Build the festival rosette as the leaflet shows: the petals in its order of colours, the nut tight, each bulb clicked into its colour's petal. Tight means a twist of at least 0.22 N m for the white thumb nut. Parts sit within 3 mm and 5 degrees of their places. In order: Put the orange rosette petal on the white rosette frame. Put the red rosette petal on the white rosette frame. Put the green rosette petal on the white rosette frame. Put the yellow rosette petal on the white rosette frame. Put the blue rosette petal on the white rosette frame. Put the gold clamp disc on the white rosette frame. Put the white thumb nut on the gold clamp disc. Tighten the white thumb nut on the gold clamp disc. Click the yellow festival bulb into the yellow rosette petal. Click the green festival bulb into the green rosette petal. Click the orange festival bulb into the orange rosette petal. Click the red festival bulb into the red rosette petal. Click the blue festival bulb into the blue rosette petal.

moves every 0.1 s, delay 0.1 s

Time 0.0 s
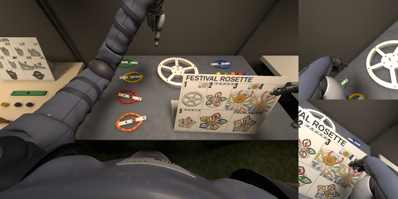C558 R610575286500600500515500599096t515488623i521606624m504606625r487607622l472604602e628586214 L511561371500600500485500401096t515512623i521394624m504394625r487393622l472396602e455569324 E508558

hold
R500498500 L500498500
R500494500e500494500 L500494500e500494500
R500488500e499488500 L500488500e500488500
R500483499e499483499 L499482500e500483500
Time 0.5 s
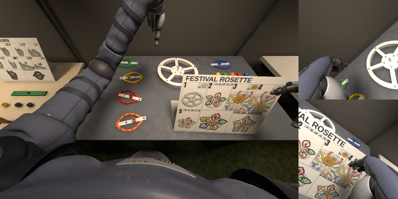C558 R610574286500600500515500599096t515488623i521606624m504606625r487607622l472604602e628586214 L511560371500600500485500401096t515512623i521394624m504394625r487393622l472396602e455570324 E508558

R499478499e501479500 L499478499e500479500
R499474500e503474502 L500474499e501475501
R500476500e502476502 L500476500e501477501
R500479500e501480501 L500479500e501480500
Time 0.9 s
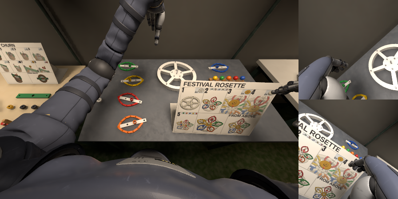C558 R610573286500600500515500599096t515488623i521606624m504606625r487607622l472604602e629585214 L511559371500600500485500401096t515512623i521394624m504394625r487393622l472396602e456569325 E508558

R500481500e499482500 L500482500e500482500
R500481500e499481499 L500481500e499480500
R499480500e500480499 L499480500e499479500
R499478500e500479500 L499478500e500479500
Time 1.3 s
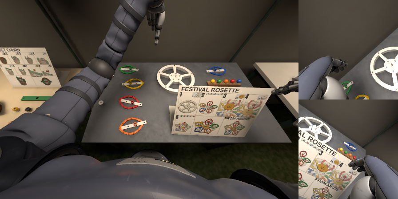C558 R610573286500600500515500599096t515488623i521606624m504606625r487607622l472604602e629585214 L511559371500600500485500401096t515512623i521394624m504394625r487393622l472396602e456569325 E508558

R500478500e500479500 L500478500e500479500
R500479500e500479500 L500479500e500479500
R500480500e500480500 L500480500e500480500
R500480500e500480500 L500480500e500480500
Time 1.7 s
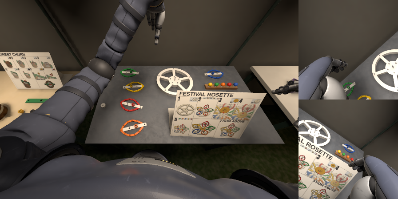C558 R610573286500600500515500599096t515488623i521606624m504606625r487607622l472604602e629585215 L511559371500600500485500401096t515512623i521394624m504394625r487393622l472396602e456569325 E508558

R500480500e500481500 L500481500e500481500
R500480500e500481500 L500480500e500481500
R500481500e499481499 L500481500e500481500
R500480499e499480499 L500479500e500480500
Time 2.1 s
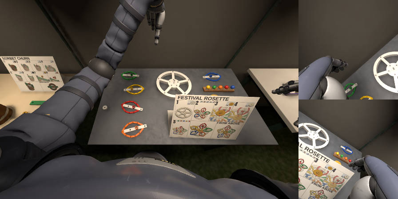C558 R610573287500600500515500599096t515488623i521606624m504606625r487607622l472604602e629585215 L511559371500600500485500401096t515512623i521394624m504394625r487393622l472396602e456569325 E508558

R499481499e499481499 L499481499e499481500
R499485500e498484499 L499485499e498484499
R500490500e497490498 L500491500e499489499
R500496500
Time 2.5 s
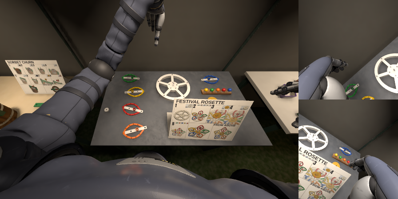C558 R610574286500600500515500599096t515488623i521606624m504606625r487607622l472604602e628586214 L511560371500600500485500401096t515512623i521394624m504394625r487393622l472396602e455570325 E508558

L500499500
hold
hold
hold
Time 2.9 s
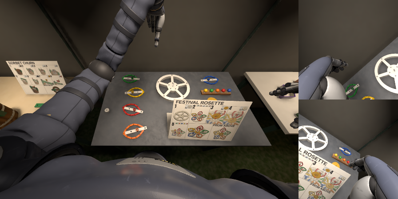C558 R610575286500600500515500599096t515488623i521606624m504606625r487607622l472604602e628586214 L511561371500600500485500401096t515512623i521394624m504394625r487393622l472396602e455570324 E508558

L494502496500501500500e490501501
L486507491500502500500e477504501
L474514484500504500500e462511499
L464520477500505500500e450516495
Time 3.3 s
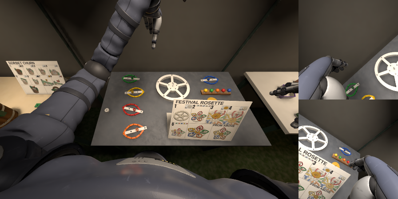C558 R610575286500600500515500599096t515488623i521606624m504606625r487607622l472604602e628586214 L507563369500600501483500402096t515512623i521394624m504394625r487393622l472396602e450570325 E508558

L454526471500506500500e434515489
L450528467499507500500e421507482
L449529466499508500500e415498474
L450529467499508500500e416491465
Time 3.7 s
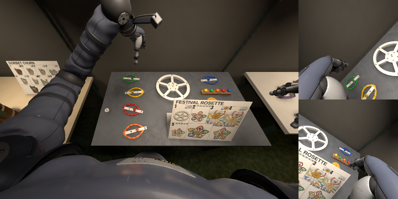C558 R610575286500600500515500599096t515488623i521606624m504606625r487607622l472604602e628586214 L487574356500600501473501404096t515512623i521394624m504394625r487393622l472396602e423576321 E508558

L450529467498508500500e423498455
L449529467498508499500e433504445
L449529468499507500500e437500437
L449528468500507500500e440484428
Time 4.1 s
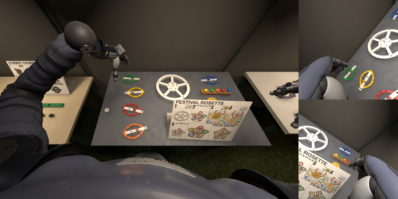C558 R610575286500600500515500599096t515488623i521606624m504606625r487607622l472604602e628586214 L465587343500600500462500407096t515512623i521394624m504394625r487393622l472396602e390575302 E508558

L453525470499507500500e445465425
L460522473499506500500e458451430
L472516481500504500500e475454448
L484510488500503500500
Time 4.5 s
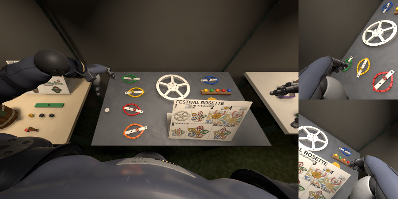C558 R610575286500600500515500599096t515488623i521606624m504606625r487607622l472604602e629586214 L446598331500600500454500411096t515512623i521394624m504394625r487393622l472396602e367562272 E508558

L493505496
hold
L499500501
hold
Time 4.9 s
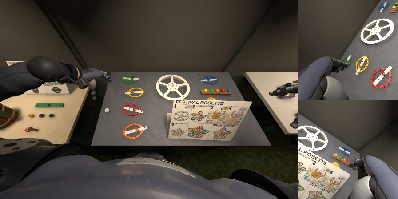C558 R610575286500600500515500599096t515488623i521606624m504606625r487607622l472604602e628586214 L443600329500600500452500412096t515512623i521394624m504394625r487393622l472396602e363552264 E508558

B500500499
B503500492
B508500479
L502500502 B513500464
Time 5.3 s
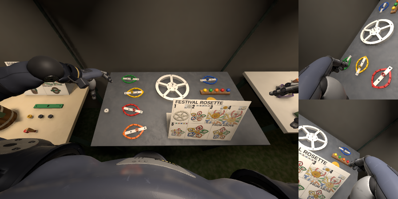C558 R610575287500600500515500599096t515488623i521606624m504606625r487607622l472604602e628586215 L443599329500600500452501412096t515512623i521394624m504394625r487393622l472396602e363552263 E508558

R502501503 B518499451
R502501502 B522499440
L502500502 B525499433
R501500499 B527498429
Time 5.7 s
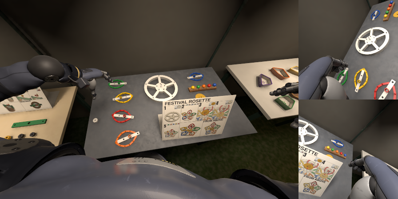C558 R610575286500600500515500599096t515488623i521606624m504606625r487607622l472604602e628586216 L444600329500600500452500412096t515512623i521394624m504394625r487393622l472396602e362552259 E508558

B527498426
B526498429
B524498436
B521499444
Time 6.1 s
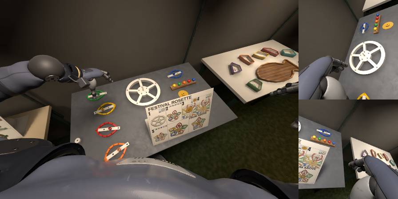C558 R610575286500600500515500599096t515488623i521606624m504606625r487607622l472604602e628586216 L444600329500600500452500412096t515512623i521394624m504394625r487393622l472396602e362553259 E508558

B517499455
B513499467
R499499499 L498499498 B507500481
L498500498
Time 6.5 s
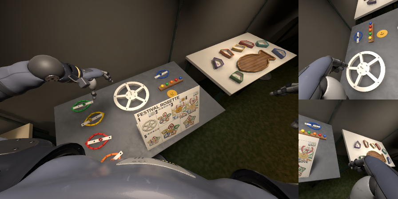C558 R610575286500600500515500599096t515488623i521606624m504606625r487607622l472604602e627586214 L443599329500600500452500412096t515512623i521394624m504394625r487393622l472396602e363553263 E508558

R498499499 L498500497
hold
hold
hold
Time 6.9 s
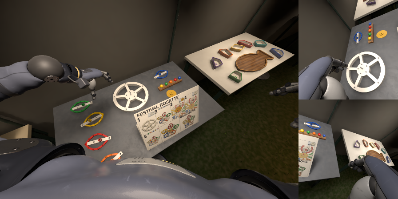C558 R610575287500600500515500599096t515488623i521606624m504606625r487607622l472604602e628586214 L443599329500600500452500412096t515512623i521394624m504394625r487393622l472396602e364552264 E508558

hold
hold
hold
hold
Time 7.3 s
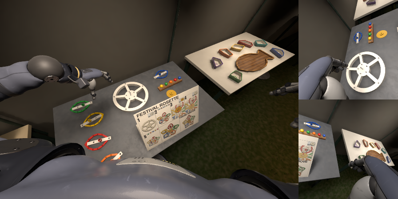C558 R610575286500600500515500599096t515488623i521606624m504606625r487607622l472604602e628586214 L443600329500600500452500412096t515512623i521394624m504394625r487393622l472396602e363552264 E508558

Lr500501500
Li501500500m501500500r500518501l500505503
Li502500500r501548490l503533506
Li502500500m502500500r502562461l507560489
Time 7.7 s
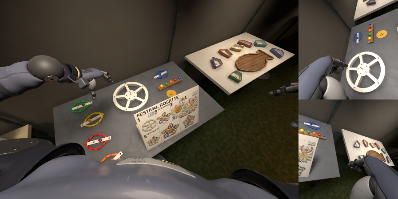C558 R610575286500600500515500599096t515488623i521606624m504606625r487607622l472604602e628586214 L443600329500600500452500412096t515512623i522395624m505394625r488406623l472399604e363552264 E508558

Lr502543450l507556460
Lr501516459l502528455
hold
Lr501500494l501500492
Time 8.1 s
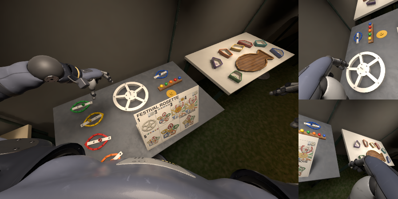C558 R610575286500600500515500599096t515488623i521606624m504606625r487607622l472604602e628586214 L443600329500600500452500412096t515512623i523394624m506394625r490460570l478462566e363552264 E508558

L500500499t500497501i500506501m500503500r501500497l501500496
L500503494500504500500t500489501i500515501m500512500
L499508487500509500500t500488501i501514501m500512500r500500499
L499516474500518500500t500488500i501511500m500512500
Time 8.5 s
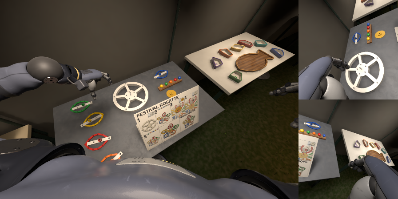C558 R610575286500600500515500599096t515488623i521606624m504606625r487607622l472604602e628586214 L443600327500600500448500414086t515505625i523406626m506402625r490460566l479461560e363550262 E508558

L499523462500526500500t500489500i500511500m500512500
L499527455500530500500t500488500i500511500m500512500
L498527454500531500500t500487500i500511500m500512500
L498527455499532499500t500489500i500506500m500512500
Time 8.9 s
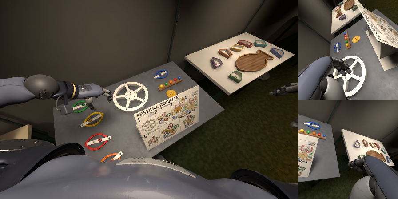C558 R610575287500600500515500599096t515488623i521606624m504606625r487607622l472604602e628586214 L442611311499600500420500440057t515490624i524420626m506417625r490460566l479461560e363533255 E508558

L498527457499531499500t500490500i500506500m500505500e500497495
L498528457500531499500t500498500i500504500m500505500e498510497
L498530451500534500500t500497500
L498532446500537500500t500498499i500503499m500503499l500500499
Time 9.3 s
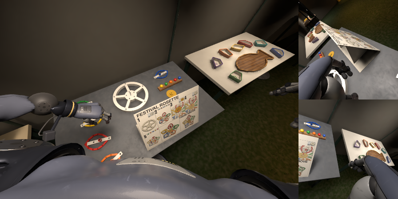C558 R610575286500600500515500599096t515488623i521606624m504606625r487607622l472604602e628586214 L441623292500600500401500483040t515481624i524427626m506426625r490460566l479461560e364529252 E508558

L499533445499539500500t501489498i499506499m500506499r500500498l500500498
L500534446499539500500t500498500i500501500m500501500r499500500l500500499
L499534445499539500500t500494500i500502500m500503500r500500499l500500499
L498535446500537500500t499505501i500497501m500497501r500500501l500500501
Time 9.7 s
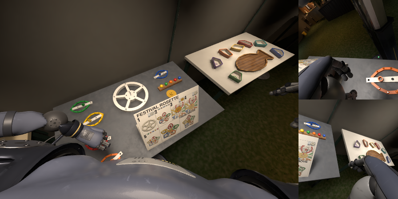C558 R610575286500600500515500599096t515488623i521606624m504606625r487607622l472604602e628586214 L440637268501600500408501539030t516475624i523431625m506430625r490460565l478461559e363538256 E508558

L498542456500530500500i500497500
L499550469500522501500
L500552484500512501500
L500548495
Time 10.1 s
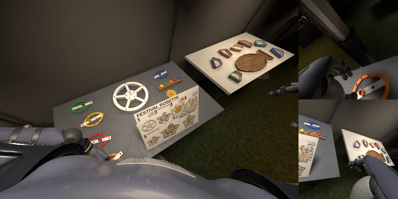C558 R610575287500600500515500599096t515488623i521606624m504606625r487607622l472604602e628586214 L440657251500600500431500572036t515479624i524428625m506428626r490460566l478461560e363558260 E508558

L500534500
L500519501
L500509501
L500505500
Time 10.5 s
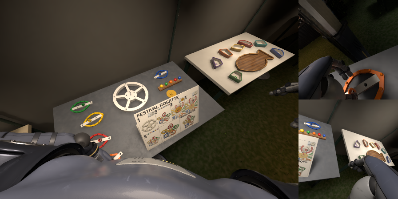C558 R610575286500600500515500599096t515488623i521606624m504606625r487607622l472604602e628586214 L440669250500600500431500573037t515479624i524428625m506427626r490460566l478461560e365571260 E508558

L501503500
L500502500
hold
hold
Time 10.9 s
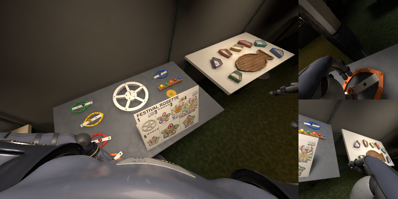C558 R610575286500600500515500599096t515488623i521606624m504606625r487607622l472604602e628586214 L440671250500600500431500573037t515479624i524427625m506427626r490460566l478461560e366573260 E508558

hold
L501504500
L501509501
L501515501
L500519501
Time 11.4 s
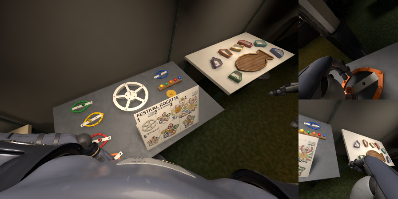C558 R610575286500600500515500599096t515488623i521606624m504606625r487607622l472604602e628586214 L440673251500600500431500573037t515479624i524427625m506427626r490460566l478461560e366574260 E508558

L500519501
L500516500t500495500i500503500m500505500
L500511500i500504500m500506500
L501506500t500495500i500504500m500506500
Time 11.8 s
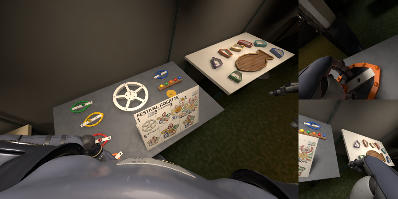C558 R610575286500600500515500599096t515488623i521606624m504606625r487607622l472604602e628586214 L440681251500600500431500573032t515477624i524429625m506430626r490460566l478461560e368580260 E508558

Lt500496500i500504500m500506500
L500502500t500495500i500504500m500505500
Li500504500m500506500
Lt500494500i500504500m500506500
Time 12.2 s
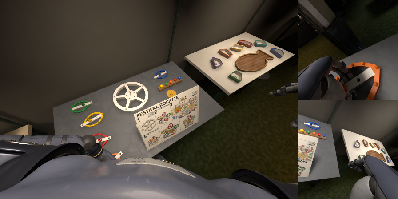C558 R610575287500600500515500599096t515488623i521606624m504606625r487607622l472604602e628586214 L440682251500600500431500573024t515475625i524434625m506437626r490460566l478461560e369581260 E508558

Lt500493499i500504500m500506499
Lt500493499i500504500m500501499
Lt500497499i500504500
Li500505500
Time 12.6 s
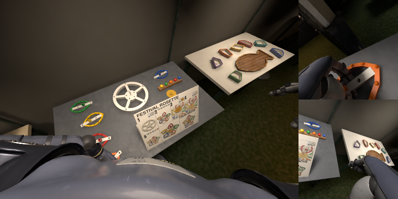C558 R610575286500600500515500599096t515488623i521606624m504606625r487607622l472604602e628586214 L440682251499600500431499573019t515473625i524439625m506440625r490460566l478461560e369581260 E508558

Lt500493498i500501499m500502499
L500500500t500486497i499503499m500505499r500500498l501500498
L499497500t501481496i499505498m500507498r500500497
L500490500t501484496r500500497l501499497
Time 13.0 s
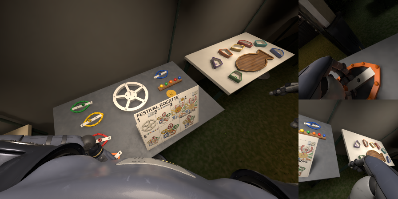C558 R610575286500600500515500599096t515488623i521606624m504606625r487607622l472604602e628586214 L440681251500600500431500573017t515472624i524439625m506440625r490460565l479461559e369581260 E508558

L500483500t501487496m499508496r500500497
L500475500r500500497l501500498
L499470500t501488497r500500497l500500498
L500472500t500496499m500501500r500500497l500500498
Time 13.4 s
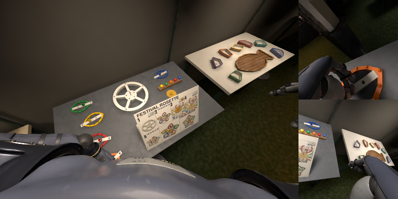C558 R610575286500600500515500599096t515488623i521606624m504606625r487607622l472604602e628586214 L440673251500600500431500573000t516460621i523445624m506447622r490460561l479460556e367576260 E508558

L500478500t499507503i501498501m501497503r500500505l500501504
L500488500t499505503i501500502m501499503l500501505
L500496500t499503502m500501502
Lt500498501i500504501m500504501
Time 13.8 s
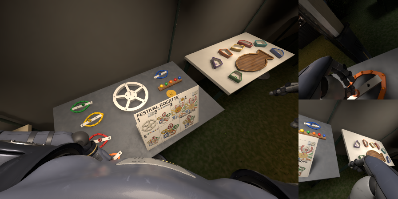C558 R610575286500600500515500599096t515488623i521606624m504606625r487607622l472604602e628586214 L440665251500600500431500573004t515464624i524444625m506446625r490460565l479461559e365569260 E508558

Lt500496500i500505499
L500501500t500504501i500497500m500493500
L500506500500499500500t500513500i500484501m500483500
L500510500500498500500t500517500i501481500m500481500
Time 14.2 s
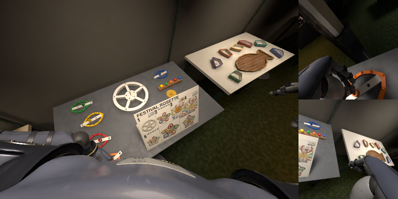C558 R610575286500600500515500599096t515488623i521606624m504606625r487607622l472604602e628586214 L440665251500600500431500573004t515464625i524445625m506445625r490460566l479461559e365569260 E508558

L500511499500497500500i500486500m500487500
L500509499
L500506500500498500500i499498500
L500504500
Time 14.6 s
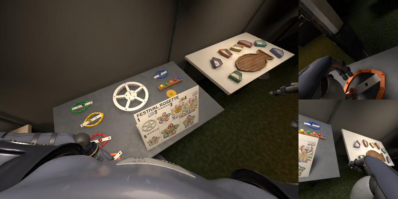C558 R610575286500600500515500599096t515488623i521606624m504606625r487607622l472604602e628586214 L440670251500600500429500570035t515478624i524428626m506428625r490460566l479461559e365571260 E508558

L500503499
hold
hold
hold
L500504501
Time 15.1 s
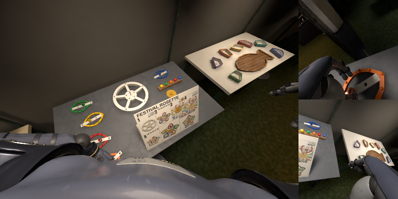C558 R610575286500600500515500599096t515488623i521606624m504606625r487607622l472604602e628586214 L440671251500600500428500570036t515479624i523428626m506428625r490460566l479461559e366572260 E508558

L500509502
L500515502
L499518501
L500518500
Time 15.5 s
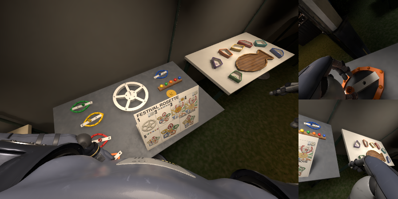C558 R610575286500600500515500599096t515488623i521606624m504606625r487607622l472604602e628586214 L440674251500600500428500570036t515479624i523428626m506428625r490460566l479461559e366575260 E508558

L500516500t500495500i500505500m500504500
L500512500i500506500m500505500
L500506500t500495500i500506500m500505500
L501502500t500496500i500506500m500505500
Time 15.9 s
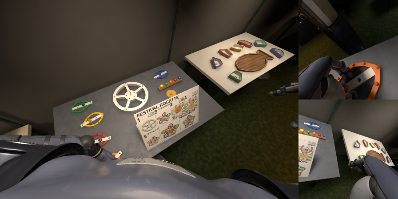C558 R610575286500600500515500599096t515488623i521606624m504606625r487607622l472604602e628586214 L440681251500600500428500570029t515475624i523432626m506431625r490460566l479461559e368580260 E508558

Lt500496500i500506500m500505500
Lt500496500i500507500m500505500
Lt500496500i500508499m500505500
Lt500501500i500508499m500501500
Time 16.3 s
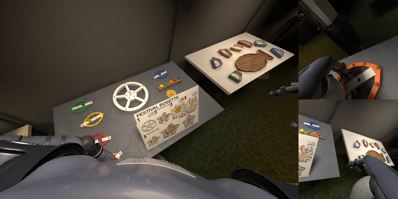C558 R610575287500600500515500599096t515488623i521606624m504606625r487607622l472604602e628586214 L440681251500600499428501570020t515471624i524437626m506437626r490460566l479461559e368580260 E508558

Lt500495499i499504499m500502499
Lt501488497i499506498m500504498r500500498l500499498
Lt501481494i498508496m500507496r500500497l501500497
Ll501499497
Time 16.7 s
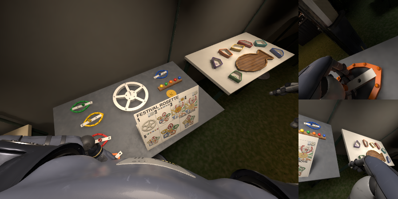C558 R610575287500600500515500599096t515488623i521606624m504606625r487607622l472604602e628586214 L440681251500600499428501570018t515471625i524439626m506438625r490460565l479461559e368580260 E508558

L499500501t501484495i498510497m499508497r500500497l501499497
L499497501t502486496i498509498r500500497
L499490501m499507498r500500497l500500498
L500483500t502487496i499509497r500500497l500500498
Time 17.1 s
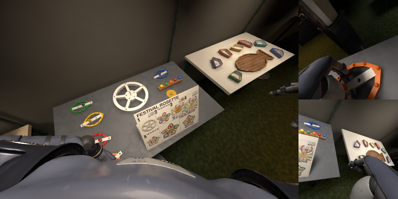C558 R610575286500600500515500599096t515488623i521606624m504606625r487607622l472604602e628586214 L440681251500600500428500570016t515470624i524439626m506439625r490460561l479460555e368580260 E508558

L500475500t501487497l500500498
L501470500r500499498l500499498
L500472500i498507498m500506498r499499498l500499498
L500478500m500505498
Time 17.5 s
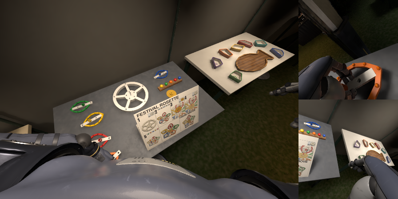C558 R610575286500600500515500599096t515488623i521606624m504606625r487607622l472604602e628586214 L440671251500600500428500569016t515471625i524440626m506439625r491460558l479460553e366573260 E508558

L500487500r499499499l500499499
hold
hold
Lr500498499
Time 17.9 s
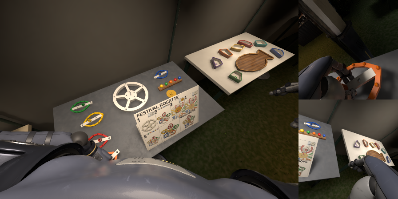C558 R610575286500600500515500599096t515488623i521606624m504606625r487607622l472604602e628586214 L440665251500600500428500570017t515471625i523439626m506439625r490459557l478458551e364568260 E508558

L500499500
L500494501
L500489505500498500500
L502488519500494500500
L505489535500489500500
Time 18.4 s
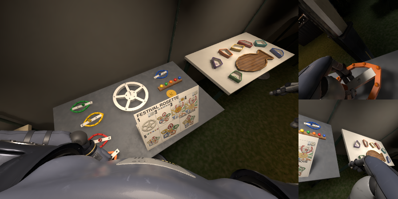C558 R610575286500600500515500599096t515488623i521606624m504606625r487607622l472604602e628586214 L440663252500600500427500569017t515471625i523439626m506439625r490457556l478458551e364566260 E508558

L508494550500485500500
L509498560500482500500
L509500563500481500500
L508500563501481500500
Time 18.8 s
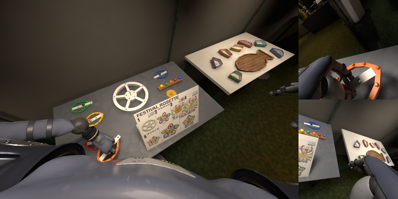C558 R610575286500600500515500599096t515488623i521606624m504606625r487607622l472604602e628586214 L443660272500600500415500552017t515470625i523439626m506439625r490457556l478458551e365567263 E508558

L508500563501481500500
L508500564501481500500e510518517
L508500564500480500500
L509500564500480500500
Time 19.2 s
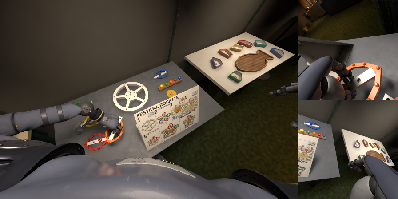C558 R610575287500600500515500599096t515488623i521606624m504606625r487607622l472604602e628586214 L448660300500600500403500526017t515470625i523439626m506439625r490457556l478458551e369575268 E508558

L513500563501479501500
L517500562501476501500
L523500559501472501500
L530499555501468501500
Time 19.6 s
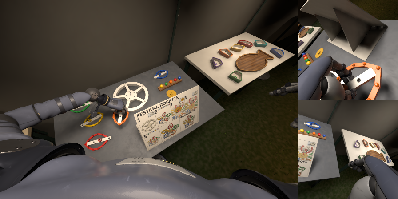C558 R610575286500600500515500599096t515488623i521606624m504606625r487607622l472604602e628586214 L454660327499600499400499493017t515470625i523439626m506439625r490457556l478458551e376585277 E508558

L539499548501465501500e531531518
L545499541501462500500e539538514
L548500536501460500500
L547501532501462501500
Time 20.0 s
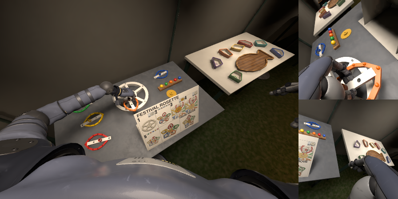C558 R610575286500600500515500599096t515488623i521606624m504606625r487607622l472604602e628586214 L470660348499600498417498445017t515470625i523439626m506439625r490457556l478458551e390598286 E508558

L538511525501469501500
L526521517501478501500
L513521508501488501500
L504514502
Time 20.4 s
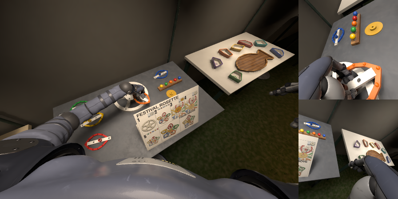C558 R610575286500600500515500599096t515488623i521606624m504606625r487607622l472604602e628586214 L486664360500600497450497414017t515470625i523439626m506439625r490457556l478458551e410611290 E508558

L499509499
L499506498
L500503499501500500500
L501502500
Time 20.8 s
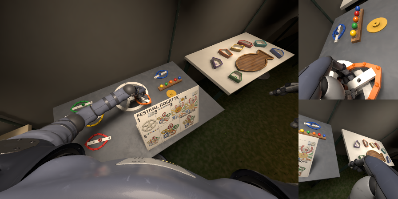C558 R610575286500600500515500599096t515488623i521606624m504606625r487607622l472604602e628586214 L487669360499600498453498412017t515470625i523439626m506439625r490457556l478458551e414613289 E508558

hold
hold
hold
L499501499501500498500
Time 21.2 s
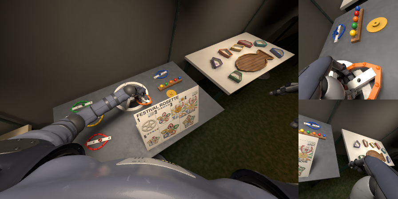C558 R610575286500600500515500599096t515488623i521606624m504606625r487607622l472604602e628586214 L487669360499600499453498412017t515470625i523439626m506439625r490457556l478458551e414614288 E508558

L499503499503501497500
L500504499
L500504500
L500505500
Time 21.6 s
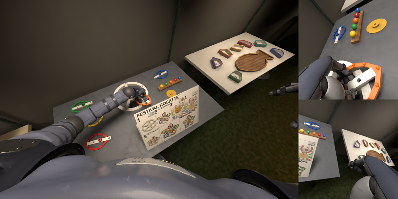C558 R610575286500600500515500599096t515488623i521606624m504606625r487607622l472604602e628586214 L487670360502600501452502412017t515470625i523439626m506439625r490457556l478458551e413614287 E508558

L500505500
L500505500
L500505500
L500505500
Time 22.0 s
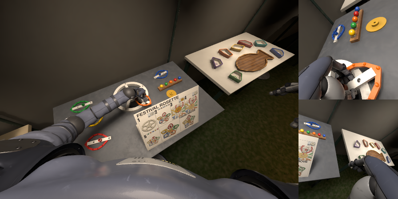C558 R610575286500600500515500599096t515488623i521606624m504606625r487607622l472604602e628586214 L487673360502600501452502412017t515470625i523439626m506439625r490457556l478458551e413615287 E508558

L500504500
hold
hold
L500501500500499500500t501490497i500506498m500504498
Lt500497499i500502499m500501499
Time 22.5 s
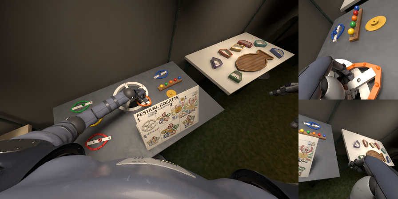C558 R610575286500600500515500599096t515488623i521606624m504606625r487607622l472604602e628586214 L487674360502600501452502412017t515470625i523439626m506439625r490457556l478458551e414615286 E508558

L500499499500499500500t500501500i500499500m500499500
L499497499t500502500i499498500m500498500
L499491500t500503500i499497500m500497500
L499484501t500504500i499496500m500496500
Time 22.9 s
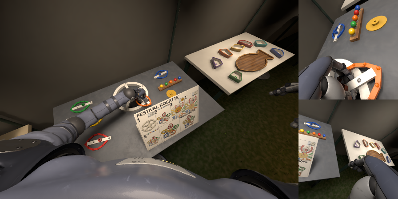C558 R610575286500600500515500599096t515488623i521606624m504606625r487607622l472604602e628586214 L487673360502600501454502411021t515473625i523437626m506437625r490457556l478458551e414615286 E508558

L496472501500497500500t500507500i500489500m500491500r500502504l501502502
L490464501500492500500t500505500i501491500r500501503l500501503
L474473501500480500500i501495499r500502507l501502506
L459489500499469500500r500500504l500501504
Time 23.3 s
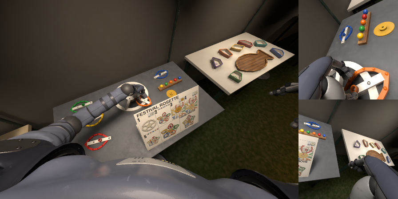C558 R610575286500600500515500599096t515488623i521606624m504606625r487607622l472604602e628586214 L483661361502600502462502408036t515479625i524428626m506428625r490458559l478459553e411613287 E508558

L452498501499463500500r500500504l500500502e494507484
L451501502500462501500r500500502l500500502e498506487
L452501499500462501500r500500502
L453501494499462501500t500499500
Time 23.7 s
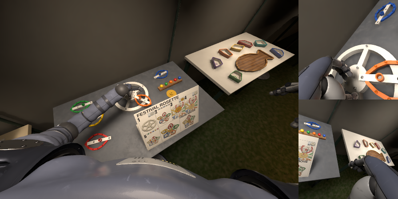C558 R610575286500600500515500599096t515488623i521606624m504606625r487607622l472604602e628586214 L463659362501600502515502401037t515479625i524428625m506427625r490459564l478460558e408616280 E508558

L455501484499462501500r500501501l500500501
L458501473499462501500r500501501
L463501461499464501500e499509476
L468501451499466501500r500500501l501500501e496508471
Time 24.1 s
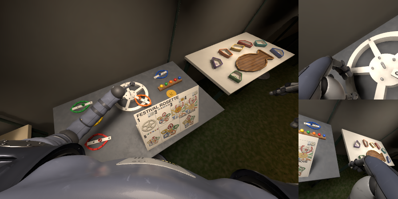C558 R610575286500600500515500599096t515488623i521606624m504606625r487607622l472604602e628586214 L444659353500600501565501424036t515479625i524428625m506427625r490460565l478461559e409619272 E508558

L473501445499470501500
L478501442499473501500
L481500441499474500500
L483500441499475500500e510509452
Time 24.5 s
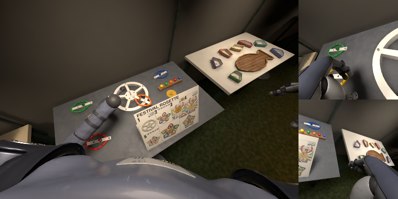C558 R610575286500600500515500599096t515488623i521606624m504606625r487607622l472604602e628586214 L433659330500600501591501459036t515478625i524428625m506427625r490460566l479461560e407623258 E508558

L483501441499475500500e537516438
L482502440499475501500e554515431
L481502439498475501500e552506437
L482503441499476501500e540497446
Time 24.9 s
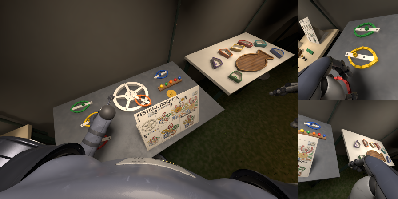C558 R610575286500600500515500599096t515488623i521606624m504606625r487607622l472604602e628586214 L425659305500600501600500495036t515478625i524428625m506427625r490460566l479461560e419628233 E508558

L484512450499479501500e527492456
L487520462499484501500e516490468
L493519479499491500500
L498514492499496500500
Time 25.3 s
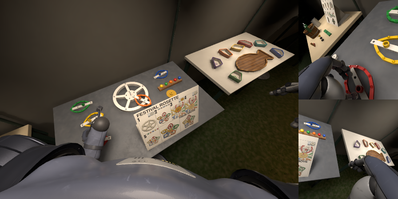C558 R610575287500600500515500599096t515488623i521606624m504606625r487607622l472604602e628586214 L418664286500600500597500522036t515478625i524428625m506427625r490460566l479461560e431625213 E508558

L500508498
L500505499
L500503500
L500502500
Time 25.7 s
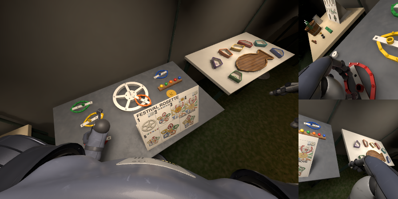C558 R610575286500600500515500599096t515488623i521606624m504606625r487607622l472604602e628586214 L418668285500600499597500524036t515478625i524428625m506427625r490460566l479461560e432624211 E508558

hold
hold
hold
L500504500t500498500m500501500
L499509500t501492499i500503500m500503499r500500499l500500499
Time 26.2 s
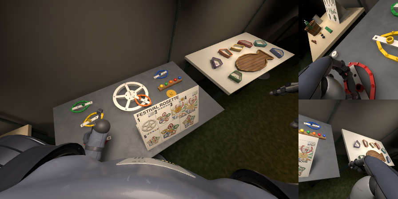C558 R610575286500600500515500599096t515488623i521606624m504606625r487607622l472604602e628586214 L418668285500600499597500524036t515478625i524428625m506427625r490460566l479461560e432624211 E508558

L499515500t500498500i500501500m500501500l500501500
L500519501t500492498i499504499m500504499l500500499
L501519501t499502500i500501500m500501500r500500501l500500501
L500516501t500497500i500501500m500501500r500500499l500500499
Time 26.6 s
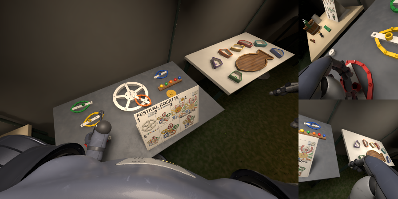C558 R610575286500600500515500599096t515488623i521606624m504606625r487607622l472604602e628586214 L418674285500600499597500524029t515473624i524430625m506430625r490460566l479461559e433625211 E508558

L500511500t500501501i500501501m500502501r500500501l500500501
L500506499t500497501i500504501m500504501e497499500
L500503500t500497500i500504500m500504500r500500501
Lt500496500i500506500m500505500
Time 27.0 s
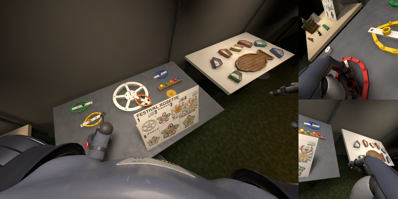C558 R610575286500600500515500599096t515488623i521606624m504606625r487607622l472604602e628586214 L418679285500600500597500524025t515472624i523432626m506433625r490460566l478461560e433625211 E508558

Lt500495500i500506500m500505500
L499502499t500495500i500505500m500505500
Lt500494500i500506500m500501500
Lt500493499i500502499
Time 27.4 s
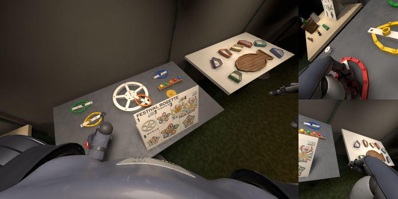C558 R610575287500600500515500599096t515488623i521606624m504606625r487607622l472604602e628586214 L418679285500600500597500524018t515470625i524438626m506438626r490460566l478461560e433625211 E508558

Lt500491499
L499501499t501491497i499505498m500505498r500500499l500500499
L499498499t501487496i499508498m500508497r500500497l501500497
L499492500t502485495i498510497m499510496
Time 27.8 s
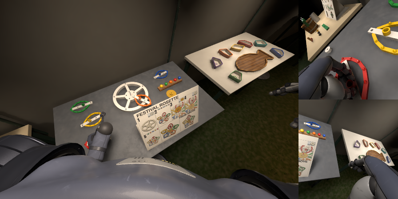C558 R610575286500600500515500599096t515488623i521606624m504606625r487607622l472604602e628586214 L418679285500600500597500524015t515468625i524439625m506437626r490460566l478461560e433625211 E508558

L500486500r500500497l501499497
L500479500t501488496i499506498m500507497r500500497l501500497
L500474499t501490497i499505499m500505498r500500497l500500498
L500476500r500500497l500500498
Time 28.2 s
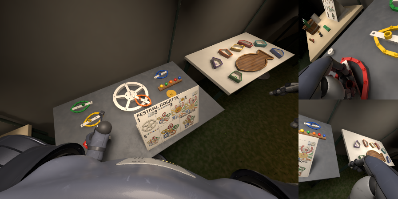C558 R610575286500600500515500599096t515488623i521606624m504606625r487607622l472604602e628586214 L418673285500600500597500524013t515468625i524441625m506439625r490460562l479460556e433625211 E508558

L500482500r500500497l500500498e495501502
L499490500l500499498
L499496500r500499498l500499498
hold
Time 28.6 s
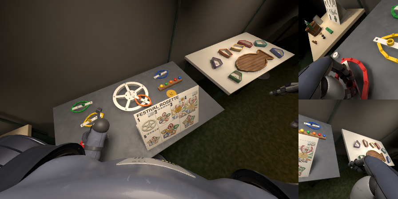C558 R610575286500600500515500599096t515488623i521606624m504606625r487607622l472604602e628586214 L418665285500600500597500524014t515468625i524441626m506439625r490460559l479460553e432625211 E508558

hold
L501494501r499499499l500499499
L502489505500502500500
L505487519500507500500
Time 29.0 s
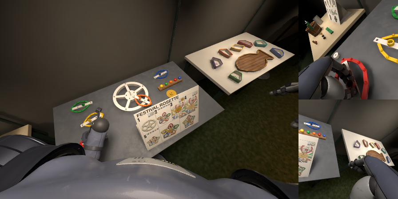C558 R610575286500600500515500599096t515488623i521606624m504606625r487607622l472604602e628586214 L418664285500600500597500524014t515468625i524441626m506439625r490459558l478459552e432625212 E508558

L510489534501512500500r500499499
L514494547501517500500e491511538
L516499556501520501500e489510545
L518500560501521501500e492508548
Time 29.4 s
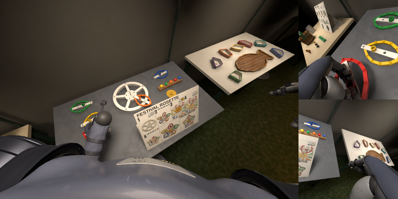C558 R610575287500600500515500599096t515488623i521606624m504606625r487607622l472604602e628586214 L422660298500600500600500508014t515468625i524441626m506439625r490458557l478458551e429628223 E508558

L520499561501522500500t500488497i499506498m500506498e495505547
L520499560501522500500t501487496i499507497r500499499e496502546
L519499560501522499500e496500544
L518500560501523499500m500507497e497497542
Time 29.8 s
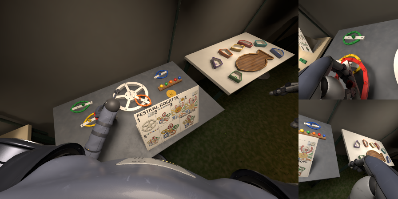C558 R610575286500600500515500599096t515488623i521606624m504606625r487607622l472604602e628586214 L431660324499600501597502476013t514468625i524441626m506438626r490458556l478458551e427631244 E508558

L518501560502523499500i498506498e498495541
L518501561502522499500e499493541
L519500561502522499500e501491542
L519499561502522499500e502488542
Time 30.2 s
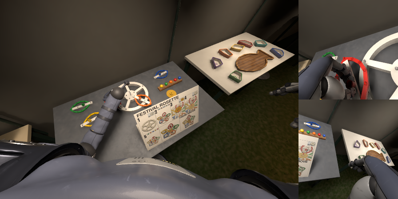C558 R610575286500600500515500599096t515488623i521606624m504606625r487607622l472604602e628586214 L439660351500600502584501445013t514468625i524441625m506439626r490457556l478458551e427629263 E508558

L519499561502522499500e503485542
L518499561502522499500
L518500559502522499500
L515507549502519499500
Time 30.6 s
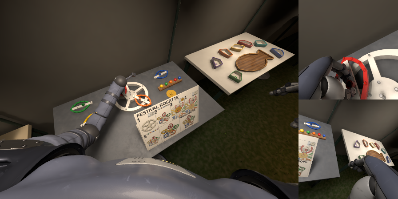C558 R610575286500600500515500599096t515488623i521606624m504606625r487607622l472604602e628586214 L447660377501600503561502421013t514468625i524441625m506439626r490457556l478458551e429622282 E508558

L512513537501514499500
L507514520501508499500
L504511507
L501508500
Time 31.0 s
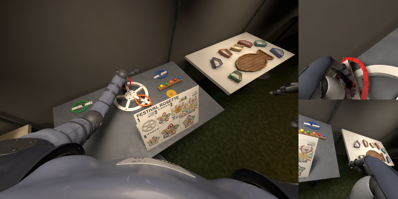C558 R610575286500600500515500599096t515488623i521606624m504606625r487607622l472604602e628586214 L452664393503600503543502410013t514468625i524441625m506439626r490457556l478458551e433616293 E508558

L500505500t501490498i499505499m500505498
L500504500
hold
Lt501490497
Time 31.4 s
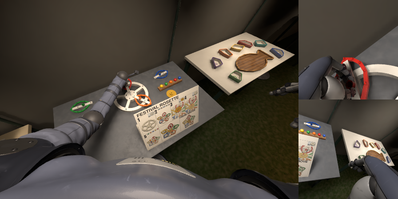C558 R610575286500600500515500599096t515488623i521606624m504606625r487607622l472604602e628586214 L453666394503600504543503410013t514468625i524441626m506438626r490457556l478458551e433616294 E508558

hold
hold
L500502500500497500500
L500503501499495501500
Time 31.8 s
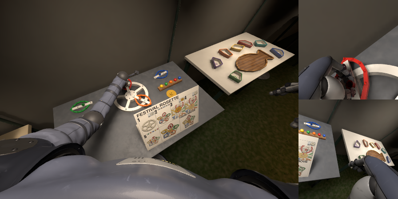C558 R610575286500600500515500599096t515488623i521606624m504606625r487607622l472604602e628586214 L453667394503600504543503410013t514468625i524441626m506438626r490457556l478458551e433616293 E508558

L501503501499496501500
L501503501
L500505500
L500504500
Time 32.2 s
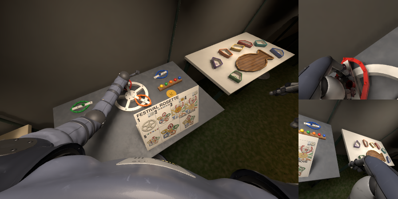C558 R610575286500600500515500599096t515488623i521606624m504606625r487607622l472604602e628586214 L453668394502600503548502412013t514468625i524441626m506438626r490457556l478458551e435616294 E508558

L500504499
L499505499
L500505500
L500504500
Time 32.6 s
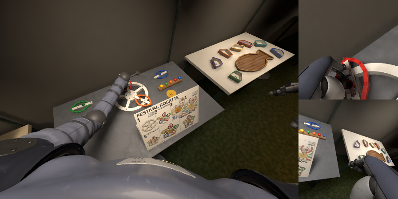C558 R610575286500600500515500599096t515488623i521606624m504606625r487607622l472604602e628586214 L453670394502600504548502412013t514468625i524441626m506438626r490457556l478458551e436616294 E508558

L500502500
hold
hold
Lt501495499i500502499m500503499
L500500500500499500500t500501500i500501500m500501500
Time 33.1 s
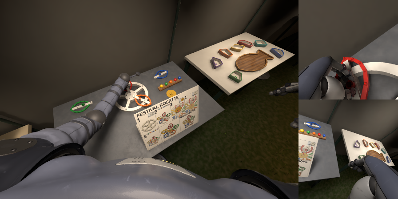C558 R610575286500600500515500599096t515488623i521606624m504606625r487607622l472604602e628586214 L453671394502600504548502412014t514468625i524441626m506438626r490457556l478458551e436616294 E508558

L500499500t500502500i500498500m500498500
L500497500t500502500i500497500m500497500
L500491500t500503500i500496500m500496500
L498484499500499500500t500506500i500491500m500493500r500501502l500501501
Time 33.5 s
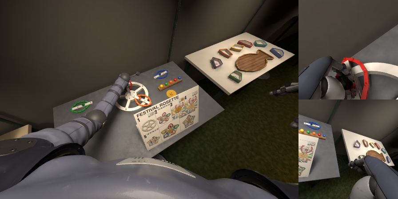C558 R610575286500600500515500599096t515488623i521606624m504606625r487607622l472604602e628586214 L453670394502600504548502412019t514471625i524439626m506436626r490457556l478458551e436616294 E508558

L490475496500495500500t501508500i500489500m500492500r500503503l500500503
L479471491500490500500r500501505l500501503
L464480482499482500500t501503499r500501503l501503504e483504490
L451493474499476500500r500500502l501502505
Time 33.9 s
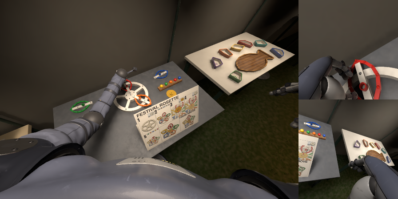C558 R610575286500600500515500599096t515488623i521606624m504606625r487607622l472604602e628586214 L447660392502600504558502418036t515478625i524428626m506428626r490459560l478459554e433616293 E508558

L445500472499473500500r500500502
L444501472499472500500m500500499r500500502l500499503
L445501472498471500500r500500502l500500502
L444501472498471501500i500501500r500500502
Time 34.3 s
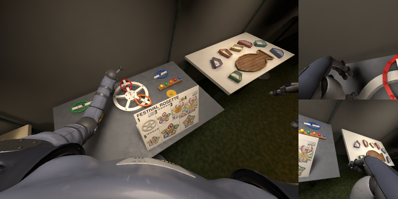C558 R610575286500600500515500599096t515488623i521606624m504606625r487607622l472604602e628586214 L423659380501600504585501448037t515479624i524427626m506428625r490459563l478461559e426619287 E508558

L443501473498472501500r500500502
L443501472499472500500r500500502
L444501472499471500500e485496497
L446501473499471500500
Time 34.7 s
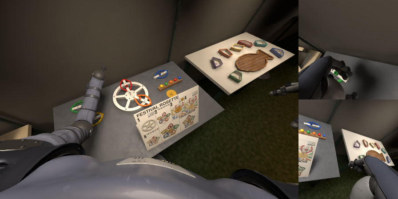C558 R610575286500600500515500599096t515488623i521606624m504606625r487607622l472604602e628586214 L398659368500600502599501488036t515479624i524428626m506427625r490459565l478461560e421620283 E508558

L445500474499472500500
L447502475499473500500
L455510478499477500500
L465518482499482500500
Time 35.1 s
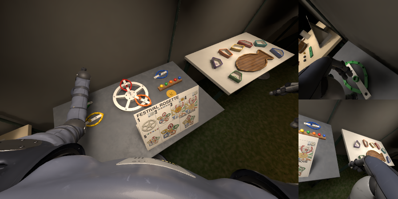C558 R610575286500600500515500599096t515488623i521606624m504606625r487607622l472604602e628586214 L375661357500600501596500529036t515479624i524428626m506427625r490459565l478461560e415617284 E508558

L480517490499490500500
L493511497
L500507499500499500500
L501505499
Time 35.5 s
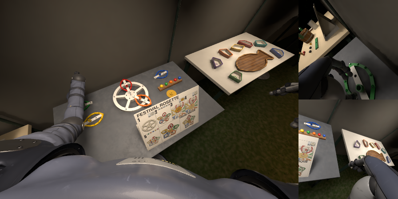C558 R610575286500600500515500599096t515488623i521606624m504606625r487607622l472604602e628586214 L368667354500600500591500541036t515479624i524428626m506427625r490459565l478461560e413615286 E508558

L500503500
hold
hold
hold
hold
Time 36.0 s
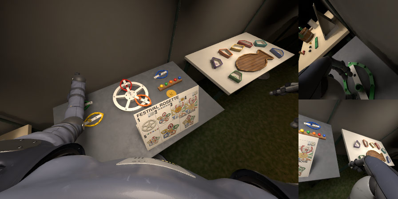C558 R610575286500600500515500599096t515488623i521606624m504606625r487607622l472604602e628586214 L368668354500600500591500541036t515479624i524428626m506427625r490459565l478461560e413615286 E508558

L500504499t500499500i500502499
L500510499t500494499i499505499m500503499r500500499l501500499
L500515499t500499500i500502500m501500500r500501501l501500500
L500518500t500494499i500503499m500503499r500500499l500500499
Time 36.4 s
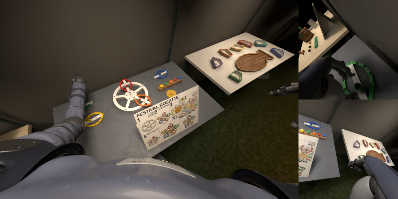C558 R610575286500600500515500599096t515488623i521606624m504606625r487607622l472604602e628586214 L368671353500600500591500541031t515476624i523431625m506429624r490459565l479461559e413615286 E508558

L500519500t500500501i500499500m500502501r500500501l500500501
L500517500t500498500i500501500m500501500r499500500l500500499
L500511500500500501500t500500501i500501501m500501501r500500501l500500501
L500505500t500497500i500503500m500504500
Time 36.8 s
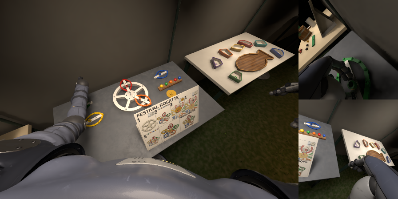C558 R610575286500600500515500599096t515488623i521606624m504606625r487607622l472604602e628586214 L368679353500600500591500541028t515474624i524432625m506430625r490460566l479461559e415615288 E508558

L500502500t500497500i500504500
Lt500496500i500505500m500505500
Lt500496500i500504500m500504500l501500499
Lt500496500i500505500m500504500
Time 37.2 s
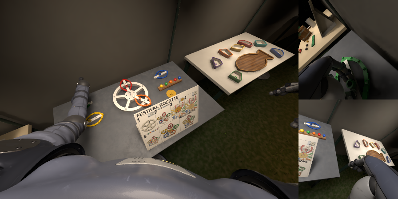C558 R610575287500600500515500599096t515488623i521606624m504606625r487607622l472604602e628586214 L368679354500600500591500541021t515472624i524437625m506435625r490460566l478461560e415614288 E508558

Lt500495500i500501500m500505500
Lt500495500m500505500
Lt500494500i500499500m500499500
L499500499t500493500m500499500
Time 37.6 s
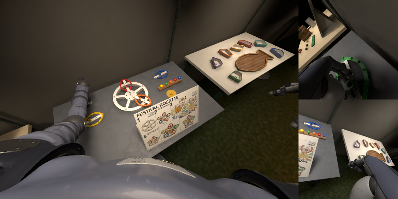C558 R610575287500600500515500599096t515488623i521606624m504606625r487607622l472604602e628586214 L368679354500600500591500541017t515470625i524437626m506439626r490460566l479461559e415614288 E508558

L499498500t501493498i499504499m500504498
L499492500t501490496i499508498m500509497r500500497l500500498
L500485500t501487495i499510497m499511496
L500479499t501487496i499508498m499508497r500500497l501500497
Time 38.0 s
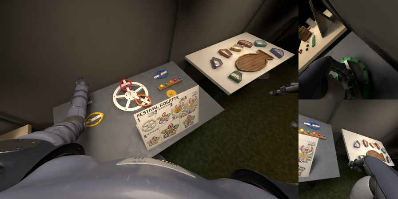C558 R610575286500600500515500599096t515488623i521606624m504606625r487607622l472604602e628586214 L368677353500600500591500541014t515468625i524438626m507440625r490460564l479461558e415615287 E508558

L500475499i499506498m500506498r500500497
L500476499m500505498r500500497l501499497
L500481499t501488496r500500497
L500490500r500500497l500500498
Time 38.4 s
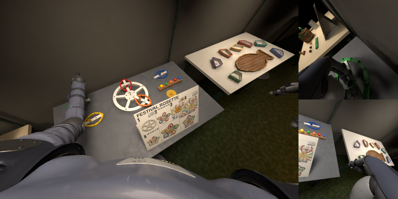C558 R610575287500600500515500599096t515488623i521606624m504606625r487607622l472604602e628586214 L368667353499600500591500541013t515468624i524439625m506441625r490460561l480461555e413615286 E508558

Ll500500498
Lr500499497l500500498
L500499500
L500498500
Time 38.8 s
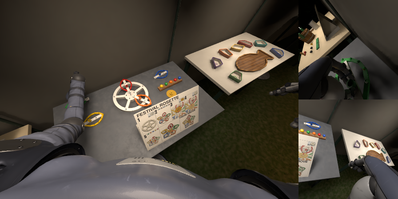C558 R610575286500600500515500599096t515488623i521606624m504606625r487607622l472604602e628586214 L368665353500600500591500541013t515468624i524439625m506441625r491459558l479460552e413615285 E508558

L501494500500501500500r499499499l500499499e496499498
L504489502500503500500
L514487505500510500500
L526488509500519500500t500489497r500498499l500499499
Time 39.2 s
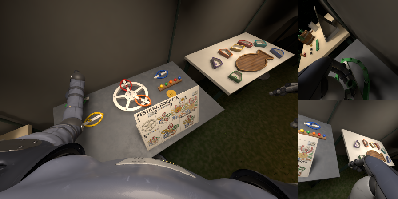C558 R610575286500600500515500599096t515488623i521606624m504606625r487607622l472604602e628586214 L369662354500600500593500538013t515468624i524439625m506441625r490458556l479459551e412615285 E508558

L538493513500528500500
L546497515501534500500
L549500516501537500500
L549500516501537500500e497506483
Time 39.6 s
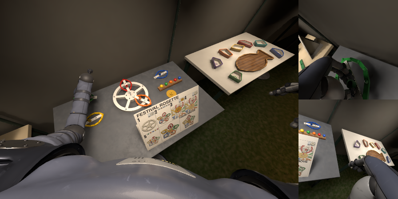C558 R610575286500600500515500599096t515488623i521606624m504606625r487607622l472604602e628586214 L386659359499600501600501494013t515468624i524439625m506441625r490457556l478459551e414620278 E508558

L549500516501537500500e494503487
L549500516501537500500
L549500517501537500500
L549500517501537499500
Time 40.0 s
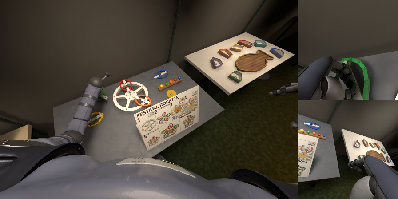C558 R610575286500600500515500599096t515488623i521606624m504606625r487607622l472604602e628586214 L408659366499600502582502442013t515468624i524439625m506441625r490457556l478459551e412621272 E508558

L549500517500538499500
L549500517501538499500
L549500518501537499500
L549500519501537499500
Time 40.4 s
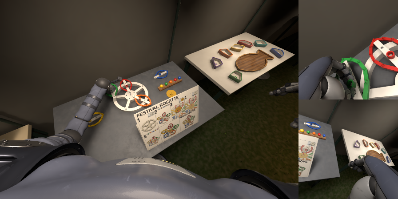C558 R610575286500600500515500599096t515488623i521606624m504606625r487607622l472604602e628586214 L430660373501600502538501408013t514468624i524439625m506441625r490457556l478459551e411620273 E508558

L549500518501537499500
L549499517501537499500
L549499518501537498500
L549499519500537498500
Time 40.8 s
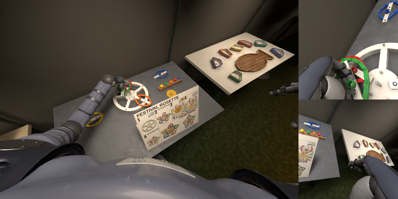C558 R610575286500600500515500599096t515488623i521606624m504606625r487607622l472604602e628586214 L452660380502600501483502401013t514468624i524439625m506441625r490457556l478459550e411617281 E508558

L549499519500537499500
L546500518500536499500
L539506515501530498500
L529512512501522498500
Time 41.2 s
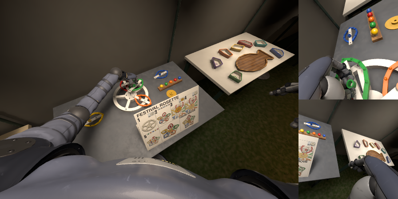C558 R610575286500600500515500599096t515488623i521606624m504606625r487607622l472604602e628586214 L473661386503600499435502424013t514468624i524439625m506441625r490457556l478459550e419609297 E508558

L515513507500512499500
L505509503
L500506501
L499504500
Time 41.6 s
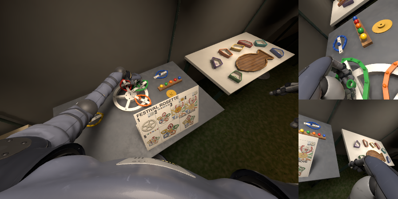C558 R610575286500600500515500599096t515488623i521606624m504606625r487607622l472604602e628586214 L479666389504600499424502435013t514468624i524439625m506441625r490457556l478459550e428606303 E508558

L499503500
hold
hold
hold
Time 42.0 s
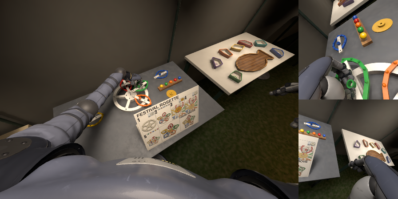C558 R610575286500600500515500599096t515488623i521606624m504606625r487607622l472604602e628586214 L479667389504600499424503435013t514468624i524439625m506441625r490457556l478459550e428607303 E508558

Lt502489497i498507498
hold
hold
L500503500501500500500
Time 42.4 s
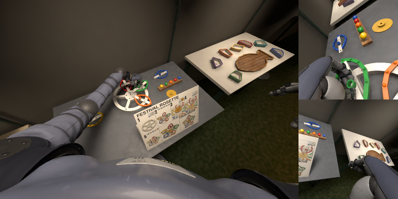C558 R610575286500600500515500599096t515488623i521606624m504606625r487607622l472604602e628586214 L479667389504600499424503435013t515468624i524439625m506441625r490457556l478459550e428607303 E508558

L500506500501499500500
L499507500
L499505501
L500505500
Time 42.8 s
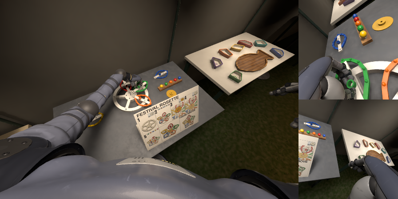C558 R610575286500600500515500599096t515488623i521606624m504606625r487607622l472604602e628586214 L479669389504600500425503434013t515468624i524439625m506441625r490457556l478459550e429607303 E508558

L501504500
L500505500
L500504500
L500502500
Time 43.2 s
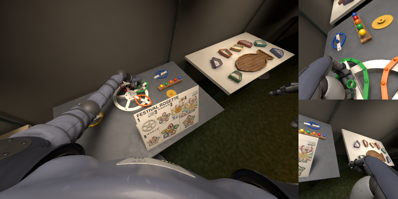C558 R610575286500600500515500599096t515488623i521606624m504606625r487607622l472604602e628586214 L479671389504600500425503434013t515468624i524439625m506441625r490457556l478459550e430607303 E508558

hold
Lt501489497m500504499
hold
Lt500492498i499506498m500503499
L500501500500499500500t500497499i500502499m500501499
Lt500501500i500499500m500499500
L500499500t500502500i500498500m500498500
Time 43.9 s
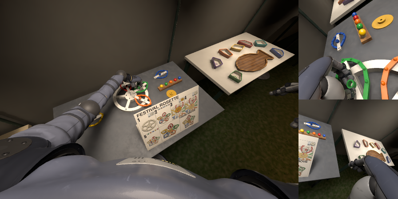C558 R610575286500600500515500599096t515488623i521606624m504606625r487607622l472604602e628586214 L479671389504600500425503434014t515468624i524439625m506441625r490457556l478459550e430607303 E508558

L500497500t500503500i500496500m500497500
L500491500t500504500i500496500m500496500
L498484499t500509500i500491500m500489500r500502504l501502502
L492475493500504500500t500507500r500501503l500502505
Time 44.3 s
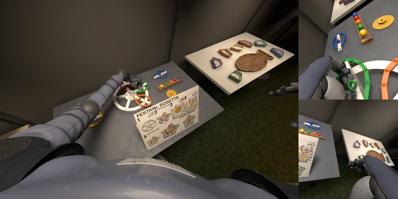C558 R610575286500600500515500599096t515488623i521606624m504606625r487607622l472604602e628586214 L479670389504600500425503434021t515472624i524435625m506437625r490457556l478459550e429607303 E508558

L483470485500510500500r500502507l500501504
L468479474500519500500i500499500r500501504l500501506
L456493464500526501500r500500504
L451500460500529501500r500500502
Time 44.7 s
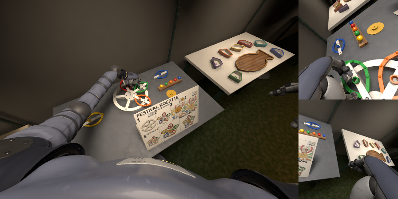C558 R610575286500600500515500599096t515488623i521606624m504606625r487607622l472604602e628586214 L471659383504600500416503446036t514478624i524428625m506428625r490459562l478461556e418607300 E508558

L451501459499529500500r500500502l501500502
L452501460499529500500
L452501460499530500500r500500502
L451501460500530500500r500501501
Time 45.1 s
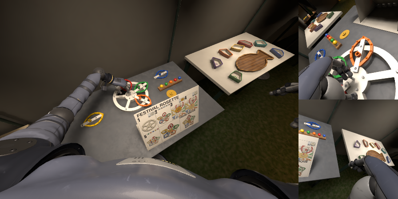C558 R610575286500600500515500599096t515488623i521606624m504606625r487607622l472604602e628586214 L450660366502600499401502485036t514479624i524428625m506428625r490459565l479461559e403604292 E508558

L451500460500529500500r500501501
L451501460499529500500
L450501460499530500500
L450500460500530501500
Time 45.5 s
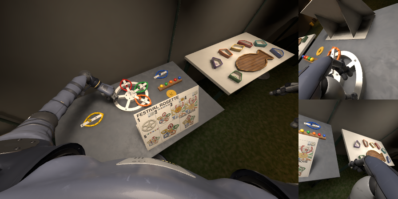C558 R610575286500600500515500599096t515488623i521606624m504606625r487607622l472604602e628586214 L429660349501600499404501528036t514479624i524428625m506428625r490460566l479461560e391600285 E508558

L451499459500529501500
L452500459500529500500
L454503460500528500500
L462515468499523500500
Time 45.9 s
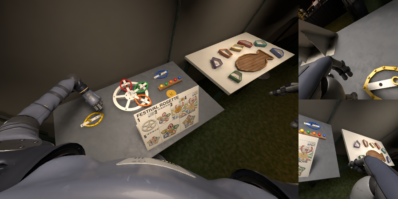C558 R610575286500600500515500599096t515488623i521606624m504606625r487607622l472604602e628586214 L408660332500600500425500566036t514479624i524428625m506428625r490460566l479461560e381593277 E508558

L473526478499517500500
L486524488499509500500
L495515496
L499509499
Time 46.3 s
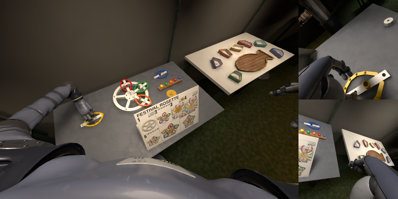C558 R610575286500600500515500599096t515488623i521606624m504606625r487607622l472604602e628586214 L396668322500600500444500583036t514479624i524428625m506428625r490460566l479461560e379592274 E508558

L500505500
L500503500
hold
hold
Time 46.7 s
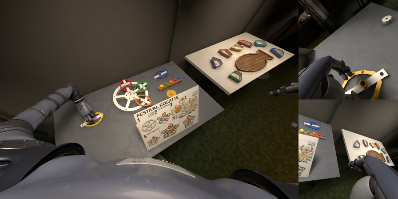C558 R610575287500600500515500599096t515488623i521606624m504606625r487607622l472604602e628586214 L395670322500600499445501583036t514479624i524428625m506428625r490460566l479461560e380593274 E508558

hold
L499504500t501498500i500501500m500501500
L499509500t501492499i499504499m500504499r500500499l500499499
L500515500t501497500i500501500m500501500r499500500
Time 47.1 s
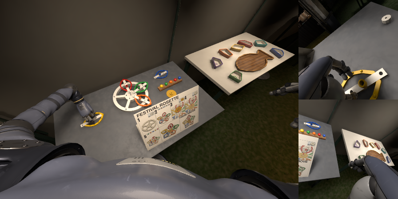C558 R610575286500600500515500599096t515488623i521606624m504606625r487607622l472604602e628586214 L395672322500600500445500583034t515478624i524428625m506428625r490460566l479461560e380593274 E508558

L500518500t501492498i500504499m500504499r500500498l500500499
L500519500501501500500t500499500i500500501m500501500r500500501l500500501
L500517500t500495499i500503500m500503499r500500499l500500499
L501511500500500500500t499500501i500503500m500504500r500500501l500500501
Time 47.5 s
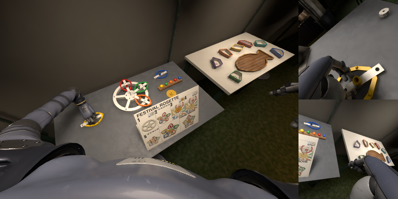C558 R610575286500600500515500599096t515488623i521606624m504606625r487607622l472604602e628586214 L395680322500600500445500584025t516471623i524431625m506432625r490460566l479461559e383597276 E508558

L500506500t499499501i500505500m500503501
Lt500499501i500504500m500503501
Lt500497500i500504500m500504500
Lt500496500i500505500m500505500
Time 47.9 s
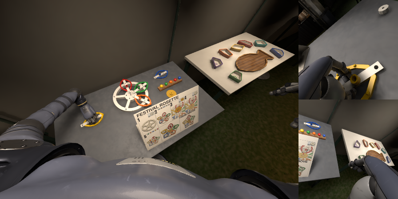C558 R610575287500600500515500599096t515488623i521606624m504606625r487607622l472604602e628586214 L395682322500600500445500583020t515470624i524436625m506435625r490460566l479461560e385598277 E508558

Lt500499500i500501500m501500500
Lt500493498i499503499m500502499r500500499l500500499
Lt501487496i499505498m500505497r500500497l501500497
Lt501483495i499507498m499508497
L500499500t501486496m500507498r500500497l501499497
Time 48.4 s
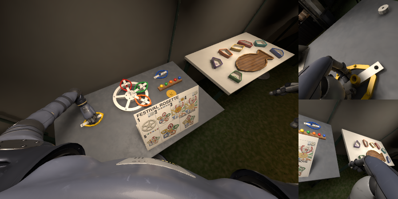C558 R610575286500600500515500599096t515488623i521606624m504606625r487607622l472604602e628586214 L395682322500600500445500583017t515469624i523437625m506437625r490460564l479461558e385598277 E508558

L500497500r500500497l501500497
L500490500t501488497r500500497l500500498e493492498
L500483499r500500497l500500498
L500475499t501488497i499506498m499506497r500500497l500500498
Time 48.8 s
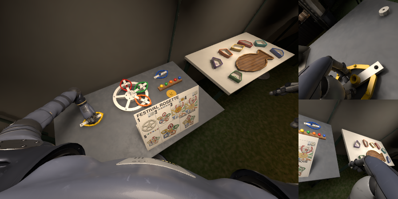C558 R610575286500600500515500599096t515488623i521606624m504606625r487607622l472604602e628586214 L395679322500600500445500584017t515469624i524437625m507437626r490460561l479460555e384597276 E508558

L500470499l500499498
L499472499t501488496r500499498l500499498
L500478500m500505498
L500487500l500499499
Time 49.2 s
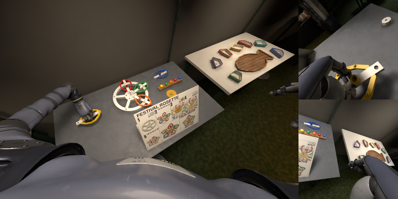C558 R610575287500600500515500599096t515488623i521606624m504606625r487607622l472604602e628586214 L395667322500600500445500583017t515469624i523437625m506437625r490460558l479459552e378591274 E508558

Lt501489497r499499499l500499499
hold
hold
L501494501500499500500r500498499
L502488503500497500500
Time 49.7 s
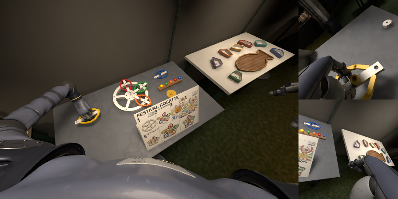C558 R610575286500600500515500599096t515488623i521606624m504606625r487607622l472604602e628586214 L395665322500600500445500583017t515469624i523438625m506437625r490459557l478458551e377589273 E508558

L506487508500488500500
L511489514500478500500
L515494519500470500500
L518498522500464500500
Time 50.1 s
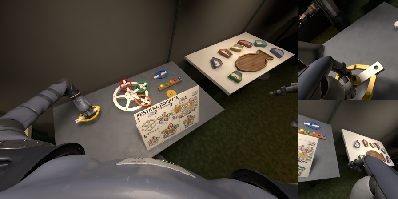C558 R610575286500600500515500599096t515488623i521606624m504606625r487607622l472604602e628586214 L398660325500600500431500572017t515469624i523438625m506437625r490457556l478458551e376588273 E508558

L519500523500462500500
L520499524501461499500
L520499524501461499500
L520500524501461500500e497501489
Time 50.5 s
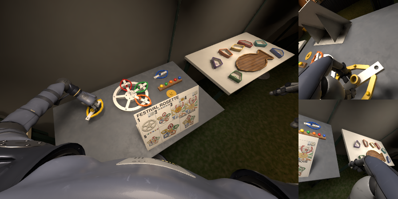C558 R610575286500600500515500599096t515488623i521606624m504606625r487607622l472604602e628586214 L406660335500600500403500525017t515469624i523438625m506437625r490457556l478458551e377591271 E508558

L520500524501461500500e496499490
L520499524501461500500
L520499525501462500500
L519500525501462500500
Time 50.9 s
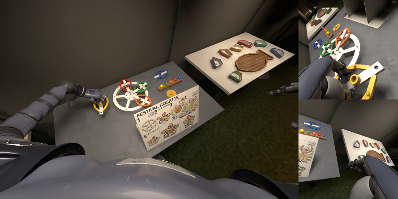C558 R610575286500600500515500599096t515488623i521606624m504606625r487607622l472604602e628586214 L415660346500600500406500467017t515469624i523438625m506437625r490457556l478458551e376591267 E508558

L520500524501462500500
L521500523501463500500e513520498
L521499523501462501500e523533498
L520500523501461501500e531538502
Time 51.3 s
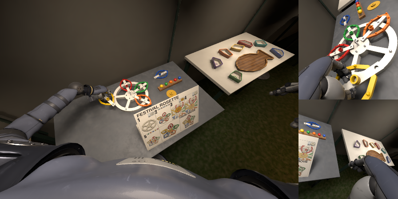C558 R610575286500600500515500599096t515488623i521606624m504606625r487607622l472604602e628586214 L423660356500600500438500422017t515469624i523438625m506437625r490457556l478458551e379596266 E508558

L519499524502461501500e539538507
L519500524501462501500
L516510520501469501500
L512522515501477502500
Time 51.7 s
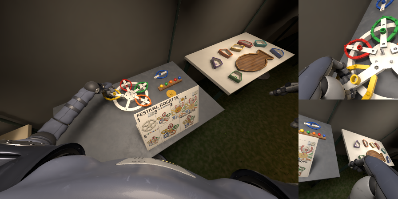C558 R610575286500600500515500599096t515488623i521606624m504606625r487607622l472604602e628586214 L431660366501600500490500400017t515469624i523438625m506437625r490457556l478458551e394612269 E508558

L506522508500487502500
L502514502
L499508500
L500505499
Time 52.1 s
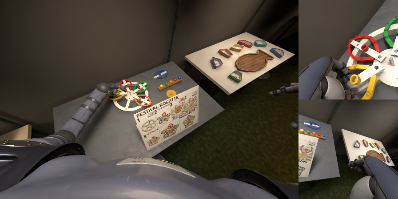C558 R610575286500600500515500599096t515488623i521606624m504606625r487607622l472604602e628586214 L435668370499600500512500401017t515469624i523438625m506437625r490457556l478458551e405618271 E508558

L500503500
hold
hold
hold
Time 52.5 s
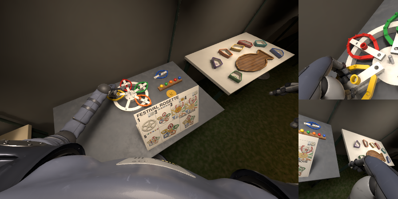C558 R610575286500600500515500599096t515488623i521606624m504606625r487607622l472604602e628586214 L435669370499600500512500401017t515469624i523438625m506437625r490457556l478458551e406619271 E508558

hold
L500503500
L500506500
L501506500
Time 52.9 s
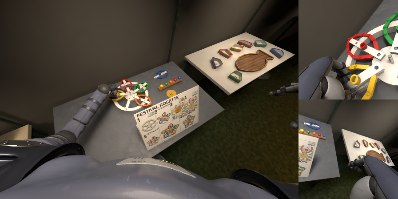C558 R610575286500600500515500599096t515488623i521606624m504606625r487607622l472604602e628586214 L435670370499600500512500401017t515469624i523438625m506437625r490457556l478458551e406619271 E508558

L501505500
L500505500
L499505500
L500504500
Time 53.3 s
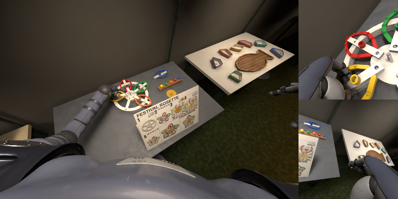C558 R610575286500600500515500599096t515488623i521606624m504606625r487607622l472604602e628586214 L435673370499600500512501401017t515469624i523438625m506437625r490457556l478458551e407619271 E508558

L500504500
Lt502489497i500505499
hold
L500500499500499500500
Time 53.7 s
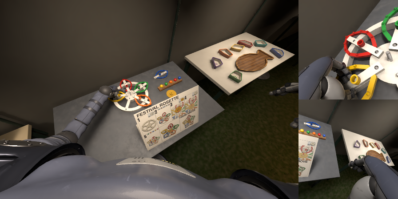C558 R610575286500600500515500599096t515488623i521606624m504606625r487607622l472604602e628586214 L435674370499600500512501401017t515469624i524437625m506437625r490457556l478458551e408620271 E508558

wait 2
Lt501491498i499504499m499504499
L500500500500499500500t500497500i500501500m500501500
L500499500t500501500i500499500m500499500
L500497501t500502500i500498500m500498500
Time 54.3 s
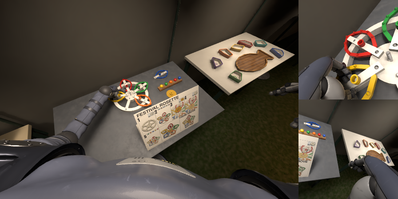C558 R610575286500600500515500599096t515488623i521606624m504606625r487607622l472604602e628586214 L435674370499600500513501401018t516469624i524437626m506437625r490457556l478458551e408620271 E508558

L500492501t500503500i500497500m500497500
L499485500t500504500i500496500m500496500
L499473500t500507500i500492500m500493500r500502504l501502502
L499460500i500494500r500501504l501502506
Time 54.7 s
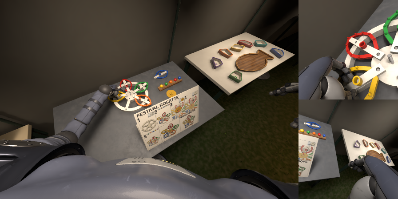C558 R610575286500600500515500599096t515488623i521606624m504606625r487607622l472604602e628586214 L435671370499600501514501401024t515473625i524434626m506434626r490457556l478458551e407619271 E508558

L500449500500501499500r500502507l500501504
L500444500l500501502
L500441500r500501505l500500502
L500441500r500500502e490484519
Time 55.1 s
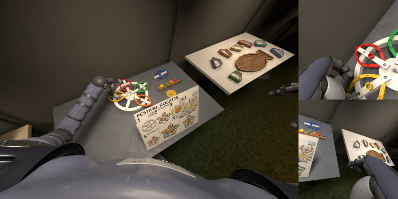C558 R610575286500600500515500599096t515488623i521606624m504606625r487607622l472604602e628586214 L435650370500600501513501401035t515478625i524428626m506428626r490460563l478460556e403616274 E508558

L501447500r500500502
L500455500l500500502
L500468500
L500480500
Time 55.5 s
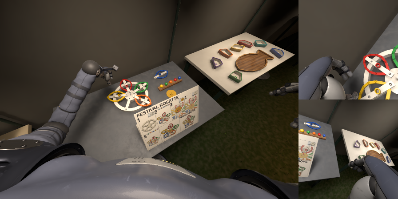C558 R610575286500600500515500599096t515488623i521606624m504606625r487607622l472604602e628586214 L435627370500600501513501401036t515478625i524428626m506428626r490460566l478460558e400610281 E508558

L500491500l501500501
hold
hold
hold
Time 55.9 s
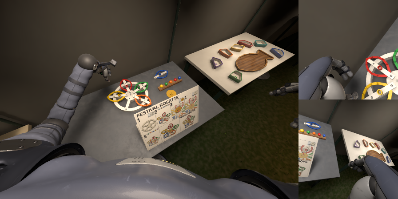C558 R610575286500600500515500599096t515488623i521606624m504606625r487607622l472604602e628586214 L435622370500600501513501401036t515478625i524428626m506428626r490460566l479461559e400608283 E508558

Le492494501
Le481482503
Le474473504
Le474470504
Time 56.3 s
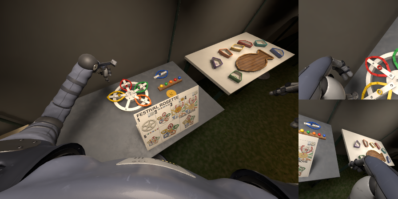C558 R610575286500600500515500599096t515488623i521606624m504606625r487607622l472604602e628586214 L435622370499600500513501401036t515478625i524428626m506428626r490460566l479461559e396605284 E508558

Le477470505
Le480470505
Le482470505
Le485471505
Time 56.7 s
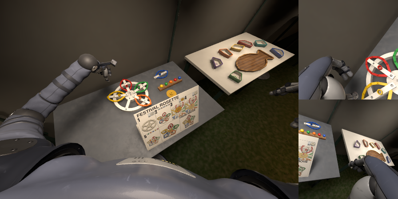C558 R610575286500600500515500599096t515488623i521606624m504606625r487607622l472604602e628586214 L435622370499600500513501401036t515478625i524428626m506428626r490460566l479461559e386592286 E508558

Le488472505
Le490473505
Le492475505
Le493477504
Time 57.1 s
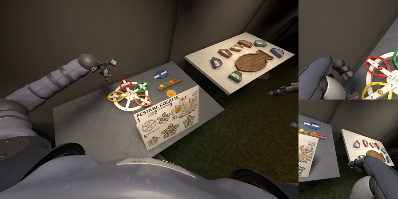C558 R610575286500600500515500599096t515488623i521606624m504606625r487607622l472604602e628586214 L435622370500600501513501401036t515478625i524428626m506428626r490460566l479461559e380580288 E508558

hold
hold
L500500500
B499500496
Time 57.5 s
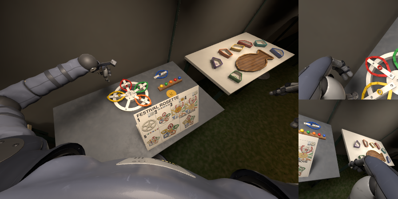C558 R610575286500600500515500599096t515488623i521606624m504606625r487607622l472604602e628586214 L435622370500600500513501401036t515478625i524428626m506428626r490460566l479461559e378574289 E508558

B495500485
B490500471
L502499499500501500500 B486501457
R502500495 B483501446
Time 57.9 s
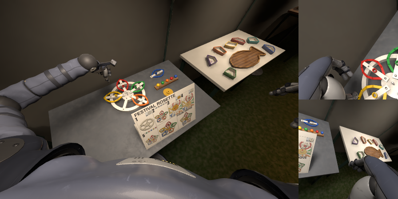C558 R610575286500600500515500599096t515488623i521606624m504606625r487607622l472604602e629586216 L435622370500600500513500401036t515478625i524428626m506428626r490460566l479461559e378574287 E508558

L502498498 B480501438
L501499499 B477501433
R499499499 B476501429
B476502428
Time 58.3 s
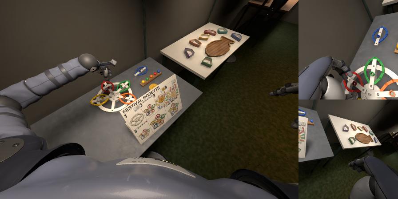C558 R610575286500600500515500599096t515488623i521606624m504606625r487607622l472604602e628586219 L435622370500600500512500401036t515478625i524428626m506428626r490460566l479461559e377574287 E508558

B478501431
B480501438
B483501447
B486501457
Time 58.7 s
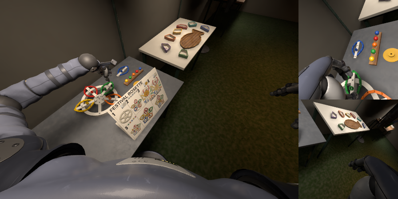C558 R610575286500600500515500599096t515488623i521606624m504606625r487607622l472604602e628587218 L435622370500600500512500401036t515478625i524428626m506428626r490460566l479461559e377574289 E508558

R498500502 L498501501 B491500472
B496500486
R499500503 L497501501 B504500496
R499500504 B515500500
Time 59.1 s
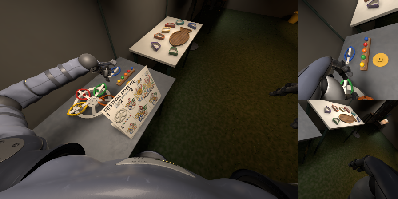C558 R610575286500600500515500599096t515488623i521606624m504606625r487607622l472604602e628587215 L435622370500600501512501401036t515478625i524428626m506428626r490460566l479461559e378574290 E508558

B528500500
B541500499
B551500499
B558500500
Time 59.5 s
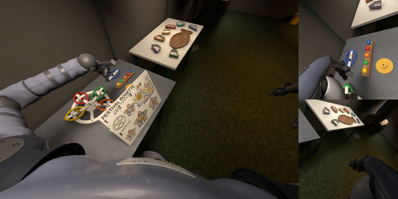C558 R610575287500600500515500599096t515488623i521606624m504606625r487607622l472604602e628586212 L435622371500600501512501401036t515478625i524428626m506428626r490460566l479461559e378574288 E508558

B561500501
B562500502
B559500502
B553500502
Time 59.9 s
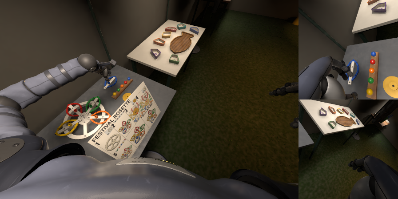C558 R610575286500600500515500599096t515488623i521606624m504606625r487607622l472604602e627586210 L435622370500600500512500401036t515478625i524428626m506428626r490460566l479461559e378574286 E508558

B544500502
B533500501
B520500501
hold
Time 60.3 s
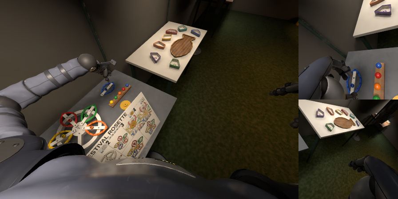C558 R610575286500600499515501599096t515488623i521606624m504606625r487607622l472604602e628586211 L435623370500600500512500401036t515478625i524428626m506428626r490460566l479461559e378574287 E508558

B501500501
B501500501
B502500501
B503500501
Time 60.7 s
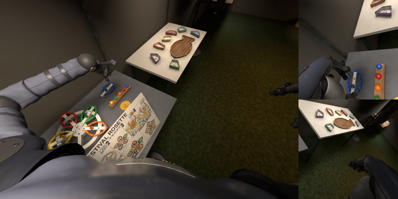C558 R610575287500600500515500599096t515488623i521606624m504606625r487607622l472604602e628586215 L435622371500600501512501401036t515478625i524428626m506428626r490460566l479461559e379574291 E508558

B504500501
B505500500
B506500500
B507500500
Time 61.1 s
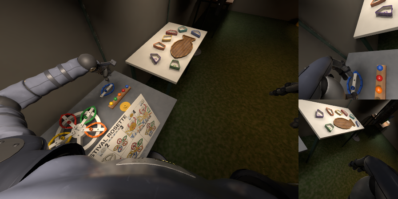C558 R610575286500600500515500599096t515488623i521606624m504606625r487607622l472604602e628586213 L435622370500600500512500401036t515478625i524428626m506428626r490460566l479461559e378574289 E508558

B508500500
B508500500
B509500500
B509500501
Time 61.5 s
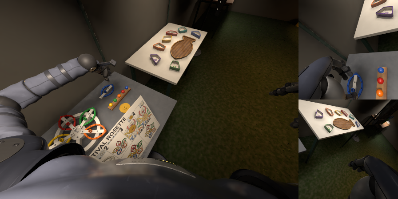C558 R610575286500600500515500599096t515488623i521606624m504606625r487607622l472604602e628586213 L435622370500600500512500401036t515478625i524428626m506428626r490460566l479461559e378574289 E508558

B510500501
B510500500
B510500500
B510500500
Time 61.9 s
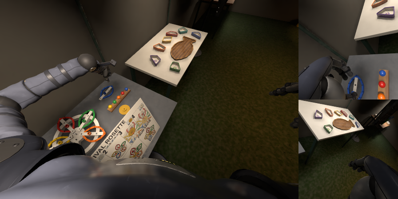C558 R610575287500600500515500599096t515488623i521606624m504606625r487607622l472604602e628586214 L435622370500600500512500401036t515478625i524428626m506428626r490460566l479461559e378574289 E508558

B511500500
B511500500
B511500501
B511500501
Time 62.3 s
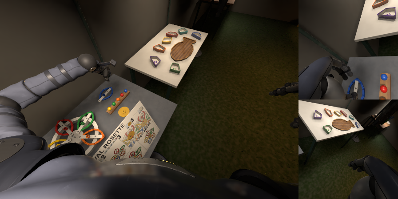C558 R610575287500600500515500599096t515488623i521606624m504606625r487607622l472604602e628586213 L435622370500600500512500401036t515478625i524428626m506428626r490460566l479461559e378574289 E508558

B510500500
B510500500
B510500500
B510500501
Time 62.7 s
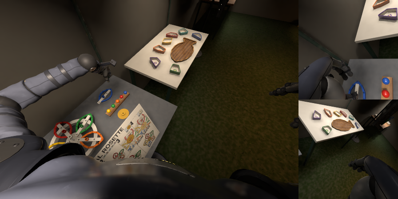C558 R610575287500600500515500599096t515488623i521606624m504606625r487607622l472604602e628586213 L435622370500600500512500401036t515478625i524428626m506428626r490460566l479461559e378574289 E508558

B509500501
B508500500
B507500500
B507500500
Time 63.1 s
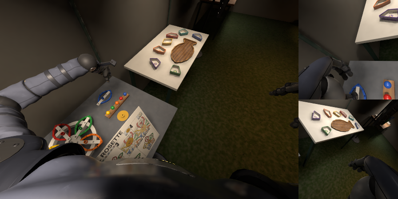C558 R610575286500600500515500599096t515488623i521606624m504606625r487607622l472604602e628586213 L435622370500600500512500401036t515478625i524428626m506428626r490460566l479461559e378574289 E508558

B507500500
B506500500
B504500500
B503500501
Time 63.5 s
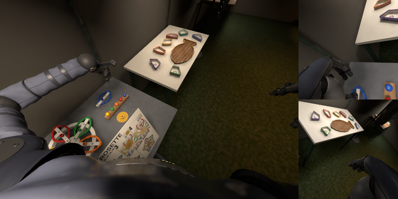C558 R610575286500600500515500599096t515488623i521606624m504606625r487607622l472604602e628586214 L435622370500600500512500401036t515478625i524428626m506428626r490460566l479461559e378574289 E508558

B503500501
hold
hold
hold
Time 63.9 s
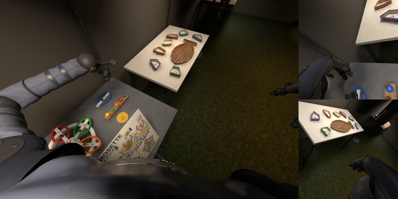C558 R610575287500600500515500599096t515488623i521606624m504606625r487607622l472604602e628586214 L435622370500600500512500401036t515478625i524428626m506428626r490460566l479461559e378574289 E508558

hold
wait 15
R500501500 L500501500
R500506500e500506500 L500506500e500506500
R500514500e500514500 L500514500e500514500
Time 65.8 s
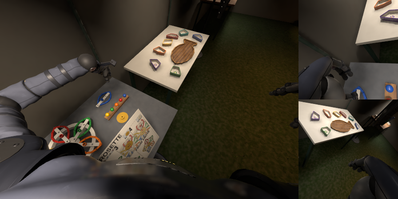C558 R610575287500600500515500599096t515488623i521606624m504606625r487607622l472604602e628586214 L435622370500600500512500401036t515478625i524428626m506428626r490460566l479461559e378574289 E508558

R500521500e500521500 L500521500e500520500
R500524500e499524499 L500524500e500523500
R500523500e499523499 L500523500e500523500
R500519500e501519501 L500519500e500520500
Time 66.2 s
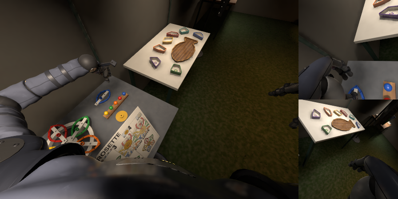C558 R610576286500600500515500599096t515488623i521606624m504606625r487607622l472604602e627587214 L435623370500600500512500401036t515478625i524428626m506428626r490460566l479461559e378574289 E508558

R500512500e502512502 L500512500e500515500
hold
hold
hold
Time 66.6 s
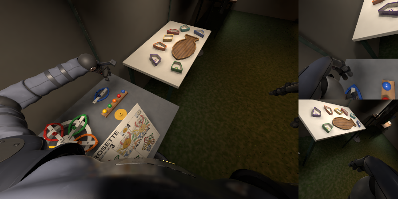C558 R610575287500600500515500599096t515488623i521606624m504606625r487607622l472604602e628586214 L435622370500600500512500401036t515478625i524428626m506428626r490460566l479461559e378574289 E508558

hold
hold
E506501
E527504
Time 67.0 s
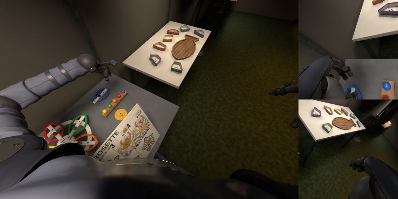C558 R610575287500600500515500599096t515488623i521606624m504606625r487607622l472604602e628586214 L435622370500600500512500401036t515478625i524428626m506428626r490460566l479461559e379574290 E508558

E559510
E593515
E619519
E632521
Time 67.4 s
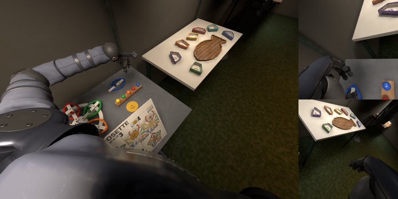C560 R621574256500600500541500591096t515488623i521606624m504606625r487607622l472604602e619585181 L474621383500600500486500401036t515478625i524428626m506428626r490460566l479461559e398573320 E523560

E629521
E612518
E581513
hold
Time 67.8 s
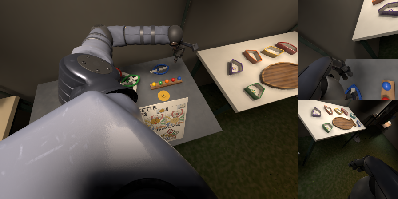C565 R616573192500600500582500558096t515488623i521606624m504606625r487607622l472604602e576584129 L554620376500600500437500422036t515478625i524428626m506428626r490460566l479461559e457572360 E554565

hold
hold
hold
hold
hold
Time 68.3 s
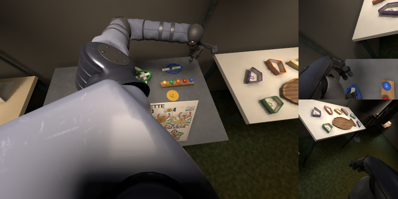C566 R611573180500600500587500549096t515488623i521606624m504606625r487607622l472604602e564584121 L569620369500600500429500429036t515478625i524428626m506428626r490460566l479461559e471572364 E560566

hold
L496503504500495500500
L492507509500489500500
L486513516500480500500
L481518523500472500500
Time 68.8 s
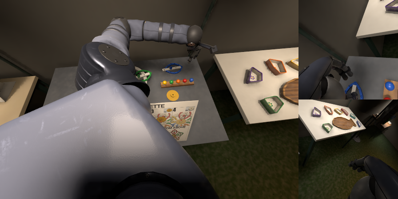C566 R611573180500600500587500549096t515488623i521606624m504606625r487607622l472604602e564584121 L567622372500600500438500422036t515478625i524428626m506428626r490460566l479461559e470572364 E560566

L476522529500465500500
L473525532500461500500
L473531531500461501500
L475536529500464501500e512514495
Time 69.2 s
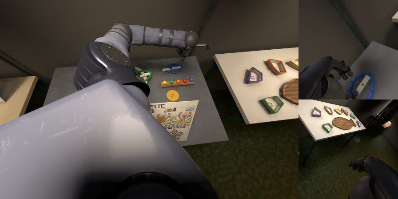C566 R611573180500600500587500549096t515488623i521606624m504606625r487607622l472604602e564584121 L556632385501600500486500401036t515478625i524428626m506428626r490460566l479461559e471576363 E560566

L484543520501475500500e512516494
L492547510501487500500e510518492
L497536502
L499519500
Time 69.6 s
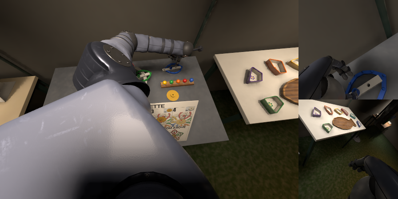C566 R611573180500600500587500549096t515488623i521606624m504606625r487607622l472604602e564584121 L550650392500600500518500402036t515478625i524428626m506428626r490460566l479461559e475584360 E560566

L500509500500500500500
L500505500
L500503500
hold
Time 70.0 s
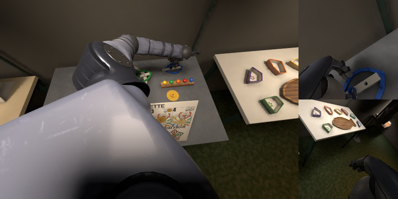C566 R611573180500600500587500549096t515488623i521606624m504606625r487607622l472604602e564584121 L550654392500600500518500402036t515478625i524428626m506428626r490460566l479461559e476586359 E560566

hold
hold
L500504499
L500509499
L500515500
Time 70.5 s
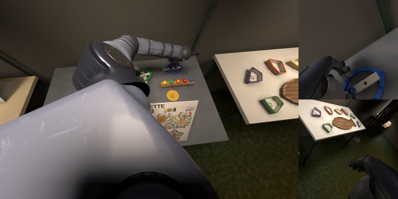C566 R611573180500600500587500549096t515488623i521606624m504606625r487607622l472604602e564584121 L550656392500600500518500402036t515478625i524428626m506428626r490460566l479461559e476586358 E560566

L500519500
L500519499
L499516500t500495500i499506500m500505500
L500511500
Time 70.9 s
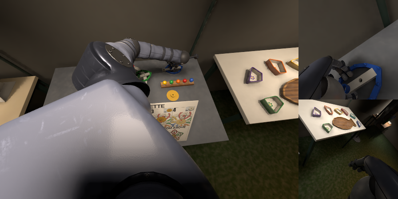C566 R611573180500600500587500549096t515488623i521606624m504606625r487607622l472604602e564584121 L550663392500600500518500402035t515478625i524428626m506428626r490460566l479461559e478589356 E560566

L500506500t500495500i500507500m500506500
Lt500495500i500506500m500506500
Lt500495500i500507500m500506500
Lt500495500i500507500m500506500
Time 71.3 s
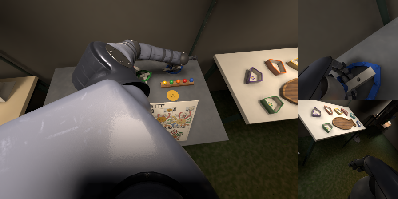C566 R611573180500600500587500549096t515488623i521606624m504606625r487607622l472604602e564584121 L550665393500600500518500402021t515472625i524436626m506436626r490460566l479461559e479591356 E560566

Lt499500500i500508500m500503500
L500503499t500496499i500504499m500502499
Lt501488497i499506498m500504498r500500498l500500499
Lt502481494i498508496m500507496r500500497l500500497
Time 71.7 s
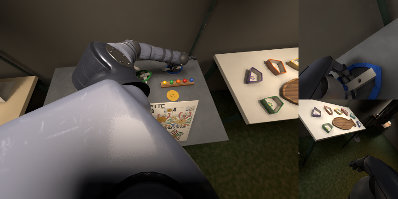C566 R611573180500600500587500549096t515488623i521606624m504606625r487607622l472604602e564584121 L550665393500600501518501402018t515472625i524439627m506439626r490460566l479461559e479591356 E560566

Lt502480494i498510496m500508496
Lt501482494i498511496m499509496r500500497l501500497
L500500499t501484495i498510497m499508497r500500497
L500497499t501485496l501499498
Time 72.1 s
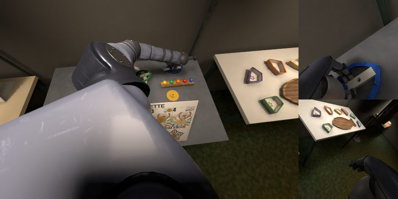C566 R611573180500600500587500549096t515488623i521606624m504606625r487607622l472604602e564584121 L550665393500600501518501402016t515470624i524439626m506439625r490460562l479460556e479591356 E560566

L500490500t501486496r500500497l500500498
L500482500i499509497m500507497l500500498
L500475500r500499497l500500498
L500471500i499508498m500506498l500499498e495486508
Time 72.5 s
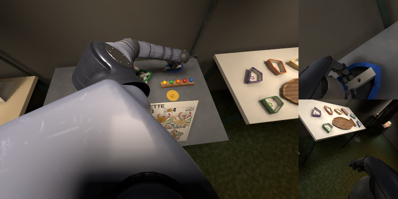C566 R611573180500600500587500549096t515488623i521606624m504606625r487607622l472604602e564584121 L550660392500600500518500402016t515470624i524439626m506439625r490460559l479460553e477589357 E560566

L499472500t501486497
L500477500r499499499l500499499
L500487500l500499499
Lt502486496r500499499
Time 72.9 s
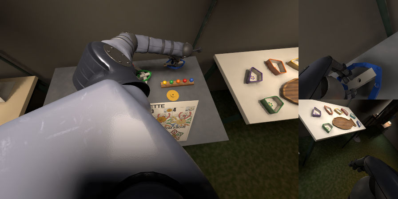C566 R611573180500600500587500549096t515488623i521606624m504606625r487607622l472604602e564584121 L550649392500600500518500402016t515470625i524439626m507439626r490459557l478459552e475584359 E560566

L500500500
hold
L500499500r500499499
L499494499
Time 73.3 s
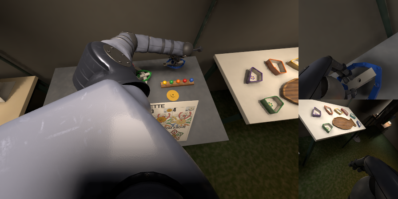C566 R611573180500600500587500549096t515488623i521606624m504606625r487607622l472604602e564584121 L550649392500600500518500402016t515470625i524439626m507439626r490458556l478458551e475584360 E560566

L496489498500502500500
L485487493500509500500
L472489486500517500500
L459493479500525500500
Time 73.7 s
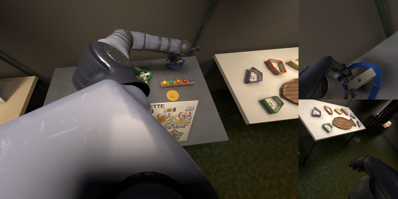C566 R611573180500600500587500549096t515488623i521606624m504606625r487607622l472604602e564584121 L545644390500600500509500400016t515470625i524439626m507439626r490457556l478458551e470581361 E560566

L451498473500531500500
L447500470500534500500
L446500469500535500500
L447500469499535500500
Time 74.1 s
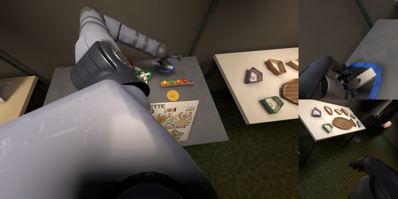C566 R611572180500600500587500549096t515488623i521606624m504606625r487607622l472604602e565584121 L525643379500600502463502407016t515470625i524439626m507439626r490457556l478458551e446562361 E560566

L447500469499534500500
L450499471499532500500e480447483
L453499473499530500500e483460482
L458500476499526500500e481474481
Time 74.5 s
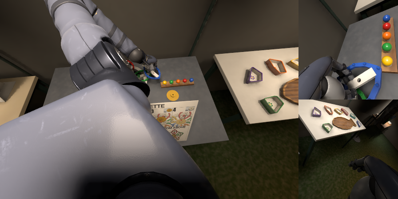C566 R611573180500600500587500549096t515488623i521606624m504606625r487607622l472604602e564584121 L503643367501600502424501435016t515470625i524439626m507439626r490457556l478458551e433535355 E560566

L464501480499522501500e479485481
L470500484499519500500e475495478
L472500485499518500500e468501472
L475500486499516500500e464512466
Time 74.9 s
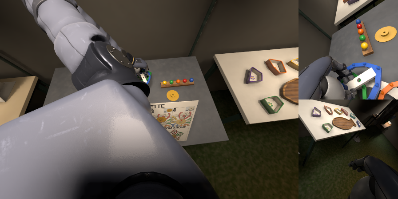C566 R611573180500600500587500549096t515488623i521606624m504606625r487607622l472604602e564584121 L488643359501600501407501463016t515470625i524439626m507439626r490457556l478458551e424528347 E560566

L478500489500513501500e461518461
L480501490500512501500e464524459
L482501490500512500500e471523462
R500500500 L484499490499512499500e479518468
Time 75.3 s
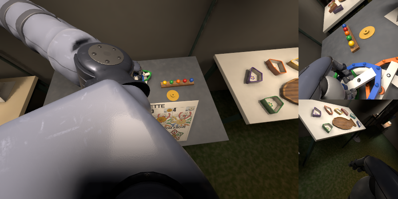C566 R611573180500600500587500549096t515488623i521606624m504606625r487607622l472604602e564584121 L478643354500600501402500482016t515470625i524439626m507439626r490457556l478458551e408535331 E560566

L481499490499513500500t503486496e483514470
L469500484500520500500e482518461
L455499475500528500500e484511459
L448499470500533500500e493492477
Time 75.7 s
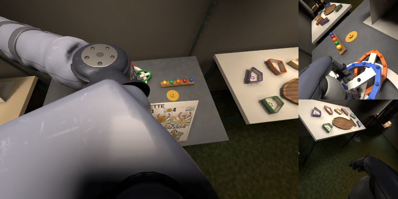C566 R611572180500600500587500549096t515488623i521606624m504606625r487607622l472604602e564584121 L466643347500600500400500508016t516470625i524439626m507439626r490457556l478458551e399542316 E560566

L449501471499533500500e501477498
L461511479499526500500e504488509
L475522488499518500500e502506509
L487522495500509501500e502512509
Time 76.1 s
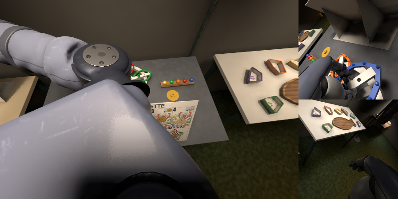C566 R611573180500600500587500549096t515488623i521606624m504606625r487607622l472604602e564584121 L448646337501600500413501549016t516470625i524439626m507439626r490457556l478458551e397538311 E560566

L494514498500503501500
L498507499
L500504499
hold
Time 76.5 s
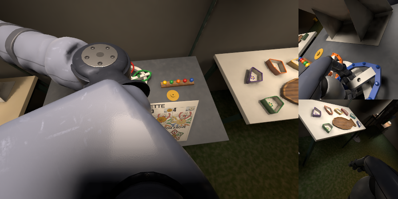C566 R611572180500600500587500549096t515488623i521606624m504606625r487607622l472604602e565584121 L445652336501600500415501553016t516470625i524439626m507439626r490457556l478458551e398542313 E560566

L500501501
L500501501
hold
hold
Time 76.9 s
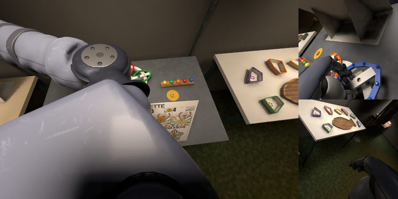C566 R611572180500600500587500549096t515488623i521606624m504606625r487607622l472604602e564584121 L445652336501600500415501553016t516470625i524439626m507439626r490457556l478458551e398543313 E560566

Lt501486496
hold
L500501500499502501500
L499503500498505501500
L499504500
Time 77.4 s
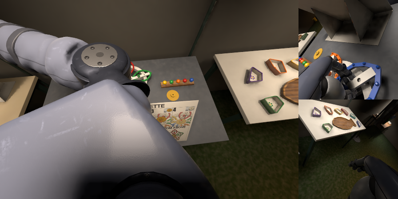C566 R611572180500600500587500549096t515488623i521606624m504606625r487607622l472604602e564584121 L445653336500600499416501554016t516470625i524439626m507439626r490457556l478458551e398543314 E560566

L500505500
L500505500
L500504500
L500504500
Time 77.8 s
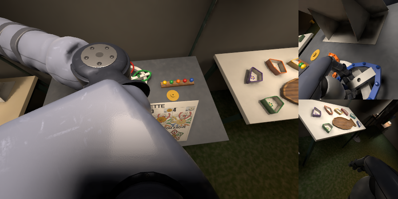C566 R611572180500600500587500549096t515488623i521606624m504606625r487607622l472604602e564584121 L445655336500600498418501557016t516470625i524439626m507439626r490457556l478458551e399544317 E560566

L500505500
L500505500
L499504500
hold
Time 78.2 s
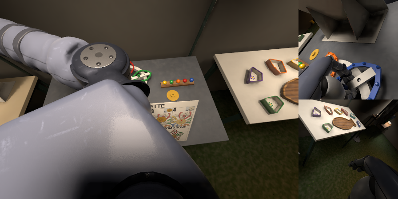C566 R611572180500600500587500549096t515488623i521606624m504606625r487607622l472604602e564584121 L445657336500600498418501557016t516470625i524439626m507439626r490457556l478458551e400545317 E560566

hold
Lt500489497i499507498m499504499
Lt500496499i500503499m500502499
L501499500500499500500t500501500i500499500m500499500
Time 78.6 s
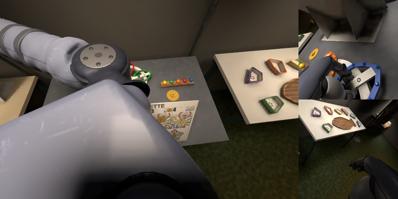C566 R611572180500600500587500549096t515488623i521606624m504606625r487607622l472604602e564584121 L445657336500600498418501557017t516471625i524439626m506439626r490457556l478458551e400546318 E560566

L500497500t500502500i500498500m500498500
L500492500t500503500i499497500m500497500
L500484500t500504500i500496500m500496500
L501471499t500508499i500489499m500491499r500502503l500501501e497480488
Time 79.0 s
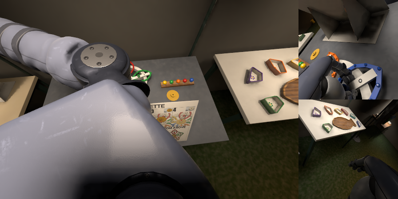C566 R611572180500600500587500549096t515488623i521606624m504606625r487607622l472604602e565584121 L445655336500600498417501556023t516474625i524436626m506436626r490457556l478458551e399544317 E560566

L507461499t500500499i500496499m500497499r500502506l500502505e497475485
L526466498500501500500t500506500i499491500m500492500r500501505l500501504e501479497
L546478498i500495500r500500503l500501503
L558490499500501500500t499504500r500500502l501502503
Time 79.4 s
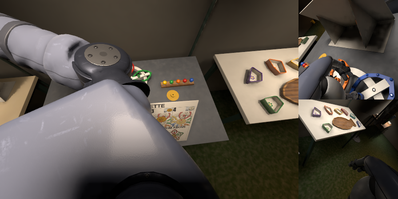C566 R611573180500600500587500549096t515488623i521606624m504606625r487607622l472604602e565584122 L453641336500600498418501557037t516479625i524427626m506428625r490459561l478460555e399536314 E560566

L562498499r500500502l501501503e518504540
L563500498500501499500r500500502e523509544
L562500497501501499500r500500502l500500502e528509546
L561499497r500500502e534512546
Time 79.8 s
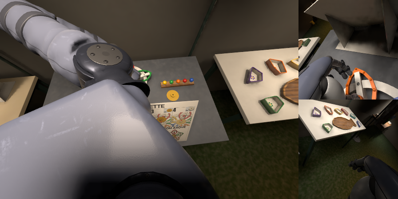C566 R611572180500600500587500549096t515488623i521606624m504606625r487607622l472604602e564584121 L479640334499600498418500558042t515481624i524425626m506425625r490459564l479461558e407536330 E560566

L562499497500501499500r500500502l500500501e536514544
L562499498500501499500e539519540
L562500499
L562499498501500500500
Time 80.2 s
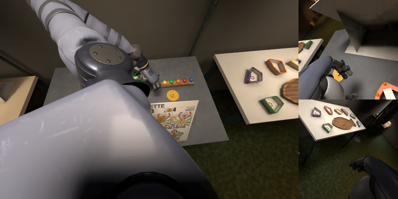C566 R611572180500600500587500549096t515488623i521606624m504606625r487607622l472604602e564584121 L506639333500600499419501559042t515481624i524425626m506425625r490459566l479461559e423542349 E560566

L562499498501501500500
L561502498
L558508499
L544521499e547520514
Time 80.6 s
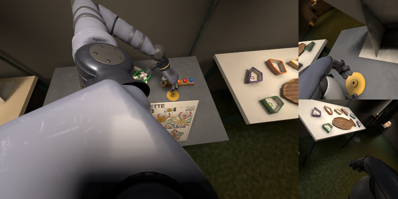C566 R611572180500600500587500549096t515488623i521606624m504606625r487607622l472604602e564584121 L533640331499600500420500560042t515481624i524425626m506425625r490459566l479461559e444553362 E560566

L526532499501501499500e537517508
L511528500e521510504
L502517500500500499500e508506501
L499508501
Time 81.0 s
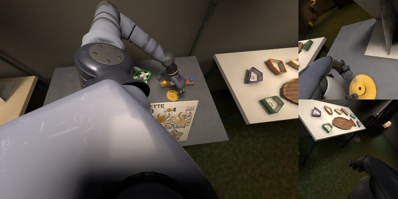C566 R611572180500600500587500549096t515488623i521606624m504606625r487607622l472604602e564584121 L543651331500600500421500561042t515481624i524425626m506425626r490459566l479461559e461560366 E560566

L498505500
L499503500
L500502500
hold
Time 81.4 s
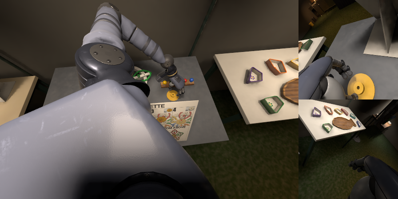C566 R611572180500600500587500549096t515488623i521606624m504606625r487607622l472604602e564584121 L543653331500600500420500561042t515481624i524425626m506425626r490459566l479461559e462562366 E560566

hold
hold
L500504500t500497500i499502500m500502500
L500509501t501493499i499504499m500504499r500500499l500499499
L500515501t500498500i500502500m500502500r499500500l500499500
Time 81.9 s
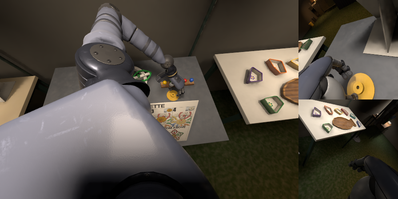C566 R611572180500600500587500549096t515488623i521606624m504606625r487607622l472604602e564584121 L543655331500600500420500561039t515480624i524426626m506426625r490459566l479461559e462562366 E560566

L500519501t500495499i500504499m500503499r500500499l500500499
L500519500t500502500i501500500m500500501r500500501l501500501
L500516500t500498500i500503500m500504500
L500510500t500498501i500503501m500504501
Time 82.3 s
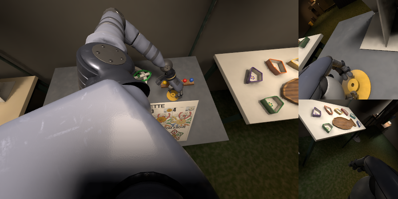C566 R611572180500600500587500549096t515488623i521606624m504606625r487607622l472604602e564584121 L543662331500600500420500561033t515477624i524429625m506428625r490459566l479461559e465566365 E560566

L500506500m500505500
Lt500496500i500505500m500505500
Lt500498500i500506500m500506500
Li500502499m500502499
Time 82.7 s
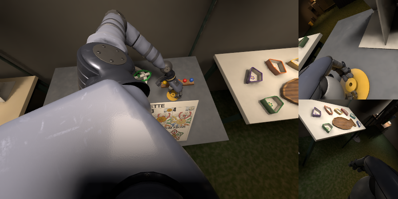C566 R611572180500600500587500549096t515488623i521606624m504606625r487607622l472604602e565584121 L543664331501600500420500561028t515476625i524433626m506433626r490459566l479461560e466567365 E560566

Lt500493499i499503499m500503499r500500499l500500499
Lt500488497i499504498m500504498r500500497l500500497
Lt501487497i499506499m499505498
Lt501489498i499505499r500500497l501500497
L499500500t501491498r500500497l501500498
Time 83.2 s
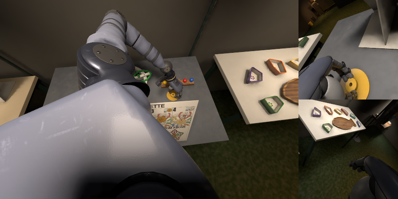C566 R611572180500600500587500549096t515488623i521606624m504606625r487607622l472604602e564584121 L543664331500600500420500561026t515474624i524433625m506434625r490459564l479461557e466567365 E560566

L499497500t501492498i500504499m500504498r500500497l500500498
L500490500t501493499r500500497l500500498
L500482500t500496499i500502499m500502499l500499498
L500474500r500499499
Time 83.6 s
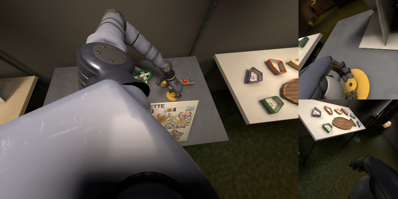C566 R611572180500600500587500549096t515488623i521606624m504606625r487607622l472604602e564584121 L543662331500600500420500561026t516474624i524433626m506434625r490460560l479461555e465566365 E560566

L500468500m500501500l500499500
L500470500l500500501
L500476500
L500487500
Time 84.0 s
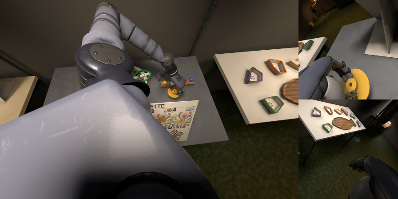C566 R611572180500600500587500549096t515488623i521606624m504606625r487607622l472604602e564584121 L543650331501600500420500561027t515475624i524433625m506434625r490459559l479459554e460561366 E560566

hold
hold
L499494500
L496487501
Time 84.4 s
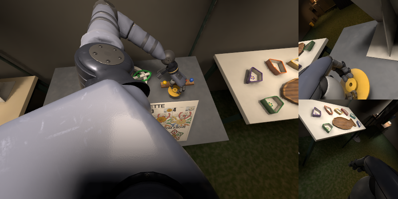C566 R611572180500600500587500549096t515488623i521606624m504606625r487607622l472604602e564584121 L543647331500600500420500561027t515475624i524433625m506433625r490459560l479460554e459560365 E560566

L484482505
L470481509
L454488514
L444496518
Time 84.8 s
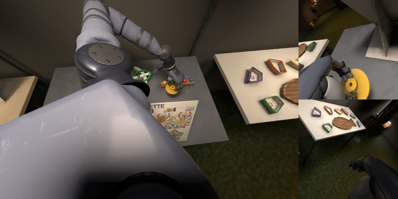C566 R611573180500600500587500549096t515488623i521606624m504606625r487607622l472604602e564584121 L536640333500600500420500561027t515475624i524433625m506433625r490459560l479460554e449555364 E560566

L440500519
L439501520
L439501520t500495499m500503499r499500501e461482472
L439501520r499500500e464486470
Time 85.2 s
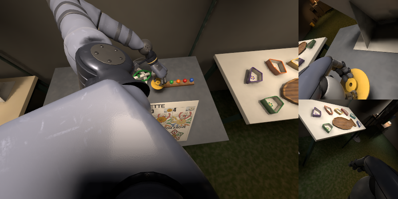C566 R611572180500600500587500549096t515488623i521606624m504606625r487607622l472604602e565584121 L511639342501600500420501560027t515475624i524433625m506433625r490459560l479460554e430545354 E560566

L440500519e468487470
L439500519m500502499e473490471
L439500520e476493472
L441501520r500500501e480498475
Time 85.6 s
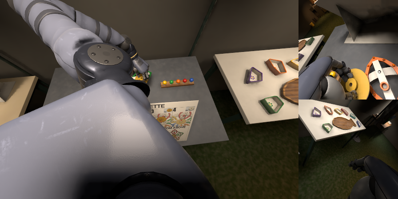C566 R611572180500600500587500549096t515488623i521606624m504606625r487607622l472604602e564584121 L485639351501600500420501560027t515475624i524433625m506434625r490459560l478460554e415539341 E560566

L449506517
L460511513
L477512508
L492510504
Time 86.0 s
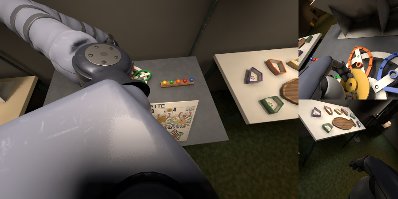C566 R611573180500600500587500549096t515488623i521606624m504606625r487607622l472604602e565584121 L463642359501600500420501560027t515475624i524433625m506434625r490459560l478460555e409540334 E560566

L498507501
L499505499
hold
L500501500
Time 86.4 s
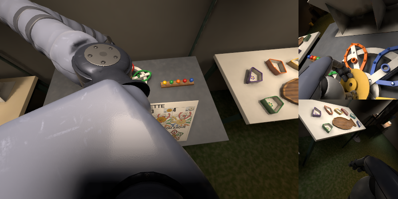C566 R611573180500600500587500549096t515488623i521606624m504606625r487607622l472604602e564584121 L460645359500600500420501561027t515475624i524433625m506434625r490459561l478460555e409541334 E560566

hold
hold
L500500500
hold
hold
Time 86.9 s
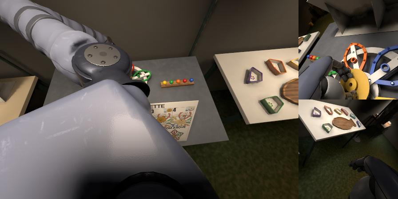C566 R611573180500600500587500549096t515488623i521606624m504606625r487607622l472604602e564584121 L460645359500600500420500561027t515475624i524433625m506434625r490459561l478460555e410541335 E560566

L500503500501500501500
L500506499501500502500
L500506499
L500506500
L500508500
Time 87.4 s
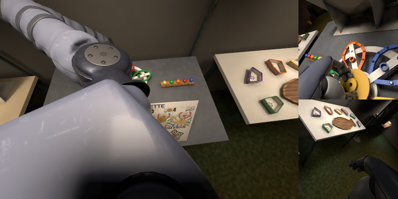C566 R611573180500600500587500549096t515488623i521606624m504606625r487607622l472604602e564584121 L460647359499600501420499561027t515475624i524433625m506434625r490459561l478460555e411541336 E560566

L500510499
L500510499
L500510500
L500508500
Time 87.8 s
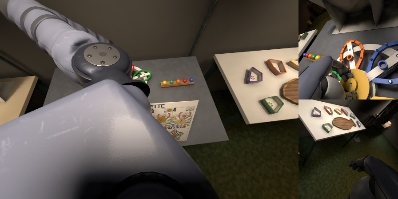C566 R611573180500600500587500549096t515488623i521606624m504606625r487607622l472604602e564584121 L460651359499600501420499561027t515475624i524433625m506434625r490459561l478460555e412543338 E560566

L500506500
Le499503499
hold
hold
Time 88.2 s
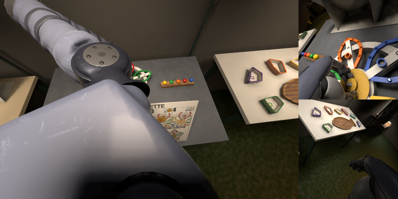C566 R611572180500600500587500549096t515488623i521606624m504606625r487607622l472604602e564584121 L460654359499600501420499561027t515475624i524433625m506434625r490459561l478460555e413544339 E560566

hold
L500501500500499500500t500496499
L500500500t500499500i500501500m500501500
L500499500t500501500i500499500m500499500
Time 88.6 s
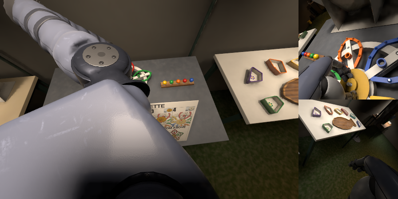C566 R611572180500600500587500549096t515488623i521606624m504606625r487607622l472604602e564584121 L460654359499600501420499560027t515475624i524433625m506434625r490459561l478460555e413545339 E560566

L500497500t500502500i500497500m500498500
L500491500t500503500i500496500m500496500
L500484500t500504500i500495500m500494500
L500470500t500505500i500495500m500494500r500500502l500500502
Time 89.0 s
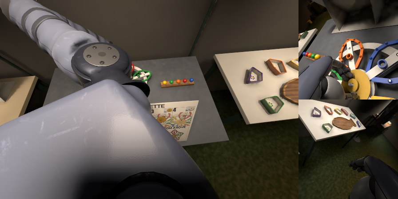C566 R611572180500600500587500549096t515488623i521606624m504606625r487607622l472604602e564584121 L460651359499600501420499560033t515478624i524430625m506430625r490459561l478460555e412544338 E560566

L500458500500500499500m500495500l500501504e486483478
L500453499t500502500i500498500r500500503e487482477
L499455499499500499500e491483481
L499466500r500500502l501500501e494488486
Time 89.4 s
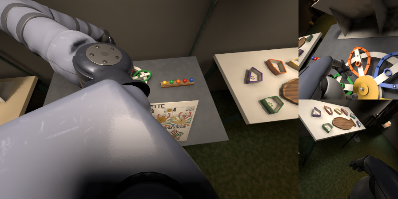C566 R611573180500600500587500549096t515488623i521606624m504606625r487607622l472604602e564584121 L460634359500600501420499560042t515482624i524425625m506425625r490459563l478461558e407537330 E560566

L500479501r500500502l501500501
L500490501
L500497500r500501501
hold
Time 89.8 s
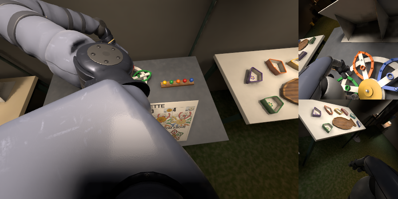C566 R611573180500600500587500549096t515488623i521606624m504606625r487607622l472604602e564584121 L460626359500600500420500560042t515482624i524425625m506424625r490459565l479461559e405533325 E560566

hold
L500500500500501500500
B500500507
B500500518
B500500532
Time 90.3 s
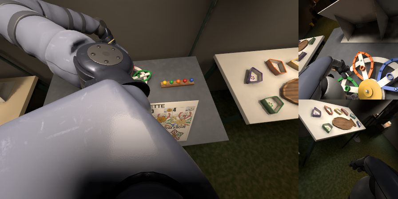C566 R611573180500600500587500549096t515488623i521606624m504606625r487607622l472604602e564584121 L460626359500600500421500561042t515482624i524425625m506424625r490460566l479461559e405533326 E560566

R500499501 L499500500 B500500543
L498500500 B500500554
R500500501 L499500500500499500500 B500500562
R500500501 L499500500 B500500569
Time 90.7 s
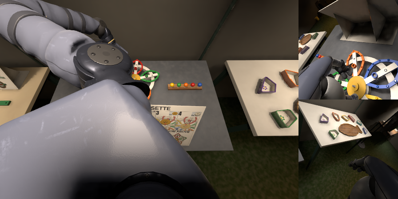C566 R611572180500600500587500549096t515488623i521606624m504606625r487607622l472604602e564584121 L460626359500600500421500561042t515482624i524425625m506424625r490460566l479461559e405533325 E560566

B500500574
B500500577
B500500576
B500500574
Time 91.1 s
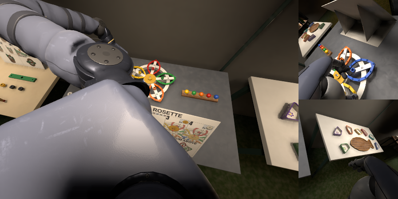C566 R611572180500600500587500549096t515488623i521606624m504606625r487607622l472604602e565583121 L459626359500600500420500560042t515482624i524425625m506424625r490460566l479461559e405532325 E560566

R500500500 B500500570
B500500564
B500500555
B500500545
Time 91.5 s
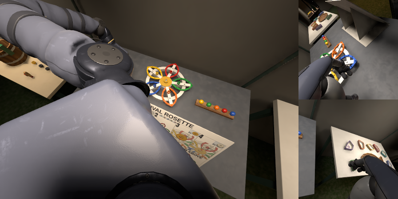C566 R611572180500600500587500549096t515488623i521606624m504606625r487607622l472604602e565583121 L460626359500600500420500560042t515482624i524425625m506424625r490460566l479461559e405532325 E560566

R500500499 L501500500 B500500534
B500500521
B500500508
R500500498 L501500500500501500500
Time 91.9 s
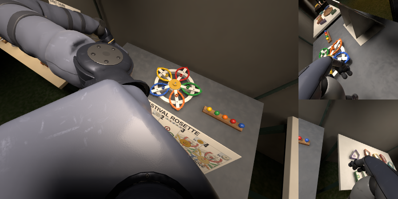C566 R611572180500600500587500549096t515488623i521606624m504606625r487607622l472604602e565583121 L460626359500600500420500560042t515482624i524425625m506424625r490460566l479461559e405532325 E560566

hold
hold
L500500500
hold
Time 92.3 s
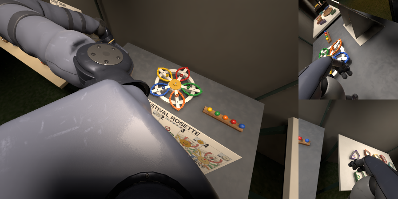C566 R611572179500600500587500549096t515488623i521606624m504606625r487607622l472604602e564584121 L460626359500600500420500561042t515482624i524425625m506424625r490460566l479461559e405533326 E560566

hold
L493501501500498500500t500503500i500496500m500497500
L483503504500495500500
L468506507500490500500
L454509510500485500500
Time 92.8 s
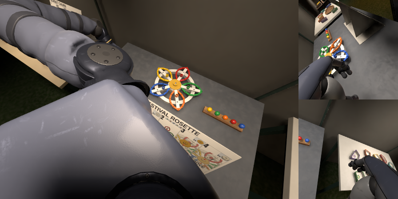C566 R611572179500600500587500549096t515488623i521606624m504606625r487607622l472604602e564584121 L455627360500600500417500556048t515484624i524422625m506422625r490460566l479461559e404532324 E560566

L443511513500482500500e489509479
L438511515500480500500
L437511515500480500500
L437512515500480500500
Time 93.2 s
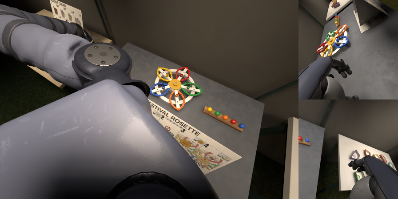C566 R611572180500600500587500549096t515488623i521606624m504606625r487607622l472604602e565584121 L430631367501600500405501531048t515485624i524421625m506421625r490460566l479461559e400536317 E560566

L440517515500480501500e496526496
L445524513501482501500e498531501
L462536509501488501500e503536510
L481543505500494501500e507536513
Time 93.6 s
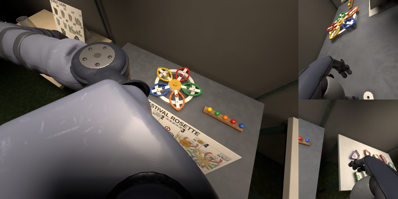C566 R611572180500600500587500549096t515488623i521606624m504606625r487607622l472604602e564584121 L406640373501600500400501504049t515485624i524421625m506422625r490460566l479461559e399547316 E560566

L495534503e506529509
L500519501
L502508500
L501505500
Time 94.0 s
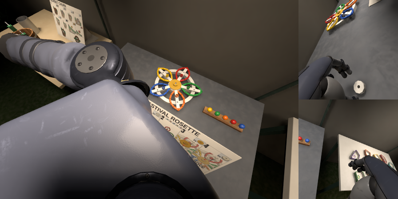C566 R611572179500600500587500549096t515488623i521606624m504606625r487607622l472604602e564584121 L403653373501600500400501501049t515485624i524421625m506421625r490460566l479461559e401559319 E560566

L500503500e500507497
L500502500e499507495
hold
hold
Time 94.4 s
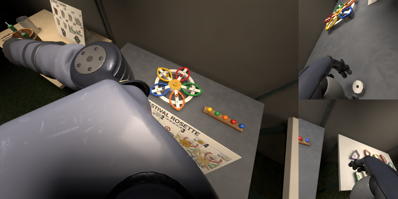C566 R611572179500600500587500549096t515488623i521606624m504606625r487607622l472604602e564584121 L403654374500600500400500501049t515485624i524421625m506421625r490460566l479461559e401562318 E560566

hold
L500504500
L500509500
L500514500e503516500
L500517500e504522499
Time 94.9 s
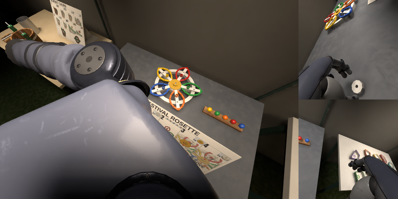C566 R611573180500600500587500549096t515488623i521606624m504606625r487607622l472604602e564584121 L403656374500600500400500501049t515485624i524421625m506421625r490460566l479461559e402563319 E560566

L500518500e506522498
L500516500t500495500i500504500m500504500e507520499
L500511500t500488500i500512500m500512500e505514500
L500505500t500492500i500509500m500508500e503508497
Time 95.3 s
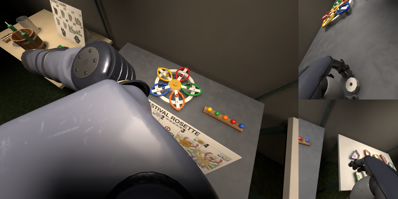C566 R611572179500600500587500549096t515488623i521606624m504606625r487607622l472604602e565584121 L403663374500600500400500501047t515484624i524422625m506422625r490460566l479461559e404572318 E560566

L500502499t501493499i499502500m500502499
Lt500501500i500502500m500503500
Lt501495499i500503499m500504499
Lt501487497i499508498m500508498r500500497l500500498
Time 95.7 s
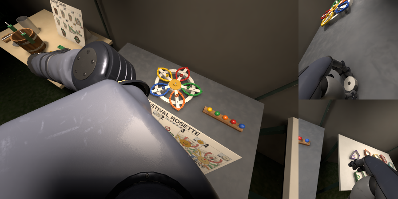C566 R611572179500600500587500549096t515488623i521606624m504606625r487607622l472604602e564584121 L403665373500600500400500501031t515475624i524430625m506430625r490460566l479461559e405575318 E560566

Lt502477493i499510497m500510496
Lr500500497l501500497
Li499510498m500510497r500500497
Lt502480494i498511498l501499498
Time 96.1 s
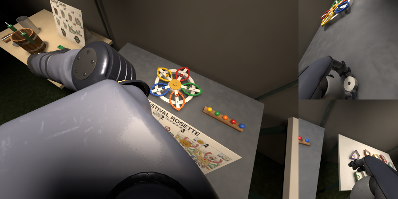C566 R611572179500600500587500549096t515488623i521606624m504606625r487607622l472604602e564584121 L403665373500600500400500501026t515473624i524432625m506432625r490460563l479461557e405575318 E560566

Lr500500497l500500498
L500498500l500500498
L500495500t502481494i498510497r500499497l500500498
L500489500t502482495m499509497l500499498
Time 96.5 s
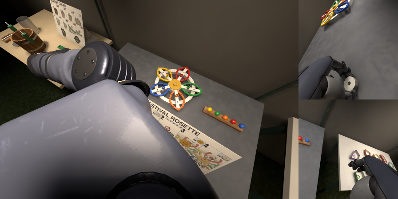C566 R611572179500600500587500549096t515488623i521606624m504606625r487607622l472604602e564584121 L403664373500600500400500501026t515473624i524432625m507432625r490460560l479460554e405575318 E560566

L500482500t502483496i499509498r500499498l500499498
L500475499r500499498
L500470499m500508497l500499499
L500471500t502484496i498508498r500499499l500499499
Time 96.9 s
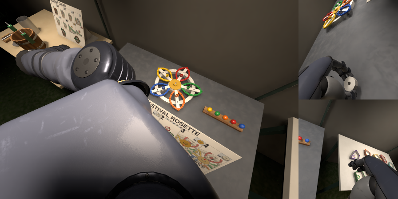C566 R611572179500600500587500549096t515488623i521606624m504606625r487607622l472604602e564584121 L403657373500600500400500501026t515473624i524432625m506433625r490459557l478459552e402569315 E560566

L500476500t502486496m500507498r499498499
L500487500t502487497i499507498m500506498
L500496500t501488497
Li499506498
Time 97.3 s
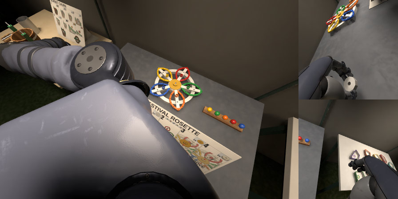C566 R611572180500600500587500549096t515488623i521606624m504606625r487607622l472604602e564584121 L403647373500600500400500501027t515474624i524432625m506433625r490457556l478458551e399561313 E560566

L500500500
L500499500t501487497
L501494500t501486496i499508498
L503489500t501484495m500507497
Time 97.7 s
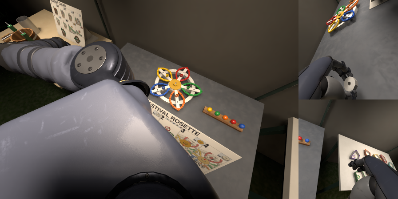C566 R611572179500600500587500549096t515488623i521606624m504606625r487607622l472604602e564584121 L403647373500600500400500501027t515474624i524432625m506432625r490457556l478458551e399561313 E560566

L513483498500497500500
L525480496500493500500t501484495i499509498m500508497
L541486494500490500500t502481495i499510498m500509497e492483477
L554494492501487500500t502480494i498511497m500510496e494480482
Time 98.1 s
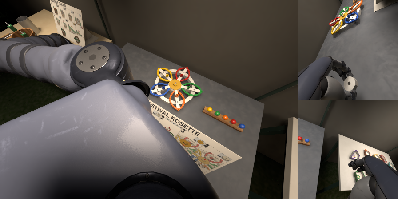C566 R611572179500600500587500549096t515488623i521606624m504606625r487607622l472604602e565584121 L409641372500600500400500496026t515473624i524432625m506432625r490457556l478458551e397555308 E560566

L560498491501486499500t502479494i498512497m500511497e499467496
L560500490500485499500t502480494i498511497e502465506
L560502490500485500500m500510497e504473510
L560501491500485500500t502481495i499510498e507478517
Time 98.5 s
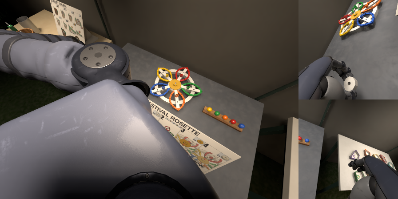C566 R611573179500600500587500549096t515488623i521606624m504606625r487607622l472604602e564584121 L433639369500600500403500476026t515473624i524432625m506433625r490457556l478458551e396543306 E560566

L561499491500485499500t501483496i499509498m500509497
L562499491501486499500t501484496m500508497
L561500491501486500500t501485496i499508498
L561501491500485500500t501487497i499507499m500506498
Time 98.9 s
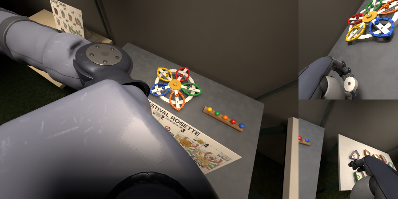C566 R611573180500600500587500549096t515488623i521606624m504606625r487607622l472604602e565584121 L459639364500600500411500455026t515474624i524433625m506433625r490457556l478458551e402531318 E560566

L561501491500485499500t501489497i499506498
L560501491501485499500t501490498i499505499m500505498
L559500491501485500500t501491498
L558500490500486500500t501490498
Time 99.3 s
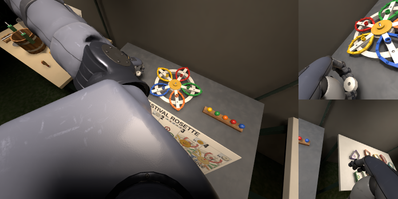C566 R611573179500600500587500549096t515488623i521606624m504606625r487607622l472604602e564584121 L486639359500600500423500436027t515474624i524433625m506433625r490457556l478458551e420526342 E560566

L558500490500486500500t501489497
L559499490501485500500
L560499490501485501500
L561499491500485501500t501488497i498506498m500506498
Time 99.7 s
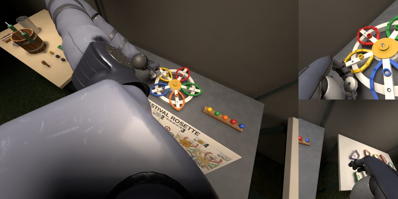C566 R611572180500600500587500549096t515488623i521606624m504606625r487607622l472604602e565584121 L511639354500600500438500421027t515474624i524433626m506433625r490457556l478458551e434544356 E560566

L561499491500486500500t501487497i498507498m500507498
L558501491501486500500t502486497
L548507492501488500500t502484496i499508498m500508497
L536513494500491500500
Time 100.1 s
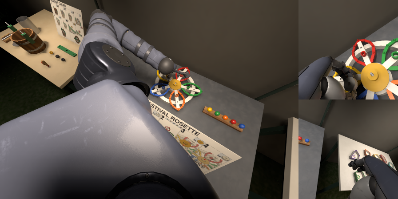C566 R611572179500600500587500549096t515488623i521606624m504606625r487607622l472604602e564584121 L537639350500600500457500410027t515474624i524433625m506433625r490457556l478458551e457568363 E560566

L520513497
L506510499501498500500t501485496
L500507500
L500505499
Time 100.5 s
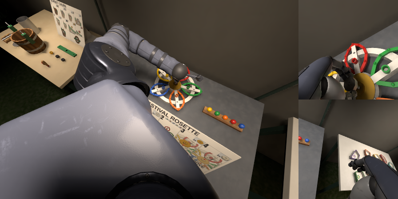C566 R611573179500600500587500549096t515488623i521606624m504606625r487607622l472604602e564584121 L547644348499600500465500406026t515474624i524433625m506433625r490457556l478458551e469578362 E560566

hold
L500501500
L500501501
hold
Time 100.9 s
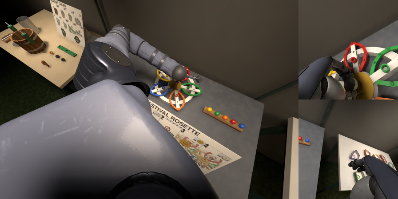C566 R611573179500600500587500549096t515488623i521606624m504606625r487607622l472604602e564584121 L547646348499600500465500406026t515474624i524433625m506433625r490457556l478458551e469578362 E560566

hold
hold
L500503499
L500506499
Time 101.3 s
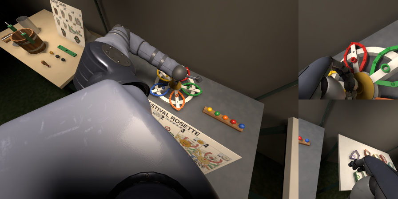C566 R611572179500600500587500549096t515488623i521606624m504606625r487607622l472604602e564584121 L547646348499600500465500406026t515474624i524433625m506433625r490457556l478458551e469578362 E560566

L500505500
L500504500
L500504500
L500504500
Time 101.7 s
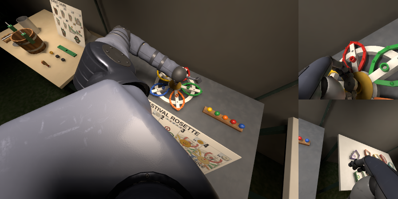C566 R611573179500600500587500549096t515488623i521606624m504606625r487607622l472604602e564584121 L547648348499600500465500406026t515474624i524433625m506433625r490457556l478458551e470579361 E560566

L500505500
L500505500
L500503500
L500501499499500500500
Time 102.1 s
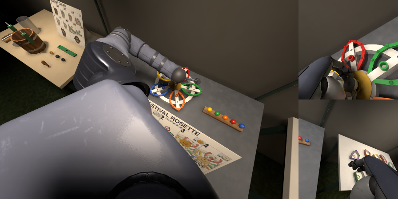C566 R611573179500600500587500549096t515488623i521606624m504606625r487607622l472604602e564584121 L547650348499600500465500406026t515474624i524433625m506433625r490457556l478458551e470580361 E560566

hold
hold
L499500499500516500500
L499501500500532500500
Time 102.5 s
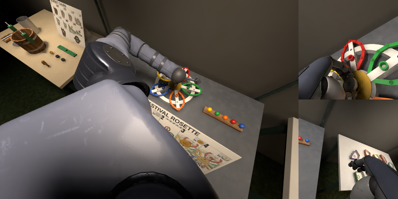C566 R611572179500600500587500549096t515488623i521606624m504606625r487607622l472604602e564584121 L548650348499600500465499406026t515474624i524433625m506433625r490457556l478458551e470580361 E560566

L499501500500544500500
L499501500500551500500
L499501500500549500500e480471504
L499501500499543500500
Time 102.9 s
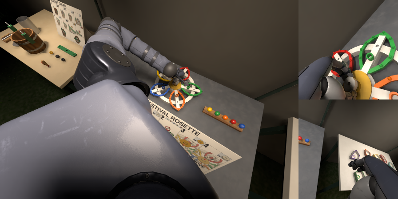C566 R611572180500600500587500549096t515488623i521606624m504606625r487607622l472604602e565584121 L548650348499600501418500443026t515474624i524433625m506433625r490457556l478458551e459570363 E560566

L499501499499538500500t501484496i498509498
L499501499500532500500
L499501500500526500500
L499501500499524500500
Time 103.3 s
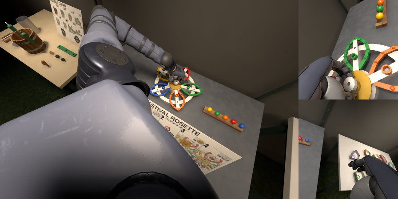C566 R611572179500600500587500549096t515488623i521606624m504606625r487607622l472604602e564584121 L547650348499600501400499496026t515474624i523433625m506433625r490457556l478458551e456562364 E560566

L499501500500523500500e509489504
L499501501500523500500
L499501501500524501500
L499501501500526501500t501486497i499508498e506509500
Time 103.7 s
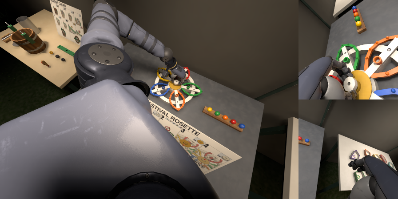C566 R611572179500600500587500549096t515488623i521606624m504606625r487607622l472604602e564584121 L547650348500600501405500530026t515474624i523432625m506433625r490457556l478458551e459559366 E560566

L500501500500528500500
L499501500500531500500m501507498
L499501501500541500500t500487496
L500501501500551500500t500487497i499507498m500506498
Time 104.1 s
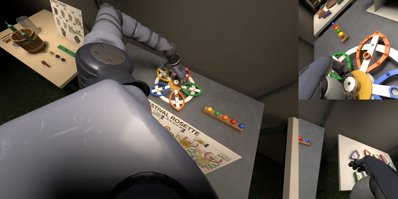C566 R611572180500600500587500549096t515488623i521606624m504606625r487607622l472604602e565584121 L548650348500600501425499566026t515474624i524433625m506433625r490457556l478458551e463562366 E560566

L500501501500556500500t500489497
L500501500500557501500
L500501500501558501500t501487497e550508496
L500501501501558501500t501485496i499507498m500507498
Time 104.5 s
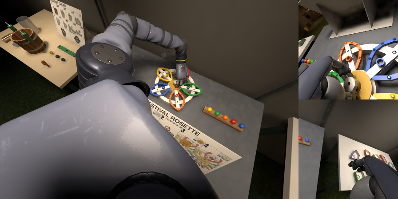C566 R611572179500600500587500549096t515488623i521606624m504606625r487607622l472604602e564584121 L548650348502600500494500600027t515474624i524433625m506433625r490457556l478458551e479569365 E560566

L500501501501557501500t501482495i499508498m500508498
L500501500501557501500e540496492
L500501500501557501500
L500501501501556501500t501483495e528493493
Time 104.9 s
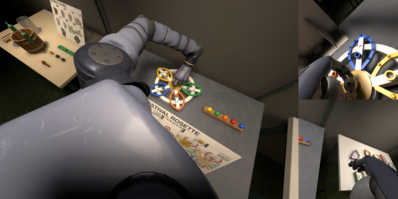C566 R611572180500600500587500549096t515488623i521606624m504606625r487607622l472604602e564584121 L547650348502600499571499570026t515474624i524433625m506433625r489457556l478458551e497569362 E560566

L500501500501549500500
L501501500501539500500t500488497i499506499m500505498
L501501500501524501500t500496499i500502499m500502499
L501501500502509501500t500501500i500499500m500499500
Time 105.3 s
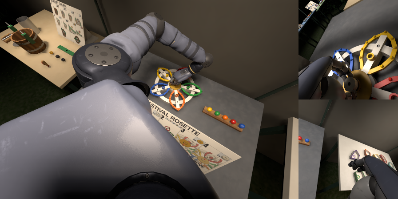C566 R611573180500600500587500549096t515488623i521606624m504606625r487607622l472604602e564584121 L547651348501600498600499506026t515474624i524433625m506433625r489457556l478458551e505567360 E560566

L500501501502488500500t499502500i500498500m500498500
L500500501501469500500t499503500i500497500m500497500
L500500502500455500500t500504500i500496500m500496500e488505503
L500500502500446500500t500505500i500495500m500494500r500502504l501502502
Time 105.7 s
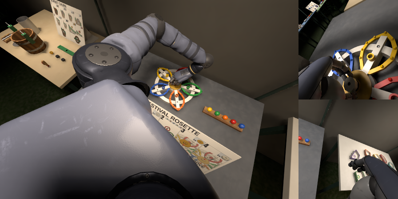C566 R611573180500600500587500549096t515488623i521606624m504606625r487607622l472604602e564584121 L547651348500600500598500519031t515477624i524430625m506431625r489457556l478458551e505568360 E560566

L500500502501442500500r500501504l501503503e473501508
L499500501500441499500r500502507l500501504
L499499501500441499500r500500504l500501503
L498499500500441500500r500500503e454494508
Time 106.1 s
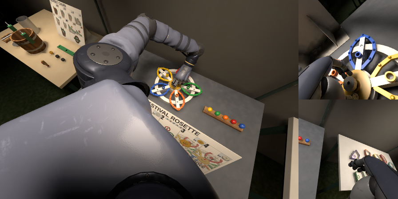C566 R611572179500600500587500549096t515488623i521606624m504606625r487607622l472604602e564583121 L548650348500600500551500586041t515481624i524425625m506425625r490459560l478461554e494569363 E560566

L499499500500441500500r500500502l501500502
L499499500500441499500r500500502l501500502
L499500500500442499500r500500502
L499499500501445499500l500500502
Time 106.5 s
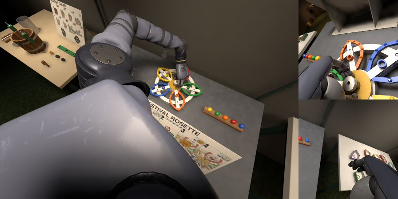C566 R611572179500600500587500549096t515488623i521606624m504606625r487607622l472604602e564584121 L547651348499600500466499594042t515482624i524425625m506425625r490459564l479461557e474567366 E560566

L499499499501455499500r500501501e471484499
L500499498500466499500
L501499499500472499500
L500500499500474499500l501500501
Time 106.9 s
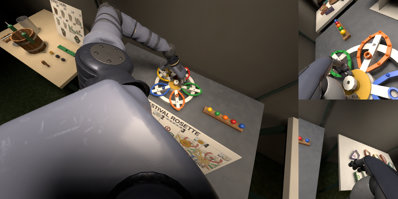C566 R611572179500600500587500549096t515488623i521606624m504606625r487607622l472604602e565584121 L547651349499600501415499552042t515482624i524425625m506425625r490460566l478461559e461561366 E560566

L500500499500476499500
L500500498500477499500e490505497
L499500499500476500500e488512495
L499500500500474500500
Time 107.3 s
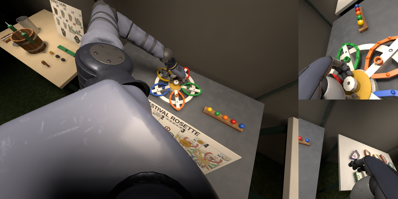C566 R611572179500600500587500549096t515488623i521606624m504606625r487607622l472604602e565584121 L547651348500600500402500518042t515482624i524425625m506425625r490460566l479461560e457560365 E560566

L501499500500473500500e492516494
L502499500500468500500e494524492
L500500500500459500500
L501500500501452500500
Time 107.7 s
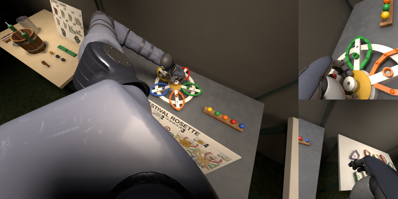C566 R611572179500600500587500549096t515488623i521606624m504606625r487607622l472604602e564584121 L547651348499600500403499476042t515482624i524425625m506425625r490460566l479461560e453568362 E560566

L502499500501446500500
L501500499501445500500
L501500499501451500500
L501500499501461501500t500495500i499505500m501504500
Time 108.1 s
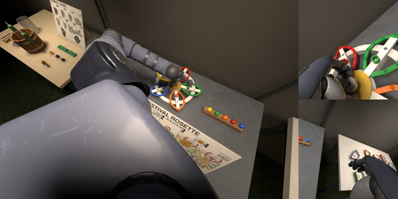C566 R611572179500600500587500549096t515488623i521606624m504606625r487607622l472604602e565584121 L547650348500600500447500415042t515482624i524425625m506425625r490460566l479461560e461583358 E560566

L500501499500478501500
L500501499500492501500i500505500m500505500
Lt500496500i500504500m500505500
L500500500i500504500m500505500
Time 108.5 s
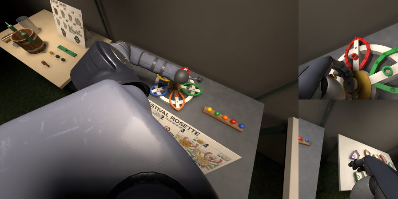C566 R611573180500600500587500549096t515488623i521606624m504606625r487607622l472604602e564584121 L547650348500600500481500402033t515477624i524430625m507429625r490460566l479461560e468592355 E560566

Lt500497500i500499500m500503500
Lt500495499i500503499m500502499l500500499
L500500499500504500500t501484496i499508498m499507497r500500498l500500498
L500500500500517500500t502477493i498512497m499510496r500500497l501500497
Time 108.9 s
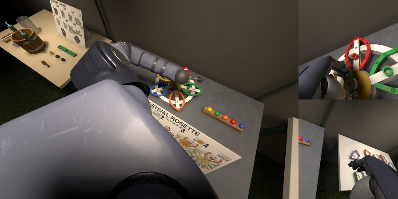C566 R611572179500600500587500549096t515488623i521606624m504606625r487607622l472604602e564584121 L547650348500600500481500402029t515475624i524431625m506432625r490460566l479461559e469592355 E560566

L500500500500532500500t502482495i499510498m500509497r500500497e478474512
L499500500500546500500t502482495i499511497m500509497r500500497l501499497
L499500500499553500500t502480494i499512497m500510497r500500497
L499500500499552500500t502478494r500500497l500500498
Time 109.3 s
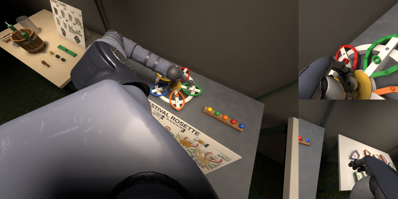C566 R611572179500600500587500549096t515488623i521606624m504606625r487607622l472604602e565584121 L547650348500600501433500425026t516474624i524432625m506433625r490460562l479460556e460582359 E560566

L499500499499550500500t501477493i498513496m500511496r500499497l500500498
L499500499499543500500t501479494i498512497m500510497l500500498e494471507
L499500499499535499500t501481494r500499497l500499498
L499500499499530500500t501483495i499511497m500509497l500499498e506482506
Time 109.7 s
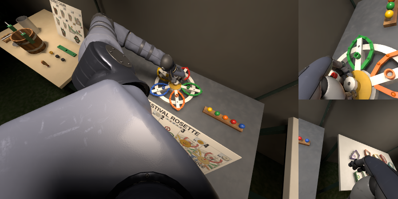C566 R611572179500600500587500549096t515488623i521606624m504606625r487607622l472604602e564584121 L547650348499600500401499485026t515473624i523432625m506433625r490459559l479460553e453568362 E560566

L499500500500527500500t501484496i499510498m500508497r500499498
L499501500500525500500t501487497i499509498m500507497l500499499
L499501500500524500500t501489497i499508498m500506498r500499499
L499501501500525500500t501488497r500498499e510498503
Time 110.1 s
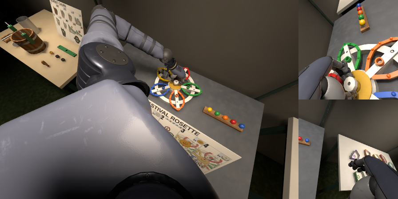C566 R611572179500600500587500549096t515488623i521606624m504606625r487607622l472604602e564584121 L547650348500600500403500524027t515474624i524432625m506433625r490458556l478459551e456563364 E560566

L499500501500527501500t501487497
L499500501500528501500t501486496i499509497m500507497
L499501500500532500500t501485496i499510497m500508497e517507502
L499501500500543500500
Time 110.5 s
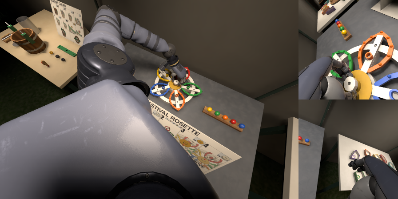C566 R611573180500600500587500549096t515488623i521606624m504606625r487607622l472604602e564584121 L547650349500600501420500560027t515474624i524432625m506432625r490457556l478459551e460563365 E560566

L499500501500554500500t501482495i499512498m500509497
L500501501500558501500t501480494i498512497m500510496e546513500
L500501501500558501500t502481495
L500500501500558501500t502483495i498511497m499509497
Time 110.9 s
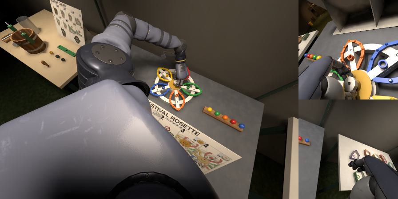C566 R611572179500600500587500549096t515488623i521606624m504606625r487607622l472604602e564584121 L548650348501600500486500599026t515473624i524432625m507433625r490457556l478459551e475568365 E560566

L500501501500558500500e547505493
L500501501501557500500
L500500501501557500500t501483495e537498492
L500501501501557501500
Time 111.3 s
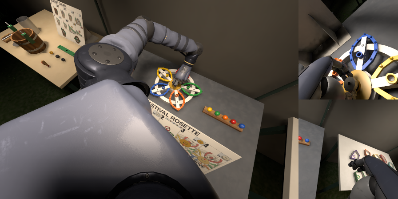C566 R611572180500600500587500549096t515488623i521606624m504606625r487607622l472604602e564584121 L548651348501600499566500575026t515474624i523432625m506433625r490457556l478459551e494571363 E560566

L501501501501555501500e525494494
L501500500501548500500
L501500500500536500500t501489497i500507498m500505498
L500501501500521500500t500497500i500502500m500501500
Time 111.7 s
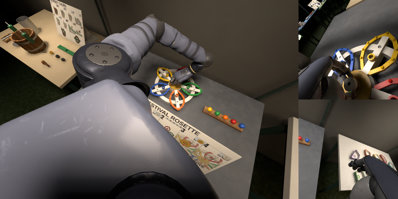C566 R611572180500600500587500549096t515488623i521606624m504606625r487607622l472604602e565584121 L548650348500600500600500509026t514474624i523432625m505433625r490457556l478459551e505568360 E560566

L500501501500505500500t500501500i500499500m500499500
L500501501500484500500t500502500i499498500m500498500
L500501501500466499500t500503500i500496500m500497500
L500501500500453499500t501505500i500495500m500495500r500501501l500500501e487502504
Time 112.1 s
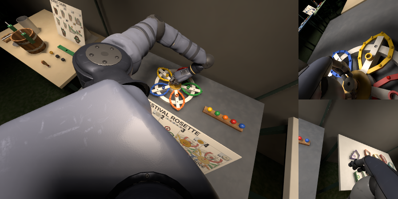C566 R611572180500600500587500549096t515488623i521606624m504606625r487607622l472604602e565584121 L548650349500600500599500514031t514476624i523430625m505430625r490457556l478459551e505569360 E560566

L500500500500445500500t501505500i500495500m500494500r500502504l500500503
L499499500500442500500i500497500m501496500l500501503
L499500500499442499500r500502506l501502505
L499500500499442499500r500500504l500501503e458498508
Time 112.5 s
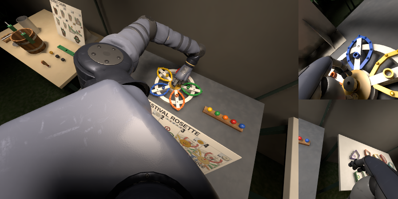C566 R611572179500600500587500549096t515488623i521606624m504606625r487607622l472604602e564584121 L548650348500600501558500581042t515481624i523425625m506424625r490459559l478459554e497570362 E560566

L499499500500442500500r500500504l500500503
L499499500500442499500l500500502
L499500499500442499500r500500502
L499499499500442499500r500500502e452486501
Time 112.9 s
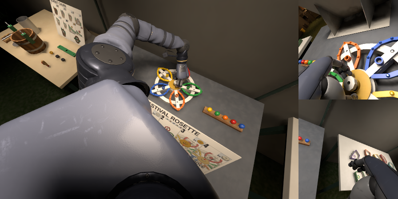C566 R611573179500600500587500549096t515488623i521606624m504606625r487607622l472604602e564584121 L548651349499600501476499597042t515481624i523425626m506424625r490459564l478460558e478570365 E560566

L499499499500446499500l501500501
L499499499499456498500r500501501
L500499499500466498500
L500500499500471499500l500501501
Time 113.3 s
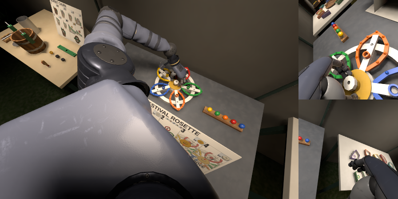C566 R611572180500600500587500549096t515488623i521606624m504606625r487607622l472604602e565584121 L547651349499600500418499557042t515481624i523425625m506424625r490460566l479460559e462564365 E560566

L501499499500473499500
L500499498500475500500
L500499498500476500500
L500500499500474500500e489511495
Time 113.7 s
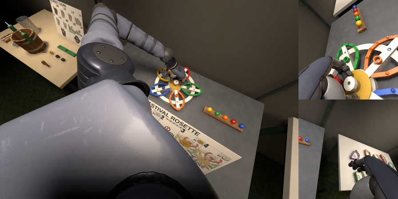C566 R611572179500600500587500549096t515488623i521606624m504606625r487607622l472604602e565584121 L547651348499600501402499521042t515481624i523425625m506424625r490460566l479461560e457561365 E560566

L500500500500473500500
L499501500500472500500e491518493
L501499500500466499500e494525491
L500500500500457500500
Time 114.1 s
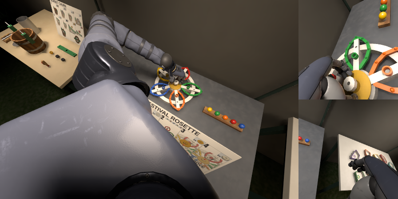C566 R611572179500600500587500549096t515488623i521606624m504606625r487607622l472604602e565584121 L547651348499600500402499480042t515481624i523425626m506424625r490460566l479461560e453567363 E560566

L501500500501451500500
L502500500501447500500
L502500499501447500500
L501500499501453501500
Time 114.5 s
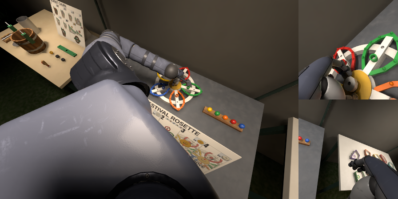C566 R611572180500600500587500549096t515488623i521606624m504606625r487607622l472604602e565584121 L547651348500600499441500419042t515481624i523425626m506424625r490460566l479461560e457581359 E560566

L500501499500465501500t500496500i500505500m500505500
L500501499500481501500
Lt500496500i500505500m500505500
Lt500496500i500505500m500505500
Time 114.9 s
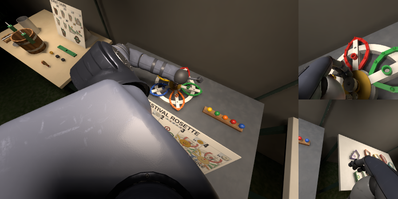C566 R611573180500600500587500549096t515488623i521606624m504606625r487607622l472604602e564584121 L547651348500600500480500402034t515478624i523429626m506429625r490460566l479461560e467594353 E560566

L500500500m500504500
Lt500497500i500501500m500503500
Li500503499
L500500499500506500500t501487497i499508498m500506498r500499498l500499498e497493504
L500500499500520500500t502482495i499511497m500509496r500500497l501500497
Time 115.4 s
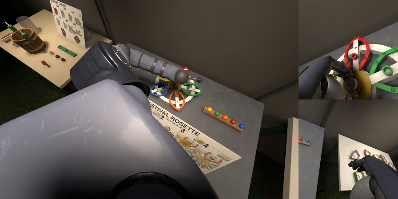C566 R611572179500600500587500549096t515488623i521606624m504606625r487607622l472604602e564584121 L547651348500600500480500402029t515476624i524431626m506432626r490460566l479461560e467594353 E560566

L499500500500535500500t501484496i499510498l501500497
L499500500500547500500i499510498m500509497r500500497l501499497
L499500500500552500500r500500497l501500497
L499500499499551500500t501483495l500500498
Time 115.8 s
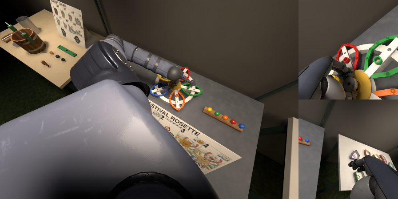C566 R611573179500600500587500549096t515488623i521606624m504606625r487607622l472604602e564584121 L548651348499600501438500422026t515474624i524433626m507433625r491460563l479461556e459584358 E560566

L499500499499547500500i498510497r499500497l500500498
L499500500499541500500t501485496l500500498e495472508
L499500500499534499500
L499500500499530499500t501487497i499509498m499508498r500499498l500499498e507481507
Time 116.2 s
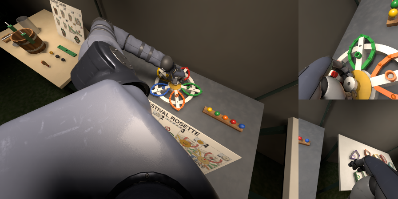C566 R611573179500600500587500549096t515488623i521606624m504606625r487607622l472604602e564584121 L547651348499600501402499481026t515474624i524433625m507433625r490460559l479460553e452570361 E560566

L499501500499528500500
L499501501500526500500e510490505
L499501501500525500500t501487497r500499499l500499499
L499501501500526501500t500488497m501506498
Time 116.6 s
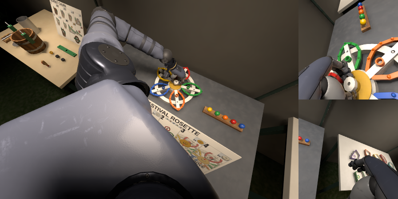C566 R611572179500600500587500549096t515488623i521606624m504606625r487607622l472604602e564584121 L547651348500600500403500523026t515474624i524433626m506433625r490459557l479459552e456563364 E560566

L499501501500528501500t500489497i499508498r500499499
L499501501500530500500r500499499e514505502
L499501501500536500500t499490498
L499501501500547501500r499499499
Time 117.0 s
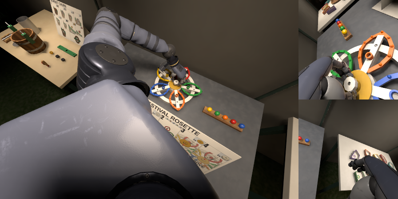C566 R611573180500600500587500549096t515488623i521606624m504606625r487607622l472604602e564584121 L548651349500600501419500559026t516474624i524432626m506433625r490458556l478459551e461565365 E560566

L499501501500555501500
L500501501500558501500e547513499
L500501501500558501500
L500501502500558501500e550506495
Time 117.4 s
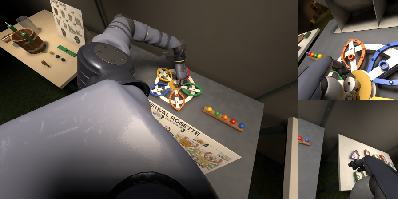C566 R611573180500600500587500549096t515488623i521606624m504606625r487607622l472604602e564584121 L548651348501600500482500598027t515474624i524433626m507433625r490457556l478459551e476570365 E560566

L500501501501558501500
L500501501501558501500
L501501501501557501500e536497492
L501501501501557501500
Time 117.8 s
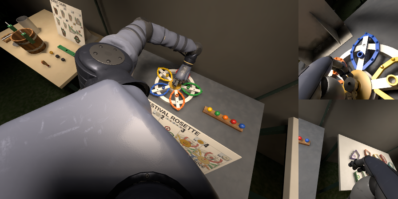C566 R611572180500600500587500549096t515488623i521606624m504606625r487607622l472604602e565584121 L548651348501600499563500578027t515475624i524433625m507433625r489457556l478459551e495572362 E560566

L501500501501553501500
L501500501501546501500
L501501501501533500500t500495499i499503499m500503499
L501500501501518500500t500499500i500499500m500501500
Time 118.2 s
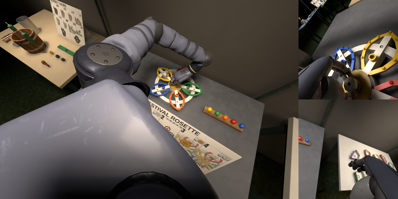C566 R611572180500600500587500549096t515488623i521606624m504606625r487607622l472604602e565584121 L548651348500600498599500512027t515475624i524433625m507433625r489457556l478459551e504570360 E560566

L501500501501499500500t500502500i500499500m500499500
L501501501501479500500t500503500i500498500m500497500e499501500
L500501501501462500500t500504500i500497500m500496500
L500500501500450500500t500506500i500493500m500493500r500501502l500501501
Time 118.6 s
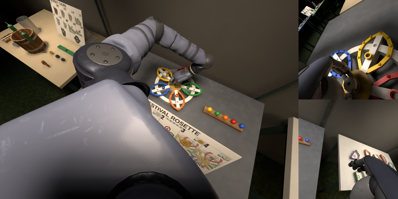C566 R611572180500600500587500549096t515488623i521606624m504606625r487607622l472604602e565584121 L548651348500600499599500511031t515476624i524431626m507431626r489457556l478459551e504570360 E560566

L499500501500445500500t500504500r500502506l501503503
L499500501500443500500i500497500m500497500r500501505l501502505e471501507
L499500501500443500500
L499500501500443500500r500500502l500500502
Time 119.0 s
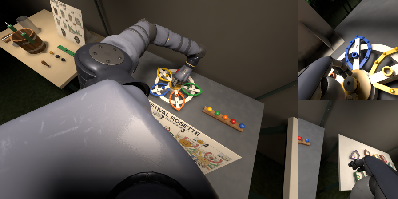C566 R611572179500600500587500549096t515488623i521606624m504606625r487607622l472604602e564584121 L548651348500600500562500578042t514481624i524424626m507424626r490459560l479461554e495572362 E560566

L498500500500443499500r500500502l500500502e452495507
L498499500500443499500
L498499500500443499500r500500502l501500502
L498499499500442499500r500500502e453484501
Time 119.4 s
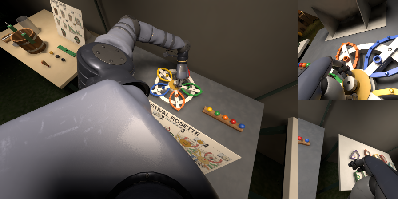C566 R611573179500600500587500549096t515488623i521606624m504606625r487607622l472604602e564584121 L548651349499600501482499598042t515482624i524424626m507424626r490459563l478461557e477571365 E560566

L499499499500449499500l501500502
L500499499500460499500r500500502
L500500499500468499500l500500501
L499500499500471499500r500501501
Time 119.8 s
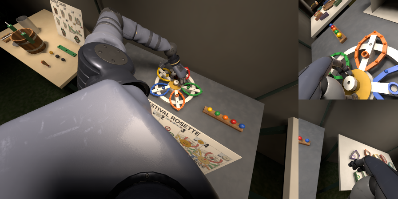C566 R611572180500600500587500549096t515488623i521606624m504606625r487607622l472604602e565584121 L548651349499600500420499560042t515482624i524424626m507424626r490459565l479461559e461565365 E560566

L499500498500473499500
L500500498500475500500
L500499498500475500500e491506496
L500499500500474500500e487512494
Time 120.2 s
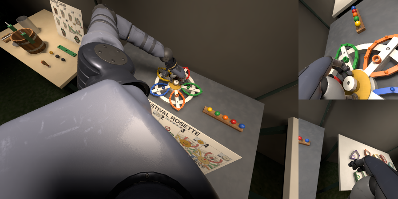C566 R611572179500600500587500549096t515488623i521606624m504606625r487607622l472604602e565584121 L547651348499600500403499523042t515482624i524424626m507424626r490460566l479461559e457562364 E560566

L499501500500472500500
L501500500500470500500e493522492
L502499500501463500500
L500501500501456500500e503533490
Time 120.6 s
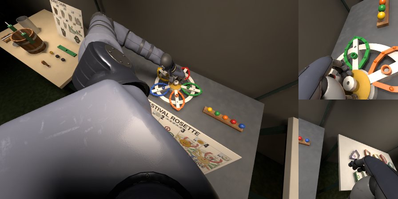C566 R611572179500600500587500549096t515488623i521606624m504606625r487607622l472604602e565584121 L547651348499600500402499482042t515482624i524424626m507424626r490460566l479461559e453569362 E560566

L502499501501450499500
L501500500500446500500
L501500499501448501500
L501500499501456501500t500499500i500502500m500502500
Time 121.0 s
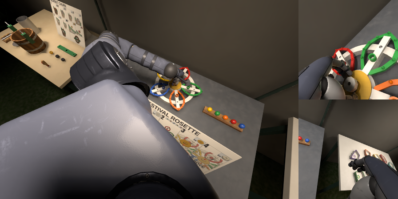C566 R611572179500600500587500549096t515488623i521606624m504606625r487607622l472604602e565584121 L547651348501600499438500422042t515482624i524424626m507424626r490460566l479461559e457585357 E560566

L501501499500470501500t500495500i500506500m500506500
L500501499500486501500
Lt500495500i500506500m500506500
Lt500496500i500504500m500505500
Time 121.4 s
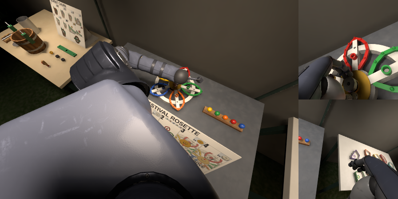C566 R611572180500600500587500549096t515488623i521606624m504606625r487607622l472604602e564584121 L547651348500600500480500402034t515478624i524429626m506429626r490460566l479461559e466596351 E560566

Lt500496500
Lt501494499i499504499m500504498r500500499
Lt502484495i498509497m499508496r500500497l500499498
Lt502478493i498512496m499511495l501500497
L500500500500504500500t501483495i499510497m499509496r500500497l501499497
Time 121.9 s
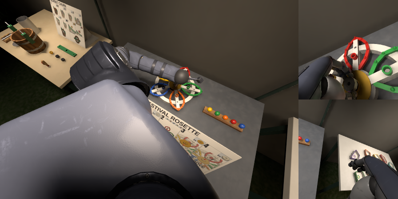C566 R611572179500600500587500549096t515488623i521606624m504606625r487607622l472604602e565584121 L547651348500600500480500402028t515475624i524432625m506432625r490460565l478461559e466596351 E560566

L499499500500517500500t501485496i499509498m500508497r500500497l501499497
L499499500500532500500t501487497i499507498m500507498e478472514
L499500500500545500500t501486496i499508498r500500497l500500498
L499500500500552500500t500483495i499509497m500508497l500500498
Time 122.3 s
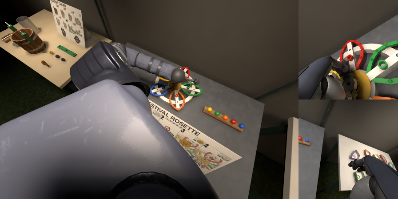C566 R611572179500600500587500549096t515488623i521606624m504606625r487607622l472604602e564584121 L547651348499600500456500410027t516474624i524433625m506432625r490460561l479460555e461591354 E560566

L498500500499551500500t500481495i499510498m500509497r500499497l500500498
L498500500499548500500t500481494i498511497m500510496r500499497l500499498
L499500500499542500500l500499498
L499500500499535499500t500482495r500499498e501475508
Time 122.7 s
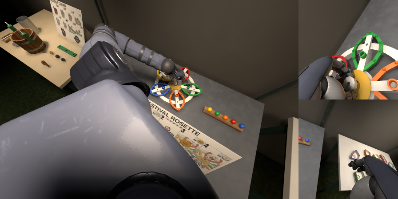C566 R611572179500600500587500549096t515488623i521606624m504606625r487607622l472604602e565584121 L547651348499600501407499464026t515473624i524432625m506432625r490459558l478460552e452574360 E560566

L499500501499531499500i499511497m500510497l500499499e507476509
L499500501500529500500
L498500502500527500500r500498499e510487506
L499500502500525500500
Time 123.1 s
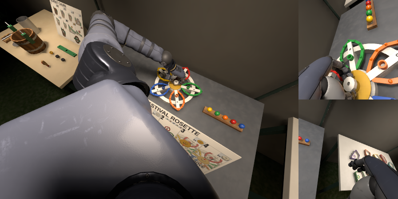C566 R611572179500600500587500549096t515488623i521606624m504606625r487607622l472604602e564584121 L547651348499600501401499511027t514474624i524433625m506432625r490458556l478458551e454566363 E560566

L499500502500526500500t501483495
L499500502500529500500
L499500502499530500500t501484496i498510498m500510497
L499500502499534500500
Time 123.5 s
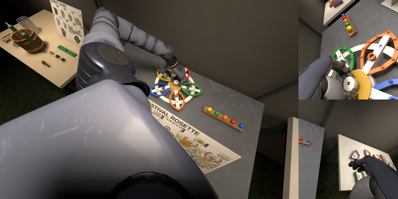C566 R611573180500600500587500549096t515488623i521606624m504606625r487607622l472604602e564584122 L547651348500600501413500549026t515473624i524433625m506432625r490457555l478458551e458565365 E560566

L500500502500545500500t501485496m500509497e530512502
L500501501500554500500t500486496i499510497
L500501501500557501500t500488497
L500500501500557501500i499509498m500508497e550511498
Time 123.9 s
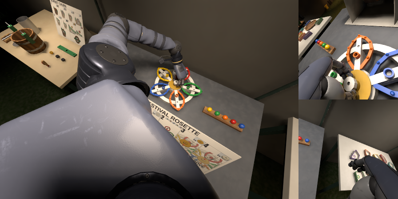C566 R611573180500600500587500549096t515488623i521606624m504606625r487607622l472604602e564584121 L548651348501600500459500591027t515473624i524432626m506431625r490457555l478458551e470570365 E560566

L501500501500557501500i499508498
L501500501500558501500t501486496
L501500501501558501500e543501492
L501500501501557501500
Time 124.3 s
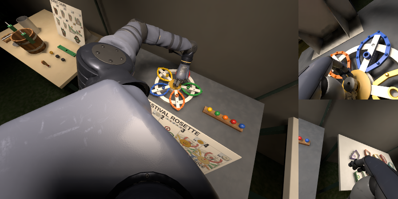C566 R611572180500600500587500549096t515488623i521606624m504606625r487607622l472604602e565584121 L548651348501600499542500591027t515474624i524433625m507432625r490457555l478458551e490574363 E560566

L501500500501557501500
L500500500500554501500t501484496i499509498m499509497e523494495
L500500500500547501500
L500500500500535500500t500490498i499505499m500505499
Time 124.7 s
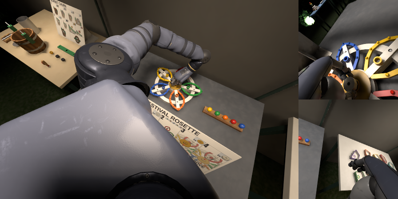C566 R611572180500600500587500549096t515488623i521606624m504606625r487607622l472604602e564584121 L548651348500600499595500531027t515474624i524433625m506432625r490457555l478458551e502573360 E560566

L500500500500520500500t500498500i500501500m501501500
L500500500501503500500t500501500i500498500m501499500
L500501500501483500500t500502500i500497500m500497500
L500501501500465500500t500503500i500496500m500496500
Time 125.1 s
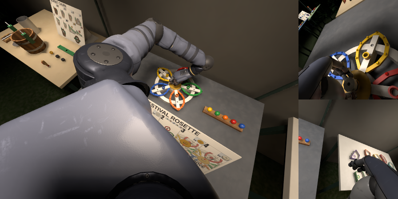C566 R611572180500600500587500549096t515488623i521606624m504606625r487607622l472604602e565584121 L548651348500600500600500499029t515476624i524432626m507431625r490457555l478458551e504571359 E560566

L500500501499453500500t500505500i500494500m500495500r500501501l500501501e488504503
L499499501500446500500m500496500r500501502
L499500501500443500500r500502506l501502505
L499500501500443500500r500501504l501501503
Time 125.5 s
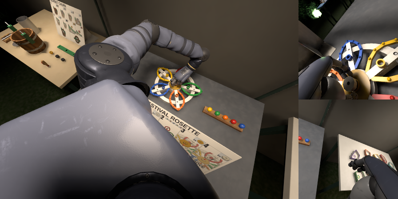C566 R611572179500600500587500549096t515488623i521606624m504606625r487607622l472604602e564584121 L547651348500600500580500559039t514480624i524426625m507426625r490458557l478459551e499573360 E560566

L499500500500443499500r500502506l501501506e460497508
L499499500500443499500t501501500r500501505
L499499500499443499500l500501504
L499499500499443499500
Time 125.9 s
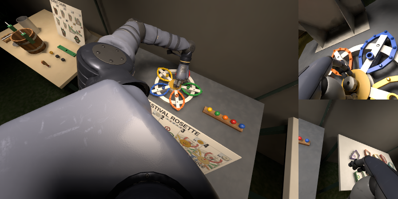C566 R611572179500600500587500549096t515488623i521606624m504606625r487607622l472604602e564584121 L548651349500600501508499600041t515481624i524425625m507425625r490460564l479461558e482573364 E560566

L499499500500443499500r500500501e454482502
L499499500500447499500
L499499499500457499500
L499500498500465499500
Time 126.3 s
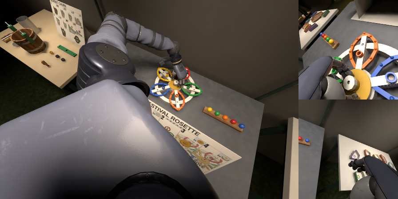C566 R611572179500600500587500549096t515488623i521606624m504606625r487607622l472604602e565584121 L548651349499600500432499573042t515482624i524425625m507425625r490460566l478461560e464567365 E560566

L500500499501468499500
L500500499500471499500
L500499498500474499500e490501497
L499500498500475500500
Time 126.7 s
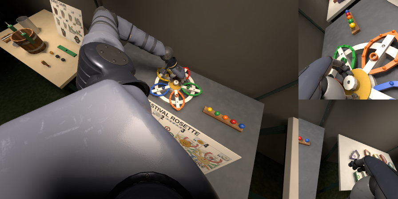C566 R611572179500600500587500549096t515488623i521606624m504606625r487607622l472604602e564584121 L547652349500600501405500532042t515482624i524425625m507425625r490460566l478461560e457563364 E560566

L499500499500473500500e489512494
L501499500500472500500
L500500500500470500500e492520492
L501500500500463500500e494531488
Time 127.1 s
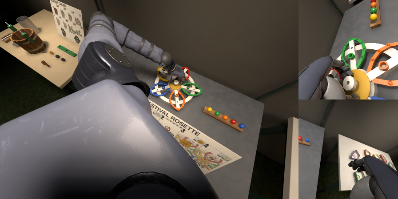C566 R611572180500600500587500549096t515488623i521606624m504606625r487607622l472604602e565584121 L547651348499600500400499494042t515482624i524425625m507425625r490460566l478461560e453568362 E560566

L500501500500456500500
L501500500501451500500
L502499500501446500500
L501500499501448500500
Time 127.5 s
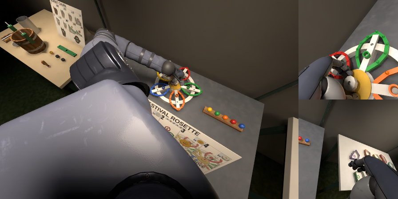C566 R611572179500600500587500549096t515488623i521606624m504606625r487607622l472604602e565584121 L547651348500600500422500437042t515482624i524425625m507425625r490460566l478461560e453582357 E560566

L500501499501456501500t500499500i499501500m500501500e531538483
L500501499500471501500t500495500i499505500m500505500
L501500499500487501500
L500500500500496501500t500496500i500505500m500505500
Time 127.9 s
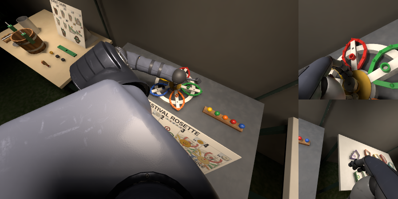C566 R611572180500600500587500549096t515488623i521606624m504606625r487607622l472604602e564584121 L547651348501600500475500403039t515480624i524427625m507426625r490460566l478461560e463597350 E560566

Lt500496500i500505500m500505500
hold
Lt500499500i500501500
Lt500490498i500506498m499505498r500500499l501499499
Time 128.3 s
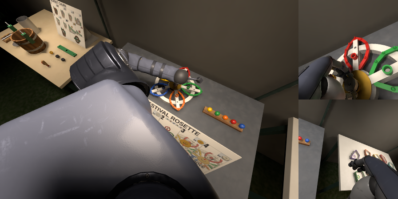C566 R611572179500600500587500549096t515488623i521606624m504606625r487607622l472604602e565584121 L547651348500600500479500402030t515476624i524432626m507432626r490460566l478461560e465598350 E560566

Lt501480495i499511497m499509496r500500497l501500497
Lt502476493i498513496m499511495l501500497
L500501499t502479494i498512497m500510496r500500497l501500497
Li498513497m500511497r500500497l501500497
Lt502481495i499512497m500510497
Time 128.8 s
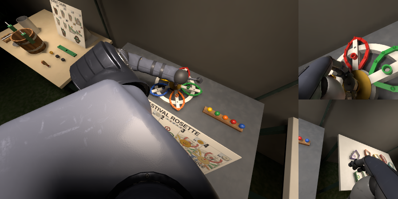C566 R611572179500600500587500549096t515488623i521606624m504606625r487607622l472604602e565584121 L547651348500600500479500402026t515474624i523432625m506434625r490460563l479461556e465598350 E560566

Lt502482495r500500497l500500498
Lt502484496i499510498m500508497l500500498
L500500499500504500500t502487497i499508498m500507498r500499497
L500500499500517500500t502489497m500506498l500499498
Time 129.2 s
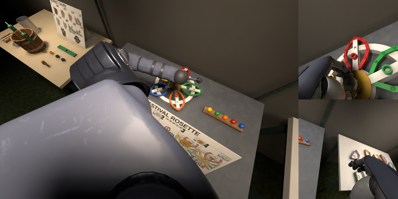C566 R611572179500600500587500549096t515488623i521606624m504606625r487607622l472604602e565584121 L547651348500600500478500402026t515474624i524432626m506434625r491460559l479461553e465598350 E560566

L500501499500532500500t501490498i499507498r499499498
L500501499500545500500t501491498m500505498r499499499
L499501498499552500500r499499499l500499499
L499501498499551500500t501489497i499508498m500506498r500498499
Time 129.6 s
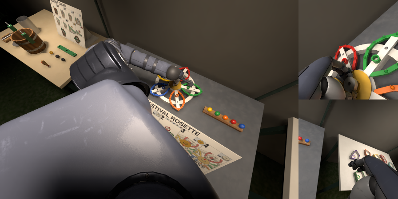C566 R611572179500600500587500549096t515488623i521606624m504606625r487607622l472604602e565584121 L548651348500600501432500427027t515475624i524432625m506433625r490459557l479460552e457589354 E560566

L499501499499547500500t501488497i499509498
L498501499499542500500t502487497i499510498m500508498l500499500e497470510
L498501499500535500500t502485496i499511497m500509497e503474510
L498501499500531500500e507478509
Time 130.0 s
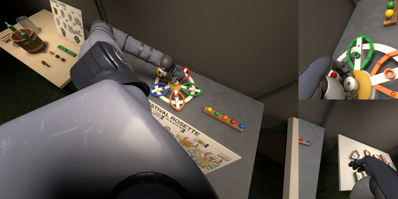C566 R611572179500600500587500549096t515488623i521606624m504606625r487607622l472604602e564584121 L547651348499600501401500485027t515474624i524432626m506433625r490457556l478459551e451573360 E560566

L498501499499529500500
L498501499499527500500t503486497i498510498e510488506
L498501499500526500500
L498501500500527501500
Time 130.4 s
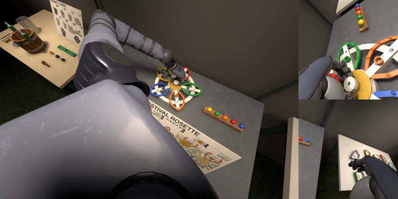C566 R611572179500600500587500549096t515488623i521606624m504606625r487607622l472604602e564584121 L547651348500600501403500526026t515474624i524432626m507433625r490457556l478458551e454566363 E560566

L498501500500529501500t502487497i499509498m499507498
L498501500499531501500t501489497i499509498m500506498
L498501500499537501500t501490498i499508498
L498502500500547501500t501491498m500505498
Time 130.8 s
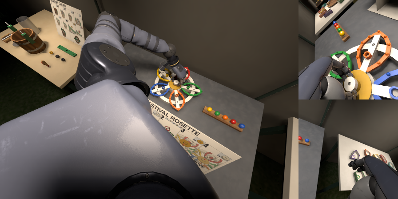C566 R611572180500600500587500549096t515488623i521606624m504606625r487607622l472604602e564584121 L548651349500600501424500565027t516474624i524432626m506433625r490457556l478458551e459567364 E560566

L498502500500554501500
L498501500500557501500e547514499
L499501501500557501500t501489498
L499501501500557501500t501488497i499508498m500506498
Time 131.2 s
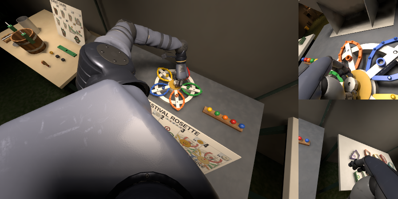C566 R611573180500600500587500549096t515488623i521606624m504606625r487607622l472604602e564584121 L548651348501600500493500600027t516475624i524432626m506434625r490457556l478458551e475574364 E560566

L499501501500557501500i499509498e547501495
L499501501501557501500
L500501501501556501500t501487497e536496493
L500501501501556501500t501486497
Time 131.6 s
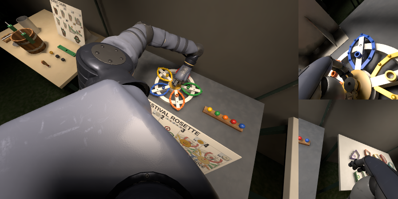C566 R611572180500600500587500549096t515488623i521606624m504606625r487607622l472604602e565584121 L548651348501600499570500571027t516475624i524433626m506434625r490457556l478458551e493575361 E560566

L500501501501553501500
L500501501501545501500
L501501501501533500500t500493498i499505499m500503499e510495499
L501501501501519500500t500499500i500501500m500501500
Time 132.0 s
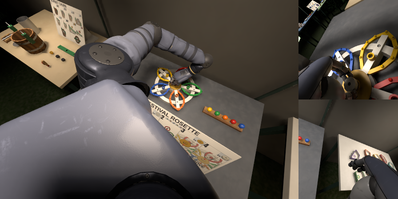C566 R611573180500600500587500549096t515488623i521606624m504606625r487607622l472604602e564584122 L547652348500600499600500507027t516475624i524433626m506434625r490457556l478458551e503574359 E560566

L500501501501501500500t500502500i500499500m500499500
L501501501500482500500t500503500i500498500m500497500
L501501501500465500500t500503500i500496500m500496500
L500500501500453500500t500505500i500493500m500493500r500501502l500501501
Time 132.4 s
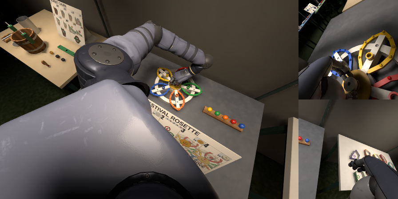C566 R611572180500600500587500549096t515488623i521606624m504606625r487607622l472604602e565584121 L548652348500600499599500516032t516478624i524430626m506431625r490457556l478458551e503573359 E560566

L499500501500447500500t500504500m500494500r500500504l501502503e480503505
L499500501500445500500t499502500r500501503l501502506
L499499501500445499500i500500499r500502506l500500504
L499499501500445499500l500500502e460498508
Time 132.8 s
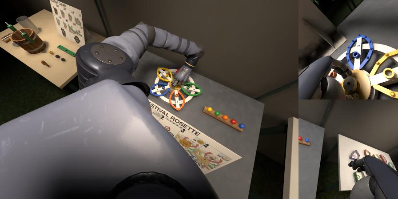C566 R611572179500600500587500549096t515488623i521606624m504606625r487607622l472604602e565584121 L548652348500600500558500581042t515482624i524424626m506425625r490458560l479460555e495575361 E560566

L499500500500445500500r500501505l500500502
L499500500500445500500r500500502
L499500500500445499500r500500502l500500502e451488503
L499499500500445499500
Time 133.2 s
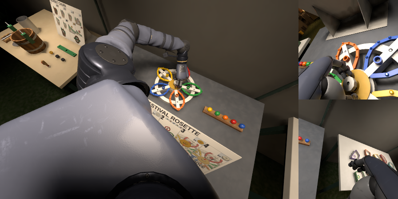C566 R611572179500600500587500549096t515488623i521606624m504606625r487607622l472604602e565584121 L547652348499600500480499598042t515481624i524425625m506425625r490460565l478460558e478574363 E560566

L499499499500448499500
L499499499500456499500l501501501
L499499499500462499500
L500500499501466499500
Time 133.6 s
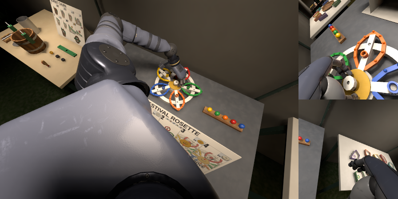C566 R611573180500600500587500549096t515488623i521606624m504606625r487607622l472604602e565584121 L547652349499600500420499560042t515481624i524425625m506425625r490460566l479461559e461569364 E560566

L500500498500471499500
L500499498500474499500
L499499499500474500500e490502497
L500500498500473500500e489512494
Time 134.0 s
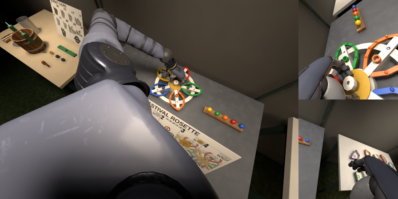C566 R611573179500600500587500549096t515488623i521606624m504606625r487607622l472604602e564584121 L547652348500600501402500521042t515481624i524425625m506425625r490460566l479461559e455565364 E560566

L500500499500473500500e489517492
L501500500500468500500e491524490
L501500500500461500500e494532487
L501500500501454500500
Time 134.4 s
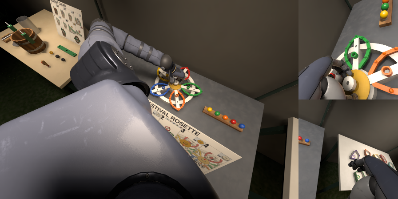C566 R611572179500600500587500549096t515488623i521606624m504606625r487607622l472604602e565584121 L547652348499600500403499477042t515481624i524425625m506425625r490460566l479461559e451572360 E560566

L501499501501449500500
L501499500501448500500
L501500499501454500500
L501501499501465501500t500495500i500504500m500505500
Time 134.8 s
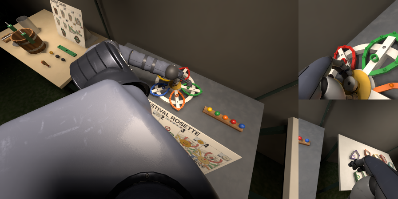C566 R611572179500600500587500549096t515488623i521606624m504606625r487607622l472604602e565584121 L547651348501600500444500417042t515481624i524425625m506425625r490460566l479461559e455589354 E560566

L500501500500481501500
L500501500500494501500i500504500m500505500
L500501499500499501500t500496500i500504500m500505500
L500500499t500496500
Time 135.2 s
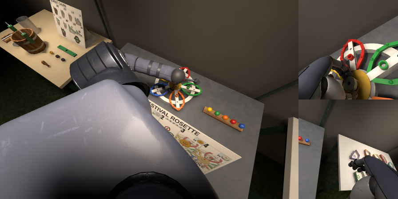C566 R611572180500600500587500549096t515488623i521606624m504606625r487607622l472604602e565584121 L547652348500600500466500406032t515477624i524429625m506430625r490460566l479461559e461598349 E560566

Li500501500m501500500
Lt501494498i499502499m500504498r500500499
L500500499500505500500t502483495i499508498m500509496r500500497l500500498
L500500500500518500500t503474491i498513497m499514495e488481511
L500500501500533500500r500500497l501500497
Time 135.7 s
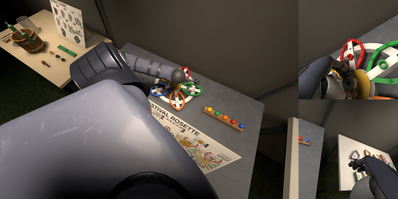C566 R611572179500600500587500549096t515488623i521606624m504606625r487607622l472604602e564584121 L547652348500600500463500407028t515474624i523431625m506431625r490460565l479461559e461598349 E560566

L500500500500546500500t502475492i499514497m500514496r500500497
L499500500499552500500m500512496r500500497l501499497
L499500499499550500500t501476492i499513497r500500497
L500500499499546500500t501478493i498511497m500511496r500500497l500500498e497461515
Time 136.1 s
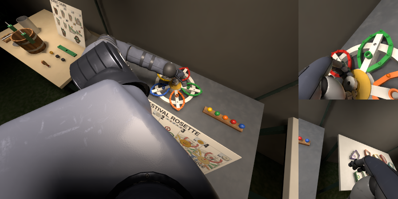C566 R611572179500600500587500549096t515488623i521606624m504606625r487607622l472604602e565584121 L547652348499600501416499446026t516473624i524431625m506433625r491460561l479461556e452582357 E560566

L500500499499539499500t500482495i499509498m500510497r500499497l500500498e506464515
L499500499499532499500t501484496m500508497l500500498
L499500500499528500500t501486496i499508498l500499498e510482508
L499501500500526500500t501487496i499507498m500507497r499499499
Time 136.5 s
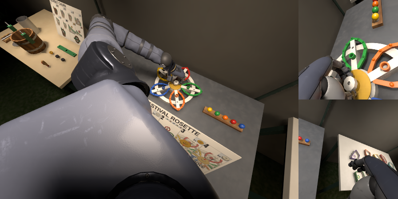C566 R611572179500600500587500549096t515488623i521606624m504606625r487607622l472604602e564584121 L547652348500600501400500502026t515473624i524431625m506432625r491460558l479460553e452568362 E560566

L499501500500525500500t501488497r499499499l500499499
L499500500500526500500t500486496r499499499l500499499
L499500500500529501500t501481494i499511497m500510496r500499499
L499501500500534501500t501479493i499512497m500511496r500498499
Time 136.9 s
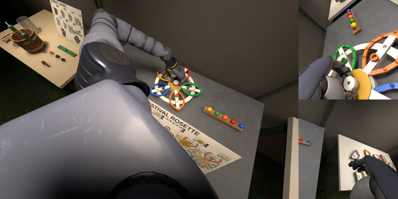C566 R611573180500600500587500549096t515488623i521606624m504606625r487607622l472604602e564584121 L547652349500600501408500540027t515473624i524431625m506432625r490459557l479459551e456565364 E560566

L499500500499538500500t501478493m500512496
L499500500499545500500e530512502
L499501500500552500500i498512497
L500501500500555500500t503479494
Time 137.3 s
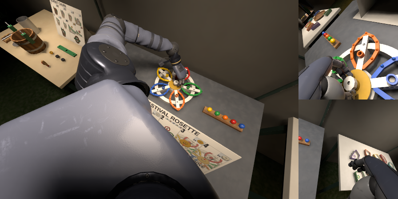C566 R611572179500600500587500549096t515488623i521606624m504606625r487607622l472604602e564584121 L547652349500600500444500583026t514472624i524431625m506432625r490457556l478459551e466570364 E560566

L499501500500556501500t503480494
L499501500501557501500e548507495
L499501500501557500500t502481495i499510498m500510497
L499501500501551500500t502482495m500509497
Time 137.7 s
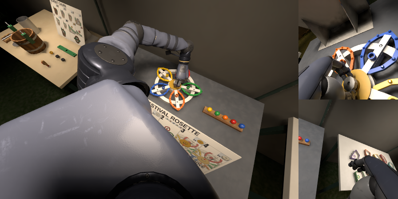C566 R611572179500600500587500549096t515488623i521606624m504606625r487607622l472604602e564584121 L548652348501600499524500597026t515473624i523432625m506433625r490457556l478459551e485575363 E560566

L499501501501543501500t501482495i500509498m500508497
L499501501501529501500t500483495m500507497e519498496
L499501501501513501500t499484496i500508498
Lt499485496m500506498
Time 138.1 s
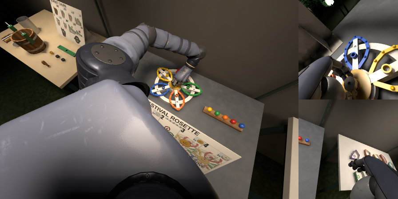C566 R611573180500600500587500549096t515488623i521606624m504606625r487607622l472604602e564584122 L548652348500600500576500565026t516474624i524432625m506434625r490457556l478459551e497576360 E560566

L499501502500500500500
Li499507498
hold
L499501501500505500500t499478493i498511497m501509497
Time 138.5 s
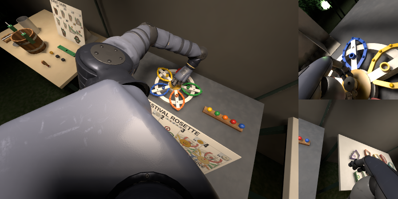C566 R611573180500600500587500549096t515488623i521606624m504606625r487607622l472604602e564584122 L548652348500600500578500562026t516474624i524432625m505433625r490457556l478459551e498575360 E560566

L499501501500513500500t500475492i498513497m501511496
L499501501500521500500t500474491i498513496
L499500500500527500500t499473491i499515496m500513496
L499500501501528499500t499474491m500512496
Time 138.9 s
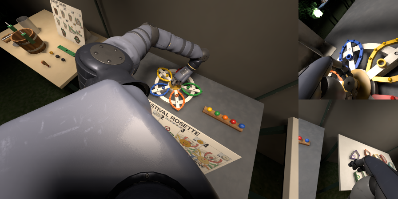C566 R611573180500600500587500549096t515488623i521606624m504606625r487607622l472604602e564584122 L548652348500600499588501547026t516473624i523432625m506434625r490457556l478459551e500575359 E560566

L499500501501527499500e507494500
L499501501500520500500t497476492i498512497m501510496
L500501502t495478493i498511497m501508497
Lt493480493i498510497m501507497
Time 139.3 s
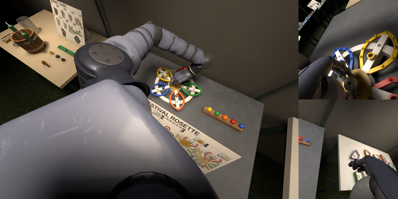C566 R611573180500600500587500549096t515488623i521606624m504606625r487607622l472604602e564584122 L548652348500600499599500512025t519473624i524432625m505435625r490457556l478459551e503574359 E560566

Lt493482494
Lt495484495i499509498m501506498
Lt496492498i500505499m500503499
Lt500500501i501500500m500500501
L499500502t500502500i500499500m500498500
L500498502t500502500i500497500m500497500
L500494501t500503499i499496500m500497499
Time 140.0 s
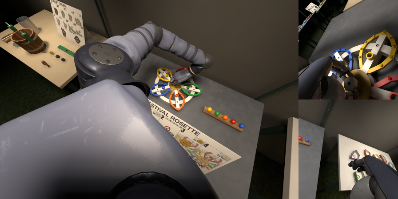C566 R611573180500600500587500549096t515488623i521606624m504606625r487607622l472604602e564584122 L548652348500600499599501511028t519475625i524431625m505433626r490457556l478459551e503574359 E560566

L500488500t499508500i500491500m500490500r500502502l500501501
L502477499500499500500t498508500i500493500m501489499r500501504l500501503e499485505
L503463497500498500500t497502500i500499500m501496500r500503504l501502506e500472508
L513464488500488500500t497501500i500501500m501500500r500501506e509478503
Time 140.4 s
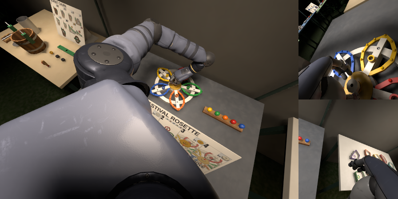C566 R611573179500600500587500549096t515488623i521606624m504606625r487607622l472604602e564584121 L548646348500600499599500511044t518482624i524423625m505423625r490458558l478460552e503570360 E560566

L528477474500475500500t498500500r500500504l500500503e520494494
L540490464500467500500r500500504l500500503e529506487
L544496462500464500500l500500502e528510485
L545499461500462500500r500500502e525510485
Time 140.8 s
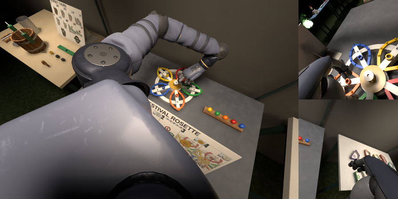C566 R611572179500600500587500549096t515488623i521606624m504606625r487607622l472604602e565584121 L558635338500600500591500541044t515483624i524424625m506423625r490459564l478461557e510566358 E560566

L543501461499462500500l500500501e521509486
L543501461499462499500r500500501e517509487
L544501461500462499500e514507488
L544501460500462499500
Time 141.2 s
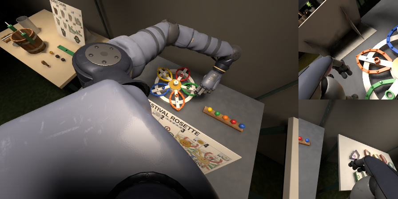C566 R611572179500600500587500549096t515488623i521606624m504606625r487607622l472604602e565584121 L577635321499600500555500584044t515483624i524424625m506423625r490459566l478461559e520569352 E560566

L543502460500462499500
L536511467500468499500
L526525476500476499500
L515528487500486498500
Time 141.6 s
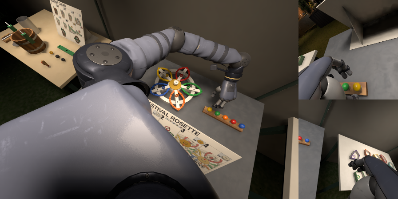C566 R611572180500600500587500549096t515488623i521606624m504606625r487607622l472604602e564584121 L594636305499600500505500600044t515483624i524424625m506423625r490460566l478461559e525573346 E560566

L507519495500494498500
L502511500
L500507500
L500504500
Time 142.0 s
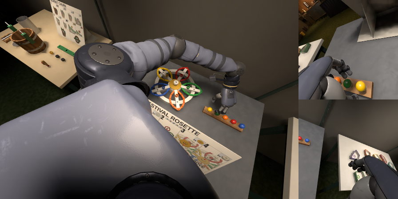C566 R611572179500600500587500549096t515488623i521606624m504606625r487607622l472604602e565584121 L599645301500600500492500600044t515483624i524424625m506423625r490460566l478461559e526578343 E560566

L500502500e501498500
L500502500
hold
hold
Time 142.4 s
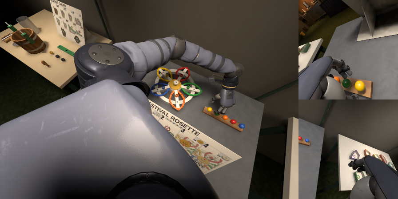C566 R611572179500600500587500549096t515488623i521606624m504606625r487607622l472604602e564584121 L599646301500600500492500600044t515483624i524424625m506423625r490460566l478461559e527578343 E560566

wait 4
L499499501
hold
hold
L500501500t500499500i500501500m500501500
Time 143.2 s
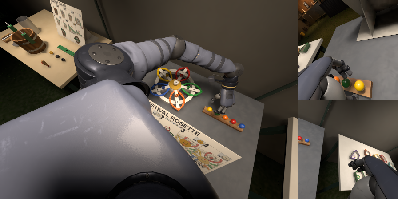C566 R611572179500600500587500549096t515488623i521606624m504606625r487607622l472604602e564584121 L599646301500600500492500600044t515483624i524424625m506423625r490460566l478461559e526578343 E560566

L500504499t500497500
L499509498t500492499i499504499m500504499r500500499l501500499
L499515498t500498500i500501500m500501500r499500500l501500500
L499518499t500493499i500504500m500504499r500500499l500500499
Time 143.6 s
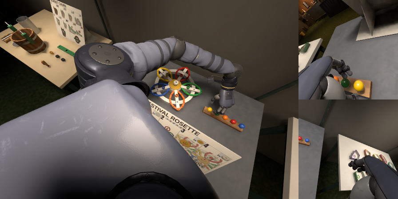C566 R611572180500600500587500549096t515488623i521606624m504606625r487607622l472604602e564584121 L598648301500600500492500600040t515480624i524426625m506425625r490460566l479461559e527579342 E560566

L499518499t500499500i500500501m500501500r500500501l500500501
L500516500t500494499i500503500m500503500r500500499l500500499
L501511500t500498501i500505500m500506501r500500501l500500501
L500506500m500504501
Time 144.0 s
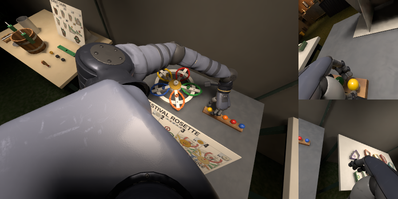C566 R611572179500600500587500549096t515488623i521606624m504606625r487607622l472604602e565584121 L598656300500600500492500600033t515475624i524428626m506428625r490460566l479461559e527583339 E560566

L500502501t500498501i500505500m500504500
Lt499500500i500501500m500501500
L500500500t500494498i500503499m500503499r500500499l501500499
Lt501491498i499504499m500504499r500500497l501500497
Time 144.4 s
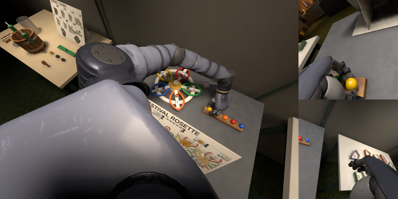C566 R611572180500600500587500549096t515488623i521606624m504606625r487607622l472604602e565584121 L598658301500600500492500600026t515473625i524432626m506433625r490460566l478461560e527584339 E560566

Lt501494498i499503499m500503499
Lt501493499i499504499m500503499r500500497l501500497
Lt501491498i499506499m500504499r500500497l501500497
L500498500r500500497
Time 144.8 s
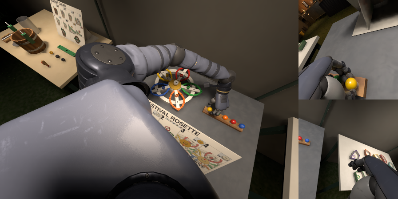C566 R611572179500600500587500549096t515488623i521606624m504606625r487607622l472604602e564584121 L598658301500600500492500600023t515472624i523432625m506434625r490460563l479461557e527584339 E560566

L500495500t501490497i499507498m500505498r500500497l500500498
L500489500t501489497i499508498r500500497l500500498
L499483500m500505498l500500498e499489508
L499475500
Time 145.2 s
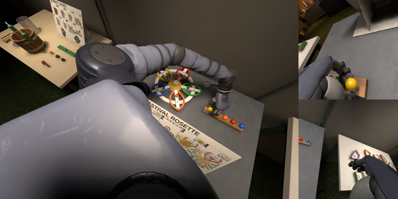C566 R611572179500600500587500549096t515488623i521606624m504606625r487607622l472604602e564584121 L598655300500600500492500600023t515471624i523433625m506435625r490460559l479461554e527583340 E560566

L499470500r500499498l500499499
L500471500
L500477500
L500487499r499499499l500499499
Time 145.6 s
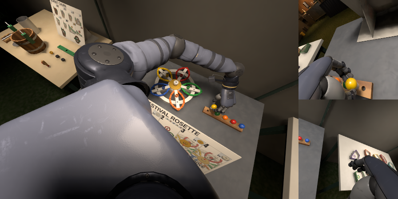C566 R611572179500600500587500549096t515488623i521606624m504606625r487607622l472604602e565584121 L598644301501600500492500600022t515471624i523433625m506435625r490459557l479460552e526577344 E560566

L500495500
hold
Lr500498499l500499499
L500499500
L500495500
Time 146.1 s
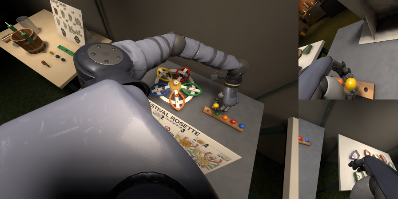C566 R611573179500600500587500549096t515488623i521606624m504606625r487607622l472604602e564584121 L598640300500600500492500600022t515471624i523433625m506435625r490458556l478459551e526576345 E560566

L498489502500499500500
L490483509500496500500
L481481519500493500500e475487523
L469488531500489500500e461489529
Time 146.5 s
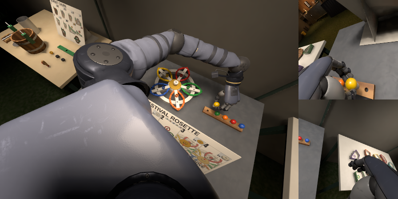C566 R611573180500600500587500549096t515488623i521606624m504606625r487607622l472604602e564584122 L596636302500600500489500599022t515471624i523433625m506435625r490457556l478458550e523574348 E560566

L460496539499485500500e449493530
L457500543499484500500t501488497e442494527
L457500544500484500500t501486496i499508498m500506498e443493521
L458501543500483501500t501485496i499509498m500507498e442491516
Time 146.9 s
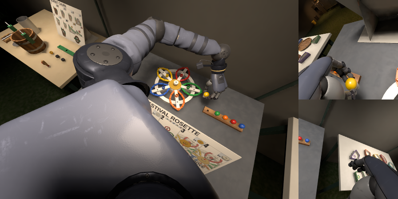C566 R611572179500600500587500549096t515488623i521606624m504606625r487607622l472604602e565584121 L582633318501600500470500595022t515471624i523433625m506435625r490457556l478458550e503569360 E560566

L458500542500483501500t502484496e443490511
L457500542500484501500e445488507
L457501542500484500500e447486503
L457501543500484500500t501487497i499508498m499506498e449485499
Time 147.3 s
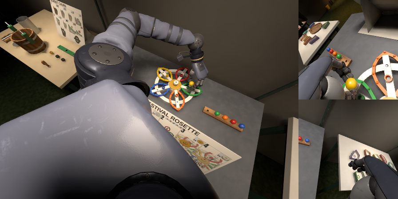C566 R611572180500600500587500549096t515488623i521606624m504606625r487607622l472604602e565584121 L563633337500600500447500585022t515471624i524433625m506435625r490457556l478458550e478565366 E560566

L457501543500484500500t501490497i499507498m499505498
L457501543500484500500i499506498
L458502541500484501500t501491497m500504498
L466510534500487501500t501490498
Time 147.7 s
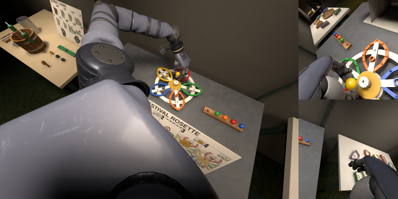C566 R611573179500600500587500549096t515488623i521606624m504606625r487607622l472604602e565584121 L545633356501600500428500569022t515471624i524434625m505435625r490457556l478458550e456559365 E560566

L477517524500491500500
L488516513t502489498
L496511505
L500507501
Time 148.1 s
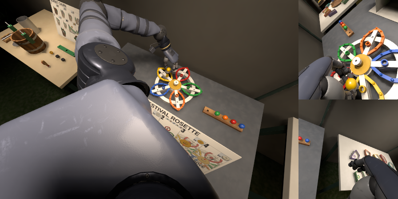C566 R611572179500600500587500549096t515488623i521606624m504606625r487607622l472604602e565584121 L534639367500600500419500558022t515472624i524434625m506435625r490457556l478458550e449556363 E560566

L500504499
L500502499500499500500
hold
hold
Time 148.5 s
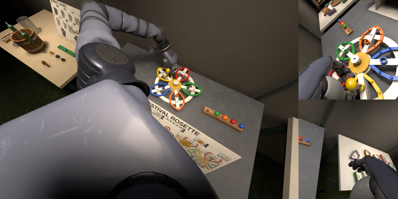C566 R611573180500600500587500549096t515488623i521606624m504606625r487607622l472604602e564584121 L534641367500600500418500558022t515471624i524433625m506435625r490457556l478458550e449557363 E560566

L501503500
L501505500499500500500
L501506500
L500506500
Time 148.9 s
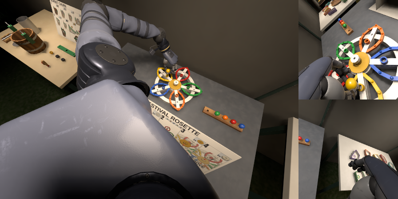C566 R611573179500600500587500549096t515488623i521606624m504606625r487607622l472604602e564584121 L534642367500600500418500557022t515471624i524433625m506435625r490457556l478458550e450558363 E560566

L500506500
L500505500
L500504500
L500504500t500489497i499507499
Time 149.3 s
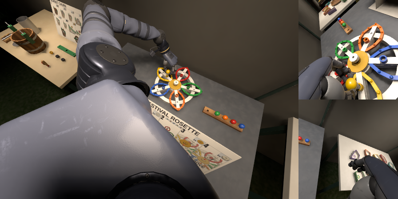C566 R611573179500600500587500549096t515488623i521606624m504606625r487607622l472604602e565584121 L535645367500600499418500557022t515471624i524433625m506435625r490457556l478458550e451559363 E560566

L500504500
L500504500
hold
L500501500
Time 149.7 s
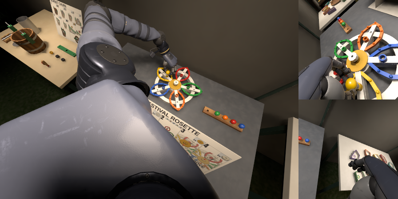C566 R611573179500600500587500549096t515488623i521606624m504606625r487607622l472604602e564584121 L535646367500600499418500557022t514471624i524433626m506435625r490457555l478458550e452559364 E560566

hold
Lt502490497i499506498
Lt502491497m500504499
L500502500
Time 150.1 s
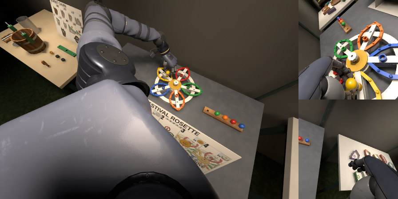C566 R611573179500600500587500549096t515488623i521606624m504606625r487607622l472604602e564584121 L535647367500600499418500557022t515471624i524433625m506435625r490457555l478458550e452560364 E560566

L500504500t501490497i499507498
L499505500t501489498
L499505500
L500504500
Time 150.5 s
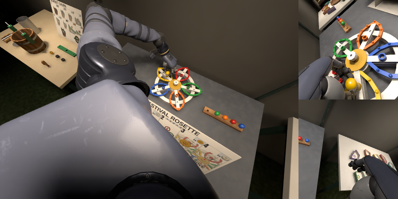C566 R611573179500600500587500549096t515488623i521606624m504606625r487607622l472604602e564584121 L535648367500600499418501557022t515471624i524434625m506435625r490457555l478458550e452560364 E560566

L500502500t501487496i499508498m500505498
L500499501t502485496
L500497501t502484495i499509498m500506498
L500496500t501487496i498508498m500505498
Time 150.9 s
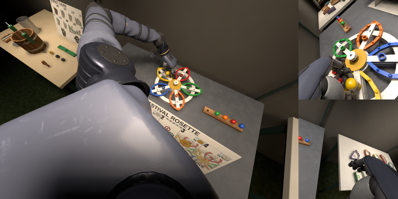C566 R611573179500600500587500549096t515488623i521606624m504606625r487607622l472604602e564584121 L534648367500600499418500557022t515471624i524434625m506435625r490457555l478458550e452560364 E560566

L500497500t501486496i498509498
L500497500500500500500t501485495i498510497m500506498
hold
Lt501488497i499508498m500505498
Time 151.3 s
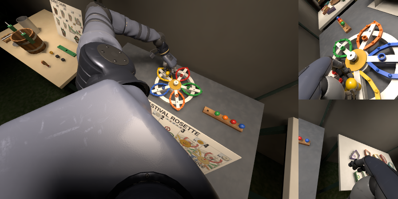C566 R611572179500600500587500549096t515488623i521606624m504606625r487607622l472604602e564584121 L534648367500600499418500558021t515471624i524433625m506435625r490457555l478458550e452560363 E560566

Lt500496499i500502499m500502499
L500497500500499500500t500501500i500499500m500499500
L500496500t500502500i500498500m500498500
L500495499t500503500i500497500m500496500
L500492499t500504500i500495500m500495500
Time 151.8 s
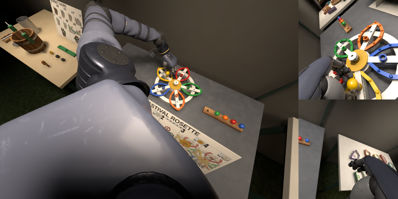C566 R611572179500600500587500549096t515488623i521606624m504606625r487607622l472604602e565584121 L535647367500600499418501557025t515473624i524432625m506434625r490457555l478458550e452560364 E560566

L501486499t500509500i500492500m500491500r500502504l500502503
L506476494500498500500t500508500l500501503
L514470486500495500500r500502507l501502506
L527479473500490500500r500500504l501501503
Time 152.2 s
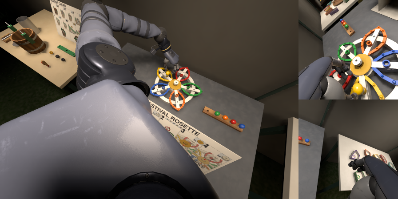C566 R611573179500600500587500549096t515488623i521606624m504606625r487607622l472604602e565584121 L537639365500600499416501555042t515481624i524424625m506425625r490459559l478459553e450557363 E560566

L539492462500486500500r500500502l501502503e516504505
L544500457500485500500r500500502l500501503e526507507
L544501458500484500500l500500502
L543501457500484500500m501499500r500500502l500500502
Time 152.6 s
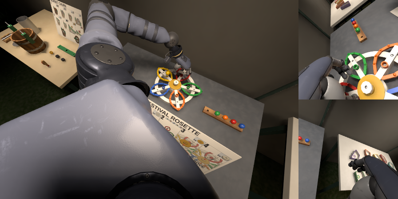C566 R611572179500600500587500549096t515488623i521606624m504606625r487607622l472604602e565584121 L552635349500600499407500537044t515482624i524423625m506424625r490459563l479462558e456558365 E560566

L544499457500484500500r500500502
L544498457500484500500l500500501
L544499457500483499500r500501501
L544499458501483499500
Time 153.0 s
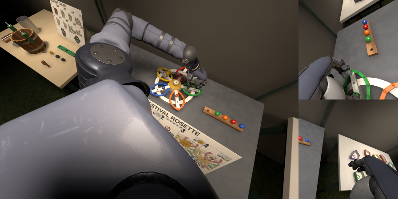C566 R611572179500600500587500549096t515488623i521606624m504606625r487607622l472604602e565584121 L571635330499600499401500515044t515482624i524423625m507423625r490459566l478461559e474566366 E560566

L544499458501483500500
L544500457500484500500e560524480
L543501457500484500500e560521474
L543501458501484500500e559520467
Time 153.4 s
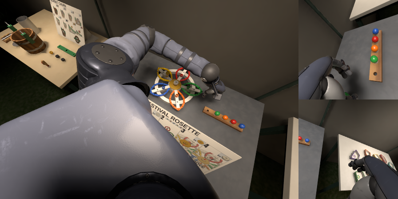C566 R611572179500600500587500549096t515488623i521606624m504606625r487607622l472604602e565584121 L590634311500600499400500491044t515482624i524423625m507423625r490460566l478461559e498577359 E560566

L541505459501485500500e555518462
L533516467500488499500e541517465
L523526477500491499500
L511524489
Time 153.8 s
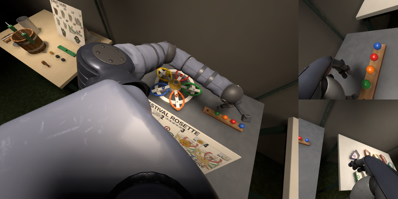C566 R611573180500600500587500549096t515488623i521606624m504606625r487607622l472604602e564584122 L606639296500600500404500470044t515482624i524423625m507423625r490460566l478461559e520585344 E560566

L502516497
L499509502
L499505500500500500500
L500503500
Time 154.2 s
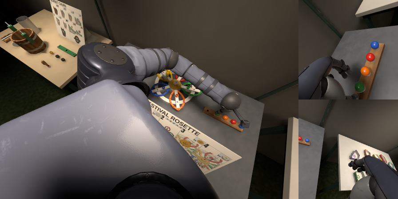C566 R611572179500600500587500549096t515488623i521606624m504606625r487607622l472604602e565584121 L608646293500600500405500468044t515482624i524423625m507423625r490460566l478461559e523589339 E560566

hold
L500501500
hold
hold
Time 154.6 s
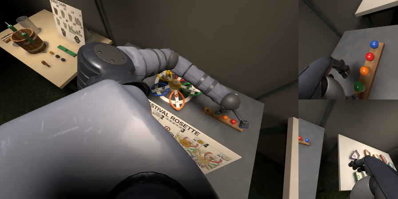C566 R611572180500600500587500549096t515488623i521606624m504606625r487607622l472604602e564584121 L608646293500600500405500468044t515482624i524423625m507423625r490460566l478461559e523590339 E560566

hold
L500504500t500497500i500504500m500503500
L501509501t500496500i499502500m500501500
L501515501t500498500i500503500m500502500
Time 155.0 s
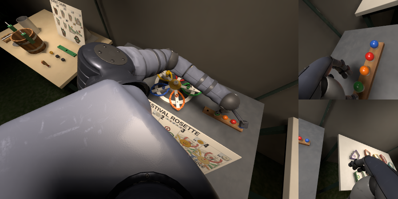C566 R611572180500600500587500549096t515488623i521606624m504606625r487607622l472604602e565584121 L608648293500600500405500468041t515481624i524425625m507425625r490460566l478461559e523590339 E560566

L500518501t500496500i500503500m500502500
L500519500t501490498i500506499m499505499r500500498l501499498
L500517500t500499500i500501500m499500500r500499500l501500500e500504496
L499512500t500495500i499503500m500503500r500500499l500500499
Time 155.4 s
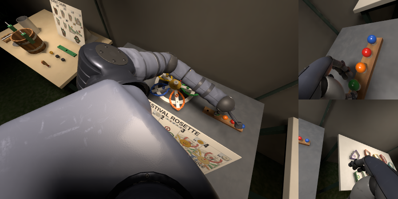C566 R611572179500600500587500549096t515488623i521606624m504606625r487607622l472604602e565584121 L608655294500600500405500468030t515474623i524430625m506428624r490460565l479461558e522593337 E560566

L499506500t500500501i500504500m500503501r500500501l500500501
Lt500498501l500500501
L500501500t500497500i500502500m500504500
Lt500501500i500499500m500505500
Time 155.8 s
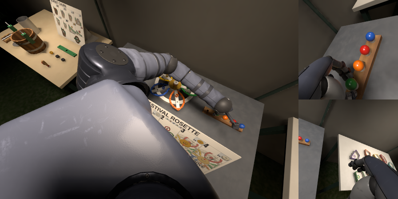C566 R611573180500600500587500549096t515488623i521606624m504606625r487607622l472604602e564584121 L608658294500600500405500468027t515474625i524433625m506431625r490460566l479461559e522594336 E560566

L500500500t500499500i499500500m501500500
Lt501492498i500504499m500502499r500500499l500500499
Lt501486497i499506499m500503498r500500497l501500497
Lt501491498i500504499m500503499
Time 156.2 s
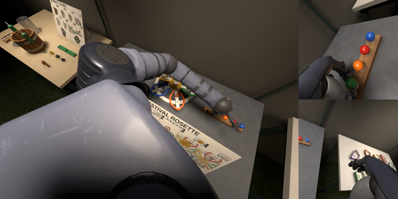C566 R611573180500600500587500549096t515488623i521606624m504606625r487607622l472604602e564584121 L608658294500600500405500468024t515472624i524432625m506433625r490460565l479461559e522594336 E560566

L500498500t501491498i499505499m500503499r500500497l501499497
L500495500t501490497i499507498m500505498r500500497l501500497
L500489501l500500498
L500482501r500500497l500500498
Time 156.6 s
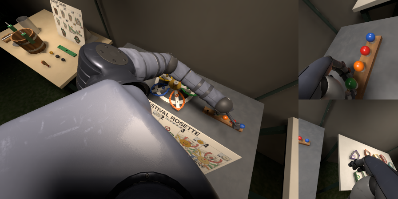C566 R611573179500600500587500549096t515488623i521606624m504606625r487607622l472604602e564584121 L608656294500600500405500468023t515471624i524433625m506433624r490460561l479461555e522594336 E560566

L500475500t501489497m500504499l500500498
L500470500r500499497l500499498
L500471499
L500476499e505488505
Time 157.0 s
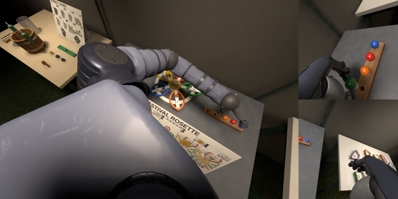C566 R611573179500600500587500549096t515488623i521606624m504606625r487607622l472604602e564584121 L608645294500600500405500468023t515471624i524433625m507433624r490460558l479460553e522590338 E560566

L499487499r499499499l500499499
L499496500
hold
Lr500499499l500499499
L500499500
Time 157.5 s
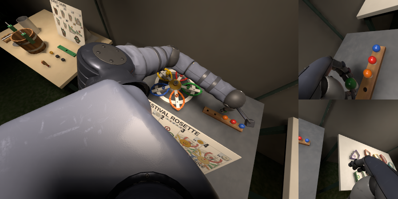C566 R611572179500600500587500549096t515488623i521606624m504606625r487607622l472604602e564584121 L608640293500600500405500468023t515471624i524433625m507433625r490459557l478459551e523587340 E560566

L500493501
L497486504
L488483515
L477484527
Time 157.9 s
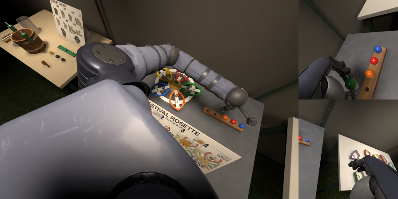C566 R611573180500600500587500549096t515488623i521606624m504606625r487607622l472604602e564584122 L607637295500600500405500468023t515471624i524433625m507433625r490458556l478458551e523586341 E560566

L467490539e462489531
L460497548t501488497i499507499m500505499r500499499e452487533
L458500551t501486496i499508498e445486531
L457500550t501489498i499507499e442484526
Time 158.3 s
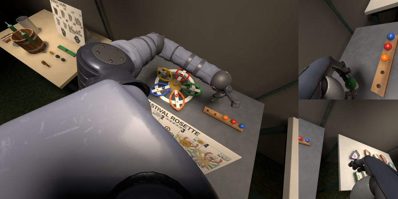C566 R611572179500600500587500549096t515488623i521606624m504606625r487607622l472604602e565584121 L592633313500600500405500468023t515471624i524433625m507434625r490457556l478458551e508581354 E560566

L457500550e440482521
L457501549e443480515
L464509541t502489497m499504498e452484509
L472517531
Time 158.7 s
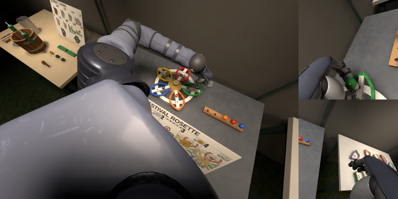C566 R611572179500600500587500549096t515488623i521606624m504606625r487607622l472604602e565584121 L574633334500600500405500468023t515472625i524433626m507434625r490457555l478458551e482574364 E560566

L485517518
L495512506
L500508500
L501505500
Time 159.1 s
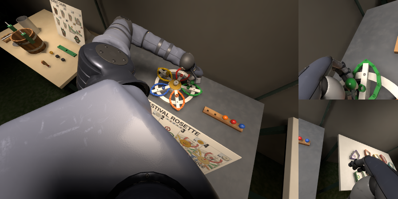C566 R611572179500600500587500549096t515488623i521606624m504606625r487607622l472604602e565584121 L569640341500600500405500468023t515472624i523433626m506434624r490457555l478458551e473572364 E560566

L500503501
hold
hold
hold
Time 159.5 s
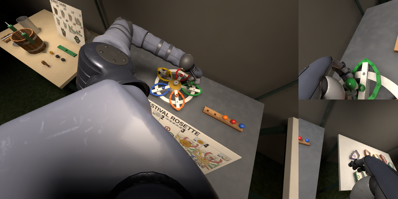C566 R611572179500600500587500549096t515488623i521606624m504606625r487607622l472604602e565584121 L569641341500600500405500468023t515472624i523433626m506434624r490457555l478458551e473573364 E560566

hold
hold
L500503499500500499500
L500506498
L501507499500500499500
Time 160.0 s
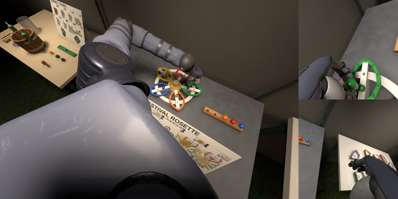C566 R611573180500600500587500549096t515488623i521606624m504606625r487607622l472604602e564584121 L569641341500600500405500468023t515472624i523433626m506434624r490457555l478458551e473573364 E560566

L501507500t501489497i499507498m501503499
L500506500
L499505500
L499504500
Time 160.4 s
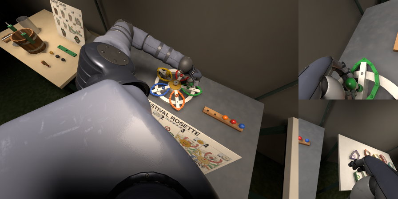C566 R611572179500600500587500549096t515488623i521606624m504606625r487607622l472604602e564584121 L569644341501600500405501468023t515472624i523433625m507434625r490457555l478458551e473574364 E560566

L500503500
L500503500
L500504500
L500503500
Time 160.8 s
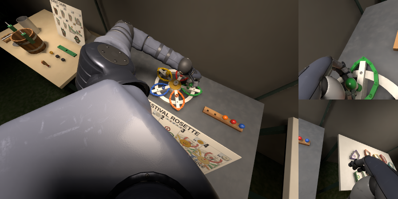C566 R611572179500600500587500549096t515488623i521606624m504606625r487607622l472604602e565584121 L569646341501600500405501468023t515472624i523434625m507434625r490457555l478458551e473575363 E560566

hold
hold
L500502500
L500505500
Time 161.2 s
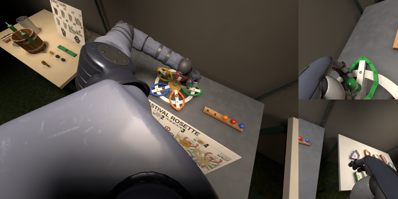C566 R611572179500600500587500549096t515488623i521606624m504606625r487607622l472604602e565584121 L569647341501600500405501468023t515472624i523434625m507434625r490457555l478458551e473575363 E560566

L500506500
L500505500
L500504500t502488497
Lt502486496i499508497m499504499
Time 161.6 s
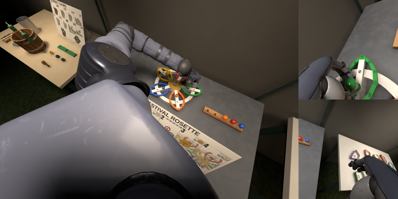C566 R611572180500600500587500549096t515488623i521606624m504606625r487607622l472604602e565584121 L569649341502600500405501468023t515472624i523434625m507434625r490457555l478458551e474576363 E560566

L500500499t502484496m499505499
L500497499t503484495i499509497
Lm500506498
Lt502490498i499508499m500504499
Lt502488497i499508498m500504499
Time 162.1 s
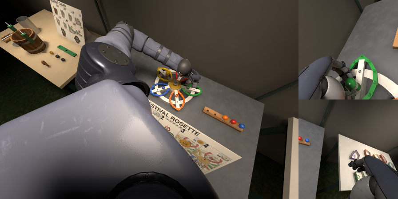C566 R611572179500600500587500549096t515488623i521606624m504606625r487607622l472604602e564584121 L569648341501600500405501468023t515471624i524433625m506434625r490457555l478458551e473576363 E560566

Lt502486496i499509497m500505498
Lt502489497i499507498m500504498
L500498499500499500500t501496499i500502499m500501499
Lt500501500i500499500m500499500
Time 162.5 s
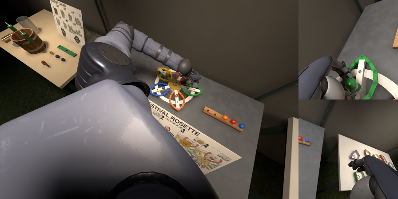C566 R611572179500600500587500549096t515488623i521606624m504606625r487607622l472604602e564584121 L569648341501600500405501468023t515471624i524433625m506433625r490457555l478458551e473576363 E560566

L500497499t500502500i500498500m500498500
L500495500t500503500i500496500m500497500
L500491500t500504500i500495500m500495500
L501486500t500509500i500493500m500493500r500502504l500502504
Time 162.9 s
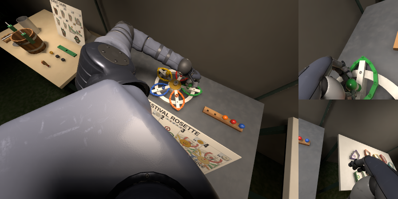C566 R611572180500600500587500549096t515488623i521606624m504606625r487607622l472604602e565584121 L569646341501600500406501467029t514474624i524430625m506430625r490457555l478458551e473576363 E560566

L504477496500499500500m500494500r500501503l500501503
L510470489500497500500r500502507l501502506e512492503
L523477475500494500500r500501504l500501503
L535490463500492501500l500500503
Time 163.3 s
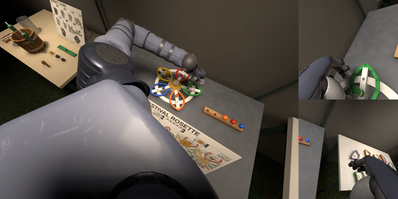C566 R611572179500600500587500549096t515488623i521606624m504606625r487607622l472604602e565584121 L572636337502600500407502464043t514482624i524424625m506424625r490459561l479460556e476573364 E560566

L541498457500491501500t501501500r500500502l500500502
L542500456500491500500e561520478
L541500456500491500500r500500502
L540499457501491500500r500500502l501500501
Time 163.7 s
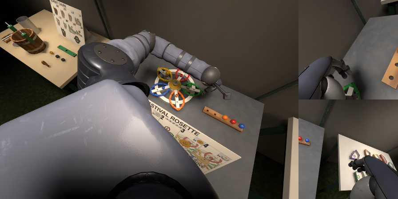C566 R611573179500600500587500549096t515488623i521606624m504606625r487607622l472604602e564584121 L589635318501600500412501452044t515483624i524424625m506424625r490459564l478461558e498581357 E560566

L540500456501491500500r500500502
L541500456500491500500e554508459
L540501456500491500500l500500501e550503456
L538505459500492500500e543503454
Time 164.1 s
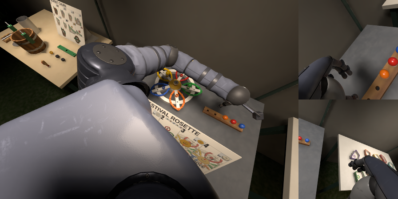C566 R611572180500600500587500549096t515488623i521606624m504606625r487607622l472604602e565584121 L607635299500600500420500440044t515483624i524424625m506424625r490459566l479460559e523587341 E560566

L530516468500493500500e530506459
L520526479500495500500
L509524490
L502515498
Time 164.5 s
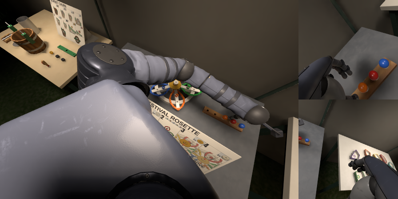C566 R611572180500600500587500549096t515488623i521606624m504606625r487607622l472604602e564584122 L618642287499600500425499433044t515483624i524424625m506424625r490459566l479461560e536589323 E560566

L500508502
L500505501
L500503500
hold
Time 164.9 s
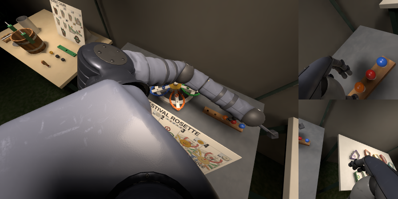C566 R611572179500600500587500549096t515488623i521606624m504606625r487607622l472604602e565584121 L618646286500600500425500434044t515483624i524424625m506424625r490459566l479461560e536591321 E560566

hold
hold
L500505501t500497500i500503500m500503500
L500510501t500495500i500502500m500502500l500500499
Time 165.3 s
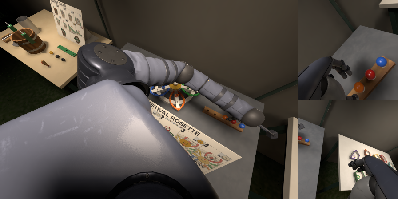C566 R611572179500600500587500549096t515488623i521606624m504606625r487607622l472604602e565584121 L618646286500600500425500434044t515483624i524424625m506424625r490459566l479461560e536591321 E560566

L499515500t500497500i500502500m500502500l500501500
L499518500t500495500i500502500m500502500
L499519500t500501500i500499500m501500500
L500517500t500495499i500502500m500502500r500500499l501500499
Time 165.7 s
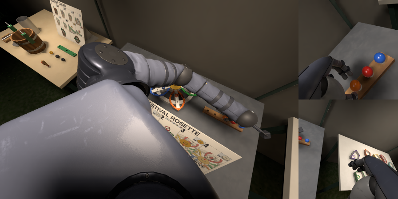C566 R611572180500600500587500549096t515488623i521606624m504606625r487607622l472604602e565584121 L618653287500600500425500433036t515478624i524427625m506427625r490459566l478461560e535594319 E560566

L500511500t500498500i500502500m500503500r500501500l501500500
L500506500t500496500i500510500m500507500
Li500504500m500504500r500500501
L500501500t500497500i500504500m500505500
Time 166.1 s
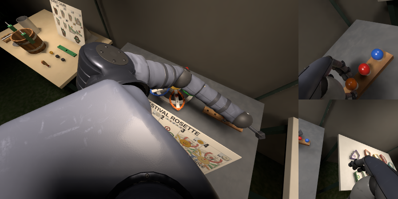C566 R611572180500600500587500549096t515488623i521606624m504606625r487607622l472604602e565584121 L618657287500600500425500434028t515475624i524433625m506431625r490460566l479461560e535596318 E560566

Lt500497500i500499500m500504500
Lt500501500m500501500
Lt500495499i499503499m500502499r500500499l500499499
Lt501488497i499506499m500505498r500500497l500500498
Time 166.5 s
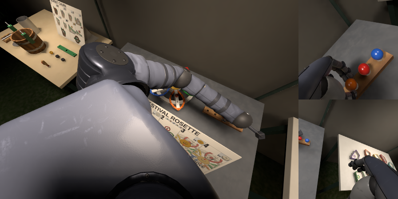C566 R611572179500600500587500549096t515488623i521606624m504606625r487607622l472604602e565584121 L618658287500600500425500434026t515474624i524433625m506434625r490460566l479461560e535596317 E560566

Lt500490498i499504499m500503499l501500497
L500498500i500504499m500504499r500500497l501500497
L500495500t501491498m500504498r500500497
L500489501t501489498i499506499m500506498r500500497l500500497e502493505
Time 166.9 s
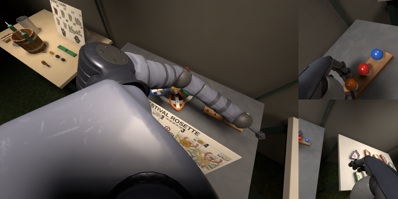C566 R611572180500600500587500549096t515488623i521606624m504606625r487607622l472604602e565584121 L618657286500600500425500434024t515472624i524434625m506434625r490460563l480461556e535596317 E560566

L500482501i499506499r500500497
L500474500t501489497r500500497l500500498
L499469499r500499497l500499498
L499471499
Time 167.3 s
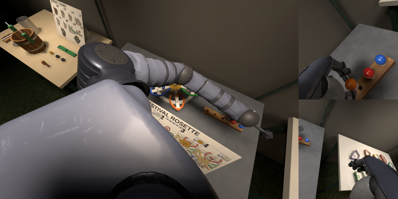C566 R611573179500600500587500549096t515488623i521606624m504606625r487607622l472604602e564584121 L618648287500600500425500434023t515472624i524434625m507434625r491460559l479461554e536593320 E560566

L500477500
L500487500t501488497r499499499l500499499
hold
Ll500499499
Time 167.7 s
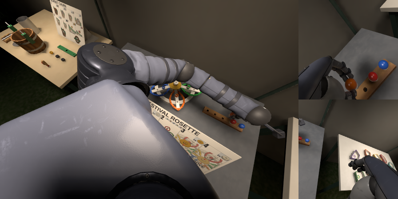C566 R611573180500600500587500549096t515488623i521606624m504606625r487607622l472604602e564584121 L618640286500600500425500434023t515472624i524434625m507434625r490459557l479459552e537590322 E560566

Lr500499499l500499499
L500499500
L499494501
L497488502500501500500e501493507
L487483507500504500500
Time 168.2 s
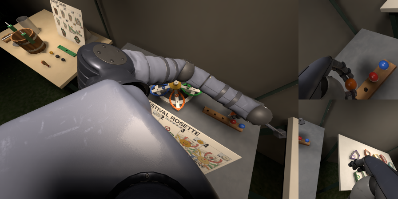C566 R611573180500600500587500549096t515488623i521606624m504606625r487607622l472604602e564584121 L618639287500600500425500434023t515472624i524434625m507434625r490458556l478458551e537589322 E560566

L475482513500509500500
L461488522500514500500
L450496527500517500500t502486496i499507498m499507498r500499499e453496549
L445500529500518500500t502484496i499508498e445493549
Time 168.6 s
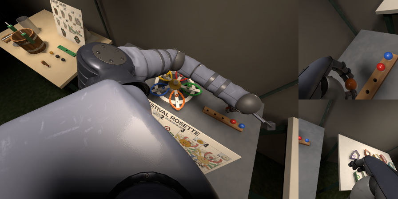C566 R611572180500600500587500549096t515488623i521606624m504606625r487607622l472604602e564584122 L605632294500600501416501446023t515472624i524434625m507434625r490458556l478458551e529587335 E560566

L444501528500519501500e440489545
L444501528500520501500t501483495i499509497m500508497e435485541
L445500529499520501500e431479536
L444501529499519501500e427475529
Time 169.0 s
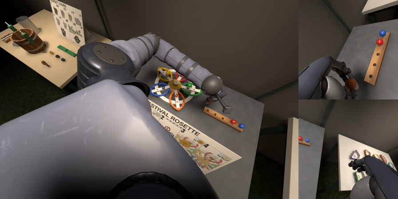C566 R611572180500600500587500549096t515488623i521606624m504606625r487607622l472604602e564584121 L582632306501600501404501472022t515472624i524435625m506435625r490457556l478458551e504582355 E560566

L444501529500519500500e426470521
L444501529500520500500
L447502528499519501500
L458510522499515501500
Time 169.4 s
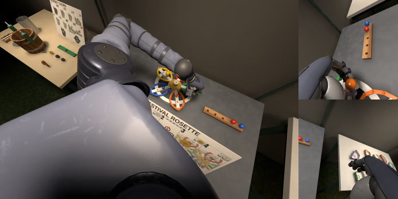C566 R611572179500600500587500549096t515488623i521606624m504606625r487607622l472604602e565584121 L558633319501600501400501501022t515472624i524435625m506435625r490457556l478458551e473570365 E560566

L471518515500510500500
L485518508500505500500
L496512504
L500508501
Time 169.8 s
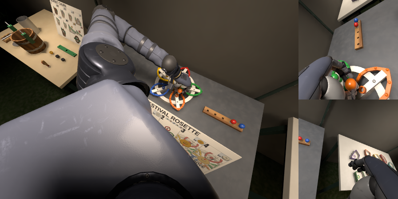C566 R611572179500600500587500549096t515488623i521606624m504606625r487607622l472604602e565584121 L548639325501600500401501514022t515472624i524435625m506435625r490457556l478458551e457563364 E560566

L500505500
L499502500
L499501500
hold
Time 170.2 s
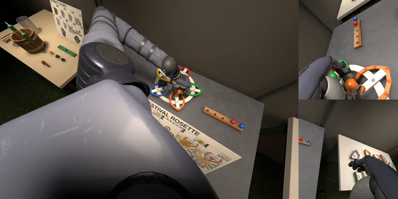C566 R611572179500600500587500549096t515488623i521606624m504606625r487607622l472604602e565584121 L547641325501600500401501514022t515472624i524435625m506435625r490457556l478458551e457564364 E560566

hold
hold
L500503500499501501500
L500506500499501502500
L500507501
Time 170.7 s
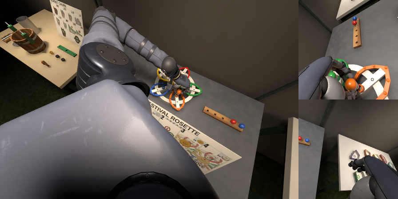C566 R611572180500600500587500549096t515488623i521606624m504606625r487607622l472604602e565584121 L547642325499600500401499515022t515472624i524435625m506435625r490457556l478458551e457564364 E560566

L500506500
L500506500
L500505500
L500504500
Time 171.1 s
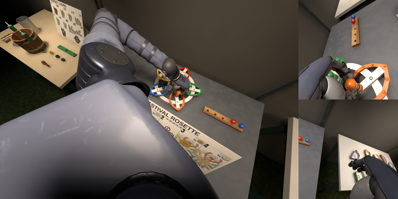C566 R611572179500600500587500549096t515488623i521606624m504606625r487607622l472604602e565584121 L547645325499600499401499515022t515472624i524435625m506435625r490457556l478458551e458565364 E560566

L500503500
L500504500t503484495i498509498
L500504500
hold
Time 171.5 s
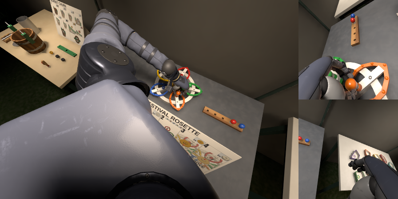C566 R611572179500600500587500549096t515488623i521606624m504606625r487607622l472604602e565584121 L547646325499600499401499515022t516472624i524434625m506435625r490457556l478458551e459566364 E560566

hold
L500500500
hold
Lt500484495
L500502500
L500504500
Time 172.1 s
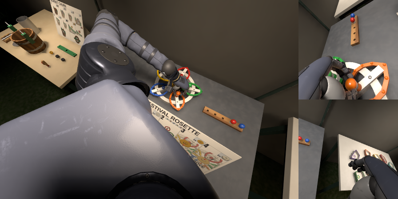C566 R611572179500600500587500549096t515488623i521606624m504606625r487607622l472604602e565584121 L547647325499600499401499515022t516472624i524434625m506435625r490457556l478458551e459566364 E560566

L500506500
L500506500
hold
hold
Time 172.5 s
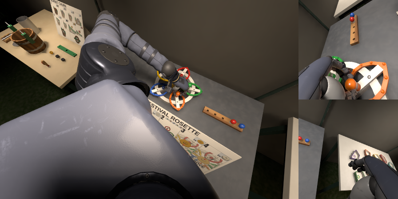C566 R611572180500600500587500549096t515488623i521606624m504606625r487607622l472604602e565584122 L548648325499600500401499515022t515472624i523435625m506435625r490457556l478458551e459567364 E560566

L500501501
L500498501
L500497500
L500498500
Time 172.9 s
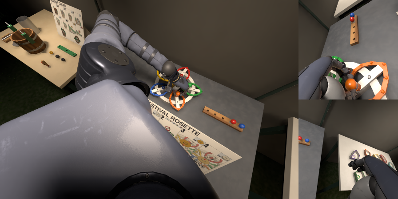C566 R611572179500600500587500549096t515488623i521606624m504606625r487607622l472604602e564584121 L547648325499600499401499515022t515472624i523435625m506435625r490457556l478458551e459567364 E560566

hold
hold
L500498500500499500500t501491498i500504499m500504499
Lt500501500i500501500m500501500
L500497500t500502500i500498500m500499500
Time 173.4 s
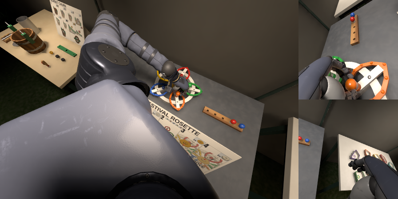C566 R611572179500600500587500549096t515488623i521606624m504606625r487607622l472604602e565584121 L547648325499600499401499514023t515473624i524435625m506435625r490457556l478458551e459567364 E560566

L500495500t500502500i499497500m500497500
L499491500t500503500i500496500m500496500
L500485499t500507500i500492500m500491500r500501502l500501501
L508475495500498500500t500507500i500492500m500492500r500502506l501503503
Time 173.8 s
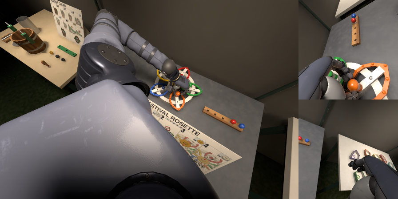C566 R611572179500600500587500549096t515488623i521606624m504606625r487607622l472604602e565584121 L547645325499600499401499514030t515476624i523431625m506431625r490457556l478458551e458566364 E560566

L519469490500497500500m500494500r500501504l501502505
L535478481500495501500r500503504e538511504
L548492474500492501500t500501500r500501505l500500502e557523501
L555499471500491500500l500500502e565527495
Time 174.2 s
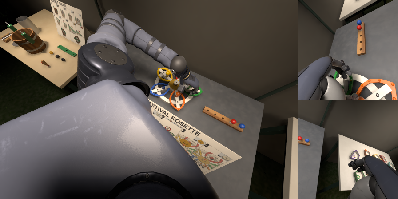C566 R611572179500600500587500549096t515488623i521606624m504606625r487607622l472604602e565584121 L559635319498600499400498507043t515482624i523424625m506424625r490460561l479461556e466567365 E560566

L556500471500491499500r500499504e566526488
L555500470501491499500l500500502
L555499469501491499500l500500502
L555499469501491499500
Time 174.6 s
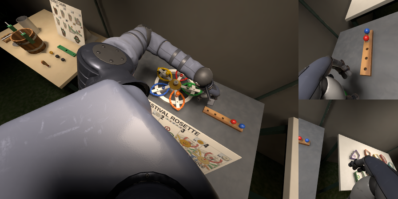C566 R611572179500600500587500549096t515488623i521606624m504606625r487607622l472604602e565584121 L582635306499600499400499494043t515482624i523424625m506424625r490460566l478461558e494578360 E560566

L555500471501491499500l501500501e558511468
L555501471500491499500e554507464
L554500471500491499500e551505460
L553501470501492499500e548503456
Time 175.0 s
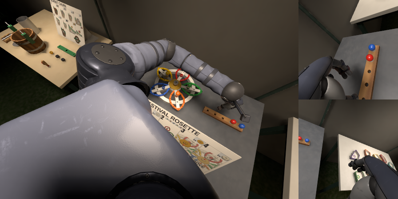C566 R611572179500600500587500549096t515488623i521606624m504606625r487607622l472604602e564584121 L606635293499600499402499480043t515482624i523424625m506424625r490460566l479461559e519583346 E560566

L552504472501492499500e544501453
L543515477501493499500e533504456
L531527484500495499500e520508463
L516526493
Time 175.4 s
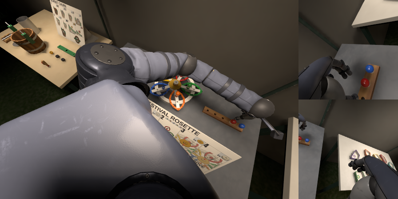C566 R611572180500600500587500549096t515488623i521606624m504606625r487607622l472604602e564584122 L626639281499600500405499469044t515482624i523424625m506424625r490460566l479461559e537584326 E560566

L505516500
L499510502
L499506501
hold
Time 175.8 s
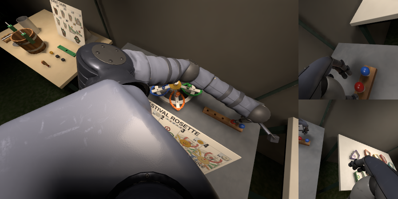C566 R611573179500600500587500549096t515488623i521606624m504606625r487607622l472604602e565584121 L629646280500600500405500468044t515482624i523424625m506424625r490460566l479461559e540587319 E560566

L501502500
hold
hold
hold
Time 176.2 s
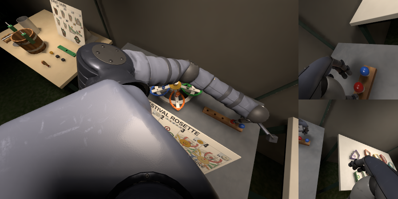C566 R611573180500600500587500549096t515488623i521606624m504606625r487607622l472604602e564584122 L629647280500600500405500468044t515482624i523424625m506424625r490460566l479461559e539588319 E560566

L499504500t500498500i500501500m500501500
L499509500500499500500t500493499i500504499m500504499r500500498l500500499
L500515500t500498500i500501500m500501500r500500499l500500501
L500518500t500492499i500504499m500504499r500500498l500500499
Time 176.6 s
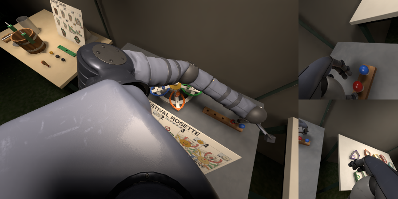C566 R611573179500600500587500549096t515488623i521606624m504606625r487607622l472604602e564584121 L629649280500600500405500468037t515478624i523426625m506426625r490460565l479461559e539589318 E560566

L500518500t500499500i501500500m500501500r500500501l500500501
L500516500t500494500i500503500m500503500r500500499l500500499
L500511501t500499501i500505501m500504501r500500501l500500501
L500506501t500498501i500509501
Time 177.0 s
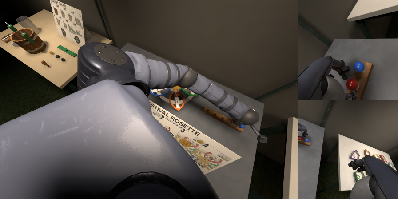C566 R611573179500600500587500549096t515488623i521606624m504606625r487607622l472604602e564584121 L629657280500600500405500468031t515474624i524428625m506429625r490460565l479461559e539592316 E560566

Lt500498500i500504500m500505500
Lt500499500i500502500m500502500
Lt500494499i500503499m500502499r500500499l500500499
Lt501491498i499505499m500503499r500500497l500500497
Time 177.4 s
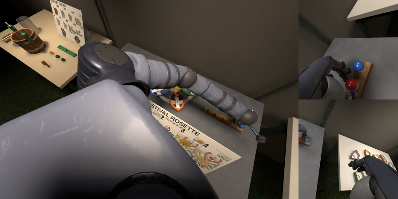C566 R611573180500600500587500549096t515488623i521606624m504606625r487607622l472604602e564584121 L629658280500600500405500468026t515474624i524433626m506433625r490460566l479461560e538592315 E560566

Lt500493498i499504499m500502499l501500497
Lt501492498i499505499m500503499r500500497
Lt501490497i499506498m500504498r500500497l501499498
L500498500l500500498
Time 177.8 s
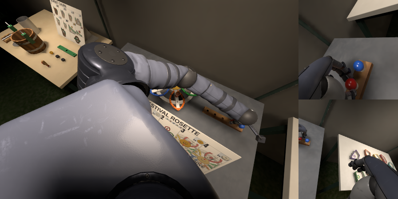C566 R611573180500600500587500549096t515488623i521606624m504606625r487607622l472604602e564584121 L629658280500600500405500468023t515472624i524434626m506434625r491460562l479461556e538592315 E560566

L500495500t501489497i499508498m500506498r500500497l500500498
L500489500t501488497l500500498
L500482500r499500497l500499498e503491508
L500474500l500499498
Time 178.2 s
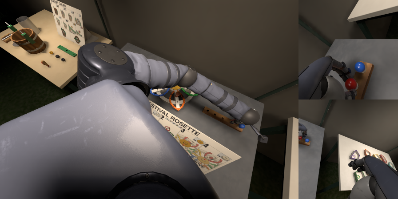C566 R611573180500600500587500549096t515488623i521606624m504606625r487607622l472604602e564584121 L629654280500600500405500468023t515472624i524434625m506434625r491460559l479460554e538592316 E560566

L500470500r500499498l500499498
L500471500
L499476500
L499487500r499499499l500499499
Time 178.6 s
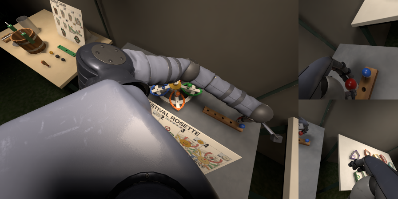C566 R611572179500600500587500549096t515488623i521606624m504606625r487607622l472604602e565584121 L629642280500600500405500468022t515472624i524434625m506434625r490459557l478459551e540586320 E560566

L500496501
hold
Lt502487497r500498499
L500499500
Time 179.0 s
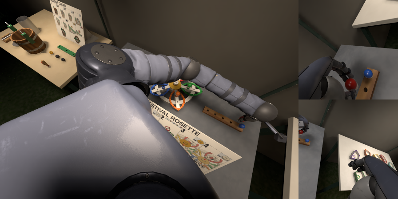C566 R611572179500600500587500549096t515488623i521606624m504606625r487607622l472604602e565584121 L629640280500600500405500468022t515472624i524434625m506434625r490458556l478458551e540585321 E560566

L499494500
L497488502
L490484512500497500500
L481483523500493500500e488494523
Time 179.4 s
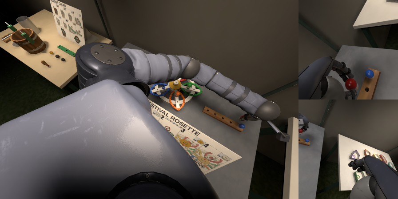C566 R611572180500600500587500549096t515488623i521606624m504606625r487607622l472604602e565584122 L628636281500600500406500467022t515472624i524434625m506434625r490457555l478458551e540584322 E560566

L471489535500490500500e479497531
L464496544500487500500t502485496i499509498e471501535
L460501548500486500500t502484495m500506498e466503535
L460501548500486501500t502483495i499510497m500507498e464502532
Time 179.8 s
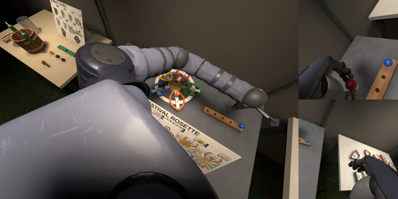C566 R611573180500600500587500549096t515488623i521606624m504606625r487607622l472604602e564584121 L615633297501600500412501452022t515471624i524434626m506434625r490457555l478458551e531584334 E560566

L461500548500486501500e463501529
L461501549500485501500e462499527
L461501550500485501500e460497526
L461501550500486501500e460495523
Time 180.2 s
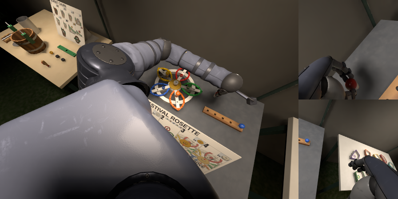C566 R611573180500600500587500549096t515488623i521606624m504606625r487607622l472604602e564584122 L598633319500600500425500434022t515471624i524435625m506435625r490457555l478458551e515584348 E560566

L460501549500486500500e459493521
L460500549500486500500e458491518
L461500548500486501500e459491515
L461499548500486501500e460488513
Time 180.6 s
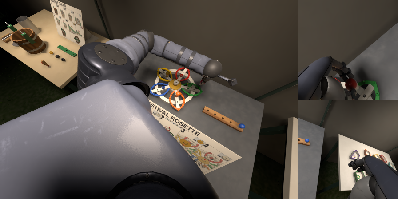C566 R611572179500600500587500549096t515488623i521606624m504606625r487607622l472604602e565584121 L582633340500600500440500420022t515471624i524435625m506435625r490457555l478458551e497581358 E560566

L460500548500486500500e460487511
L462501547501486500500e462486509
L468509538501488501500
L477516528500492501500
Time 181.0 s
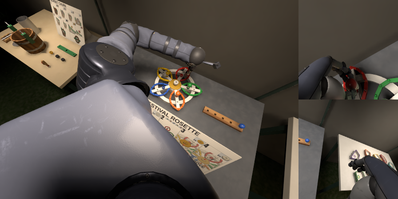C566 R611572179500600500587500549096t515488623i521606624m504606625r487607622l472604602e565584121 L565633361500600500458501409022t515471624i524435625m506435625r490457555l478458551e480576363 E560566

L488516515500496500500
L496511505
L500507500
L501504499
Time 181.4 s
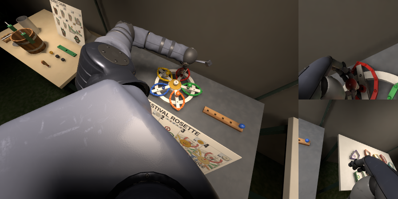C566 R611572179500600500587500549096t515488623i521606624m504606625r487607622l472604602e565584121 L561639366500600500463500407022t515471624i524435625m506435625r490457555l478458551e474575363 E560566

L500502500
L500502500
hold
L500500500
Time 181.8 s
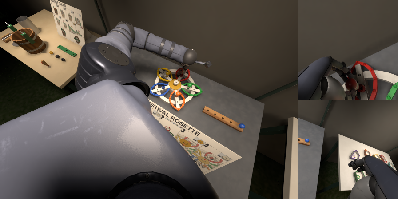C566 R611572179500600500587500549096t515488623i521606624m504606625r487607622l472604602e565584121 L561640366500600500463500407022t515471624i524435625m506435625r490457555l478458551e474576363 E560566

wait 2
L500502499502499500500
L500505499504499500500
L500507499503500500500
L500506500
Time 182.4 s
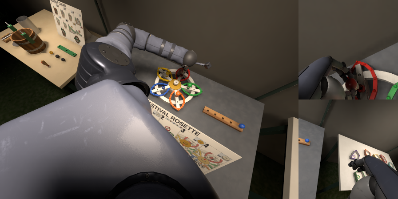C566 R611572179500600500587500549096t515488623i521606624m504606625r487607622l472604602e565584121 L561641366500600503464503407022t515471624i524435625m506435625r490457555l478458551e475577363 E560566

L500506500
L500505500
L500504499
L500503499
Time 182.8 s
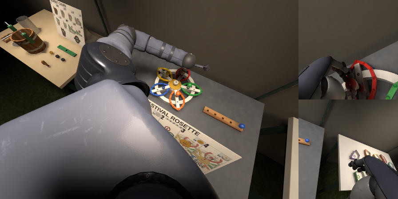C566 R611572179500600500587500549096t515488623i521606624m504606625r487607622l472604602e565584121 L561644366500600504464504407022t515471624i524435625m506435625r490457555l478458551e475578362 E560566

L500504500
L500504500
L500503500
hold
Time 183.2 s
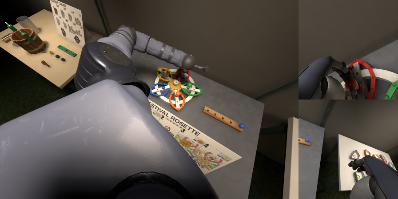C566 R611572179500600500587500549096t515488623i521606624m504606625r487607622l472604602e565584121 L561646366500600504464504407022t515471624i524435625m506435625r490457555l478458551e475579362 E560566

Lt503484495i498510497
hold
hold
L500502500
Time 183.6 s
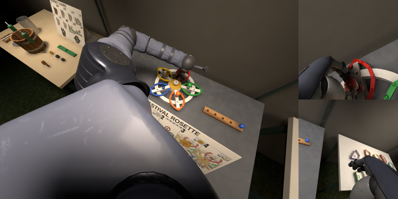C566 R611572179500600500587500549096t515488623i521606624m504606625r487607622l472604602e565584121 L561646366500600504464504407022t516471624i524435625m506435625r490457555l478458551e475579362 E560566

L500504500
L500506500
L500506500
hold
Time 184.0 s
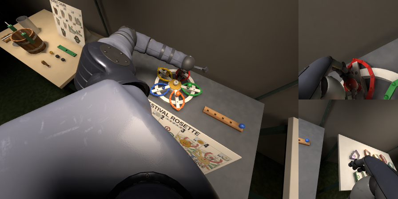C566 R611572179500600500587500549096t515488623i521606624m504606625r487607622l472604602e565584121 L561647366500600504464504407022t516471624i524435625m506435625r490457555l478458551e476580362 E560566

hold
L500499500
L500497500
L500497499
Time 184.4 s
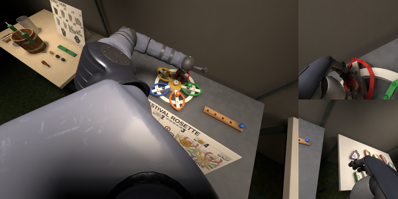C566 R611572180500600500587500549096t515488623i521606624m504606625r487607622l472604602e565584121 L561648366500600504464504407022t516471624i524434625m506435625r490457555l478458551e476580362 E560566

L500497499
hold
hold
Lt501492498i499505499m500504499
L500497499500499500500t500501500i500501500m500501500
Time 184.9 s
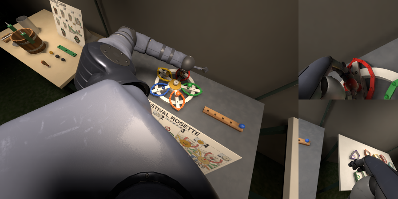C566 R611572179500600500587500549096t515488623i521606624m504606625r487607622l472604602e565584121 L561647366500600504464504407022t516471624i524434625m506435625r490457555l478458551e475580361 E560566

L500496499t500502500i500499500m500499500
L500494499t500503500i500497500m500497500
L500491500t500504500i500496500m500496500
L501485499t500508500i500492500m500492500r500501502l500501501
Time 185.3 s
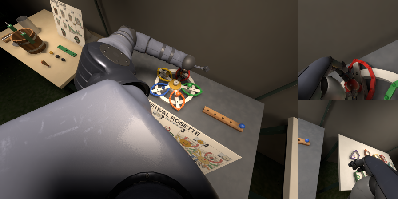C566 R611572179500600500587500549096t515488623i521606624m504606625r487607622l472604602e565584121 L561645366500600504465504407027t516474624i524432626m506432625r490457555l478458551e476579362 E560566

L506476492500503500500t499508501i500492500m500492500r500503504l501502505e503490504
L514470482500508500500r500502504l500501504
L526479469500513500500r500501507l501502504
L536492457499517500500t500501500r500501505l500501504
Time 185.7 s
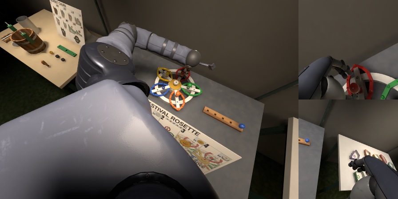C566 R611572179500600500587500549096t515488623i521606624m504606625r487607622l472604602e565584121 L565635361501600504457504410044t515482625i524424626m506424626r490459559l478460555e477576363 E560566

L541499453499519501500r500501504l500501504
L542500453500520500500r500500502e538508491
L541500453500520500500r500500502
L541500453499520500500l501500501
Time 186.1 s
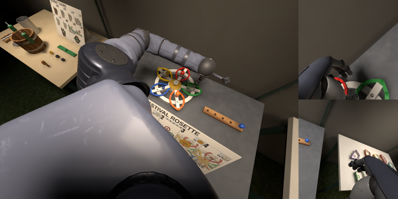C566 R611572179500600500587500549096t515488623i521606624m504606625r487607622l472604602e564584121 L582634340501600504433503426044t515483625i524423626m506424626r490460565l478461559e491580359 E560566

L541501453499520500500
L542500453499520500500e539503483
L542500453499520500500e539500481
L541500452499520500500e538500478
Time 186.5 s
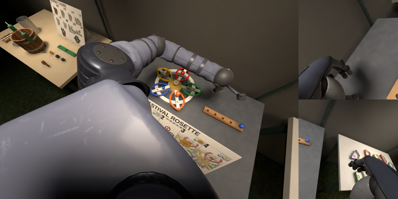C566 R611572180500600500587500549096t515488623i521606624m504606625r487607622l472604602e565584121 L600634319501600502414502449044t515483625i524423626m506424626r490460566l479461560e509583352 E560566

L541500452499520500500e538499475
L541499453499520500500e538497473
L541499454499519499500e537496470
L542500454500519499500
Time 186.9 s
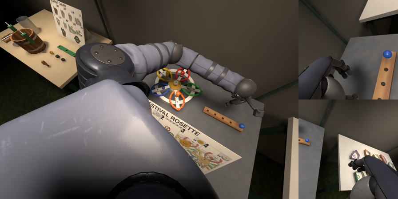C566 R611572180500600500587500549096t515488623i521606624m504606625r487607622l472604602e565584121 L618634298500600501403500477044t515483625i524423626m506424626r490460566l479461560e526582341 E560566

L541501453500520500500
L540503455499519500500
L532515464499515500500
L522526475500511499500
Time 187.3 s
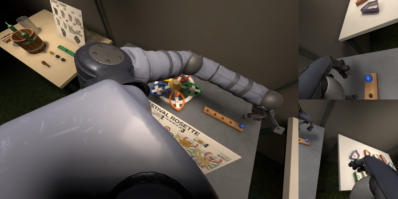C566 R611573180500600500587500549096t515488623i521606624m504606625r487607622l472604602e564584122 L635636278500600500400500505044t515483625i524423626m506424626r490460566l479461560e541580324 E560566

L511525488500506499500
L503517497
L499510502
L499506501
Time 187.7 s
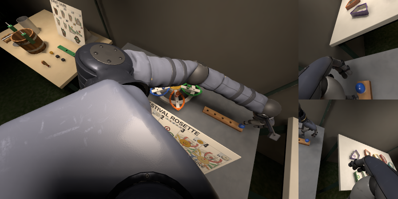C566 R611573180500600500587500549096t515488623i521606624m504606625r487607622l472604602e564584122 L639645273500600501401500513044t515483625i524423626m506424626r490460566l479461560e545583313 E560566

L500504500
hold
hold
hold
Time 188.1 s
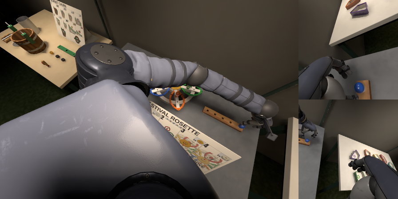C566 R611573180500600500587500549096t515488623i521606624m504606625r487607622l472604602e564584122 L640646273500600500401500513044t515483625i524423626m506424626r490460566l479461560e545584313 E560566

L499500501
hold
L500501500t500499500i500502500m500501500
L500504500t500494499i499504499m500503499l500500499
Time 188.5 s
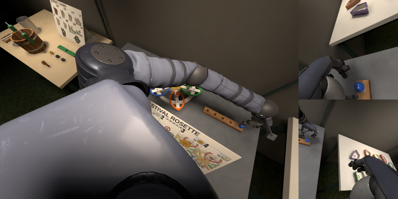C566 R611573179500600500587500549096t515488623i521606624m504606625r487607622l472604602e565584121 L639646273500600500401500512044t515483625i524423626m506424626r490460566l479461560e545584313 E560566

L500509500t500497500i500503500m500503500l500499500
L500515501t500494499i500504499m500503499r500500499l500500499
L500518501t500501500i500501500m500501500r500500501l500500501e501504493
L500518501r500500501e501504493
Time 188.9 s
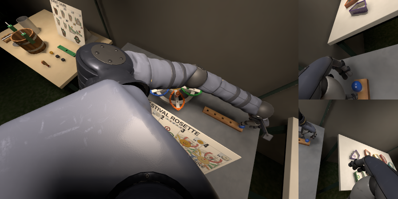C566 R611573180500600500587500549096t515488623i521606624m504606625r487607622l472604602e564584121 L640651273500600500401500513035t515477624i524428625m506427625r490460566l479461559e544585311 E560566

L500516501t500498500i500503500m500503500e500505493
L500512500t500496500i500504500m500504500
L500506500i500504500m500504500
Lt500496500i500504500m500504500
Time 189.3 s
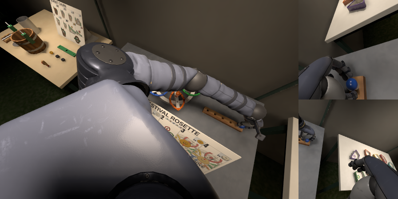C566 R611573180500600500587500549096t515488623i521606624m504606625r487607622l472604602e564584121 L640657273500600500401500513030t515476624i524431625m506430625r490460567l479461560e544587308 E560566

Lt500497500i500504500m500504500r500500499
Lt500497500i500504500m500504500
Li500501500m500501500l500500499
Lt501491498i499503499m500502499r500500498l500500498
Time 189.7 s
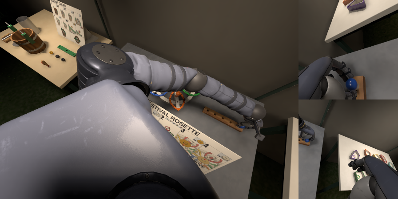C566 R611573179500600500587500549096t515488623i521606624m504606625r487607622l472604602e565584121 L640657273500600500401500513025t515474624i524434626m506434625r490460566l479461560e545587308 E560566

Lt501484496i499506498m500505498r500500497l501500497
Li499508498r500500497
L500498500t501484495i499510497m500508497r500500497l501499497
L500495500r500500497
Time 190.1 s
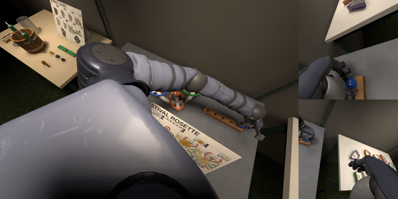C566 R611573180500600500587500549096t515488623i521606624m504606625r487607622l472604602e564584121 L640657273500600500401500512023t515471624i524433625m506434625r490460563l479461557e544587308 E560566

L500489500r500500497l500500498
L500482501r500500497l500500498
L500474500
L500469500t502484496r500499497l500499498
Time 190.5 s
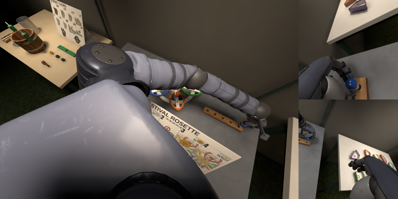C566 R611573180500600500587500549096t515488623i521606624m504606625r487607622l472604602e564584121 L640652274501600500401500512022t515471624i524434625m507435625r490460559l479460554e544586310 E560566

L500471500e504482513
L500476500e504480512
L500486500r500499499l500499498e502487507
hold
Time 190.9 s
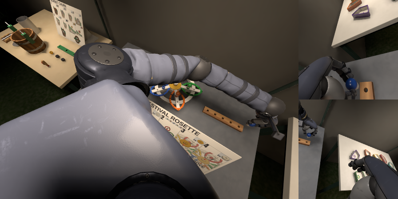C566 R611572180500600500587500549096t515488623i521606624m504606625r487607622l472604602e565584121 L640640274501600500401501512022t515472624i524434625m507435625r490459557l478459552e546579315 E560566

hold
L500500500t503484496r499499499
L499499500
L499494501
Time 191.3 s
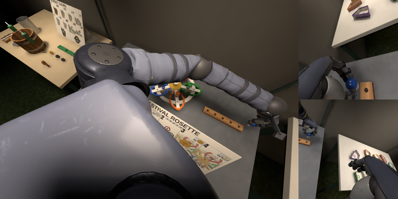C566 R611572179500600500587500549096t515488623i521606624m504606625r487607622l472604602e565584121 L640640273500600500401500512022t515472624i524434625m507435625r490458556l478459551e546578316 E560566

L497489502500501500500
L488484506500503500500
L476482514500505500500
L463487523499508500500
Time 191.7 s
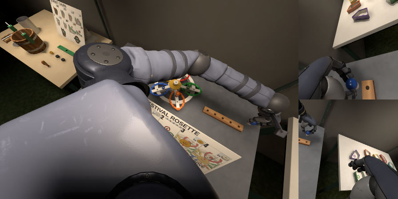C566 R611573180500600500587500549096t515488623i521606624m504606625r487607622l472604602e564584122 L636634276501600501401501515022t516472624i524434625m507435625r490458556l478458551e545577320 E560566

L452495530499510501500e464497550
L447500532500511501500e458496549
L446501531500512501500e456496544
L446502530500512501500e452495540
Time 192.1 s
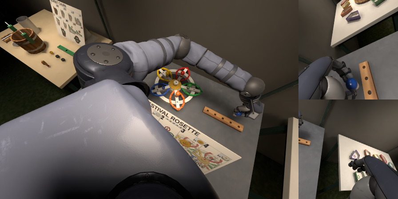C566 R611572179500600500587500549096t515488623i521606624m504606625r487607622l472604602e565584121 L616632288501600501405501530022t516472624i524434625m507435625r490458556l478458551e531575340 E560566

L446501530499512501500e450493536
L446501530499512501500e449491531
L446501531500512501500e448489527
L446501531500512501500e447487523
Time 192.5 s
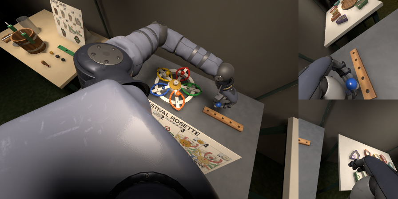C566 R611573179500600500587500549096t515488623i521606624m504606625r487607622l472604602e564584121 L593632301501600500411501546022t516472624i524434625m507435625r490458556l478458551e510573356 E560566

L447501531500512501500e447487518
L447501531499512501500e445486514
L447501530499512501500e445484510
L447501530500512500500
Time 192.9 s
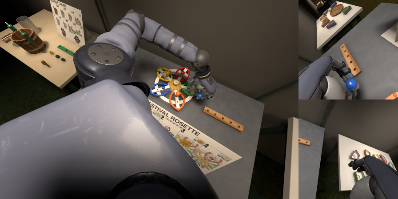C566 R611572179500600500587500549096t515488623i521606624m504606625r487607622l472604602e565584121 L571632315500600500421500561022t516472624i524434625m507435625r490458556l478458551e486567365 E560566

L446501531500512500500
L446501531500512501500
L446501531500512501500
L447501530499511501500
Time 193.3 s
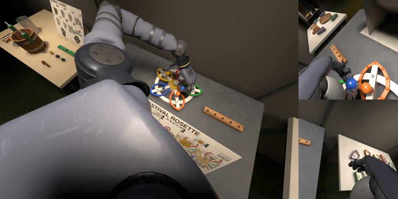C566 R611572179500600500587500549096t515488623i521606624m504606625r487607622l472604602e565584121 L548633328501600500433500574022t516472624i524434625m507435625r490458556l478458551e463560366 E560566

L449502529499511501500
L458510524500509501500
L470517519500507500500t502483495m499506498r500499500
L484516511
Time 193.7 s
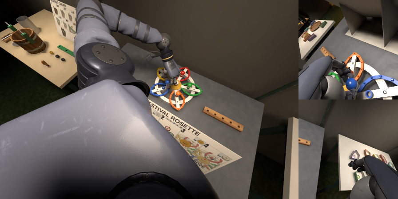C566 R611572180500600500587500549096t515488623i521606624m504606625r487607622l472604602e565584121 L529635340500600500444500583022t516472624i524434625m507435625r490458556l478458551e447554363 E560566

L495511505
L499507500
L500504500
L500502500
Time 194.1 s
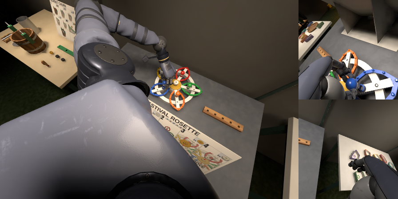C566 R611572179500600500587500549096t515488623i521606624m504606625r487607622l472604602e565584121 L526640342500600500445501584022t516471624i524434625m506435625r490457556l478458551e446554362 E560566

L499501500
L499501500
hold
hold
hold
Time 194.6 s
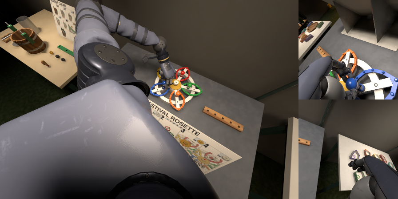C566 R611572179500600500587500549096t515488623i521606624m504606625r487607622l472604602e565584121 L526640342500600500445500584022t516471624i524434625m506435625r490457556l478458551e446555362 E560566

L501502500
L501505500500501501500
L500507500
L500506500
L500505500
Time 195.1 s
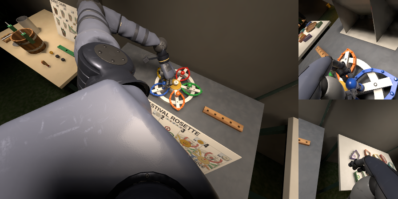C566 R611572179500600500587500549096t515488623i521606624m504606625r487607622l472604602e565584121 L526642342500600500446500584022t516471624i524434625m506435625r490457556l478458551e447556363 E560566

L500505499
L500504499
L500503500t501484495
L500504501
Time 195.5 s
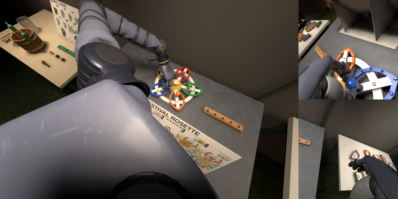C566 R611572179500600500587500549096t515488623i521606624m504606625r487607622l472604602e565584121 L526644342499600500446500584022t516471624i524434625m506435625r490457556l478458551e448557363 E560566

L500504500
L500503500
hold
hold
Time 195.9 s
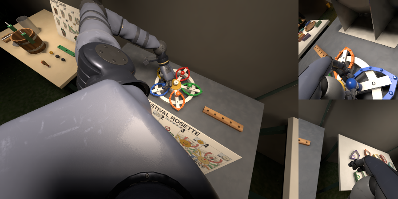C566 R611572179500600500587500549096t515488623i521606624m504606625r487607622l472604602e565584121 L526646342500600500446500584022t515471624i524434625m506435625r490457556l478458551e449557363 E560566

hold
L500502500
L500504500
L500505500
L500505500
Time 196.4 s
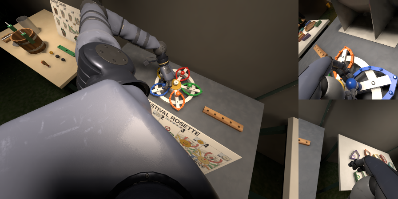C566 R611572179500600500587500549096t515488623i521606624m504606625r487607622l472604602e565584121 L526647342500600500446500584022t515471624i524434625m506435625r490457556l478458551e449558363 E560566

L500504500
L500502501
L500499501
L500496501
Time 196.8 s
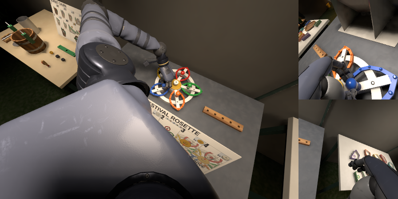C566 R611572180500600500587500549096t515488623i521606624m504606625r487607622l472604602e565584122 L526648342500600500446500584022t515471624i524434625m506435625r490457556l478458551e450558363 E560566

hold
hold
hold
hold
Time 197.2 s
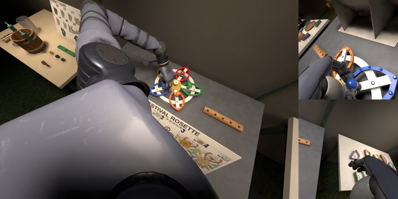C566 R611572179500600500587500549096t515488623i521606624m504606625r487607622l472604602e565584121 L526647342499600500446500584022t515471624i524434625m506435625r490457556l478458551e449558363 E560566

L501497499500499500500t501488497i499507499m500505499
Lt500496499i499502500m500501500
L500496500t500501500i500499500m500499500
L500494500t500502500i500497500m500497500
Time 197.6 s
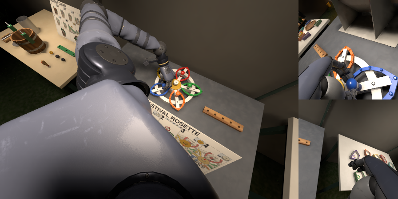C566 R611572179500600500587500549096t515488623i521606624m504606625r487607622l472604602e565584121 L526647342499600500445500584022t515472624i524434626m506435625r490457556l478458551e449558363 E560566

L500490499t500503500i500496500m500496500
L499484501500498500500t500505500i500495500m500495500
L495473510500492500500t500509500i500493500m500492500r500500503l500501501
L490464520500485500500m500493500r500503506l500502505
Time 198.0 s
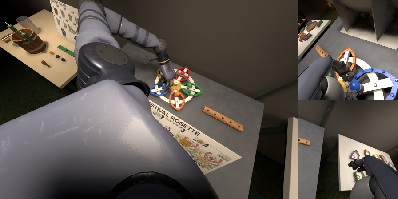C566 R611572180500600500587500549096t515488623i521606624m504606625r487607622l472604602e564584121 L526642342500600500444500583030t515475624i524430625m506431625r490457556l478458551e447556363 E560566

L482465534500474500500r500501504l500501504
L475471546500465500500r500502506l501501506
L472474552500461500500t500501500i500499500r500501505e463478476
L473476552500461500500r500501503l501501504
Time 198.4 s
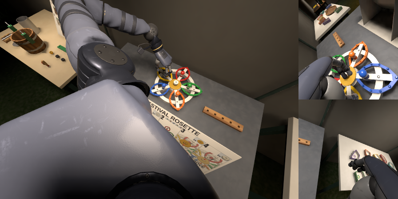C566 R611572180500600500587500549096t515488623i521606624m504606625r487607622l472604602e565584121 L519628356500600500418500558043t515482624i524424626m506424625r490459562l478460556e433545356 E560566

L475477548500463500500r500500502l500500502
L478480543500467500500
L485485531501476500500
L490491519501486500500
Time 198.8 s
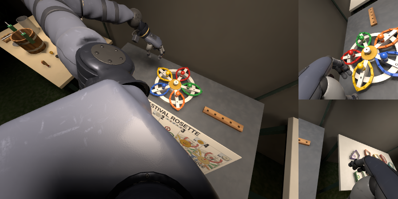C566 R611572179500600500587500549096t515488623i521606624m504606625r487607622l472604602e565584121 L509618377500600499400500506043t515482624i524424626m506424625r490460566l479461559e422538347 E560566

L495496509501494500500
hold
hold
L501500500500500500500
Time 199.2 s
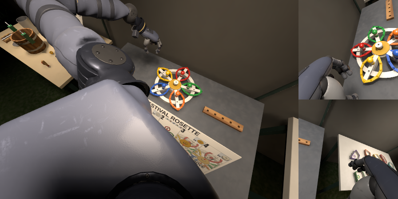C566 R611572179500600500587500549096t515488623i521606624m504606625r487607622l472604602e565584121 L506616382500600500400500493044t515482624i524424626m506424625r490460566l478461560e420536345 E560566

hold
L500500500
hold
hold
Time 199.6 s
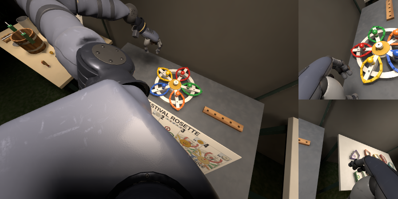C566 R611572179500600500587500549096t515488623i521606624m504606625r487607622l472604602e565584121 L506616382500600500400500493044t515482624i524424626m506424625r490460566l478461560e420536345 E560566

hold
hold
hold
hold
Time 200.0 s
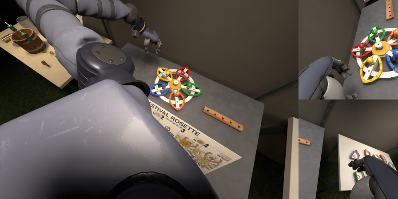C566 R611572179500600500587500549096t515488623i521606624m504606625r487607622l472604602e565584121 L506616382500600500400500493044t515482624i524424626m506424625r490460566l478461560e420536345 E560566

done
